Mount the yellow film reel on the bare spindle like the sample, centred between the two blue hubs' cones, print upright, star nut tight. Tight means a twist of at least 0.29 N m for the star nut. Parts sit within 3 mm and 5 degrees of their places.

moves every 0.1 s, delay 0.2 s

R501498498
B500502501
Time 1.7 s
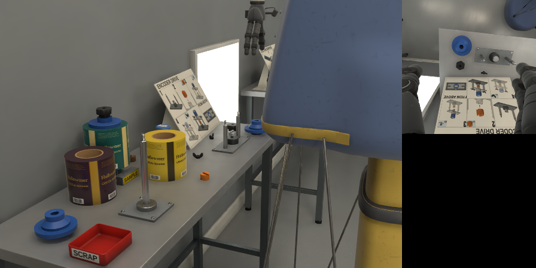C518 R557554725500600500462500408152t500408677i515590678m485590678e647420681

B501507503
B502514507
B502521511
B503527514
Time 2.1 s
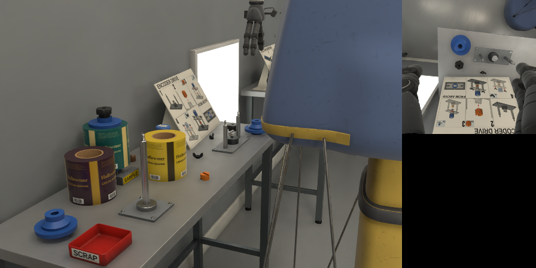C518 R555555724500600500463500407152t500408677i515590678m485590678e645420680

B504534517
B504540520
B504546523
B505552526
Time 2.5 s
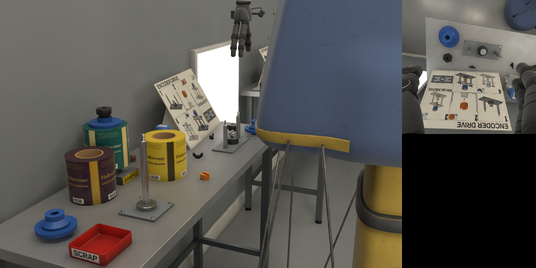C518 R539554710500600500467500406152t500408677i515590678m485590678e633420672

B506556528
B506560530
B506565532
B506568534
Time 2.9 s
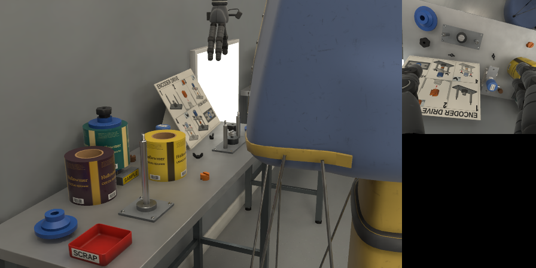C518 R513554685500600500475500403152t500408677i515590678m485590678e611420656

R501498498 B506569535
B506571536
B506572536
B506573537
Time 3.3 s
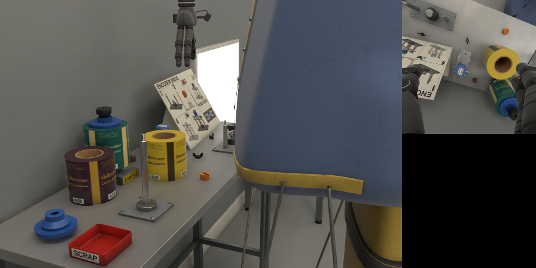C518 R483554650500600500485500401152t500408677i515590678m485590678e585420632

B506573537
B506571536
B506569534
B506567533
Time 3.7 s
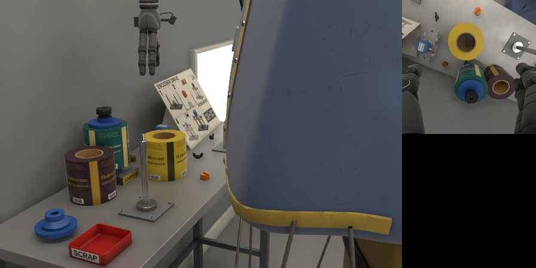C518 R459554615500600500494500400152t500408677i515590678m485590678e558420603

B506564532
B506560530
B505555528
B504550526
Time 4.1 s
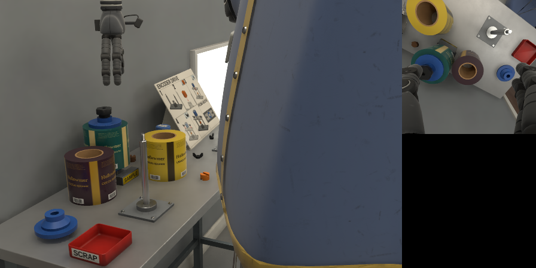C518 R435554571500600500505500400152t500408677i515590678m485590678e537420574

B504545523
B504539519
B504533516
B503526513
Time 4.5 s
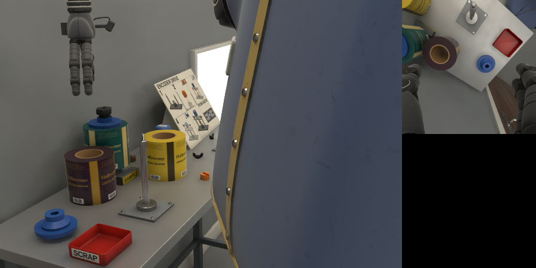C518 R422554541500600500513500401152t500408677i515590678m485590678e523420550

B502519510
B501512506
B501506503
hold
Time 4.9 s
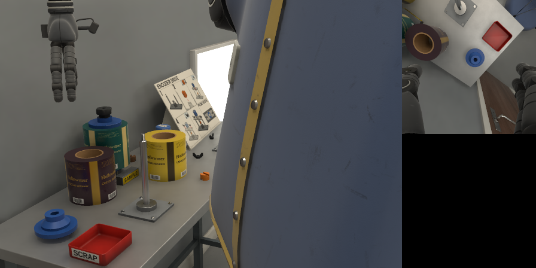C518 R416554527500600500516500401152t500408677i515590678m485590678e516420537

hold
hold
hold
R501502497500500501500t500503500i500497500m500497500
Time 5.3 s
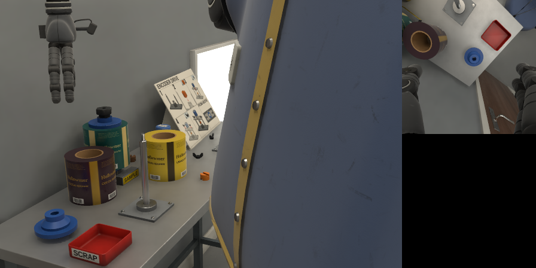C518 R415555525500600500517500401152t500408677i515590678m485590678e515420535

R500509496t500512500i500489500m500489500
R499520496500500503500t500504502i500498501m500498501
R497530496500501505500t500511503i500492502m500492502
R495541494499501506500t500501499i500497499m500497499
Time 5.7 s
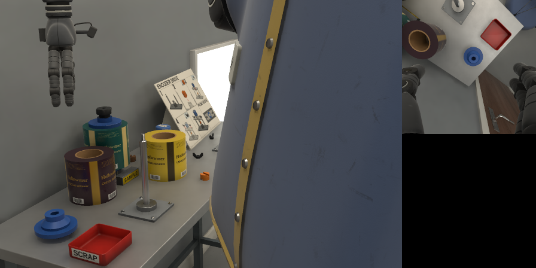C518 R415558524499600500517500401145t500416677i515583679m485583679e514422536

R494550491499501507500t500500498i500498499m500498499
R494556490499501508500t500498497i500500498m500500498
R494558489499501509500t500501500i500501500m500501500
R494558489499501509500t500512503i500490502m500490502
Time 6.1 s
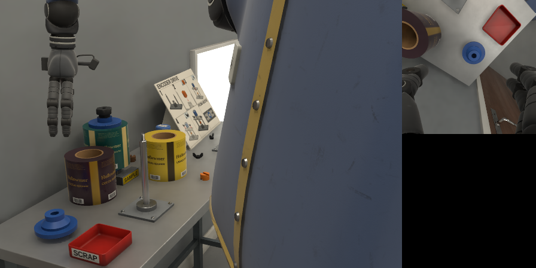C518 R412577522491600499515500401140t500417677i515580679m485580679e513434543

R494558489499501509500t500502500i500498500m500498500
R494557490499501508500t500508501i500494501m500494501
R494554491499501506500t500496498i500503499m500503499
R495548493500500505500t500504500i500497500m500497500
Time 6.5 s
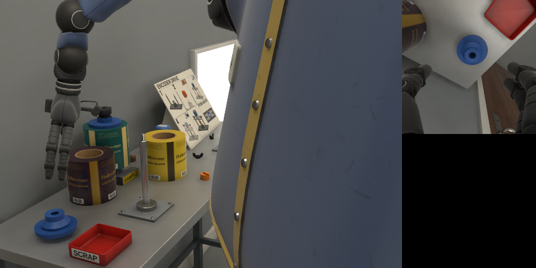C518 R408603518479598497514500401130t500423678i515576679m485576679e508451551

R497542494500500504500t500495499i500503499m500503499
R498533495t500496499
R499524496500500502500
R500516497t500498499
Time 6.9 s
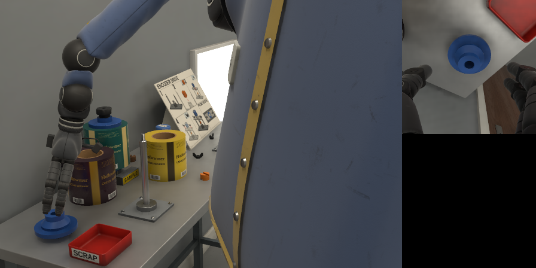C518 R405624515474597496513500401130t500423678i515576679m485576679e503467555

R501509497
R500503498
hold
hold
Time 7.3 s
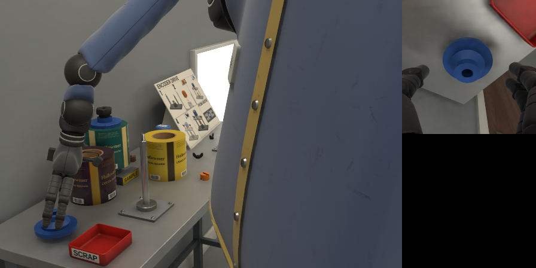C518 R405631514473596496514500401135t500420677i515578678m485578678e500474556

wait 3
R502497498
hold
R501497498
hold
R501498499
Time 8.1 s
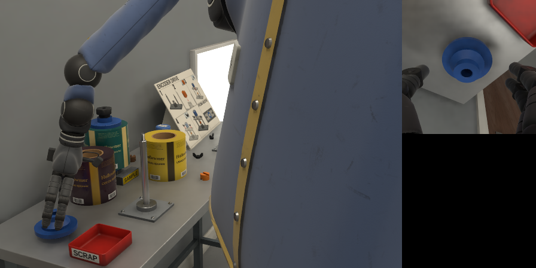C518 R405631514473596496513500401135t500420676i515578678m485578678e500474556

hold
R501501499
R500505499
R499512500
R498518500
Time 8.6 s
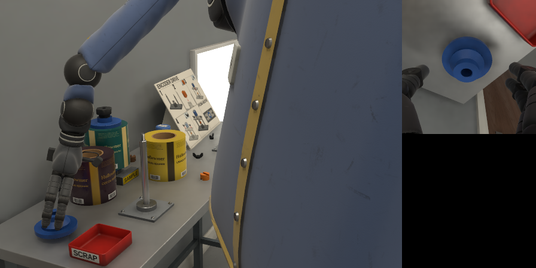C518 R405631514473596496514500401135t500420676i515578678m485578678e500474556

R497520500
R497518500
R499513500
R500507499
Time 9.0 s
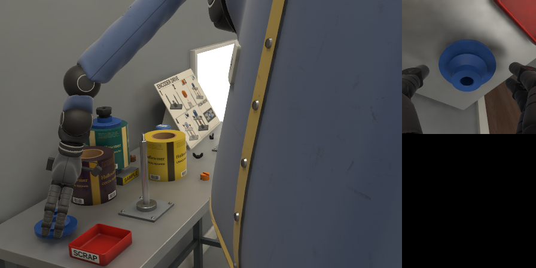C518 R403638514473596496514500401135t500420676i515578678m485578678e498481557

hold
R501499499
hold
hold
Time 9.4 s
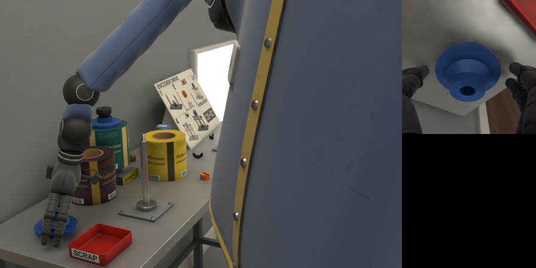C518 R403643514473596496514500401135t500420676i515578678m485578678e497485557

Rt500504500i500499500m500499500
R501499499t500512500i500490500m500490500
Rt500513500i500489500m500489500
Ri500489500m500489500
Rt500505500i500489500m500489500
Rt500503500i500489500m500489500
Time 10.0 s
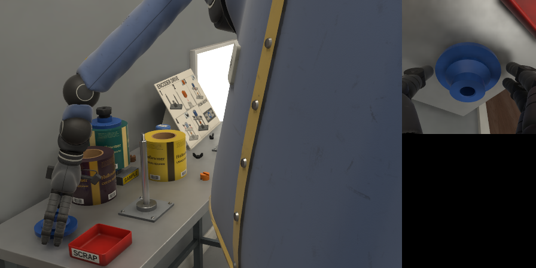C518 R403643514473596496514500401118t500430677i515570678m485570678e497485557

Rt500505500i500489500m500489500
Rt500495500i500497500m500497500
Rt500506501i500495500m500495500
R500497499t500519501i500487500m500487500
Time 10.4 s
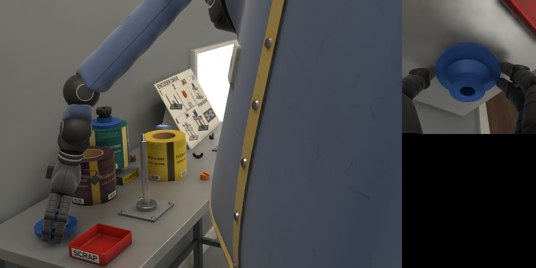C518 R403643514473596496514500401102t500434676i515559678m485559678e497485557

R501493499t500528500i500480499m500480499
R501486500i500480499m500480499
R502474500t500530497i500474497m500474497
R504462499
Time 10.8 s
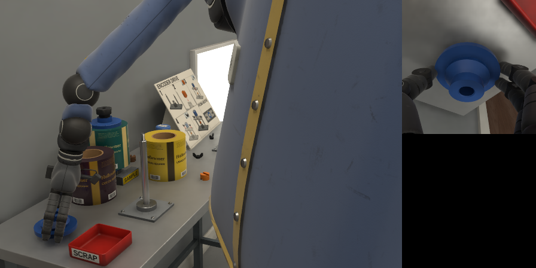C518 R402642514473596496513500401100t500436677i515558678m485558678e497485557

R507451502
R511443505i500476498
R513438506
R515437506
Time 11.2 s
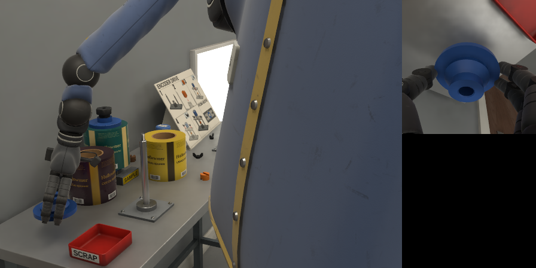C518 R404628515472596496513500401099t500435677i515557678m485557678e501472556

R518438508500497500500
R521440511500493499500
R527443514500489499500
R532445517500485499500
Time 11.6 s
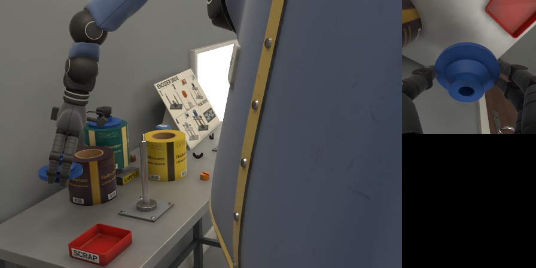C518 R410602518472596496515501401099t500435677i515556678m485557678e512447549

R537449520500480499500
R541455522500476499500
R541462523499475499500
R540470523499477500500
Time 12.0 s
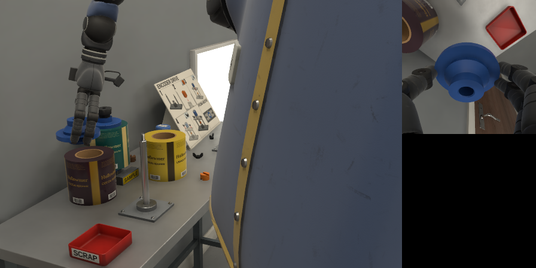C518 R423579525475596492536501407099t500435677i515556678m485557678e529424538

R539482523499481500500
R537493521499485500500
R531501517499489500500
R524505513500493500500
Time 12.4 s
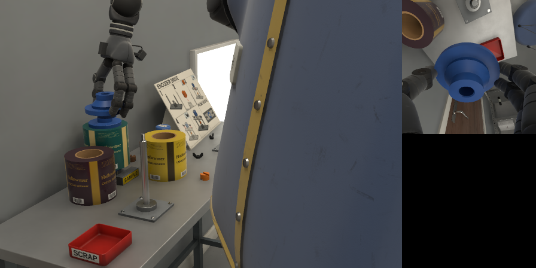C518 R441567534479596483565501424099t500435677i515556678m485557678e542411527

R516505508500496500500
R510503504
hold
hold
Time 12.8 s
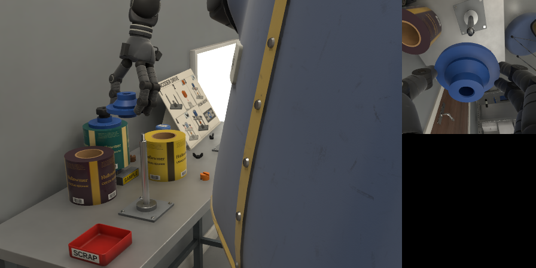C518 R451569540481596480574500432099t500435677i515556678m485557678e546410525

hold
R501498499
hold
R503502501
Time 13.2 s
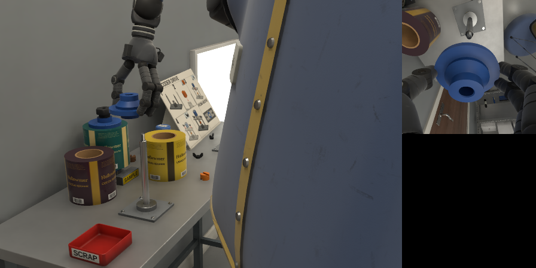C518 R452570541481596480574500432099t500435677i515556678m485557678e546410525

R506506504501500500500
R509512509
R512517512501500499500
R513518512
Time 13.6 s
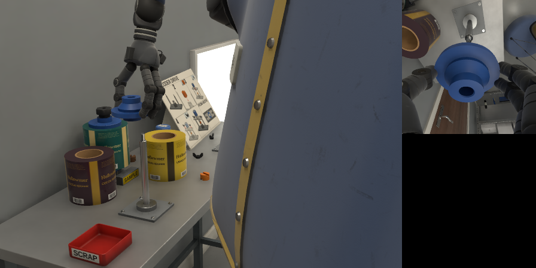C518 R454573542481596480574500432099t500435677i515556678m485557678e546411526

R510517510
R506515506
R503514502
R502514499
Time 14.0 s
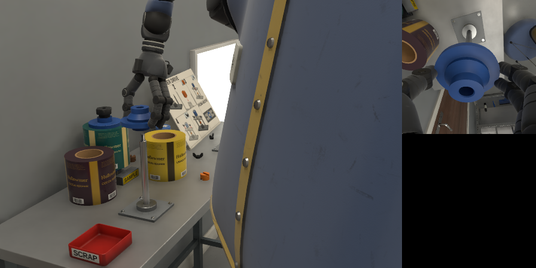C518 R458581547482596480574500432099t500435677i515556678m485557678e544414529

R501515499
R500515499
R500516499
R501520499
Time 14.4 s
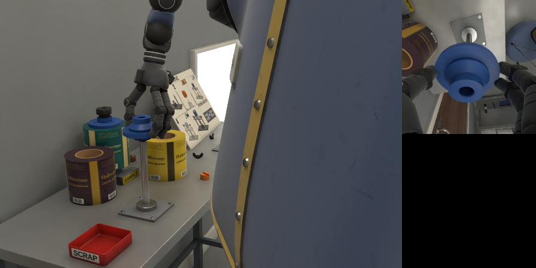C518 R459588548482596481574500432099t500435677i515556678m485557678e542419533

R501523499500500501500
R501523499497500503500
R501521500495500505500
R502523501493500507500
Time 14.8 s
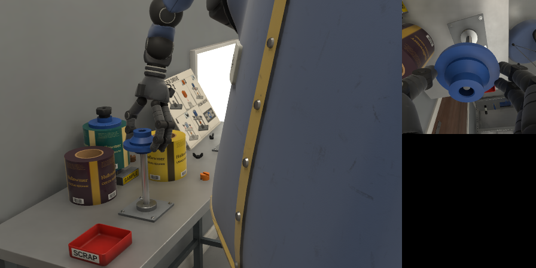C518 R459598548481596480574500432099t500435677i515556678m485557678e539425538

R502525501492500508500
R502524501492500508500
R502523500493500506500
R501527499496500504500i500475498m500481499
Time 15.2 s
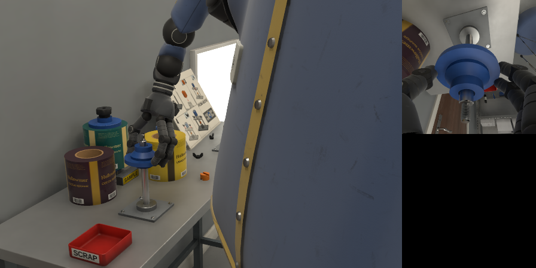C518 R459608548473592471574500433098t500436677i515557678m485557678e541436543

R500534498499500503500t500530498i500474497m500487500
R500538498
R500538498
R500533498
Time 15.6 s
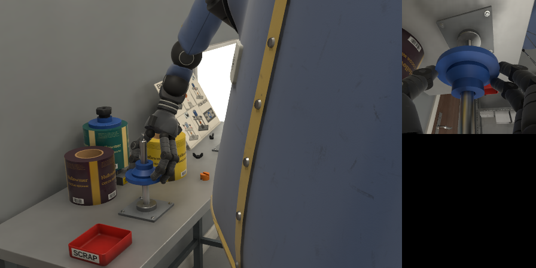C518 R459622549468587463574499433094t500437677i515557678m485550677e538447549

R500527497
R501517497
R501510497
hold
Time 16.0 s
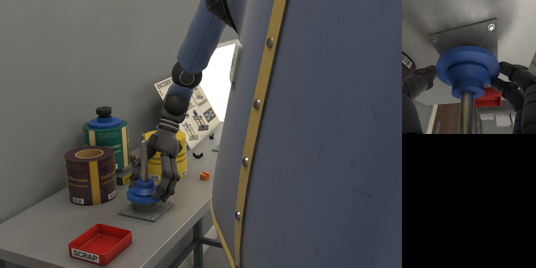C518 R459636549468587463574498433094t500437677i515557678m485550677e532458553

R501502497
hold
hold
R500503497t500521499i500480499m500490500
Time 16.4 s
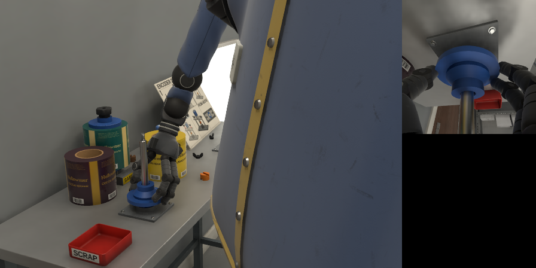C518 R459637549468587463574498433094t500437676i515557678m485550677e531459554

Rt500505502i500500501m500507501
Rt500475498i500528499m500535499
Rt500454487i500551488m500555491
Rt500452482i500554481m500558487
Rt500469484i500535483m500538484
Rt500485489i500517489m500520488
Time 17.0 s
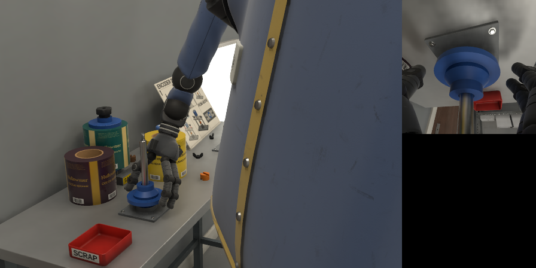C518 R459638548468587463574499433143t500415675i515582678m485579677e531460554

Rt500493495m500510493
Ri500503498
Rt500498498
R501496500t500511510i500490506m500490506e502504501
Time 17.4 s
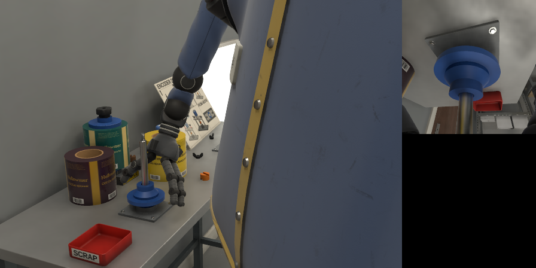C518 R459638548467587464574500433152t500382658i515616661m485618661e531460554

R502492501t500513511i500487509m500487509
R504483504t500513511i500488508m500488508
R506473506t500508505i500493505m500492505
R507462511500501499500t500505503i500494504m500493504
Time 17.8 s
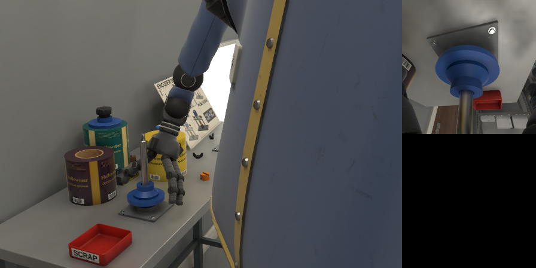C518 R459637549467588464574500433152t500389664i515610665m485611665e533459554

R507454517501503497500t500507504
R505450526502506495500t500502501m500498502
R502451533502509492500t500504502i500495502m500497501e508474488
R500457542503512490500t500512505i500489505m500490504
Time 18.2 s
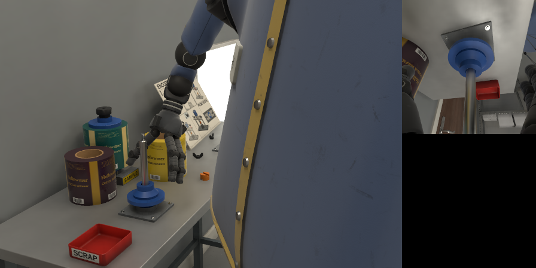C518 R463619555469589467572499430152t500399671i515601672m485601671e539447549

R499464549504515488500t500500501i500499501m500499501
R500473554506517486500t500504502i500496502m500496502
R501483556507520485500t500492496i500506497m500505498
R501492557509521486500m500503499
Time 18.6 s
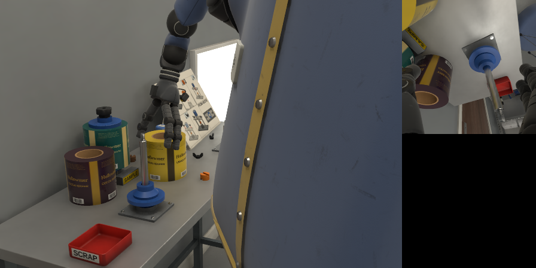C518 R464602575477595477556493417152t500404674i515596674m485597673e541435543

R500498556510520487500i500505498
R500503552509517489500
R501508545507513492500
R502511536506509495500
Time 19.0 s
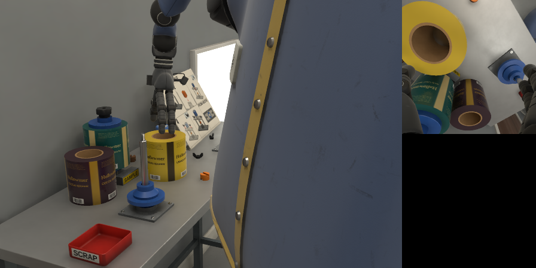C518 R465599600492599492527494404152t500399671i515600672m485600672e530434544

R502511527505506497500
R502509519504504498500
R502506512
R501503505
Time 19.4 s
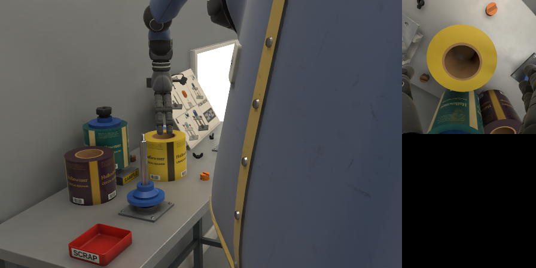C518 R466604616499600499514499401152t500398670i515601672m485600672e522441548

R501501501501500499500
R501499499
hold
hold
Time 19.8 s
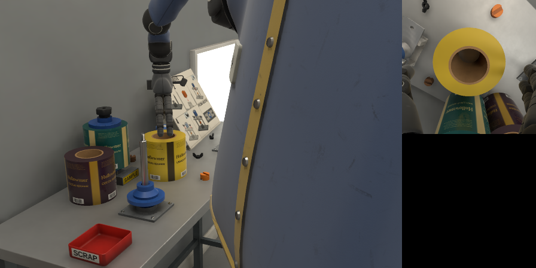C518 R466605618500600500513500401152t500398670i515601672m485600672e520444549

R501502499
R501506499
R501512499
R501516499
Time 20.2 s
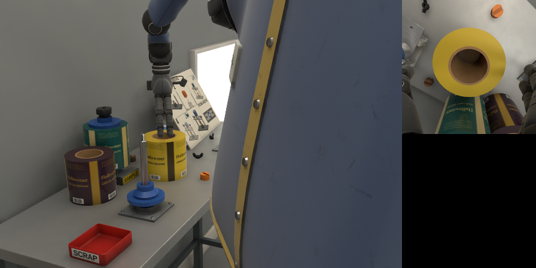C518 R466606618500600500513500401152t500398670i515601672m485600672e520444549

R500518499
R501516499
R502511499
R501505499
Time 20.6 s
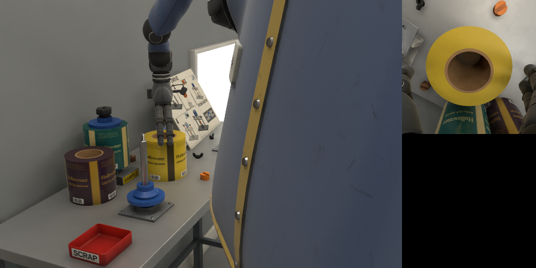C518 R466614618500600500513500401152t500398670i515601672m485600672e518449551

R501501498500500501500
hold
hold
hold
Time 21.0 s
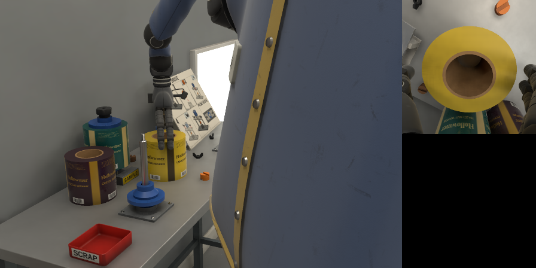C518 R466617618500600500513500401152t500398670i515601672m485600672e518451551

R500499499t500503503i500495503m500496503
Rt500511506i500487506m500488506
Rt500513505i500487505m500487505
Rt500513503i500489503m500488503
Rt500506501i500490501m500490501
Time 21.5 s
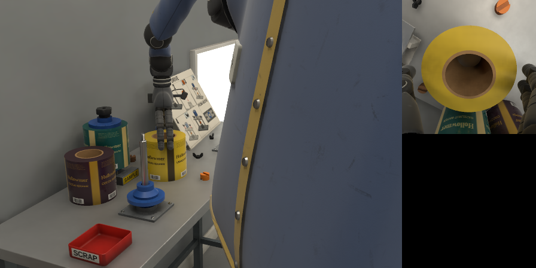C518 R466617618500600500513500401152t500401673i515596675m485597675e518451551

R501499499t500499500i500487500m500487500
Rt500497500i500488500m500488500
Rt500505500i500501500m500501500
Rt500511501m500504501
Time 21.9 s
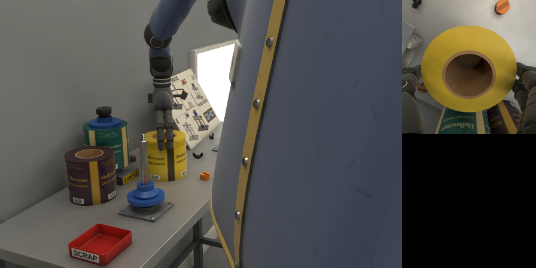C518 R466617618500600500513500401147t500413676i515583678m485583678e518452552

Rt500511504i500490502m500490502
Rt500519506i500478503m500478503
Rt500529507i500471503m500471503
Ri500475503m500475503
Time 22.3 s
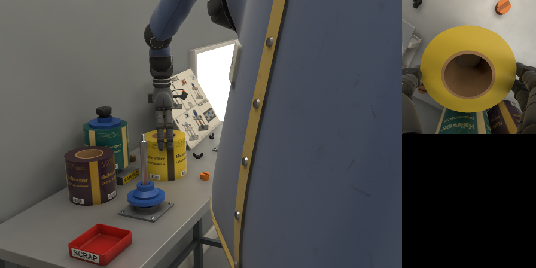C518 R466617618500600500513500401144t500415676i515581678m485582678e517452552

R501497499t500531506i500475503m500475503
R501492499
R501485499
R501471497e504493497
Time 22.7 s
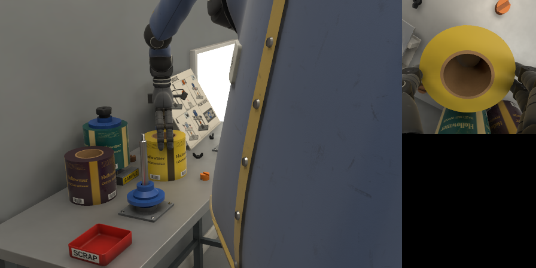C518 R466617618500600501513501401142t500414677i515578678m485579678e518451551

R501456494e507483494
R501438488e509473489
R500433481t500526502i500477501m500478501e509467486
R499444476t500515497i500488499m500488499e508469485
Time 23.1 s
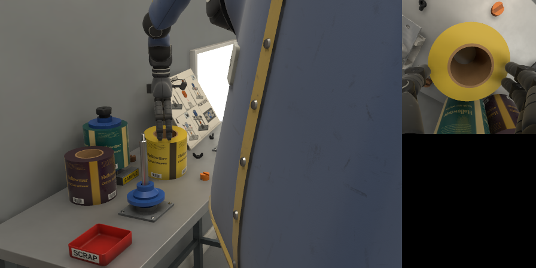C518 R466605617500600501513501401109t500431682i515563680m485562680e521445549

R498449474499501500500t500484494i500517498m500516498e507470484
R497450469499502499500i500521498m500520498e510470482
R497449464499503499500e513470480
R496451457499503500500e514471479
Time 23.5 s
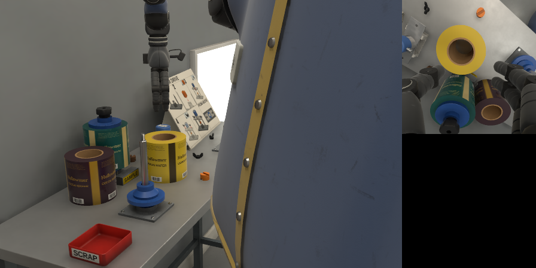C518 R465582608499600501513501401082t500447680i515552680m485552680e528427540

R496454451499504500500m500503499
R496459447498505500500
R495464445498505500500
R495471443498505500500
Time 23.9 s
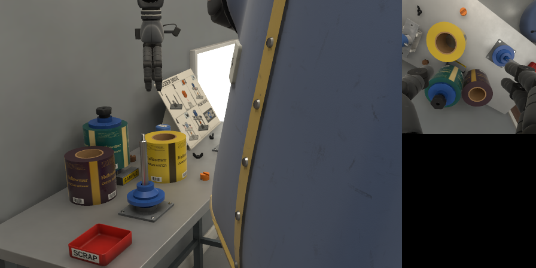C518 R462560588499600502507502400119t500428677i515570678m485570678e536411528

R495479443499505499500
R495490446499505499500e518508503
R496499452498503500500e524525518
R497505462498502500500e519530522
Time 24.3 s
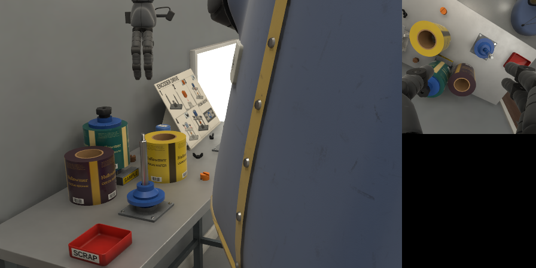C518 R460549567500600502500502400120t500428677i515570678m485571678e544402519

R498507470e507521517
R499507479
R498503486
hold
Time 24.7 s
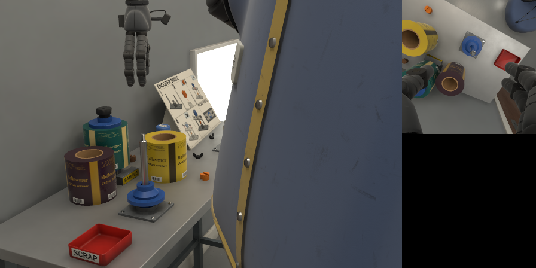C518 R458551550500600501496501400120t500428677i515571678m485571678e553411524

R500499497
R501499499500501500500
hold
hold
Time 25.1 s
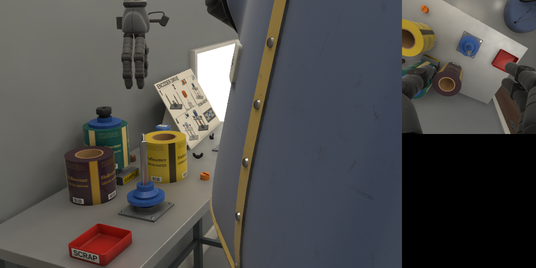C518 R458552547500600501497501400120t500428677i515571678m485571678e553411525

R501502502500501500500t500497500i500503500m500503500
R501505507500503500500t500488500i500512500m500512500
R502510516500506500500t500481500i500517501m500517501
R504516524500509500500t500476495i500521496m500521496
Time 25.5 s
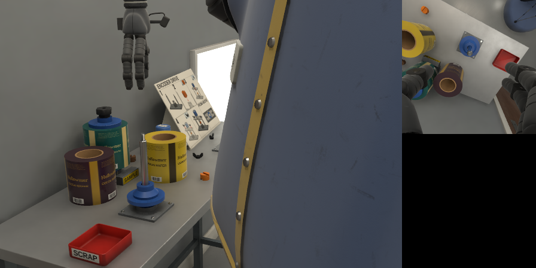C518 R458553548500600501495501400123t500426677i515572678m485572678e553412525

R505523533500512500500i500519494m500518494
R505527540500515501500t500489495i500512494
R506530545501517501500
R507531546501518500500t500496498
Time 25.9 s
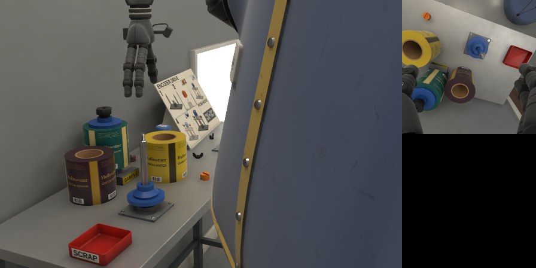C518 R459561561500600500479500402152t500402673i515596675m485596674e551417530

R506532547501518500500t500499499
R505533548501518500500
R505534547502516500500t500501500
R506535545502515500500
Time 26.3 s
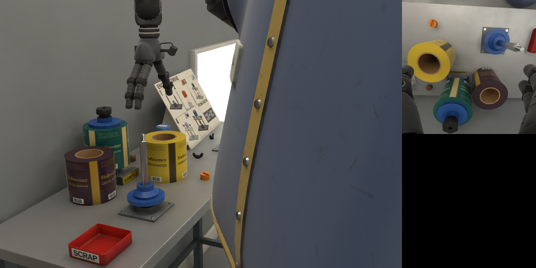C518 R462576581500600499454499411152t500397670i515600672m485600673e547428538

R505534542502512500500
R505533540501509500500
R505531534501506500500
R504527527502504500500
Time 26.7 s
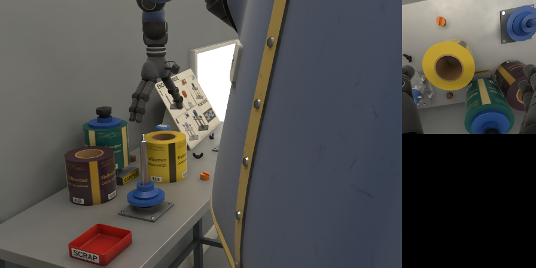C518 R464591601500600499437499422152t500398671i515600672m485600673e541440545

R502522520
R502517514502501501500
R502511509
R501505505
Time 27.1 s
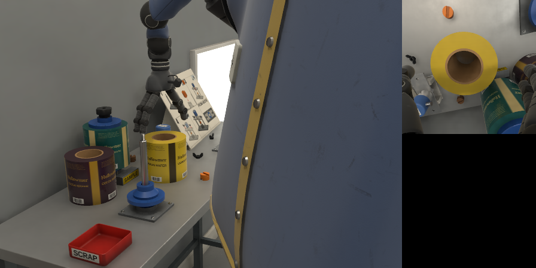C518 R466602612500600499433500426152t500398671i515600672m485600673e534450550

R501501502
hold
hold
hold
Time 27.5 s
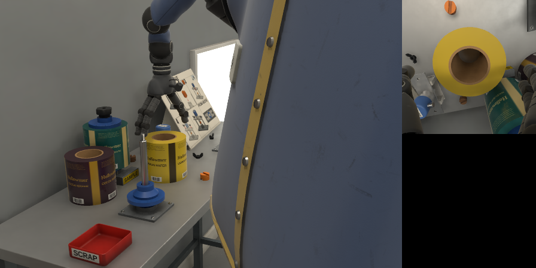C518 R466606615500600500433500426152t500398671i515600672m485600673e533452551

R500502499
R500506499
R500512499
R500517499
R500518499
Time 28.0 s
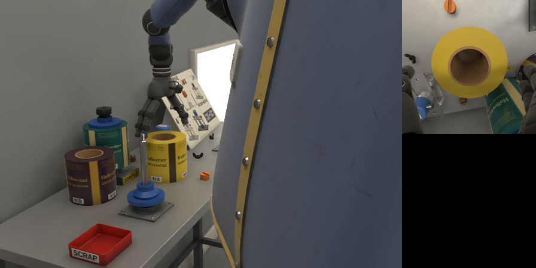C518 R466608615500600500433500426152t500398671i515600672m485600673e533453552

R500515499
R500510499500500500500
R501505498
R501501498
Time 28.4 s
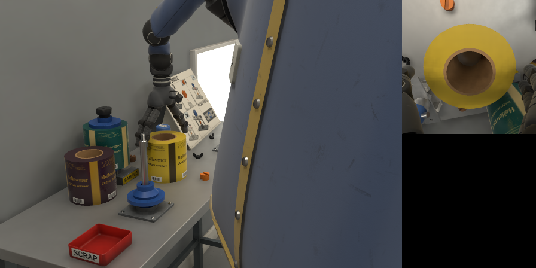C518 R466616615500600500433500426152t500398671i515600672m485600673e530458553

hold
hold
hold
Rt500508505i500493505m500492505
R501499499t500511506i500489506m500488506
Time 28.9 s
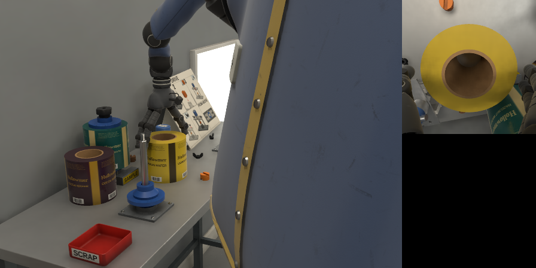C518 R466617615500600500433500426152t500398671i515600672m485600673e529459554

Rt500511505i500488505m500488505
Rt500509502i500487502m500489502
Rt500506501i500488501m500487501
Ri500488500m500488500
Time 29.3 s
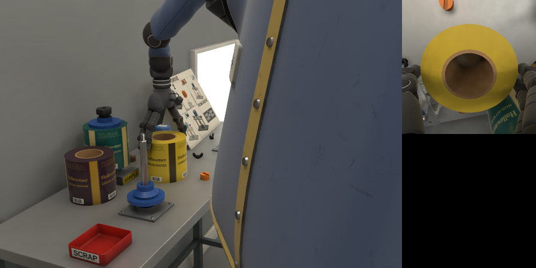C518 R466617615500600500433500426152t500409676i515589678m485588678e529459554

R501499499t500505500m500489500
Ri500499500m500501500
Rt500511504i500493503m500494503
Rt500521506i500483504m500484504
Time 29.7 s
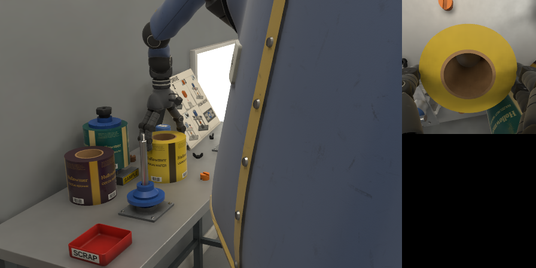C518 R466618615500600500433500426144t500413676i515580677m485579677e529459554

Rt500528506i500474504m500474504
Rt500527506i500474504
Rt500529504i500473503m500473503
R501498499
R501493499
R501487499
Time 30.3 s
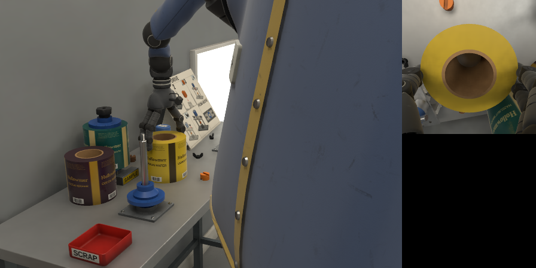C518 R466617615500600500433500426141t500417677i515580678m485580678e529459554

R501477499
R501469499e504494498
R501467498
R501476498
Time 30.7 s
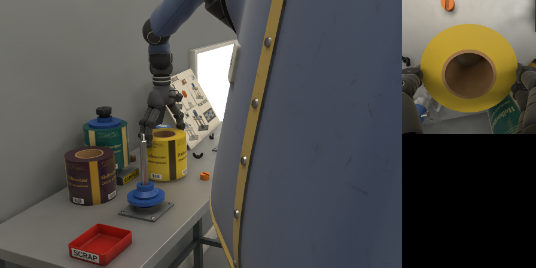C518 R466613615500600500433500426141t500416677i515580678m485579678e531457553

hold
R500494500
hold
hold
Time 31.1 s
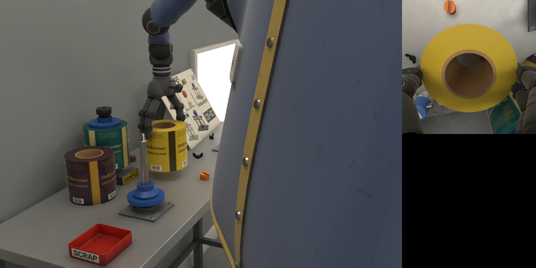C518 R466607615500600500433500426141t500416677i515580678m485579678e533453552

R501488496
R501482494
R500473491
R500465489
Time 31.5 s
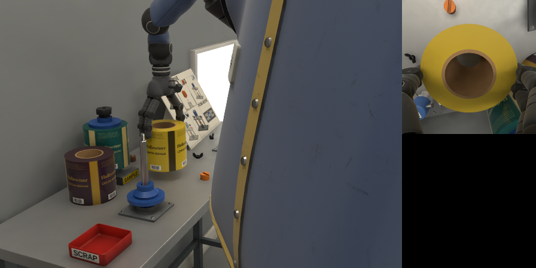C518 R466606615500600500433500426141t500416677i515580678m485579678e534453552

R499456485
R499448482500499500500
R498443476500497500500
R498441471499495500500
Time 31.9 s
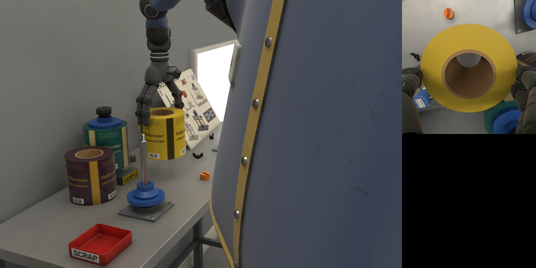C518 R465592610500600501433500426141t500416677i515580678m485579678e538445548

R497443466499492500500
R497447462499488500500
R496452458499485499500
R496456455499482499500e506479485
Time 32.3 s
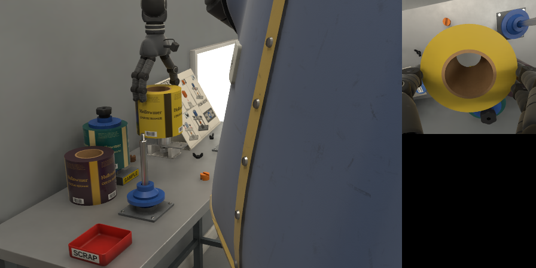C518 R464570597500600501441501420141t500416677i515580678m485579678e545431540

R495460451499480500500e507480485
R495464449499479500500e505479484
R495471447499480500500e502481486
R495479448498482500500e500487489
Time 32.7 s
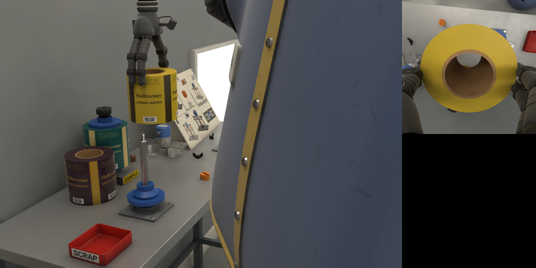C518 R462555580500600501461501408141t500416677i515580678m485579678e551418531

R495489453498486500500e498494495
R495497460499489500500e496500500
R496501469499492500500e495503503
R498502477499495501500e495504504
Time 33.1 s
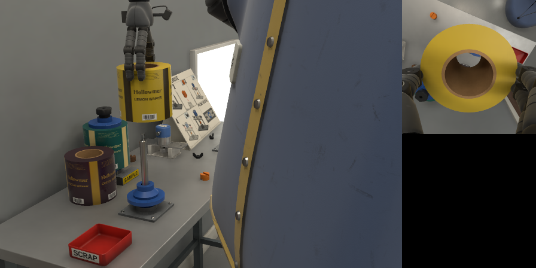C518 R459548557500600501489501401141t500416677i515580678m485579678e553411524

R499501484e496504504
R500498489499499500500e495504503
R501496493e495503502
Re496502502
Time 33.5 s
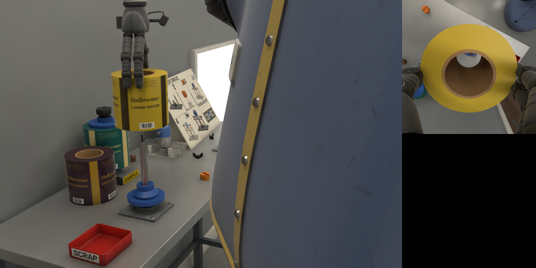C518 R457552548500600501495501400141t500416677i515580678m485579678e553411525

hold
hold
R502498499
R501504499
R501514498
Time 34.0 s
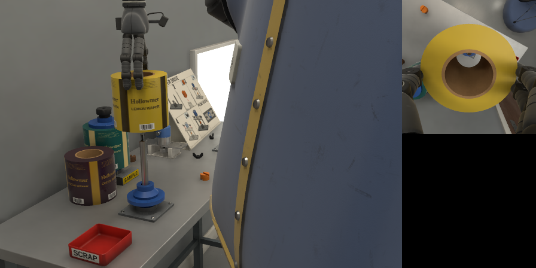C518 R457552547500600500496500400141t500416677i515580678m485579678e552412525

R500524499
R501535499
R501542499
R501545498
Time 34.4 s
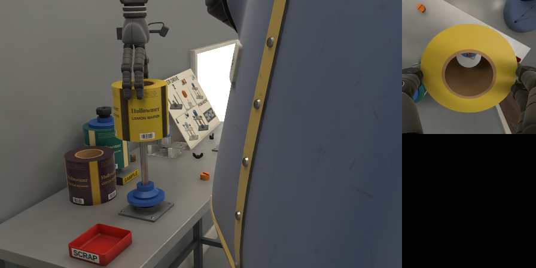C518 R457560547500600500495500400141t500416677i515580678m485579678e550416529

R501544498
R502539499
R502533499
R502525498
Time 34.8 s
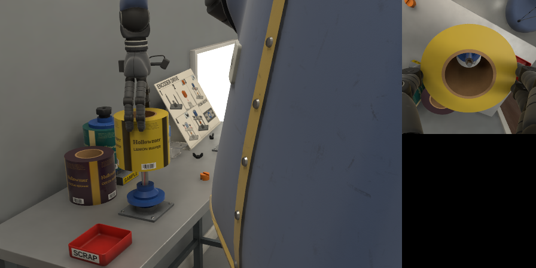C518 R457582548501600500495500400141t500416677i515580678m485579678e543427538

R502518498
R502512498
R501509498
R501507499
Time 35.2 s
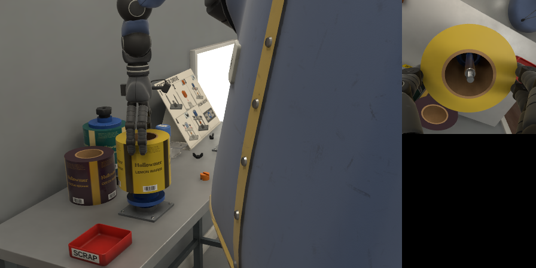C518 R457597548501600500495500400140t500416677i515580678m485579678e538435543

R502507499
R501505499
R501502500
R501498499
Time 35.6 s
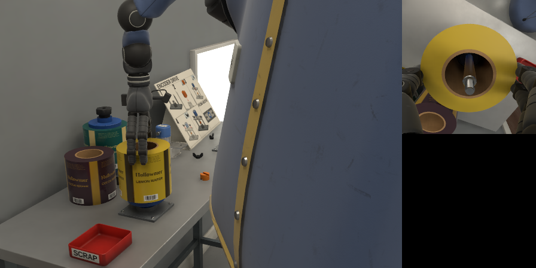C518 R457603548501600500496500400140t500416677i515580678m485579678e535439546

hold
hold
hold
R502501499t500515503i500487502m500488502
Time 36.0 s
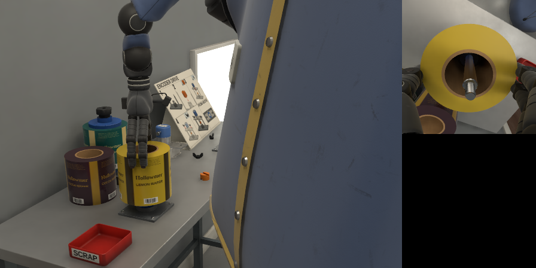C518 R457605548500600500496500400141t500416677i515580678m485579678e534440546

Rt500501500i500500501m500500501
Rt500499500i500501500m500501500
Rt500498500i500502500m500502500
Rt500497501i500503500m500503500
Rt500497501i500505501m500508500
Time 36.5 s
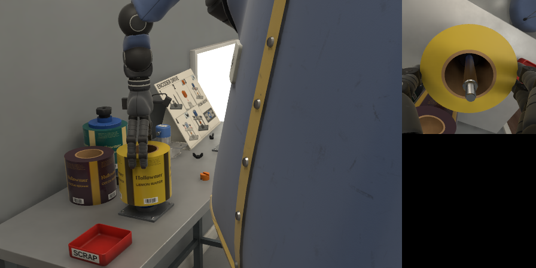C518 R457605548500600500496500400145t500414676i515582678m485581678e534440546

R501494498t500485495i500516496m500516496
R501488498t500489495
R501480499t500492496m500508496
R500473499i500503498
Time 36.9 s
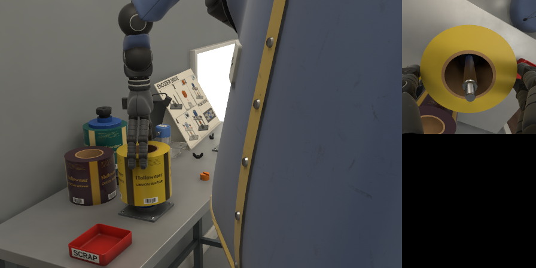C518 R457604548500600500496500400152t500404675i515593676m485593676e534440546

R500472499
R501476499
R501483499
R500489499
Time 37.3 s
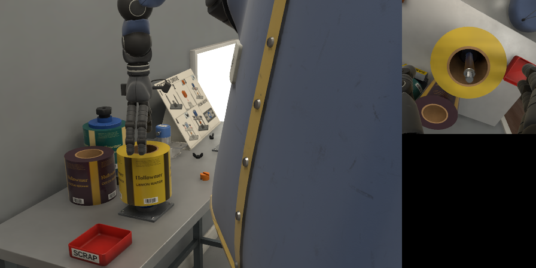C518 R457594548500600500495500400152t500400672i515598673m485598674e538434543

hold
R501497499
hold
hold
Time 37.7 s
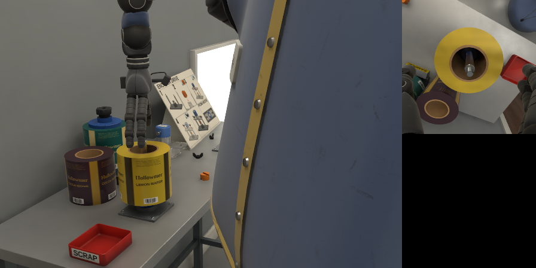C518 R457591548500600500496500400152t500400672i515598673m485598673e539431541

hold
B500499499
B499497497
B499494495
B499490492
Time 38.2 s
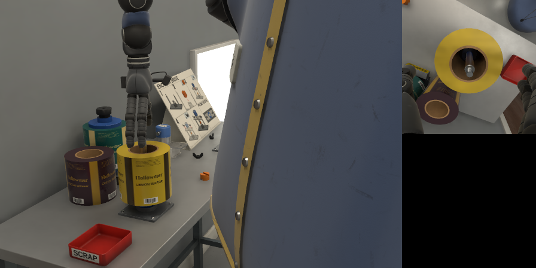C518 R458590548500600500495500400152t500400672i515598673m485598673e540431541

B498487489
B497485488
B497483486
B496480483
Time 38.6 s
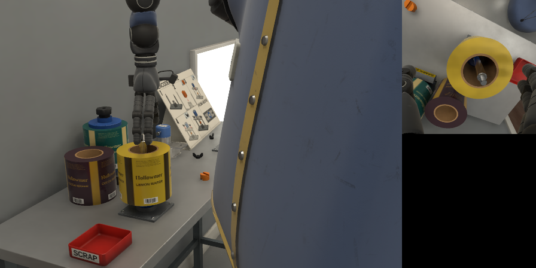C518 R463591555500600500493500400152t500400672i515598673m485598673e544431545

B496477481
B496475479
B495473477
B494471475
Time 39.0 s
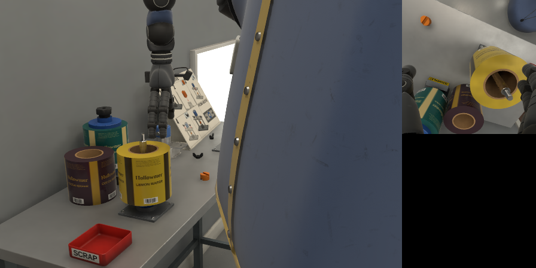C518 R473590568500600500487500401152t500400672i515598673m485598673e553431554

B494469473
B494467472
B493465471
B493464469
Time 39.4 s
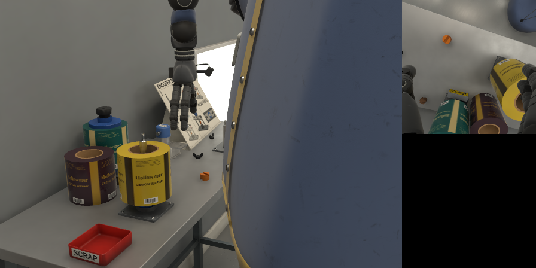C518 R489590587500600500480500402152t500400672i515598673m485598673e567431566

B493462468
B492461467
B492460466
B492459465
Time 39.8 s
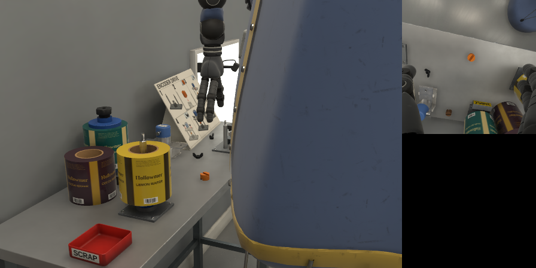C518 R511590608500600500471500404152t500400672i515598673m485598673e586431579

B492458465
B492458464
B491457464
B491457464
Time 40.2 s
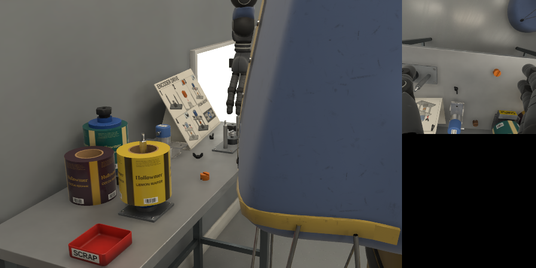C518 R538590629500600500461500408152t500400672i515598673m485598673e610431592

B492457464
B492457463
B491458464
B491458465
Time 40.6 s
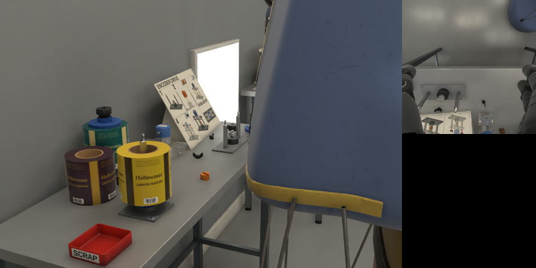C518 R568590647500600500451500413152t500400672i515598673m485598673e635431603

B492459465
B492460465
B492461467
B493462468
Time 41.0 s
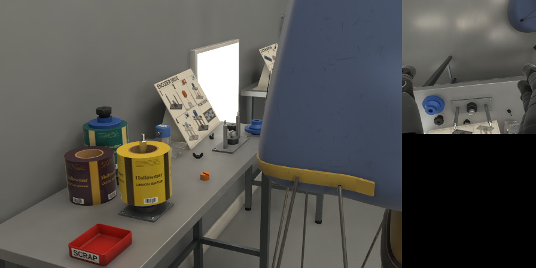C518 R599590662500600500442500419152t500400672i515598673m485598673e661431611

B493463469
B493465470
B494467472
B494468474
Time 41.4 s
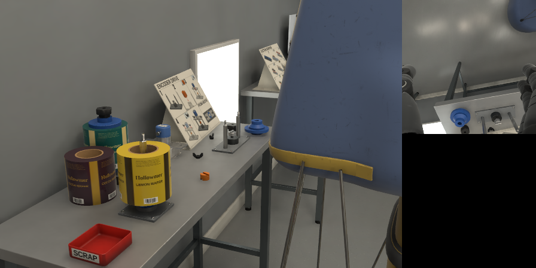C518 R628590672500600500434500425152t500400672i515598673m485598673e686431615

B494470475
B495473477
B496475479
B496477480
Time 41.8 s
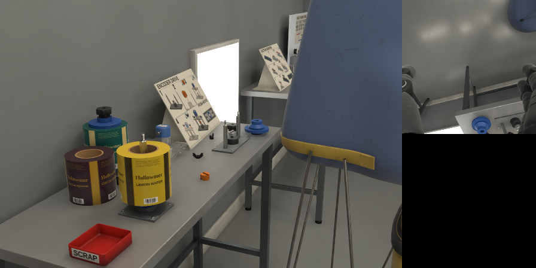C518 R650590678500600500429500429152t500400672i515598673m485598673e706431617

B496480482
B497482485
B497484487
B498487489
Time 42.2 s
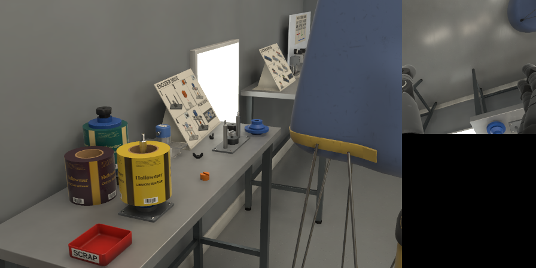C518 R670590682500600500425500434152t500400672i515598673m485598673e721431618

B498491492
B499493494
hold
B500498499
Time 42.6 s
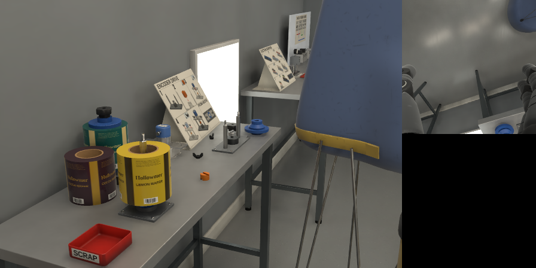C518 R680591683500600500423500436152t500400672i515598673m485598673e730431618

hold
hold
hold
R500499499
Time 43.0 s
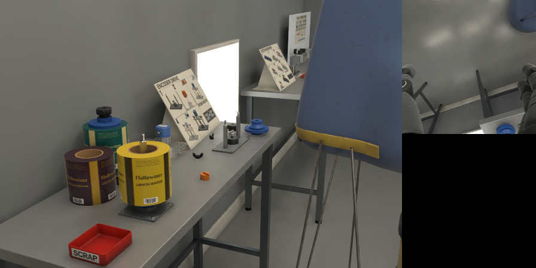C518 R681590684500600500423500437152t500400672i515598673m485598673e731431618

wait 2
R495499501500502501500t500508505i500496503m500496503
R489499503499504502500t500513505i500489505m500489505
R480500507498507505500t500507503i500489504m500488504
R471502512497512508500t500503501i500493502m500495502
R461508517495518512500t500503500i500496501m500496501
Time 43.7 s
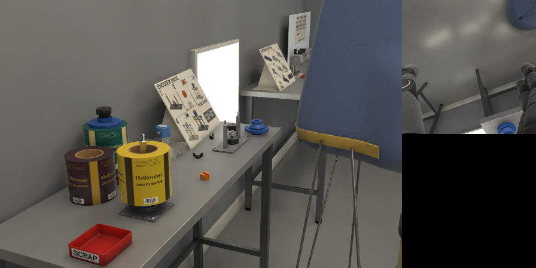C518 R679591685499600499421498439152t500406676i515595676m485595676e731432619

R454514520493522514500t500501500i500494502m500494502
R450517522490525516500t500499500i500498500m500497500
R448518522488526516500t500503501i500497501m500498501
R448518523486526516500t500514504i500492502m500493502
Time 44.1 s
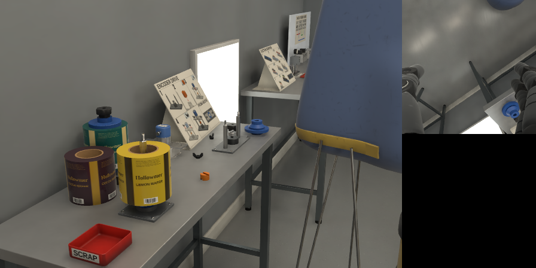C518 R663594692482598494410481461152t500412677i515586678m485586678e733444626

R448518522484526516500t500503501i500499500m500499500
R448518521483525516500t500506502i500495501m500494501
R448519521481523515500t500494497i500506498m500505498
R448519522479522515500
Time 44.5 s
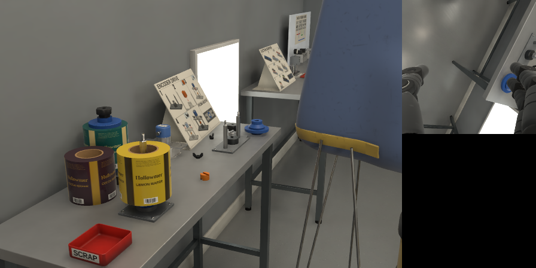C518 R640603703456589486410456505139t500419679i515580680m485580680e734464637

R447520522478522514500
R448521522477520513500
R448521521476519513500
R448520521475517513500
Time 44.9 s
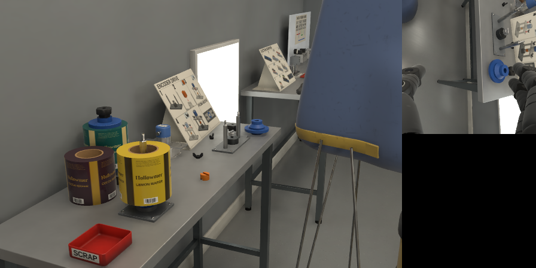C518 R617611713433571480430447548148t500413677i515585678m485585678e727484649

R449519520475515512500
R450519520477513511500
R451519519480510509500
R456517517483508508500
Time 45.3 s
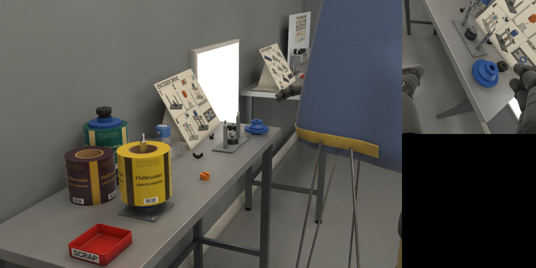C518 R594620724417549475454462580150t500413676i515585678m485585678e713502662

R461515514486506507500
R470512511490505505500
R476508509493504504500e473532507
R484505506495503503500
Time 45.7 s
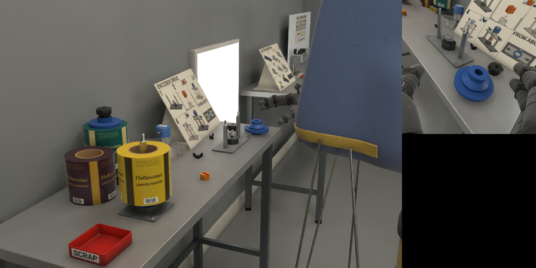C518 R574627732409532473466481592150t500413676i515585678m485585678e696520671

R490502503497502502500
R496500500
hold
hold
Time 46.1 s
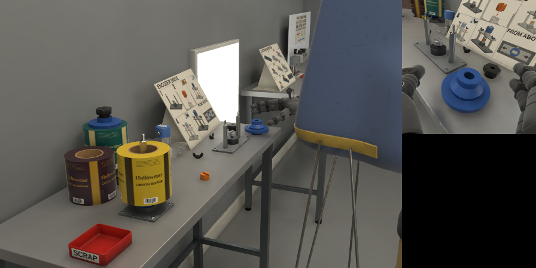C518 R566630736407526474470488595150t500413676i515585678m485585678e688529674

R500498499
hold
hold
hold
R501497499
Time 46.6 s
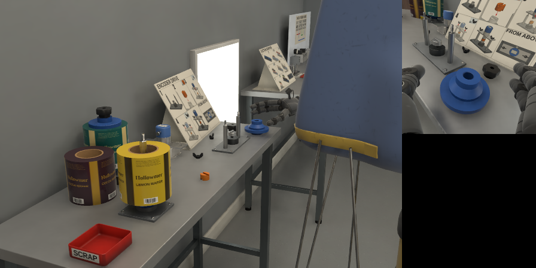C518 R566631736407526474471488595150t500413676i515585678m485585678e688529674

hold
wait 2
R498502498
R496507497
R494514496
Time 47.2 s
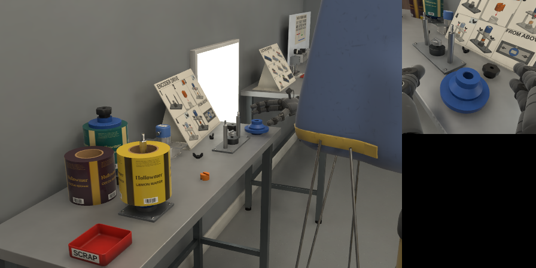C518 R566631736407526474471488595150t500413676i515585678m485585678e688529674

R493518496
R492519496
R493517496
R495512496
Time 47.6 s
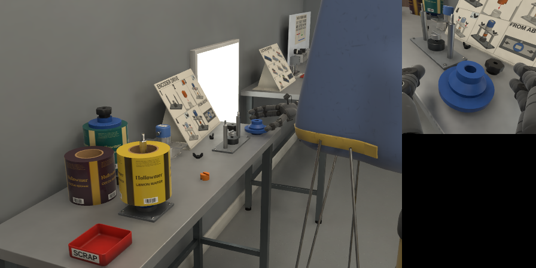C518 R564638735407526474470488595150t500413676i515585678m485585678e685534674

R497507497
hold
hold
R500498498
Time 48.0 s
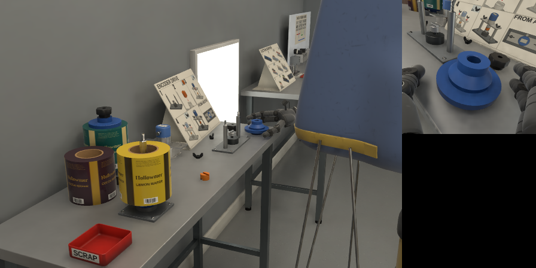C518 R562643734407526474471488595150t500413676i515585678m485585678e682539674

R500498498
Rt500504500i500504500m500495500
Rt500513504i500514495m500484504
Rt500524507i500519492m500480505
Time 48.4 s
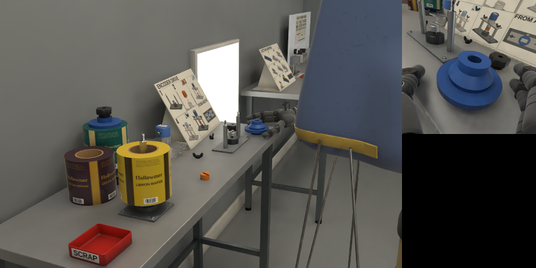C518 R562643734407526474471488595150t500413676i515586678m485585678e682539674

Rt500525506i500518491m500480504
Rt500525504i500514492m500480502
Rt500525502i500510494m500480501
Rt500525501i500507496m500480501
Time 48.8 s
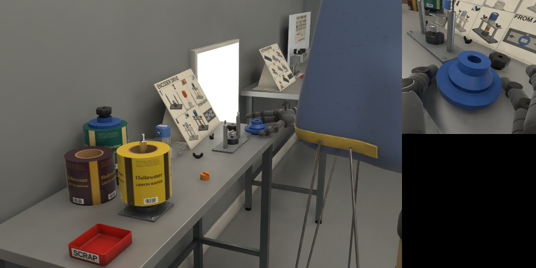C518 R562643734407526474471488595125t500437683i515605670m485564683e682539674

Rt500525501i500505498
Rt500525500i500505497
Rt500525500
R500497499500500500500t500525500m500476501
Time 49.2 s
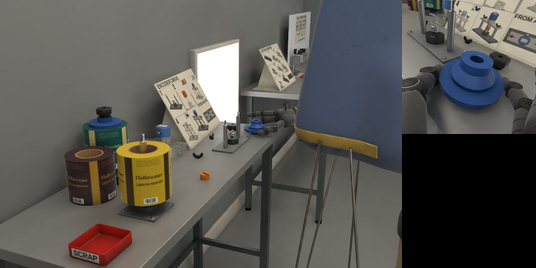C518 R562643734407526474471488595124t500444685i515615665m485567682e682539674

Rt500524499
hold
R500497498500500500500
hold
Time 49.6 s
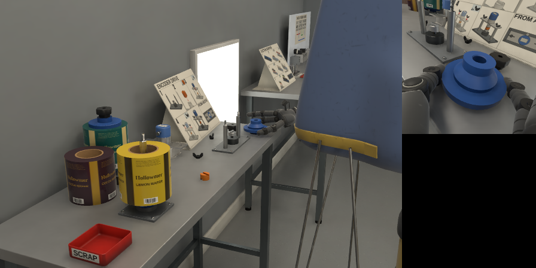C518 R562643734407526474471489595123t500448686i515617663m485570682e682539674

hold
R500497498
hold
hold
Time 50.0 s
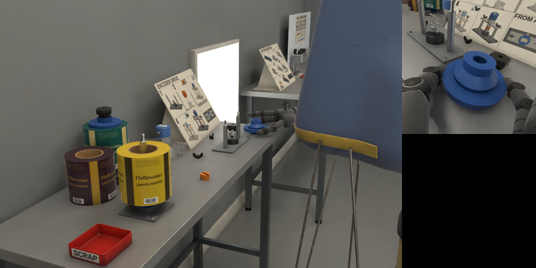C518 R562643734407526474471489595123t500448686i515617663m485571682e682539674

R500492499
R499485498
R499474497502499501500
R497464493504498502500
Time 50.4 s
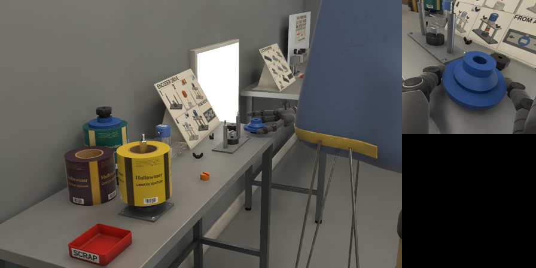C518 R562642734407526474471489595123t500448686i515617663m485571682e682539674

R493454487509496504500
R489448479514493506500
R486445474517492508500
R485445471519491510500
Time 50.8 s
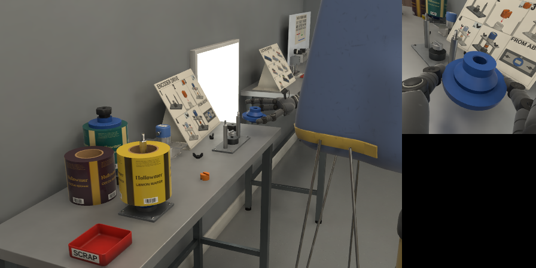C518 R560629732407525473469481593123t500448686i515617663m485571682e688529674

R483447468520490511500
R481450465521490512500
R479454461521491513500
R477458457521491513500
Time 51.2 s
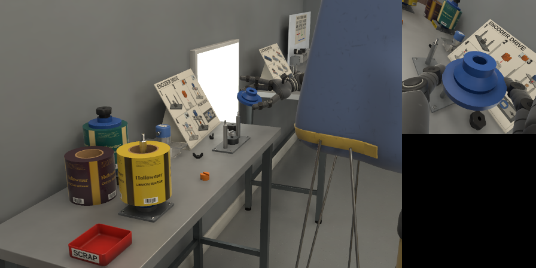C518 R552604718408520468462448577123t500448686i515617663m485570682e696517672

R475464453522491514500
R474469450522491515500
R473476448522492515500
R472481446521493515500e491502505
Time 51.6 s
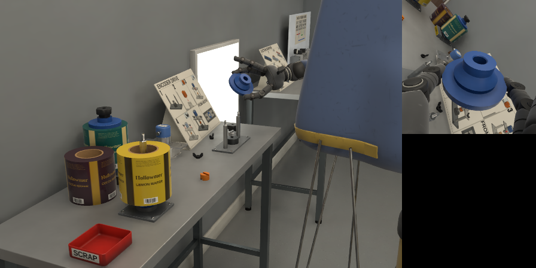C518 R541588699409515462466420550123t500448686i515617663m485570682e700512670

R472487444520494515500
R472490444520494515500
R472493444520494515500
R471493444520495515500
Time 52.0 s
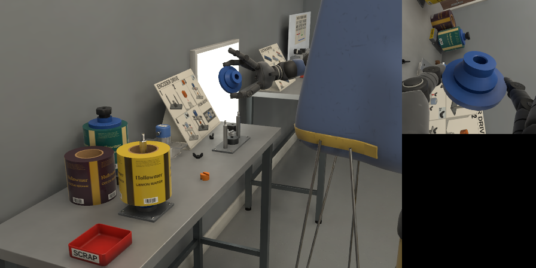C518 R529581676410509457482403518123t500448686i515617663m485570682e698512672

R471494444519496516500
R471493443519496516500
R471493443519497516500e472515509
R471493443519497517500e469516510
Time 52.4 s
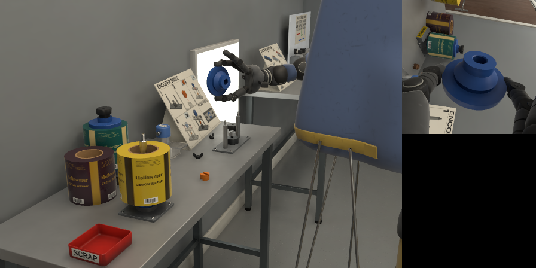C518 R517579656412503452502400491123t500448686i515617663m485570682e690518675

R470492443519498517500e467519509
R470493443519498517500e465522507
R471493444518499517500e463522506
R472495444518499517500e461523505
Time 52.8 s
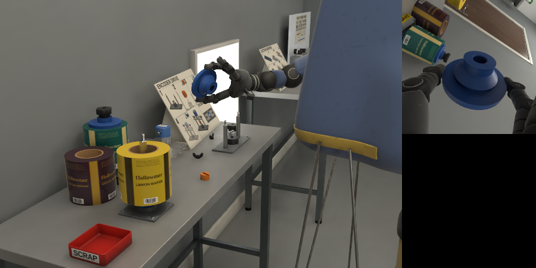C518 R502576629414496448529413460123t500448686i515617663m485570682e677525680

R472494445518500518500e459524504
R472493444518500518500e456524502
R471495443517501518500e453526500
R471498443517501517500e451528497
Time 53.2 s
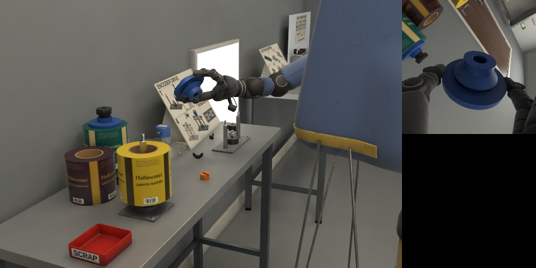C518 R489574605417488445549438439123t500448686i515617663m485570682e659535682

R471500444516502517500e450529494
R471501444515502517500e448529491
R471503445515502516500e448529488
R473506446514503515500e450530485
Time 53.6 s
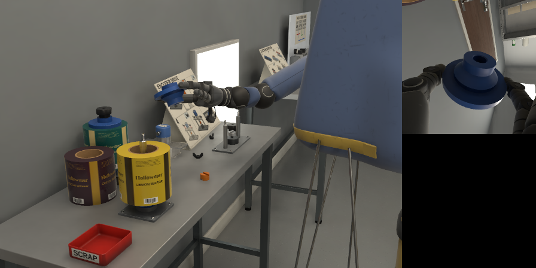C518 R475573582420482443560470426123t500448686i515617663m485571682e637547682

R476507452512503513500e456527484
R480507459510502511500e462523484
R484505468507502509500e471517486
R487504475505502506500
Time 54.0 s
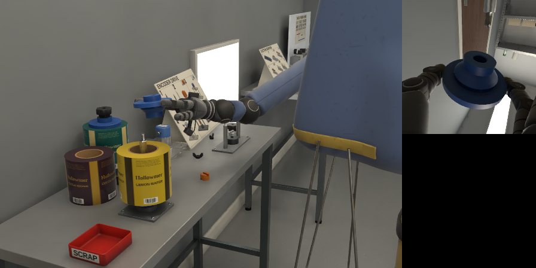C518 R463576560423477441561499421123t500448686i515617663m485571682e614560676

R492503482504501504500
R495502488503501503500
hold
hold
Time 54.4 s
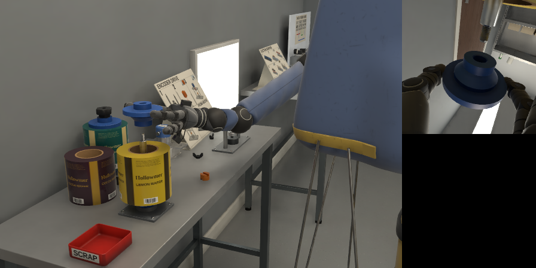C518 R458578551424474441559511420123t500448686i515617663m485571682e603566671

hold
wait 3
R500500498
R500500499
hold
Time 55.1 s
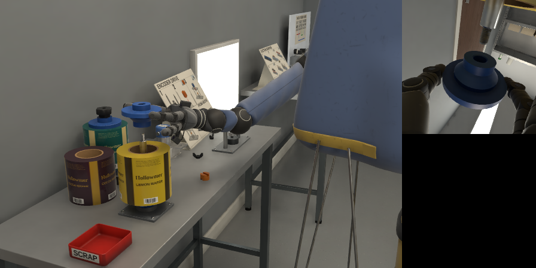C518 R458578550424474441558512420123t500448686i515617663m485571682e602567670

hold
R500499498
hold
R500501498
R499506498500500499500
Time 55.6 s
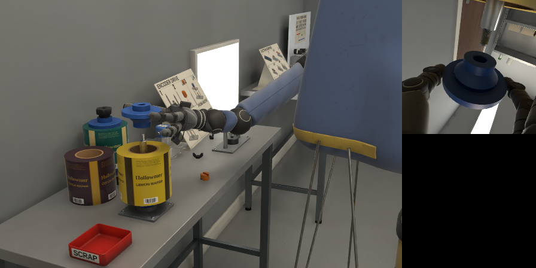C518 R458579551424474441558512420123t500448686i515617663m485571682e602567670

R499510498501500498500
R500512498
R500512499
R500512498e499503498
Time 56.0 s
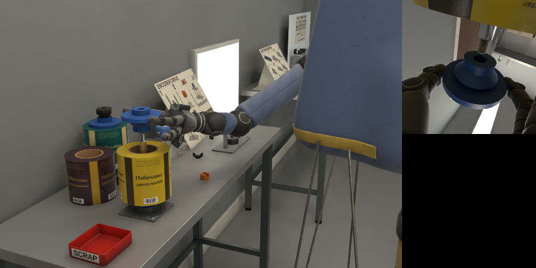C518 R457582551423475441558511420123t500448686i515617663m485571682e602568670

R500512498
R500513498
R500513498
R500512498
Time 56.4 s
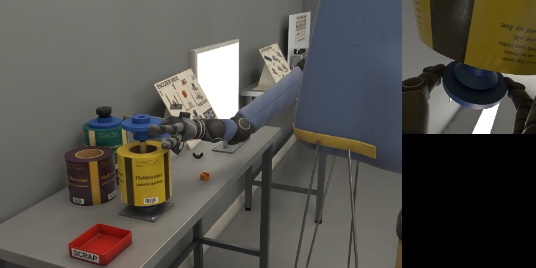C518 R457587551423476441558511420123t500448686i515617663m485571682e602570668

R501511498501500499500
R501511498502500497500
R501510498504500495500
R501508498506500493500
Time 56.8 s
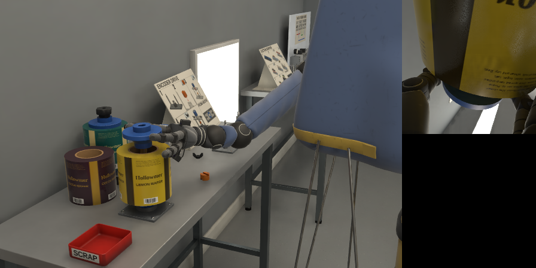C518 R457594551423477441559511420123t500448686i515617663m485571682e602572667

R501506498508500490500e497476513
R501507498509500488500
R500507498509500489500
R500505498507499491500
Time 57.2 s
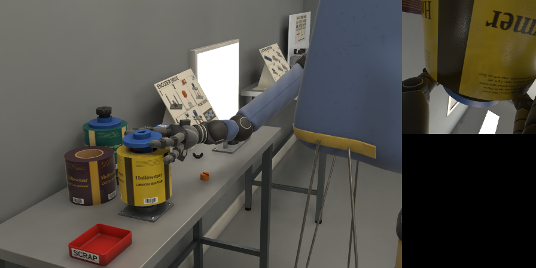C518 R458598551421492439560512421123t500448686i515617663m485571682e602567670

R500504498506499493500
R500502497504500495500
R500501497502500497500
R500500498
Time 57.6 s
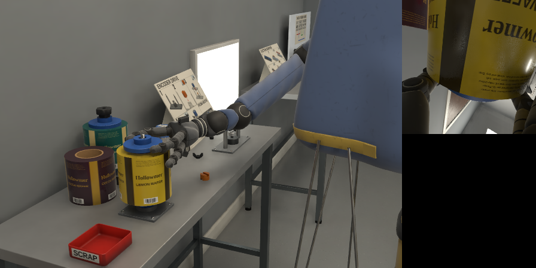C518 R458601551421507439561512422123t500448686i515617663m485571682e600559674

hold
hold
R500499497t500511500m500486502
Rt500501500m500500501
Rt500499500m500502500
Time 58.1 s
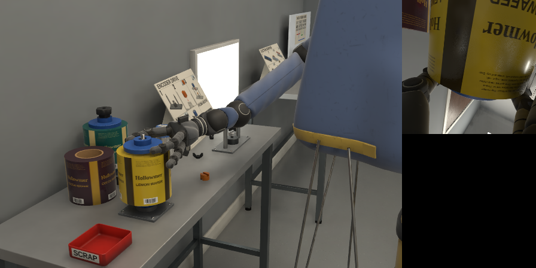C518 R458602551421509439561512422123t500448686i515617663m485571682e600558675

Rt500498501m500503500
Rt500497501m500503500
R500498499t500483499i500500499m500515497
R501495500t500455485i500501498m500531486
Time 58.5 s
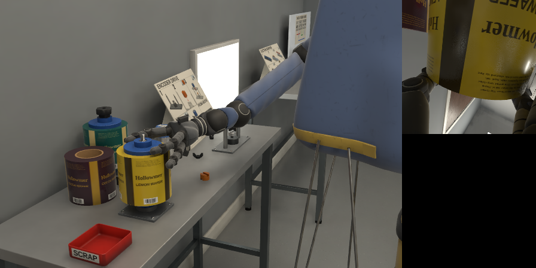C518 R458602551421509439562512422127t500446686i515617663m485573682e600558674

R502491500t500450479m500535484
R503484501t500457476i500502498m500531482
R504478502t500474482e505485508
R505473503t500486489m500509493e506481510
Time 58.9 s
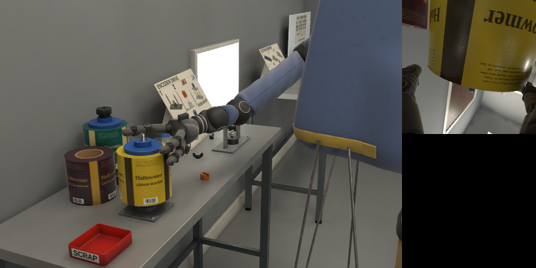C518 R458599551421509439561511422152t500400672i515618661m485605669e600557675

R506471503t500494494i500500499e507482510
R505474502e508484508
R504478502e507487506
R503485501
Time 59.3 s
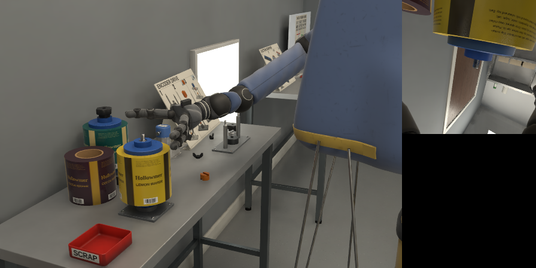C518 R461588553421509439561511422152t500382657i515618661m485618660e602550678

R502492499
R500495499
hold
hold
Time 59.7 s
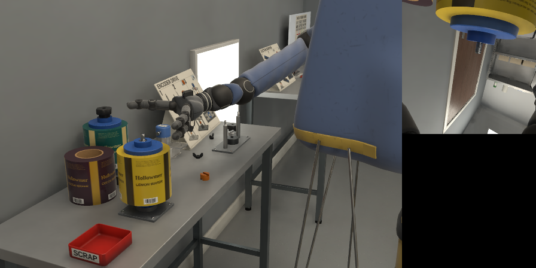C518 R462583554421509439561511422152t500381657i515618660m485618660e604546680

hold
R502499503502500500500t500508508i500491506m500491506
R505499510504500500500t500512511i500487509m500487509
R508499520507499499500t500513510i500488508m500488508
R511500530511499498500t500515510i500491506m500491506e522467514
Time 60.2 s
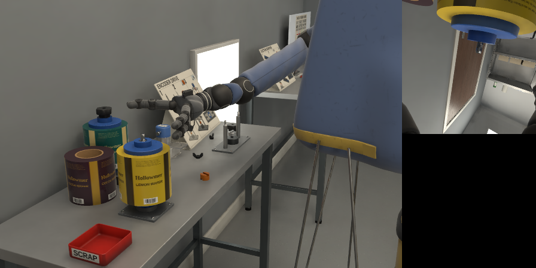C518 R462583555421509439562512422152t500383658i515617661m485617661e605545681

R516500541515498497500t500514509i500487509m500486509e529457516
R519501550517497497500i500487508m500487508e536453516
R521501555519496496500t500509505i500487507m500487507e539452514
R520501557519495496500t500509503i500486504m500488504e536453510
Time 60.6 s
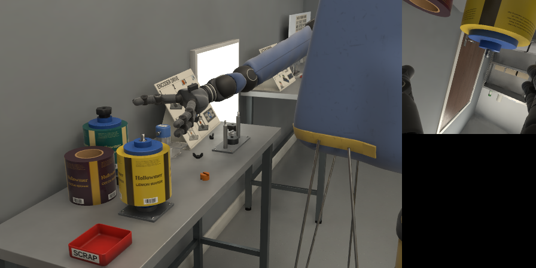C518 R466583565422518440562521425152t500398670i515604670m485604670e614533686

R520501557520494495500t500508502i500488502m500489502
R520501558520494495500t500505500i500488500m500487500
R520502558519494495500t500503500i500489500m500489500e529464503
R520502559519493494500t500507500i500489500m500489500e523466501
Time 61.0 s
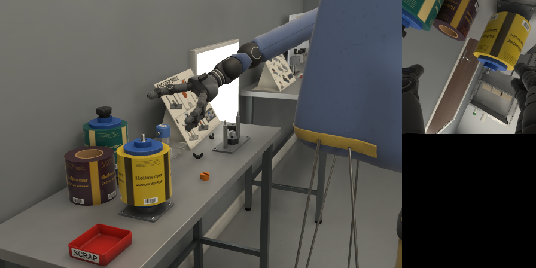C518 R477585593428540444569538438150t500412677i515585678m485586678e630514690

R520502559519492494500t500510500i500489500m500488500e519468500
R520500559519491494500t500510500i500489500m500489500
R520503557518491493500t500509499i500489500m500489500
R520499557518491493500t500508499i500489500m500488500
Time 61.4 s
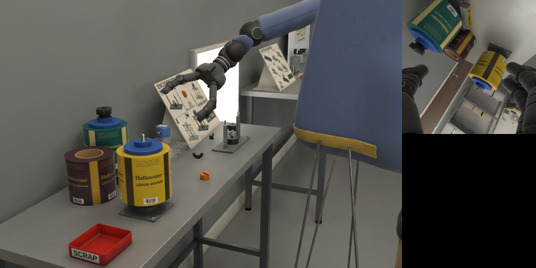C518 R486586619436559451577548457128t500420677i515571678m485571678e641500690

R520501557517490492500t500508500i500489500m500489500e501475499
R519502558517489492500t500509500i500496500m500495500e495474499
R518501557517489492500t500510500i500495500m500496500e491476499
R518501557516489492500t500510500e489478499
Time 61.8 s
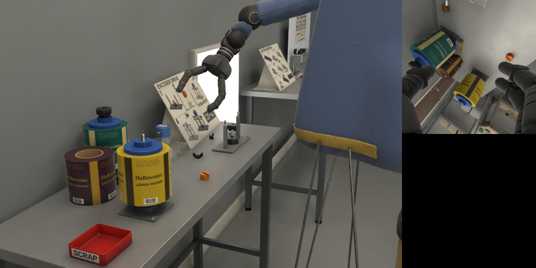C518 R496588645448576460585548480104t500431677i515558678m485557678e645490689

R519502557516488491500t500498500i500499500m500499500e485479499
R520503557515488491500t500504500i500493500m500493500e482480498
R520505557515488491500t500502500i500499500m500499500
R520508557514489491500t500506500
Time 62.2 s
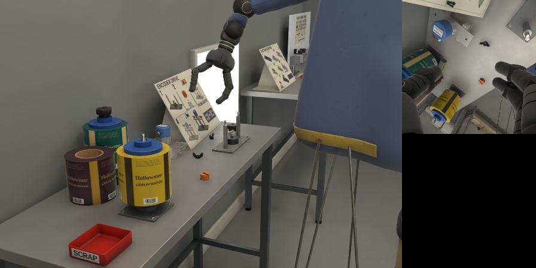C518 R505590670463588471591540505090t500441677i515554678m485554678e642481689

R519512556512489491500i500499500m500499500e478498501
R519518553511490491500t500503500i500502500m500502500e476506502
R518524552510491491500
R518528551509491492500e476515502
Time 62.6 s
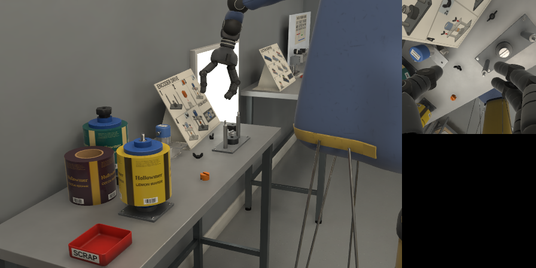C518 R515594696478596482592527527085t500444677i515552678m485552678e636476689

R516531549508492493500m500501500e477520502
R517535547507493494500
R516537544506494495500
R515538541506495496500
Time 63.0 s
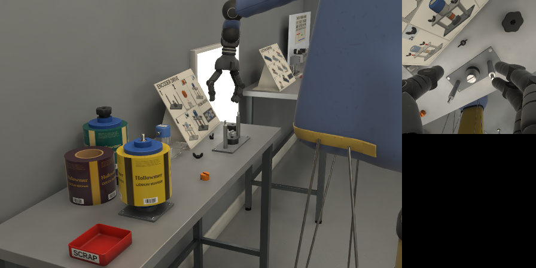C518 R523606718490599491590513542085t500445677i515553678m485553678e628481690

R513536535505496496500e480529501
R510532530504497497500e482530501
R509526523503498498500
R506520517503498499500
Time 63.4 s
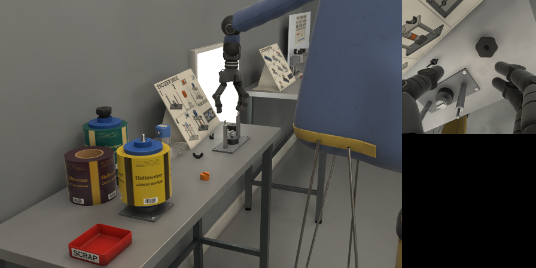C518 R530623737497600496587504549085t500445677i515553678m485553678e620489690

R503512511
R503507505502500499500
R502502502
hold
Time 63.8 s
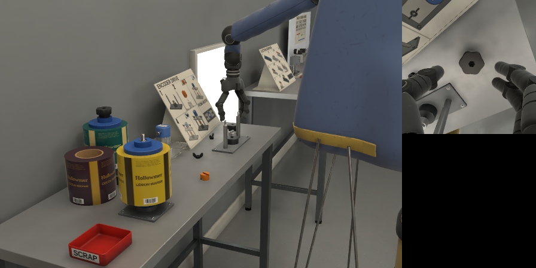C518 R533632745499600499586501552085t500445677i515553678m485553678e615496690

hold
hold
hold
hold
R500497498
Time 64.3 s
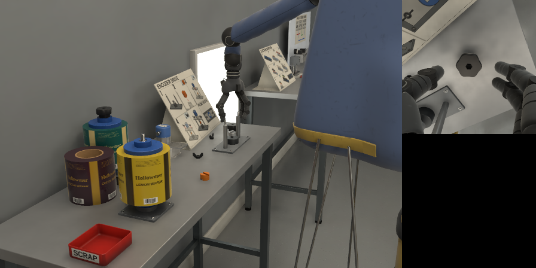C518 R534633746500600500586500551085t500445677i515553678m485553678e615496690

hold
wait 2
R501504498
R501510498
R500517498500499500500
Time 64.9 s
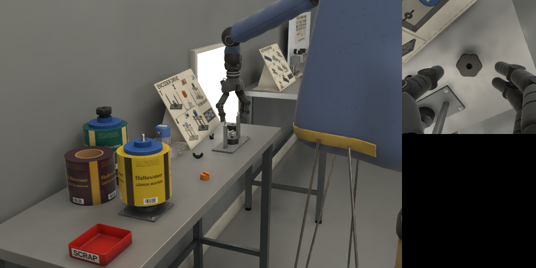C518 R534633746500600500586500551085t500445677i515553678m485553678e615496690

R500520499
R500517499
R500510498
R500503498
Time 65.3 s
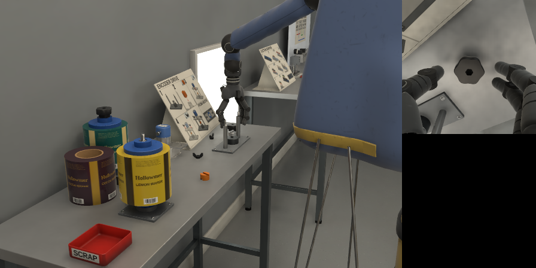C518 R534641747500600499585500552085t500445677i515553678m485553678e612500690

hold
hold
hold
Rt500504500i500496500m500496500
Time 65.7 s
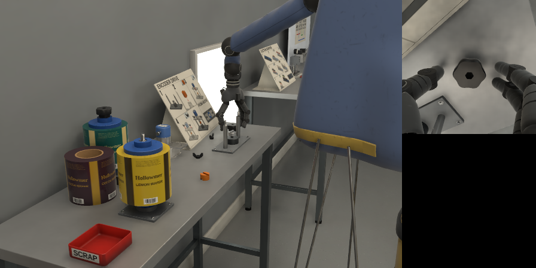C518 R534644746500600500585500552085t500445677i515553678m485553678e612502690

Rt500512500i500488500m500488500
hold
R501498498t500512500i500488500m500488500
Rt500512500i500488500m500488500
Rt500512500i500488500m500488500
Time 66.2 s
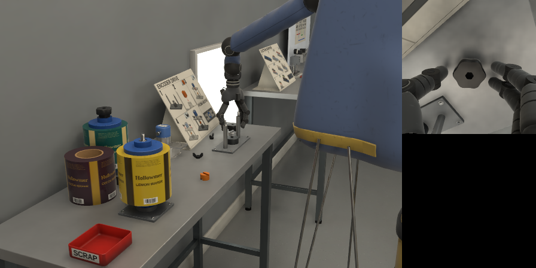C518 R534644746500600500585500552071t500452677i515546678m485546678e612502690

Rt500513500i500487500m500487500
R500497499t500503499i500498499m500498499
R500493498t500511496i500492497m500492497
R501487498t500521492i500484495m500485495
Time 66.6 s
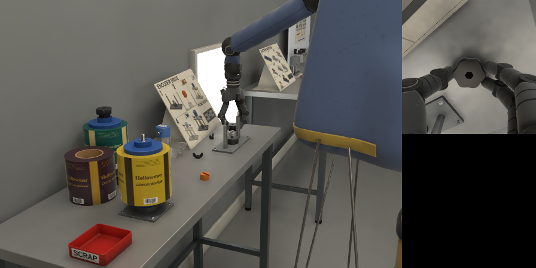C518 R534644746500600500585500552044t500466677i515533678m485533678e612502690

R500476495t500527490i500480494m500481494
R498468491500498500500t500525491m500481494
R494464481500495500500t500525491i500479494m500479494
R490463472500492500500t500525491
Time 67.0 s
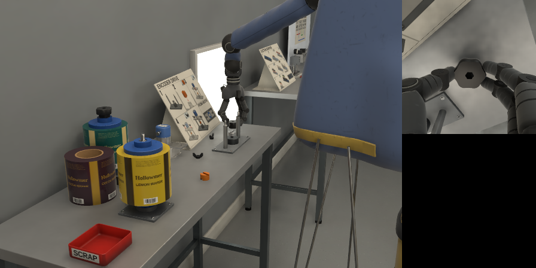C518 R534639746500600500585500552040t500469676i515532678m485531678e614499690

R487462463500490500500
R484462457500488499500e499477498
R483462453499486499500e496476497
R482462452499485499500
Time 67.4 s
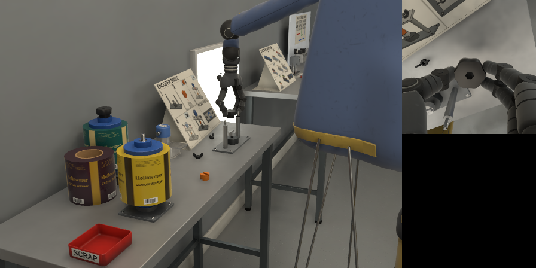C518 R530623735499600501579500561040t500469676i515532678m485531678e619490690

R482463450499485499500
R482466448499485500500
R482468448499484500500
R481470447499484499500
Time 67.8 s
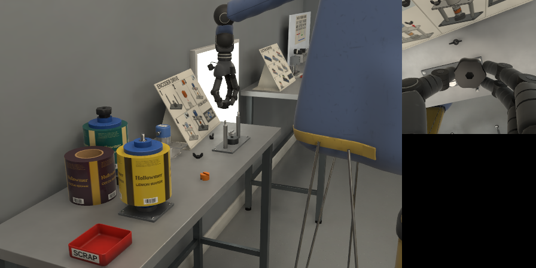C518 R522608715500600501564499576040t500469676i515532678m485531678e620479689

R479471446499484499500e480482495
R480474444499483499500e479482494
R480475443499482499500e478484494
R481478443499482499500e477487494
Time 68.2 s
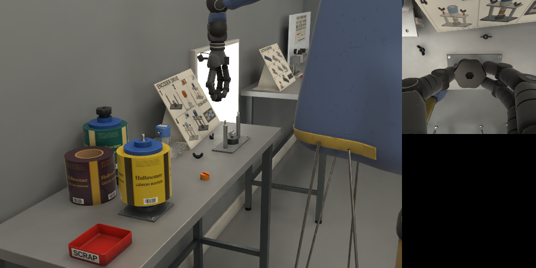C518 R513595694500600501545499589040t500469676i515532678m485531678e615471687

R480479443499482500500e474487492
R480482442499482500500e472488491
R480483442499482500500e470489490
R480484441499481499500e467489489
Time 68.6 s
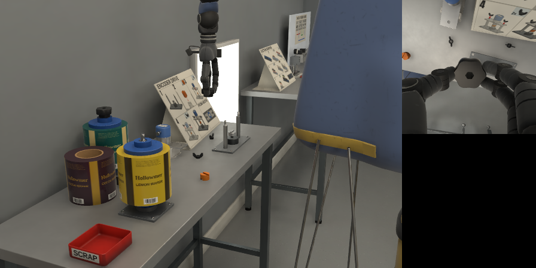C518 R506587673500600501523499597040t500469676i515532678m485531678e606464684

R480487440499481499500e465490487
R479489440499481500500e464491485
R479491440499481500500e462492484
R480492441499481500500e461493482
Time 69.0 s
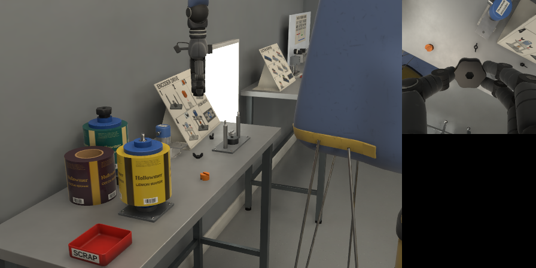C518 R495580645500600501491499600040t500469676i515532678m485531678e591458679

R480494440499480500500e460494480
R480495440499480500500e459495478
R480495440500481500500e459495476
R480494440500481500500e459496473
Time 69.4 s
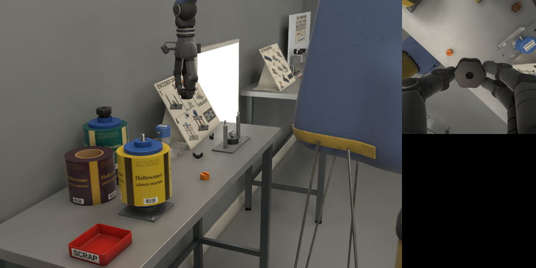C518 R485577620500600500463500593040t500469676i515532678m485531678e573453671

R480494441499481500500e460496472
R480494442499481500500e461495470
R480495441499481501500e461496467
R480497440500481501500e462494462
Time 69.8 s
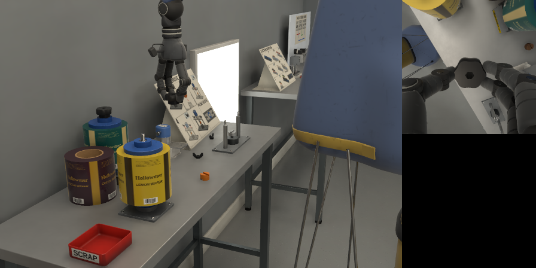C518 R476575595501600500438500578040t500469676i515532678m485531678e553450658

R481499445500483500500e466472450
R483503450499486500500e472451436
R485505455499488501500e477448432
R487507459499489501500e480461436
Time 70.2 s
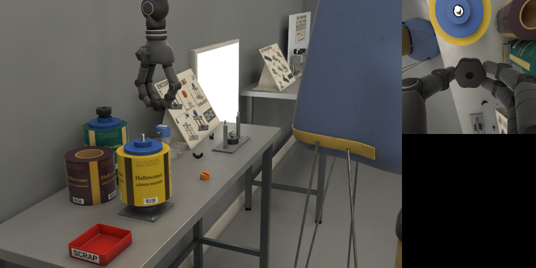C518 R467575571501600501418500558040t500469676i515532678m485531678e536443640

R488508466499491501500e483475446
R490508474499493501500e486487458
R493506481499495500500e490494472
R495504488499497500500e493498483
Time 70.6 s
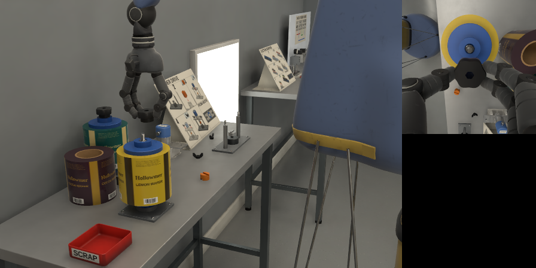C518 R460578553500600501410500543040t500469676i515532678m485531678e526425611

R498501493499498501500e497500492
hold
hold
hold
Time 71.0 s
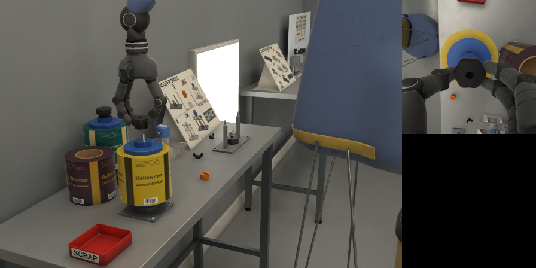C518 R457581547501600500408501538040t500469676i515532678m485531678e522422601

hold
hold
hold
R500500499
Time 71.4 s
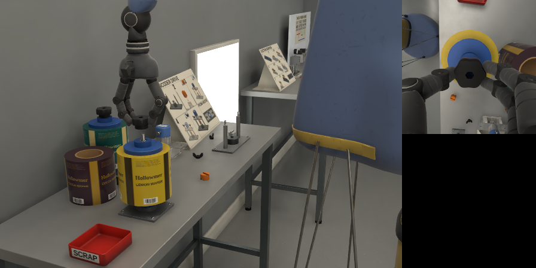C518 R457581547500600500407500538040t500469676i515532678m485531678e523422601

hold
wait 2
R501502499
R501504500
R502507500
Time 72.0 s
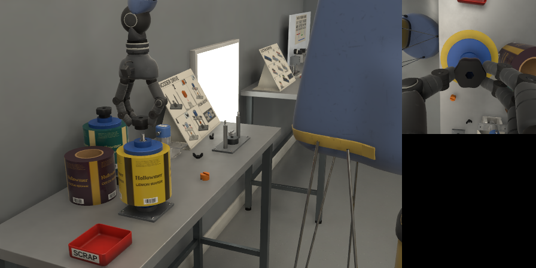C518 R457581547500600500407500538040t500469676i515532678m485531678e523422602

R502508500
R501507500
R500504499
hold
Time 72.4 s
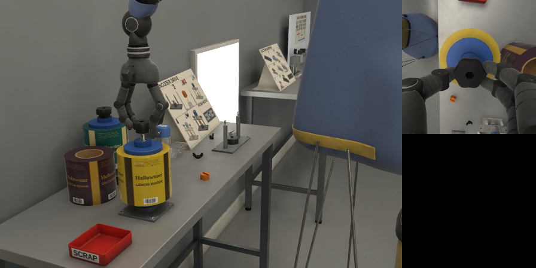C518 R458584548500600500407500538040t500469676i515532678m485531678e521424602

hold
hold
R501502499
R501504499
R500505498
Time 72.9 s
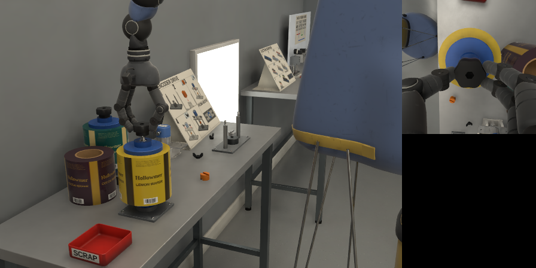C518 R458586548500600500407500538040t500469676i515532678m485531678e521425602

R500505498
R501503499
R501501498500502500500
R501501498500512500500e497505502
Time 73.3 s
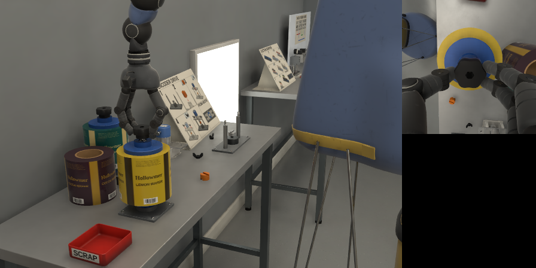C518 R458588548500600500407500538039t500469676i515531678m485531678e520427602

R501501498500524500500
R501501497500536499500
R501501497500546499500
R501501496500550500500
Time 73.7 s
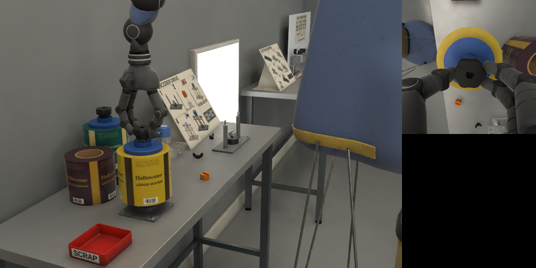C518 R458588548499600500416499554039t500469676i515531678m485530677e519428604

R501501496500551500500
R500501496500551500500e497522516
R500501495500551500500e497521514
R500501496500551500500e497522514
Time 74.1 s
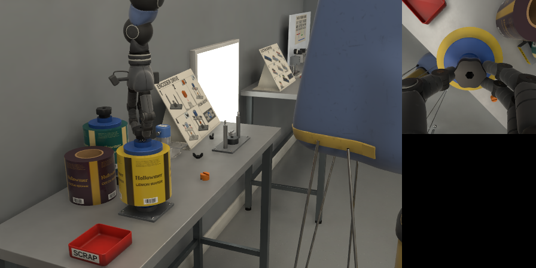C518 R458588547500600500471500596039t500469676i515531678m485530677e519436611

R499501496499551500500i500478493m500481494e496523515
R499501496499551500500e496523514
R498501497500551500500e497523513
R498500498500552500500e497523512
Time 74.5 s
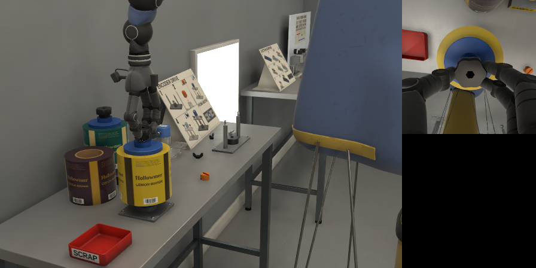C518 R458588547500600500545500589038t500470676i515532678m485528677e518444617

R498500498500552500500e498523512
R498501498500551500500e498522511
R499500499500550500500e498521510
R499500499500550500500e498521510
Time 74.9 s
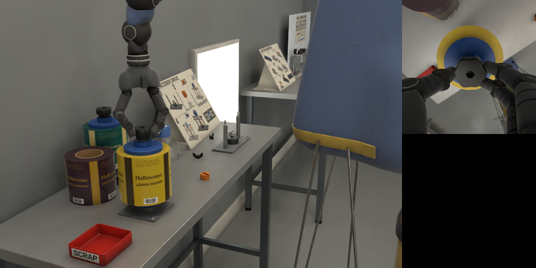C518 R457589546500600500594500533037t500470676i515532678m485528677e517453622

R499500499500551500500e499521509
R499500500500551500500e499521509
R500500500500550500500e499520508
R500500499500549500500e499519507
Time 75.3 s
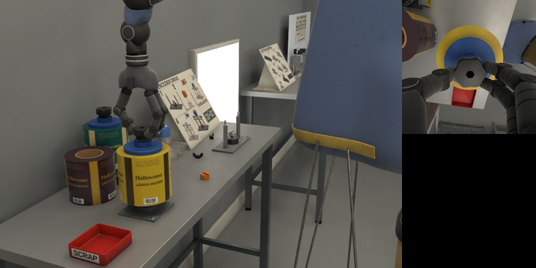C518 R457589547500600500591500459037t500470676i515531678m485528677e517460626

R500500499500549500500e500519507
R501500499500548500500t500524492m500485496e500519507
R501500499500548500500e500518506
R501500499500548500500e500517506
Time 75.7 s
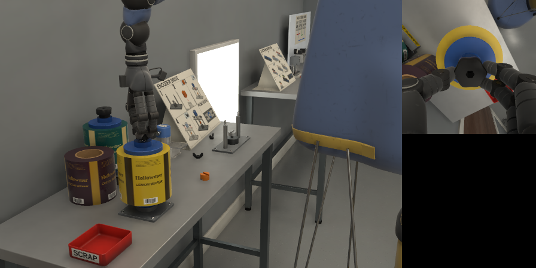C518 R456589547500600500539500408037t500470676i515531678m485528677e517468630

R502500499500548500500e500517506
R502500499500547500500e500517505
R502500498500546500500e500514504
R502500498500545500500e500497500
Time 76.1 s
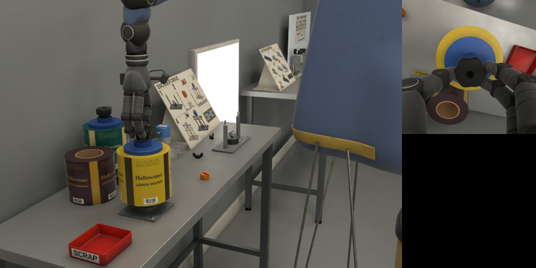C518 R457589548500600500469500405037t500470676i515531678m485528677e517474632

R502500497500546500500e500495499
R502500497500547500500e501505502
R502500497500542500500e501501501
R501500497500533500500e501484496
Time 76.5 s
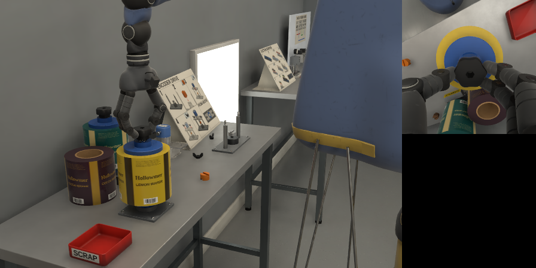C518 R457589548500600500420500440037t500470676i515531678m485527677e517475633

R501500497500520500500e500483495
R501500497500508500500e501493499
R500500497e500500501
Re500502501
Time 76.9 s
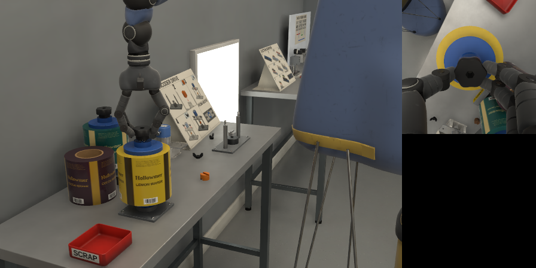C518 R458589548500600500400500494037t500470676i515531677m485528677e517471631

hold
hold
Rt500522493i500480494m500487496e500497499
Rt500510498i500491498m500494499e501491497
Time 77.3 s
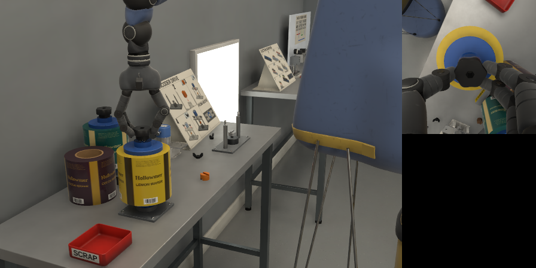C518 R458589548500600500400500495037t500470676i515531677m485527677e517470631

R500501497500499500500t500499500i500501500m500501500e501489496
Rt500498500i500502500m500502500e500490497
R500500497500498500500t500497500i500503500m500503500
R500500497500495500500t500497500i500503500m500504500
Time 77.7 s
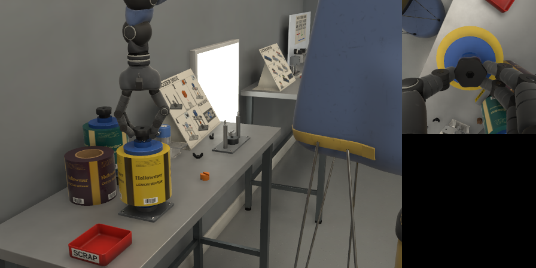C518 R458589548500600500400500495039t500469676i515532678m485528677e517466630

R500500498500486500500t500490500i500509500m500511500
R501498498500475500500t500487500i500510500m500516500e502492498
R501498498500464500500t500490500m500514500e502487496
R501498498500455500500m500507500e501485494
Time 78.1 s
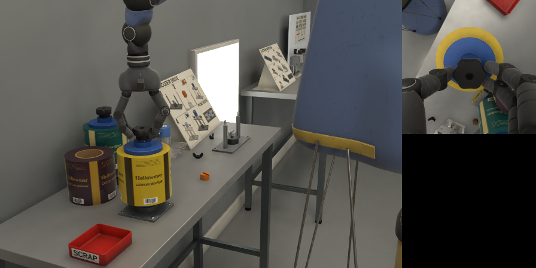C518 R457589548500600500401500486049t500464676i515537678m485534677e517464629

R500499498500453500500m500501500e500485494
R500499498500456500500e500492496
R500499499500457500500e500497499
R500499499500455500500e501493496
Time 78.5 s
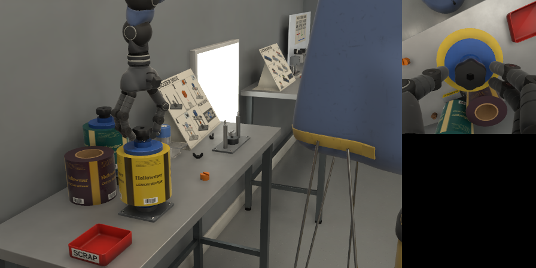C518 R458589548500600500428500431068t500454676i515544678m485546677e517457626

R500499498500452500500e501486492
R501499498500451500500e500484490
R500498498500451500500e500483490
R500499498500451500500e500484489
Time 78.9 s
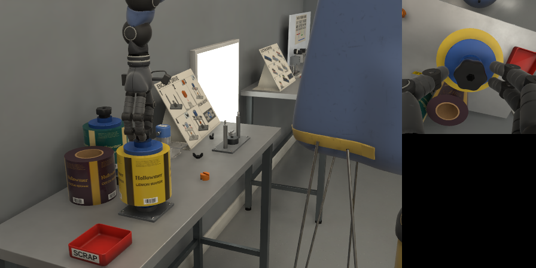C518 R458589548500600500488500401068t500454676i515544678m485546678e518453623

R501499498500451500500e501485488
R500498498500451500500e501483487
R500499499500451500500e501484487
R500499498500451500500e500484486
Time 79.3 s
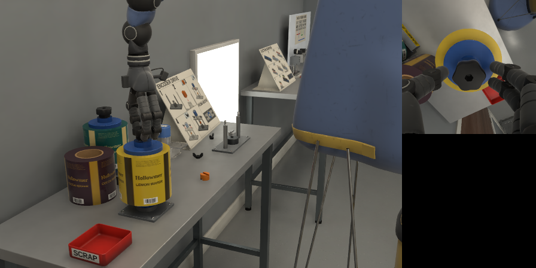C518 R458589547500600500558500419068t500454676i515544678m485546678e518445618

R500499498500450500500e501484485
R500498498500450500500e501484485
R501498498500450500500e501484484
R501499499500450500500e501483483
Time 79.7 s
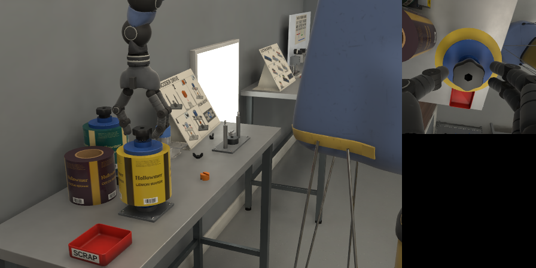C518 R458589548500600500598500480068t500454676i515544678m485546678e518437611

R500499499500449500500e501484482
R500499498500448500500e501484481
R501499498499448500500e501485480
R501499498499449500500e501485479
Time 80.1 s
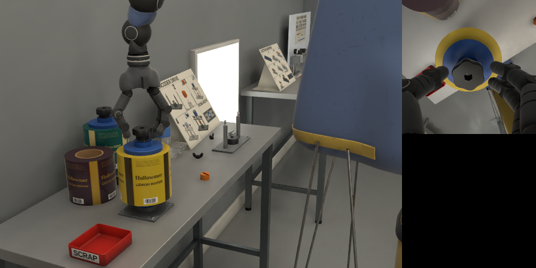C518 R458589548500600500585500553068t500454676i515544678m485546678e519429603

R500499499500449500500
R500498499500449500500
R501498498500449500500
R501499498500455500500e500495489
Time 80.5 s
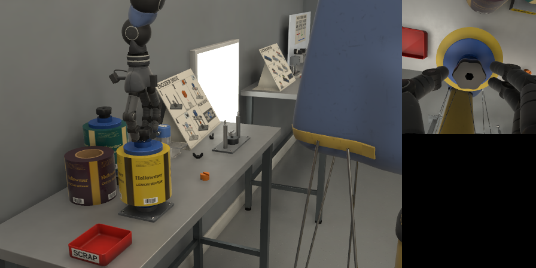C518 R458589547500600500523500597068t500454676i515544678m485546678e519421593

R500499499500465500500e499505508
R500499499499479500500e499509515
Re499506509
hold
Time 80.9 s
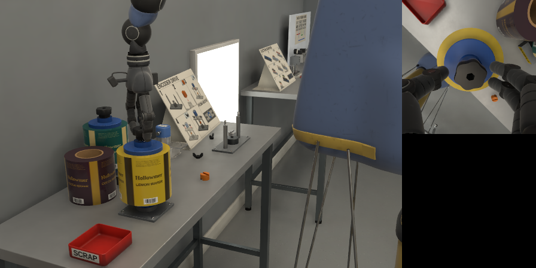C518 R458589547500600500458500591068t500454676i515544678m485546678e519419588

hold
hold
hold
Rt500506500i500494500m500494500e498505506
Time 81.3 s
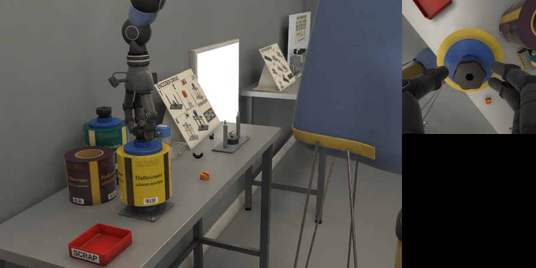C518 R458589547500600500452501588068t500454676i515544678m485546678e519420590

Rt500512500i500488500m500488500e498508511
R501499500500501500500t500512500e498510514
R501499499500503500500t500512500i500489500m500489500e498512516
R501499499501513500500t500512500i500489500m500489500e497521527
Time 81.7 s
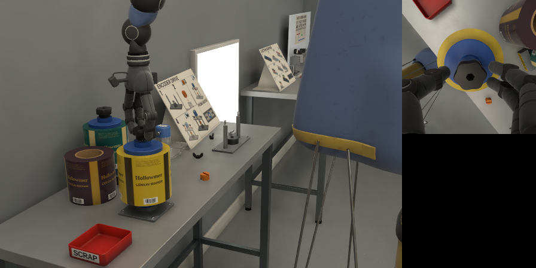C518 R457589547500600500452500588059t500459676i515540678m485541678e519421592

R501499498501524500500t500500501i500495500m500493500e496525530
R500499498500537500500t500508497i500494498m500495498e497522525
R500500498500546500500t500518493i500487495m500489496
R500500497501550500500t500527489i500482493m500484494
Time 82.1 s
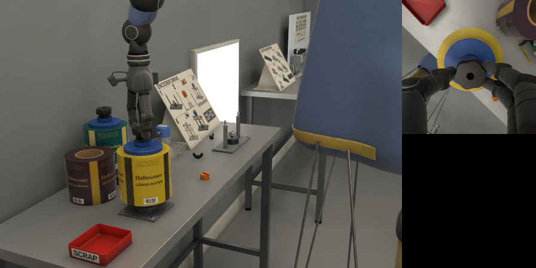C518 R458589547500600500470500595041t500468677i515531679m485531678e519428602

R500499498501551500500i500482494
R500499498500552500500t500526490i500479494m500483495e498521517
R500499498500552500500e498520515
R500499499500551500500t500525491e497521515
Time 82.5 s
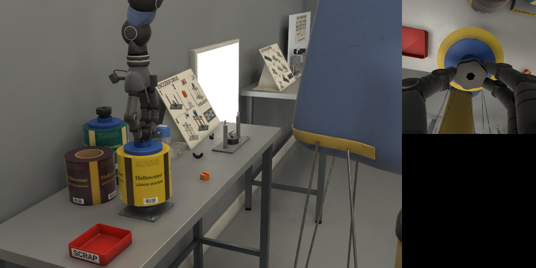C518 R458589547500600500540500592038t500469676i515531677m485530677e518437611

R500499498500550500500e497521515
R500499498500549500500e498521514
R501499498500549500500e498521513
R501499499501549500500e498521512
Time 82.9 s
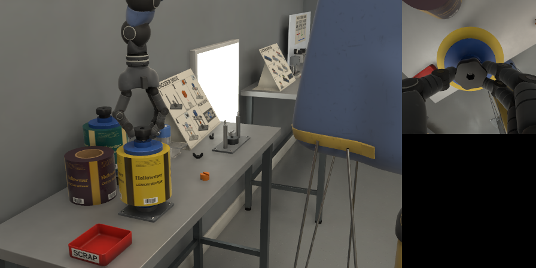C518 R457589547500600500593500538038t500469676i515531677m485530677e517445617

R501499498501549500500e498521511
R501499498500549500500e499521511
R501499498500549500500e499517509
R501499498500546500500e499509504
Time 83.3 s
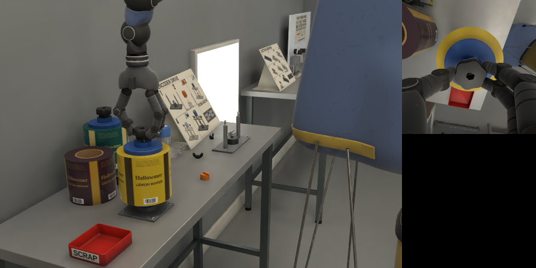C518 R457589547500600500594500465038t500469676i515530677m485529677e517453623

R501499498500543500500e499509504
R501499497500543500500e499514507
R501499497500546500500e499518508
R501499497500548500500e499519507
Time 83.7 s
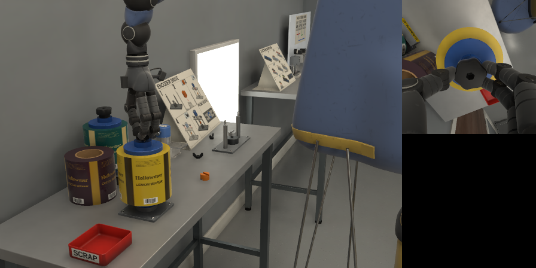C518 R457589548500600500550500413038t500469676i515530677m485529677e517458626

R501499497500549500500e499519507
R501499497500549500500e499518507
R501500497500549500500e499518506
R501500497500549500500e500518506
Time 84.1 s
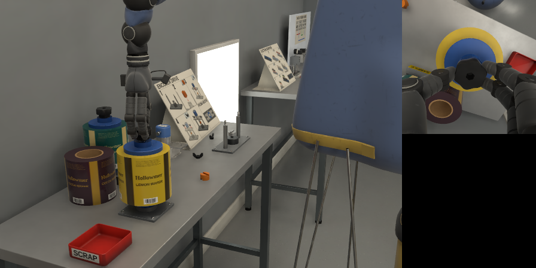C518 R457589548500600500490500401038t500469676i515530677m485529677e517465629

R500499496500548500500e500518505
R500500497500549500500e499518505
R500500497500549500500e499517505
R500500496500544500500e499506501
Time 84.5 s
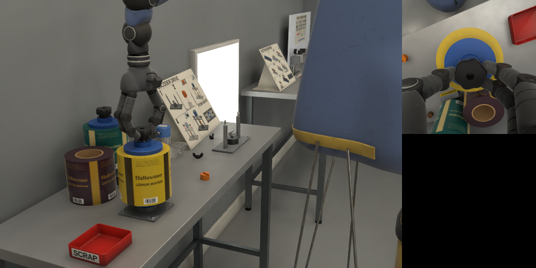C518 R458589548500600500420500440038t500469676i515530677m485529677e517472632

R500500497500536500500e500487496
R499500497500523500500e500481494
R499500497500510500500e500490496
hold
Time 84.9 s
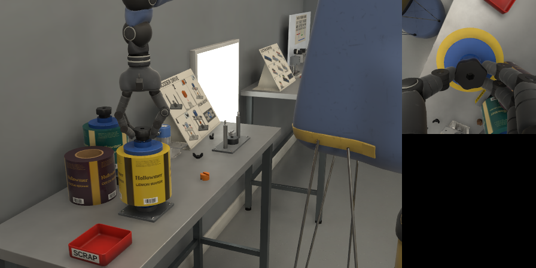C518 R458589548500600500400500495038t500469676i515530677m485529677e517473632

hold
hold
Rt500514496i500489497m500492498e500496498
Rt500501500i500499500m500500501e500490496
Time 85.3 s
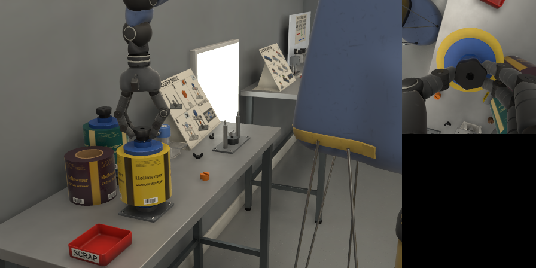C518 R458589548500600500401500510038t500469676i515530677m485529677e517470631

Rt500499500i500501500m500502500e500488495
R499500497500498500500t500498500i500503500m500503500e500489495
Rt500497500i500504500m500504500
R500499498500496500500t500493500i500508500m500508500
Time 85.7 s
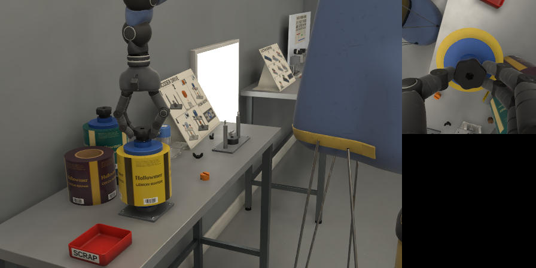C518 R458589548500600500401500510042t500466676i515531678m485531677e517466629

R500498498500487500500t500487499i500512500m500515500
R501498498500475500500t500489500m500512500
R501499498500463501500t500494500m500507500e500487495
R501499498500455501500m500501501e501483492
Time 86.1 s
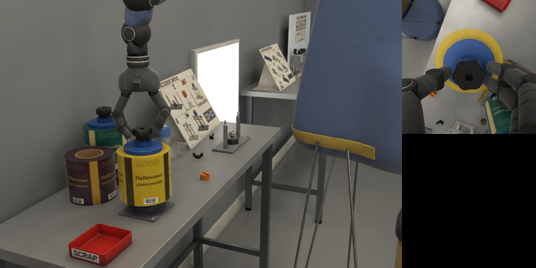C518 R457589547501600500400500496062t500457676i515541678m485541677e517464628

R501499498500454500500e501487493
R501499499500455500500e500496497
R500498499500456500500
R500499499500455500500
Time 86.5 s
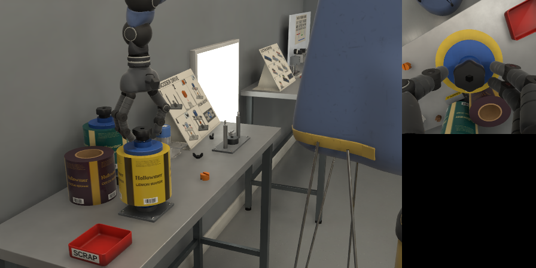C518 R458590547500600500418500442069t500453676i515544678m485545678e517457625

R500499499500452500500e500485490
R500499498500451500500e500482488
R501499497500451500500e500483488
R501499497500451500500e500484488
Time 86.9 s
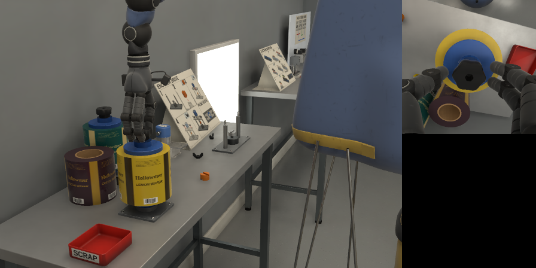C518 R458589547500600500483500401069t500453676i515545678m485545678e517452623

R500499499500450500500e501483488
R500499499500450500500e501484488
R501498499500450500500e501484487
R501498499500451500500e501483486
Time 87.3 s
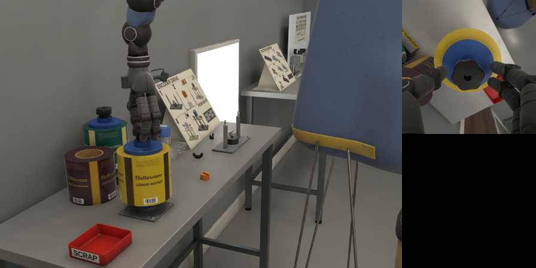C518 R458589547500600500555500416069t500453676i515545678m485545678e518444617

R500498498500451501500e501483485
R500499498500450500500e501484484
R501499498500450500500e501484483
R500499498500451500500e502484483
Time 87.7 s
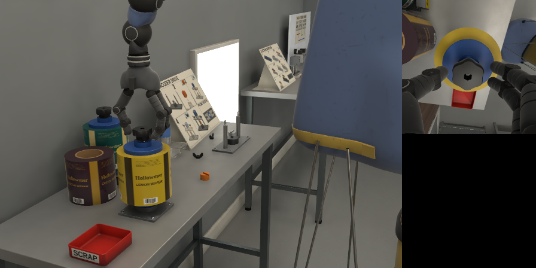C518 R458589547500600500597500476069t500453676i515545678m485545678e518436610

R500499499500450500500e501485482
R501499499500449500500e501485481
R501498498499449500500e501484480
R501499498499449500500e501486479
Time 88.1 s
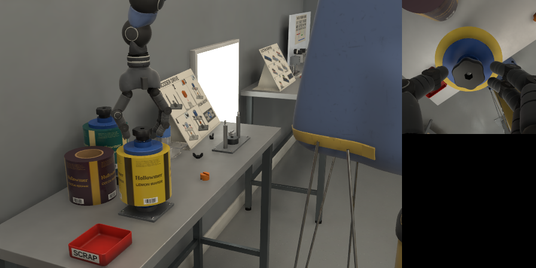C518 R458589547500600500587500550069t500453676i515545678m485545678e518428601

R500498499500448500500e501487478
R501499499500448500500e501488477
R500498499500448500500e501488476
R500499499500455500500e500495488
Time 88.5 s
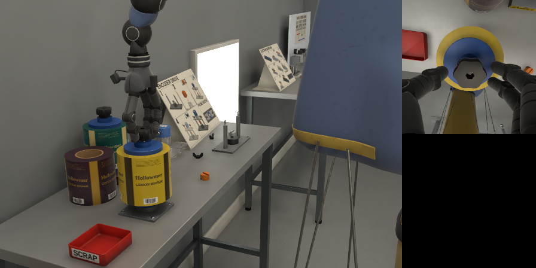C518 R458589547500600500527500596069t500453676i515545678m485545678e519421591

R500499498500465500500e498505508
R501499500500478500500e498509516
R501499500499491500500
hold
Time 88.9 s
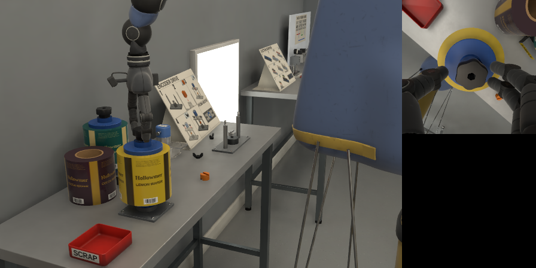C518 R458589547500600500466500594069t500453676i515545678m485545678e519418586

R501499498
hold
hold
Rt500505501i500495501m500495500e498505504
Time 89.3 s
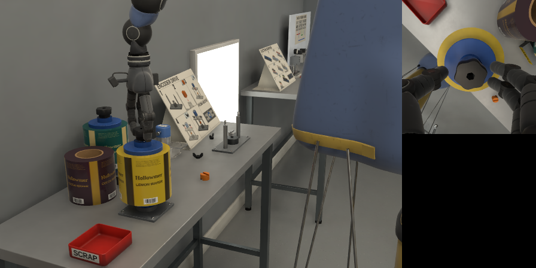C518 R458589547500600499463501593069t500453676i515545678m485545678e519419589

Rt500512501i500488501m500488500e498508510
R500499499500501500500t500512500i500488500m500488500e498510513
R501499499501503500500t500513500i500488500m500488500e497512516
R501499498501513500500t500512500i500488500m500488500e497516522
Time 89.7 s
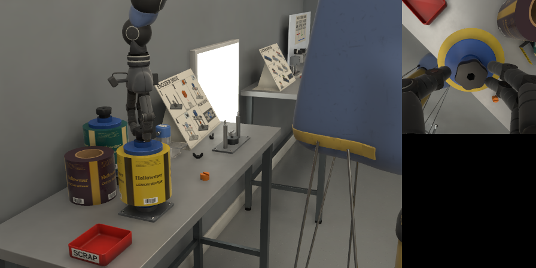C518 R458589547500600500463501593055t500461677i515538678m485538678e519420591

R501499498500524500500t500506498i500496499m500496499
R500500498500536500500t500514494i500489496m500490496
R500500498500545500500t500523490i500482493m500483493
R500499498500549500500t500525491i500481494m500482494e497519519
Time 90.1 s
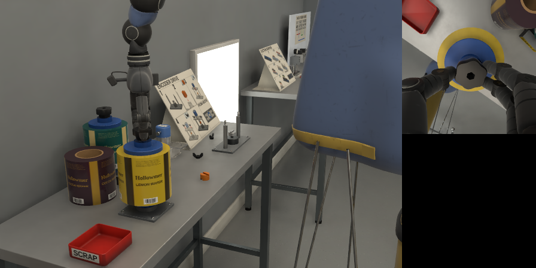C518 R458589547500600500488500599041t500467677i515532679m485531679e519425599

R500499498500550500500t500526491i500479494m500481495e497518517
R500498498501550500500
R500498498500550500500
R500499498500550500500
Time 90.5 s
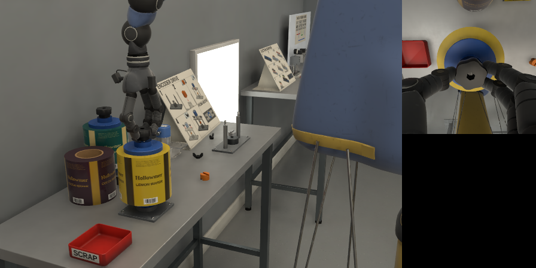C518 R457589547500600500558500582038t500469676i515531678m485530678e518433607

R500499498500550500500e497520515
R500499498500549500500e498519513
R500499498500549500500e498521514
R500499498500550500500e498522514
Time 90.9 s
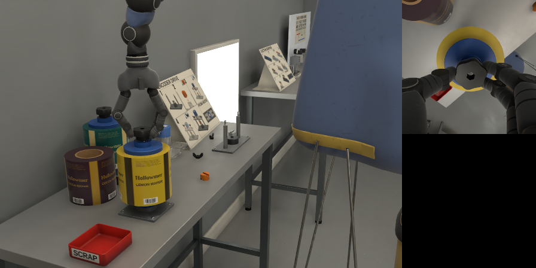C518 R457589547500600500596500529038t500469676i515531678m485529678e517441614

R500499498500550500500e498521513
R501499498500550500500e498521513
R501499498500550500500e499521512
R501499498500550500500e499521511
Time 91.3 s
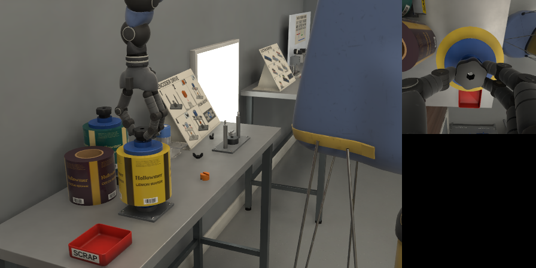C518 R457589547500600500585500448038t500469676i515531678m485529678e517449621

R501499498500550500500e499521510
R501499498500549500500e499520509
R501499498500550500500e499520508
R501499498500550500500e499520508
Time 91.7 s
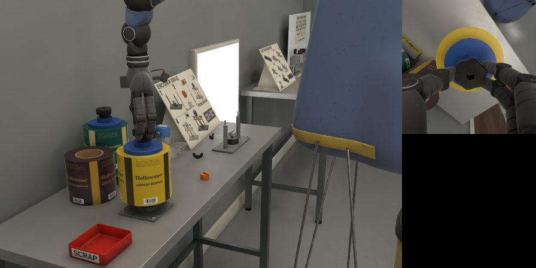C518 R457590548500600500527500404038t500469676i515530678m485529678e517458626

R501499498500550500500e499520507
R501499498500549499500e499519507
R501499497500548500500e499518506
R501499497500548500500e499517506
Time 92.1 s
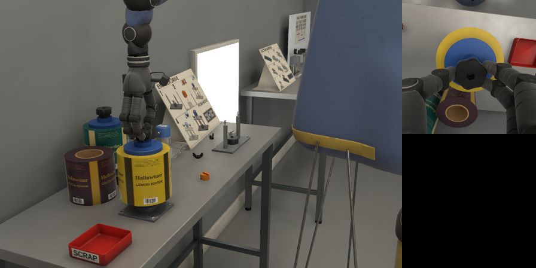C518 R457590548500600500454500411038t500469676i515530678m485529678e517465629

R501499497500548500500e499517505
R501500497500548500500e499517504
R500499497500543500500e500506501
R500499497500535500500e500488495
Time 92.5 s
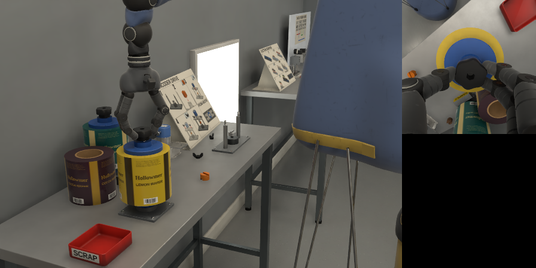C518 R458590548500600500407500464038t500469676i515530678m485529678e517472632

R500500497500523500500e500481493
R500499497500510500500
hold
R500499498500500500500
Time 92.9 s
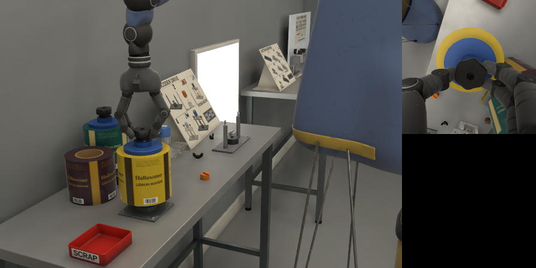C518 R458590548500600500400500508038t500469676i515530678m485529678e517469631

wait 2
Rt500513496i500489497m500491497
Rt500499500i500499500m500499500
R500499498500499500500t500499500i500501500m500501500
Rt500498500i500503500m500503500
R500500498500498500500t500497500i500504500m500504500
R500500498500496500500t500492500i500508500m500509500
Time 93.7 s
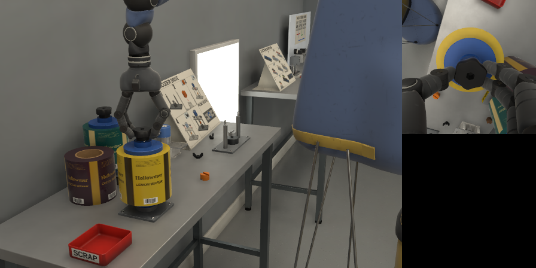C518 R458590548500600500400500508041t500467676i515532678m485530678e517468630

R500499498500487500500t500486500i500512500m500515500
R500499498500476500500t500490500m500511500
R501499498500465500500i500506500e500488495
R501499499500456500500e500484493
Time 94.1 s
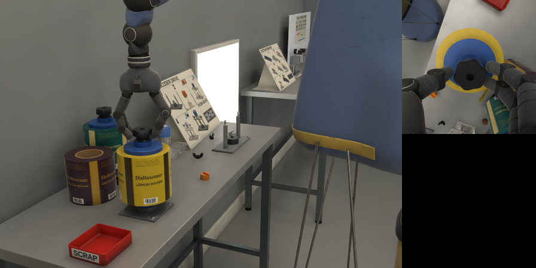C518 R458590547500600500400500499057t500459676i515539678m485539678e517468630

R500498498500452500500e500484493
R500499498500451500500e500485492
R500499498500450500500e500485492
R500499498500450500500e500484492
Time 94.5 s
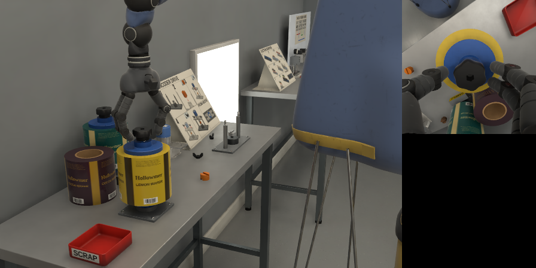C518 R458590547500600500419500441068t500454676i515545678m485545678e517461627

R501498498500450500500e501483491
R501499499500450500500e501483490
R501499498500450500500e501484490
R500498498500450500500e500483489
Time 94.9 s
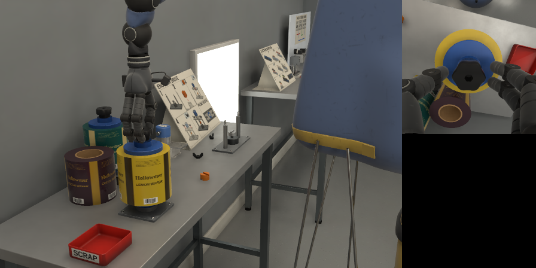C518 R458590547500600500472500404068t500454676i515545678m485545678e517453623

R500499498500450500500e500484488
R500498498500450500500e501483488
R501499499500450500500e501484487
R500498498500450500500e501483486
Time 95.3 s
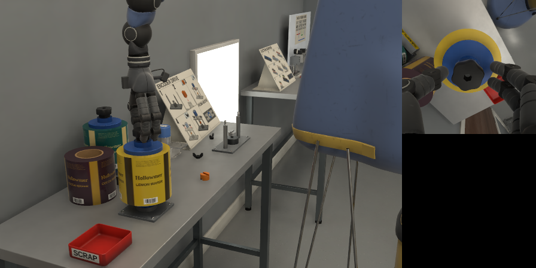C518 R458590547500600500554500416068t500454676i515545678m485545678e517445618

R500499498500450500500e501483485
R500499498500450500500e501483485
R501499498500450500500e501483484
R501499499500450500500e501484484
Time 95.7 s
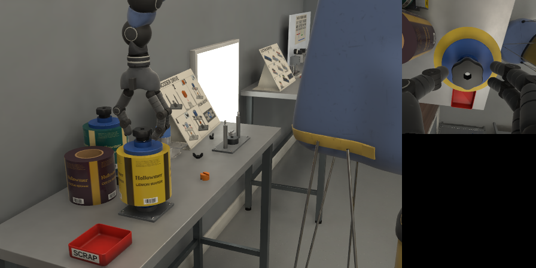C518 R458590547500600500597500476068t500454676i515545678m485545678e518437611

R500498499499450500500e502484483
R501499498499450500500e502485482
R501499499500450500500e501486481
R501499499500450500500e501486480
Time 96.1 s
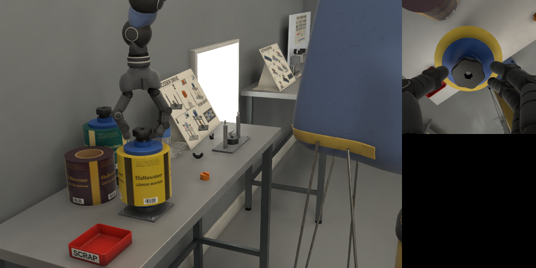C518 R458590547500600500587500550068t500454676i515545678m485545678e518429603

R500498498500450500500e501486479
R500498499500450500500e501486478
R500499499500449500500e501487477
R501499498499455500500e500496491
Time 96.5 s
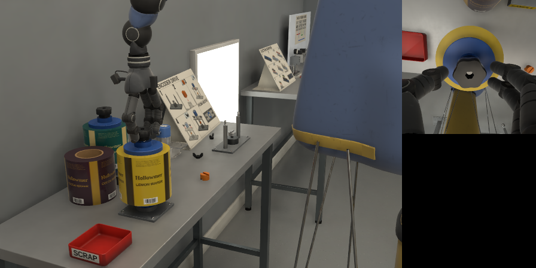C518 R458590547500600500538500593069t500454676i515545678m485545678e519422593

R501499498499465500500e499506510
R500499500500480500500e498509516
R500499501500493500500
R501499499500499500500
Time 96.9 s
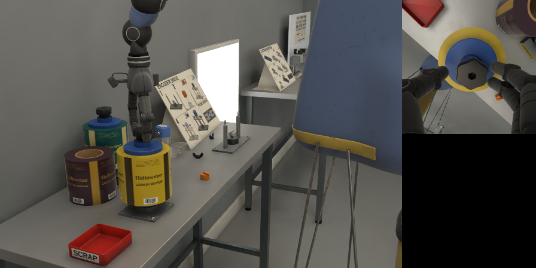C518 R458589546500600500464500593069t500454676i515545678m485545678e519419589

hold
hold
hold
Rt500506500i500494500m500494500e498506506
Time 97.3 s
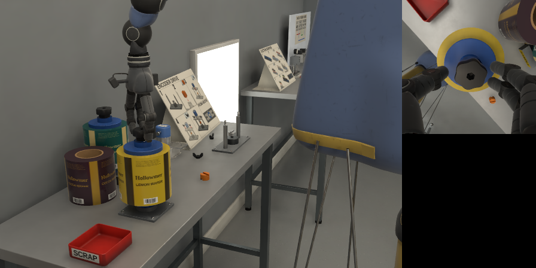C518 R458589547500600500458500591069t500454676i515545678m485545678e519420591

Rt500512500i500488500m500488500e498509511
R500499499500501500500t500512500i500488500m500488500e498510513
R501499499500503500500t500512500i500488500m500488500e498512515
R501499498500512500500t500512500i500488500m500488500e497521527
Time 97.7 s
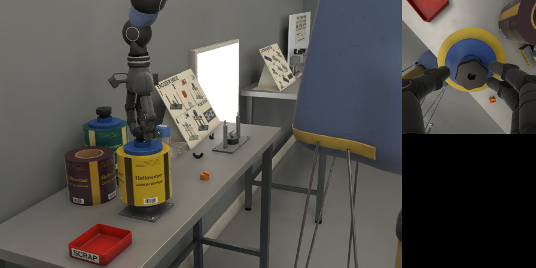C518 R458589547500600500458500591059t500459676i515540678m485540678e519422593

R501499498500524500500t500505499i500496499m500496499e496525530
R500500498500537500500t500513495i500488496m500489496e496523524
R500500497501546500500t500523491i500481494m500482494
R499500497501550500500t500524491i500480494m500482494
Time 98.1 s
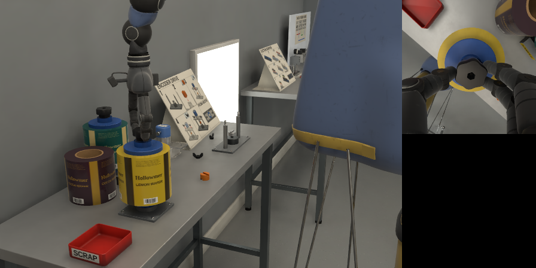C518 R458589547500600499476501597041t500468677i515532679m485531679e519428603

R499499497500551500500t500526490i500478493m500480494
R499499498500551500500t500525491
R499499498500550500500e497520514
R499499498500550500500e497519512
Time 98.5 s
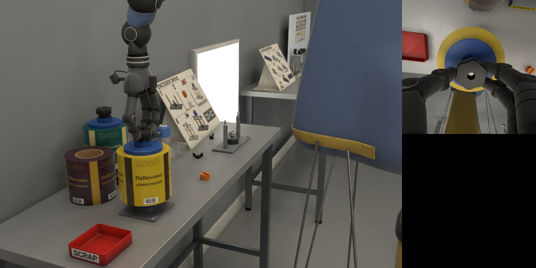C518 R457590547500600500546500589039t500469676i515531678m485530678e518437611

R499499498500551500500e498521513
R499499498500550500500
R500499498500550500500
R500499498500551500500
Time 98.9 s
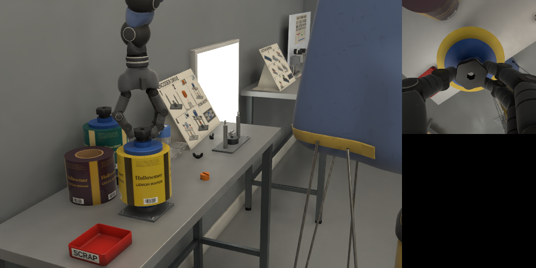C518 R457590547500600500591500541038t500469676i515531678m485530678e517445617

R500499498501550500500e498519510
R500499498501550500500e498518508
R500499498500550500500e499513507
R501499498500547500500e500509505
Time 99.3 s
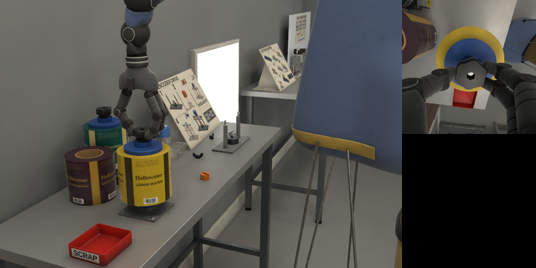C518 R457590547500600500591500458038t500469676i515531678m485529678e517454623

R501499498500544500500e499511505
R501499498500544500500e500516508
R501499499500546500500e499518509
R501499498500548500500e499519509
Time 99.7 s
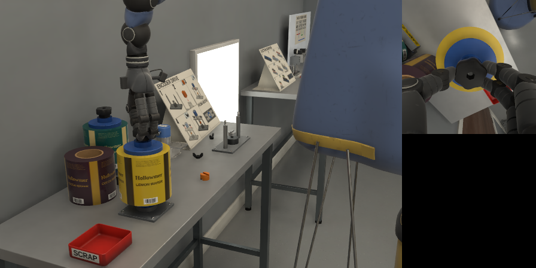C518 R457590548500600500542500409038t500469676i515530678m485529677e517459626

R501499498500549500500e499519508
R501499498500548500500e500518507
R501499498500548500500e500518506
R501499497500549500500e500518506
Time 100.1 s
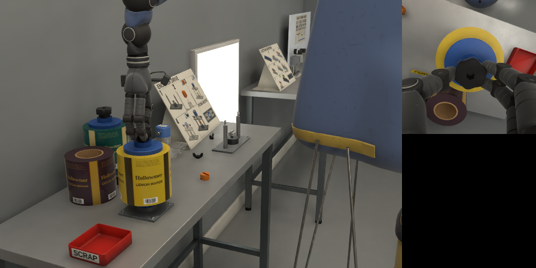C518 R457590548500600500481500402038t500469676i515531678m485529677e517466629

R501499497500548500500e500517506
R501499497500548500500e500517505
R501499497500547500500e500514504
R501499496500541500500e500498499
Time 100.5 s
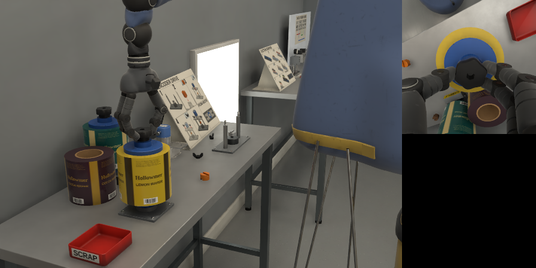C518 R458590548500600500415500447038t500469676i515531678m485529677e517473632

R501499496500531500500e500482494
R500499497500518500500e500484495
R500499497e500494499
hold
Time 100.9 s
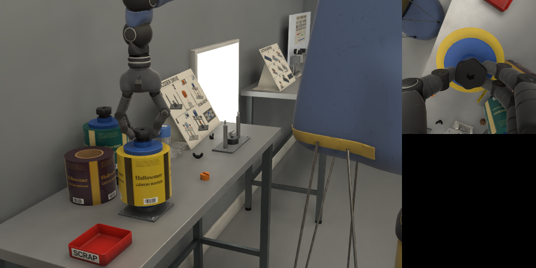C518 R458590548500600500400500504038t500469676i515531678m485529677e517472631

hold
Rt500521493i500483495m500486496e500496498
Rt500508498i500493499m500495499e500490496
R500499497500499500500t500499500i500501500m500501500e501489496
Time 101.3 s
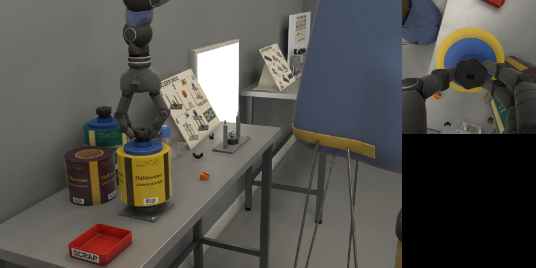C518 R458590548500600500401500510038t500469676i515531678m485529677e517470631

Rt500498500i500502500m500502500e501490496
R500500497500498500500t500497500i500503500m500503500
R500499498500495500500t500496500i500504500m500503500
R500499499500486500500t500488500i500511500m500512500
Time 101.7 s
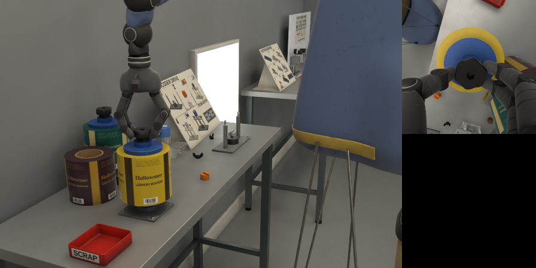C518 R458590548500600500400500510042t500467676i515532678m485531678e517465629

R501499499500476500500t500488500i500511500m500516500e500492497
R501499498500464500500t500491500m500512500e500487494
R501499498500456500500t500497500m500504500e500485493
R500499498500454500500e500492496
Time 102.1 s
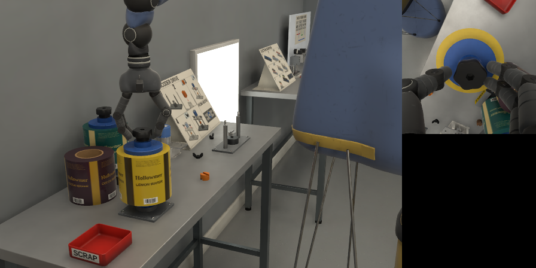C518 R458590548500600500401500489062t500457676i515541678m485541678e517462628

R500499499500455500500e500496498
R500500498500456500500e500493496
R500499498500454500500e501487493
R501498499500452500500e501484491
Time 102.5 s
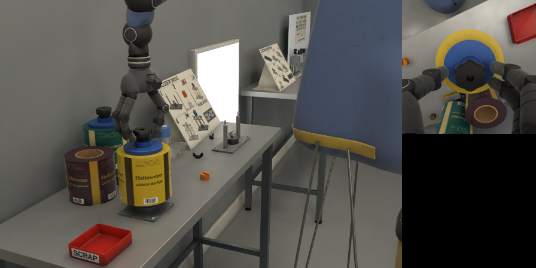C518 R458590547500600500429500430069t500454676i515545678m485545678e517458626

R501498498500450500500e501483491
R500498498500450500500e500483489
R500499498500450500500e500484488
R500499499500450500500e501483488
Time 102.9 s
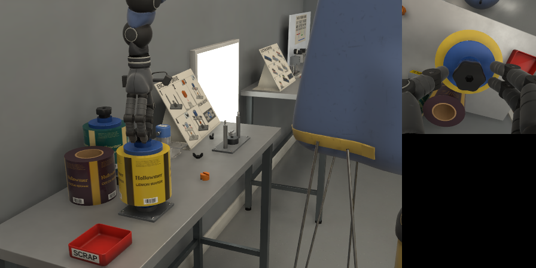C518 R458590547500600500493500400069t500454676i515545678m485545678e518450621

R500499499500450500500e501483487
R500498498500449500500e501483486
R501499498500449500500e501483485
R500499498500450500500e501483485
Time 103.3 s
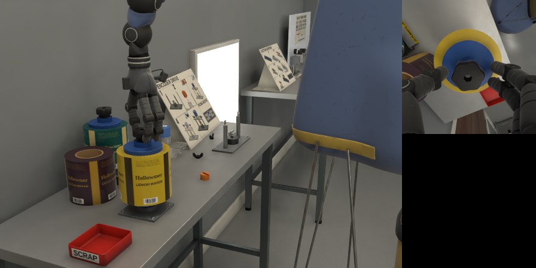C518 R458590547500600500556500417069t500454676i515545678m485545678e518442615

R500499498500450500500e501484484
R500499498500450500500e501484483
R500498498499450500500e501483483
R501498498499450500500e501484482
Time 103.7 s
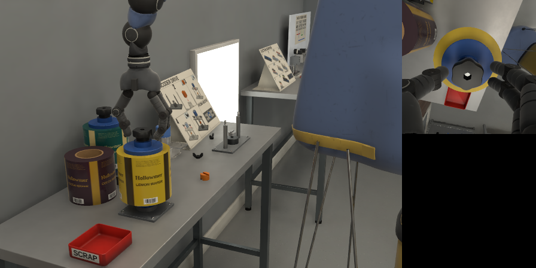C518 R458590547500600500599500488069t500454676i515545678m485545678e518434608

R501499499500450500500e501485481
R501499499500449500500e501487480
R500498498500449500500e501486479
R500499499500450500500e501486478
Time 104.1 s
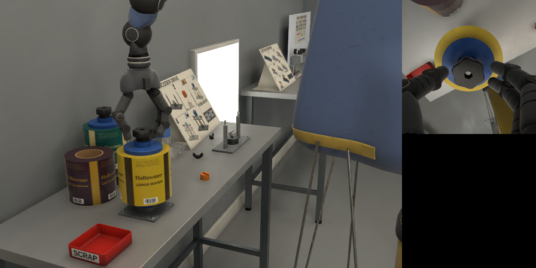C518 R458590547500600500580500560069t500454676i515545678m485545678e518426599

R501499498500450500500e501487477
R501498498499450500500e501488477
R501499499499453500500e500492483
R500499499500461500500e499501501
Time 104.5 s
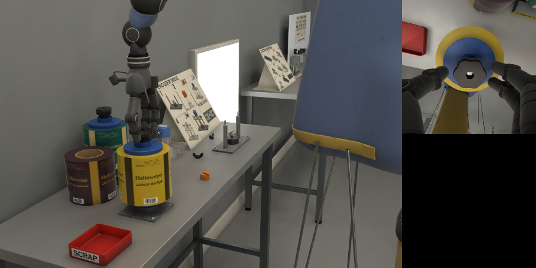C518 R458590547500600500516499599069t500454676i515545678m485545678e519419588

R500499499500472500500e498509514
R500499500500486500500e499508513
Re499504506
hold
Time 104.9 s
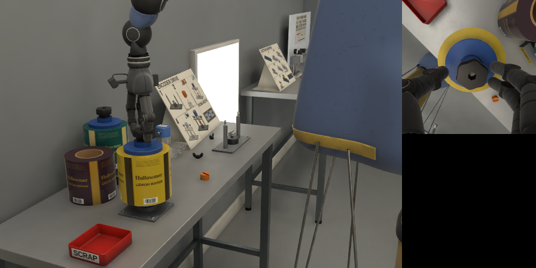C518 R458590546500600500462500593069t500454676i515545678m485545678e519418586

hold
hold
Rt500502500i500498500m500498500e498505506
R500499499t500510500i500490500m500490500e498508512
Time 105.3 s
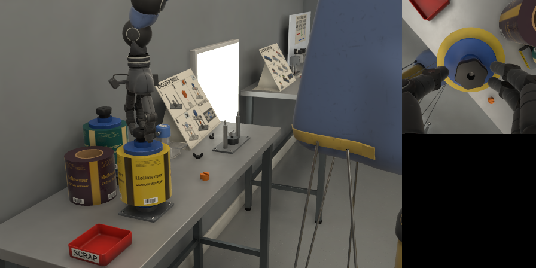C518 R458590547500600500456500590069t500454676i515545678m485545678e519419587

R500499499500501500500t500512500i500488500m500488500e498509514
R501499499500503500500t500512500i500488500m500488500e498511516
R501499498500513500500t500512500i500488500m500488500e497516522
R501499498500524500500t500501500i500499500m500499500e497517522
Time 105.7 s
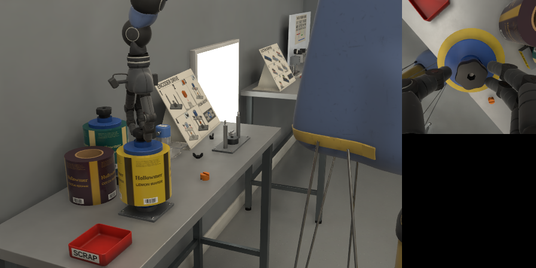C518 R458590547500600500456500590054t500461676i515538678m485538678e519421591

R500500498500536500500t500505498i500495498m500496498e497517520
R500500498501546500500t500515495i500487496m500488496
R499500497501550500500t500525491i500480494m500481494
R499499498500550500500
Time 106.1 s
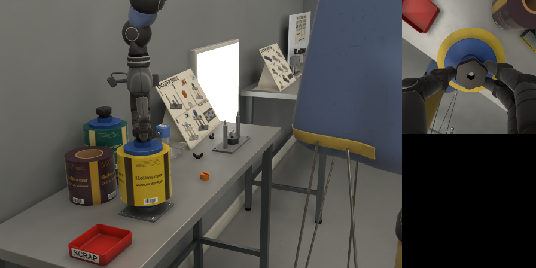C518 R458590547500600499489501599043t500467676i515533678m485532678e518427599

R499499499500550500500t500525491i500478494m500481495e497520519
R499499499500550500500e497519516
R499499498501550500500e497520516
R500499499501550500500e498522517
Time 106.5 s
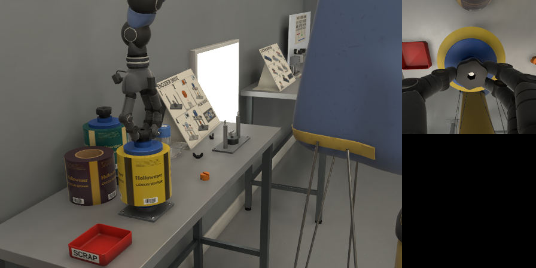C518 R457590546500600499552500585039t500469676i515532678m485530677e518435608

R500500499500550500500e498521516
R500500499500550500500
R500500499500550500500
R500499499500550500500e499521514
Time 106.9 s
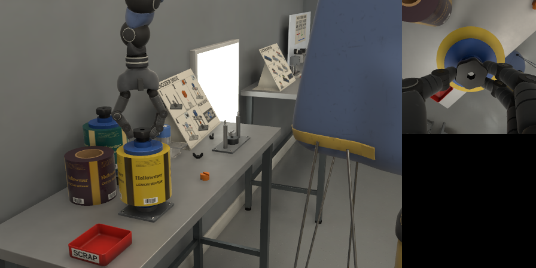C518 R457590547500600500599500517038t500469676i515531678m485530677e517443615

R501500499500550500500e499520512
R501500499501550500500e499521511
R501499499501550500500e498521511
R501499498500550500500e499520511
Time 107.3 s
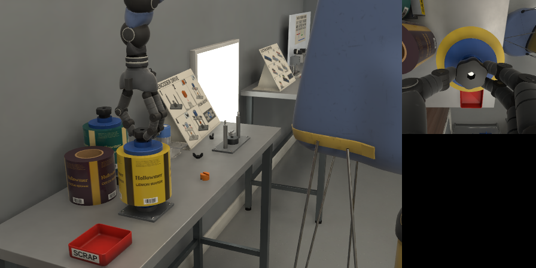C518 R457590547500600500584500445038t500469676i515531678m485530677e517451622

R501500498500550500500e499520510
R501500498500550500500e499520509
R501500498500550500500e499520509
R501500498500549500500e499519508
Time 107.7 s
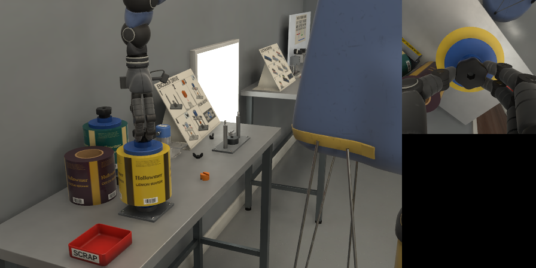C518 R457590548500600500523500403038t500469676i515531678m485529677e517459626

R501500497500548500500e499519507
R501500497500548500500e499519506
R501499497500548500500e500518505
R501500497500548500500e499518504
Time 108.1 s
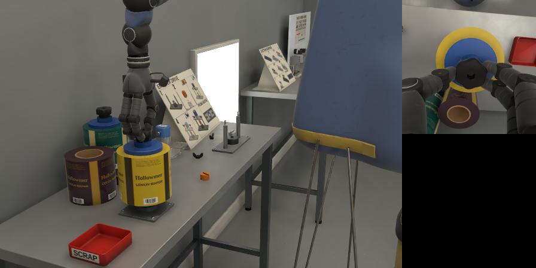C518 R457590548500600500452500412038t500469676i515531678m485529677e517467630

R501500496500548500500e499517504
R501500496500545500500e499508501
R501500496500537500500e500490496
R500500496500525500500e499482493
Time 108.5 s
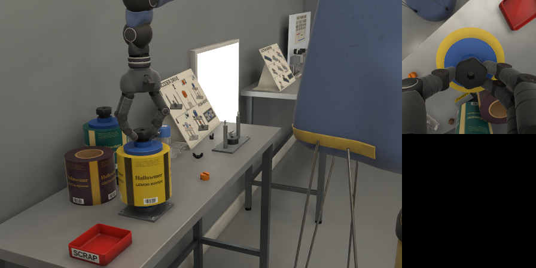C518 R458590548500600500406500466038t500469676i515531678m485529677e517474632

R500500497500512500500e500489496
R500500497500505500500e500499499
hold
hold
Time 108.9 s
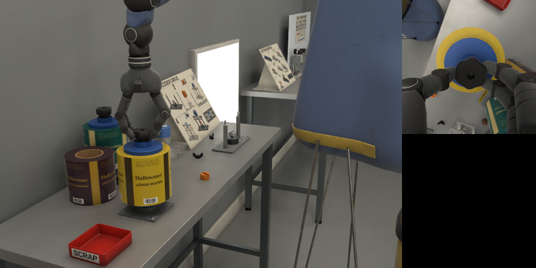C518 R458590548500600500400500503038t500469676i515531678m485529677e517468630

Rt500514496i500488497m500491498
Rt500501500i500499500m500499500
Rt500499500i500501500m500501500
Rt500498500i500503500m500503500
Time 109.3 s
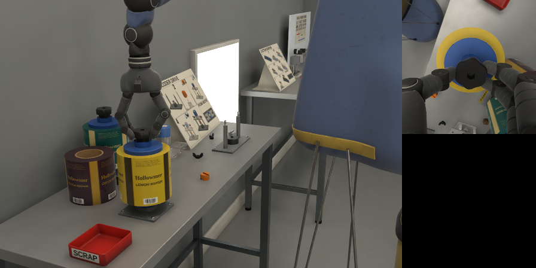C518 R458590548500600500400500504038t500469676i515531678m485529677e517468630

Rt500497500i500503500m500504500
R500498498t500494500i500507500m500508500
R500493498t500483500i500514500m500517500
R501487499t500476500i500521500m500522500
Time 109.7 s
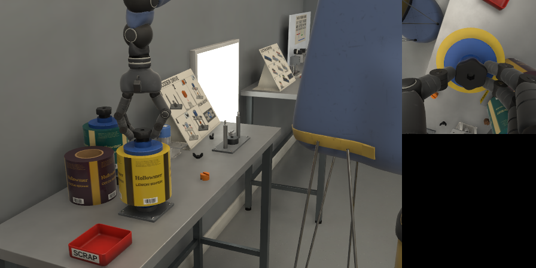C518 R458590548500600500400500505045t500465676i515534678m485532678e517469630

R501477498t500478500i500521500m500522500e505471495
R503467497t500487500m500514500e508458492
R509456495e512461496
R515452493e515469502
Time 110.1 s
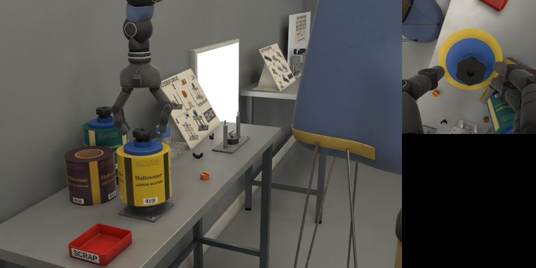C518 R458585548500600500400500505088t500443676i515553679m485554678e518463630

R520455492e515473504
R523463492
R521471493
R517478493e511478498
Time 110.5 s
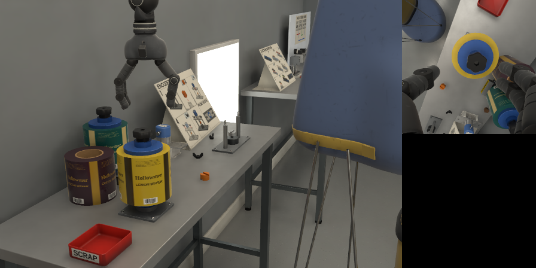C518 R464566545499600500400499505099t500438677i515560678m485560678e525447629

R512486493e509476493
R507490495e507481494
R503495497e504492498
hold
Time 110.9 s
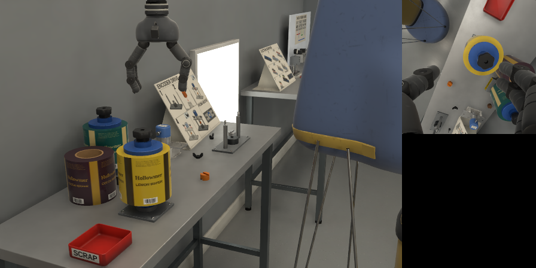C518 R471556543499600500400499505099t500438677i515560678m485560678e529437628

hold
hold
hold
R501499497
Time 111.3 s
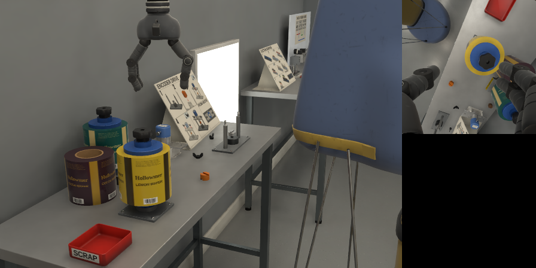C518 R472555543500600500400500505099t500438677i515560678m485560678e531434628

hold
hold
hold
hold
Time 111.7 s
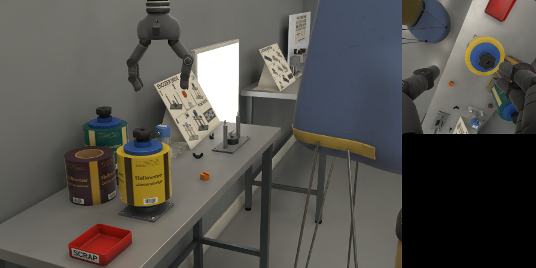C518 R472555543500600500400500505099t500438677i515560678m485560678e531434628

hold
hold
hold
hold
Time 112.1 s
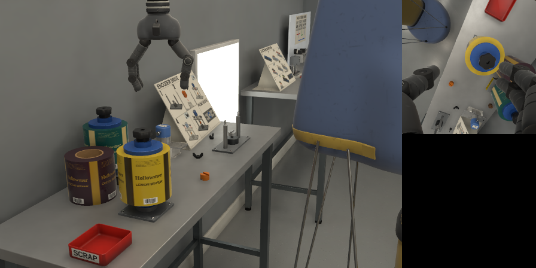C518 R472555543500600500400500505099t500438677i515560678m485560678e531434628

hold
hold
hold
hold
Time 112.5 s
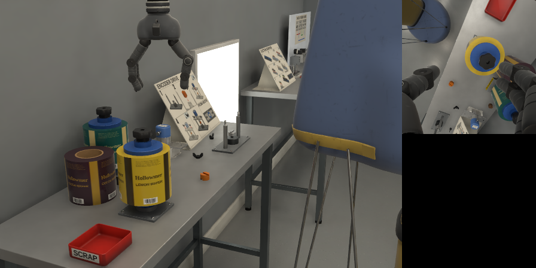C518 R472555543500600500400500505099t500438677i515560678m485560678e531434628

done
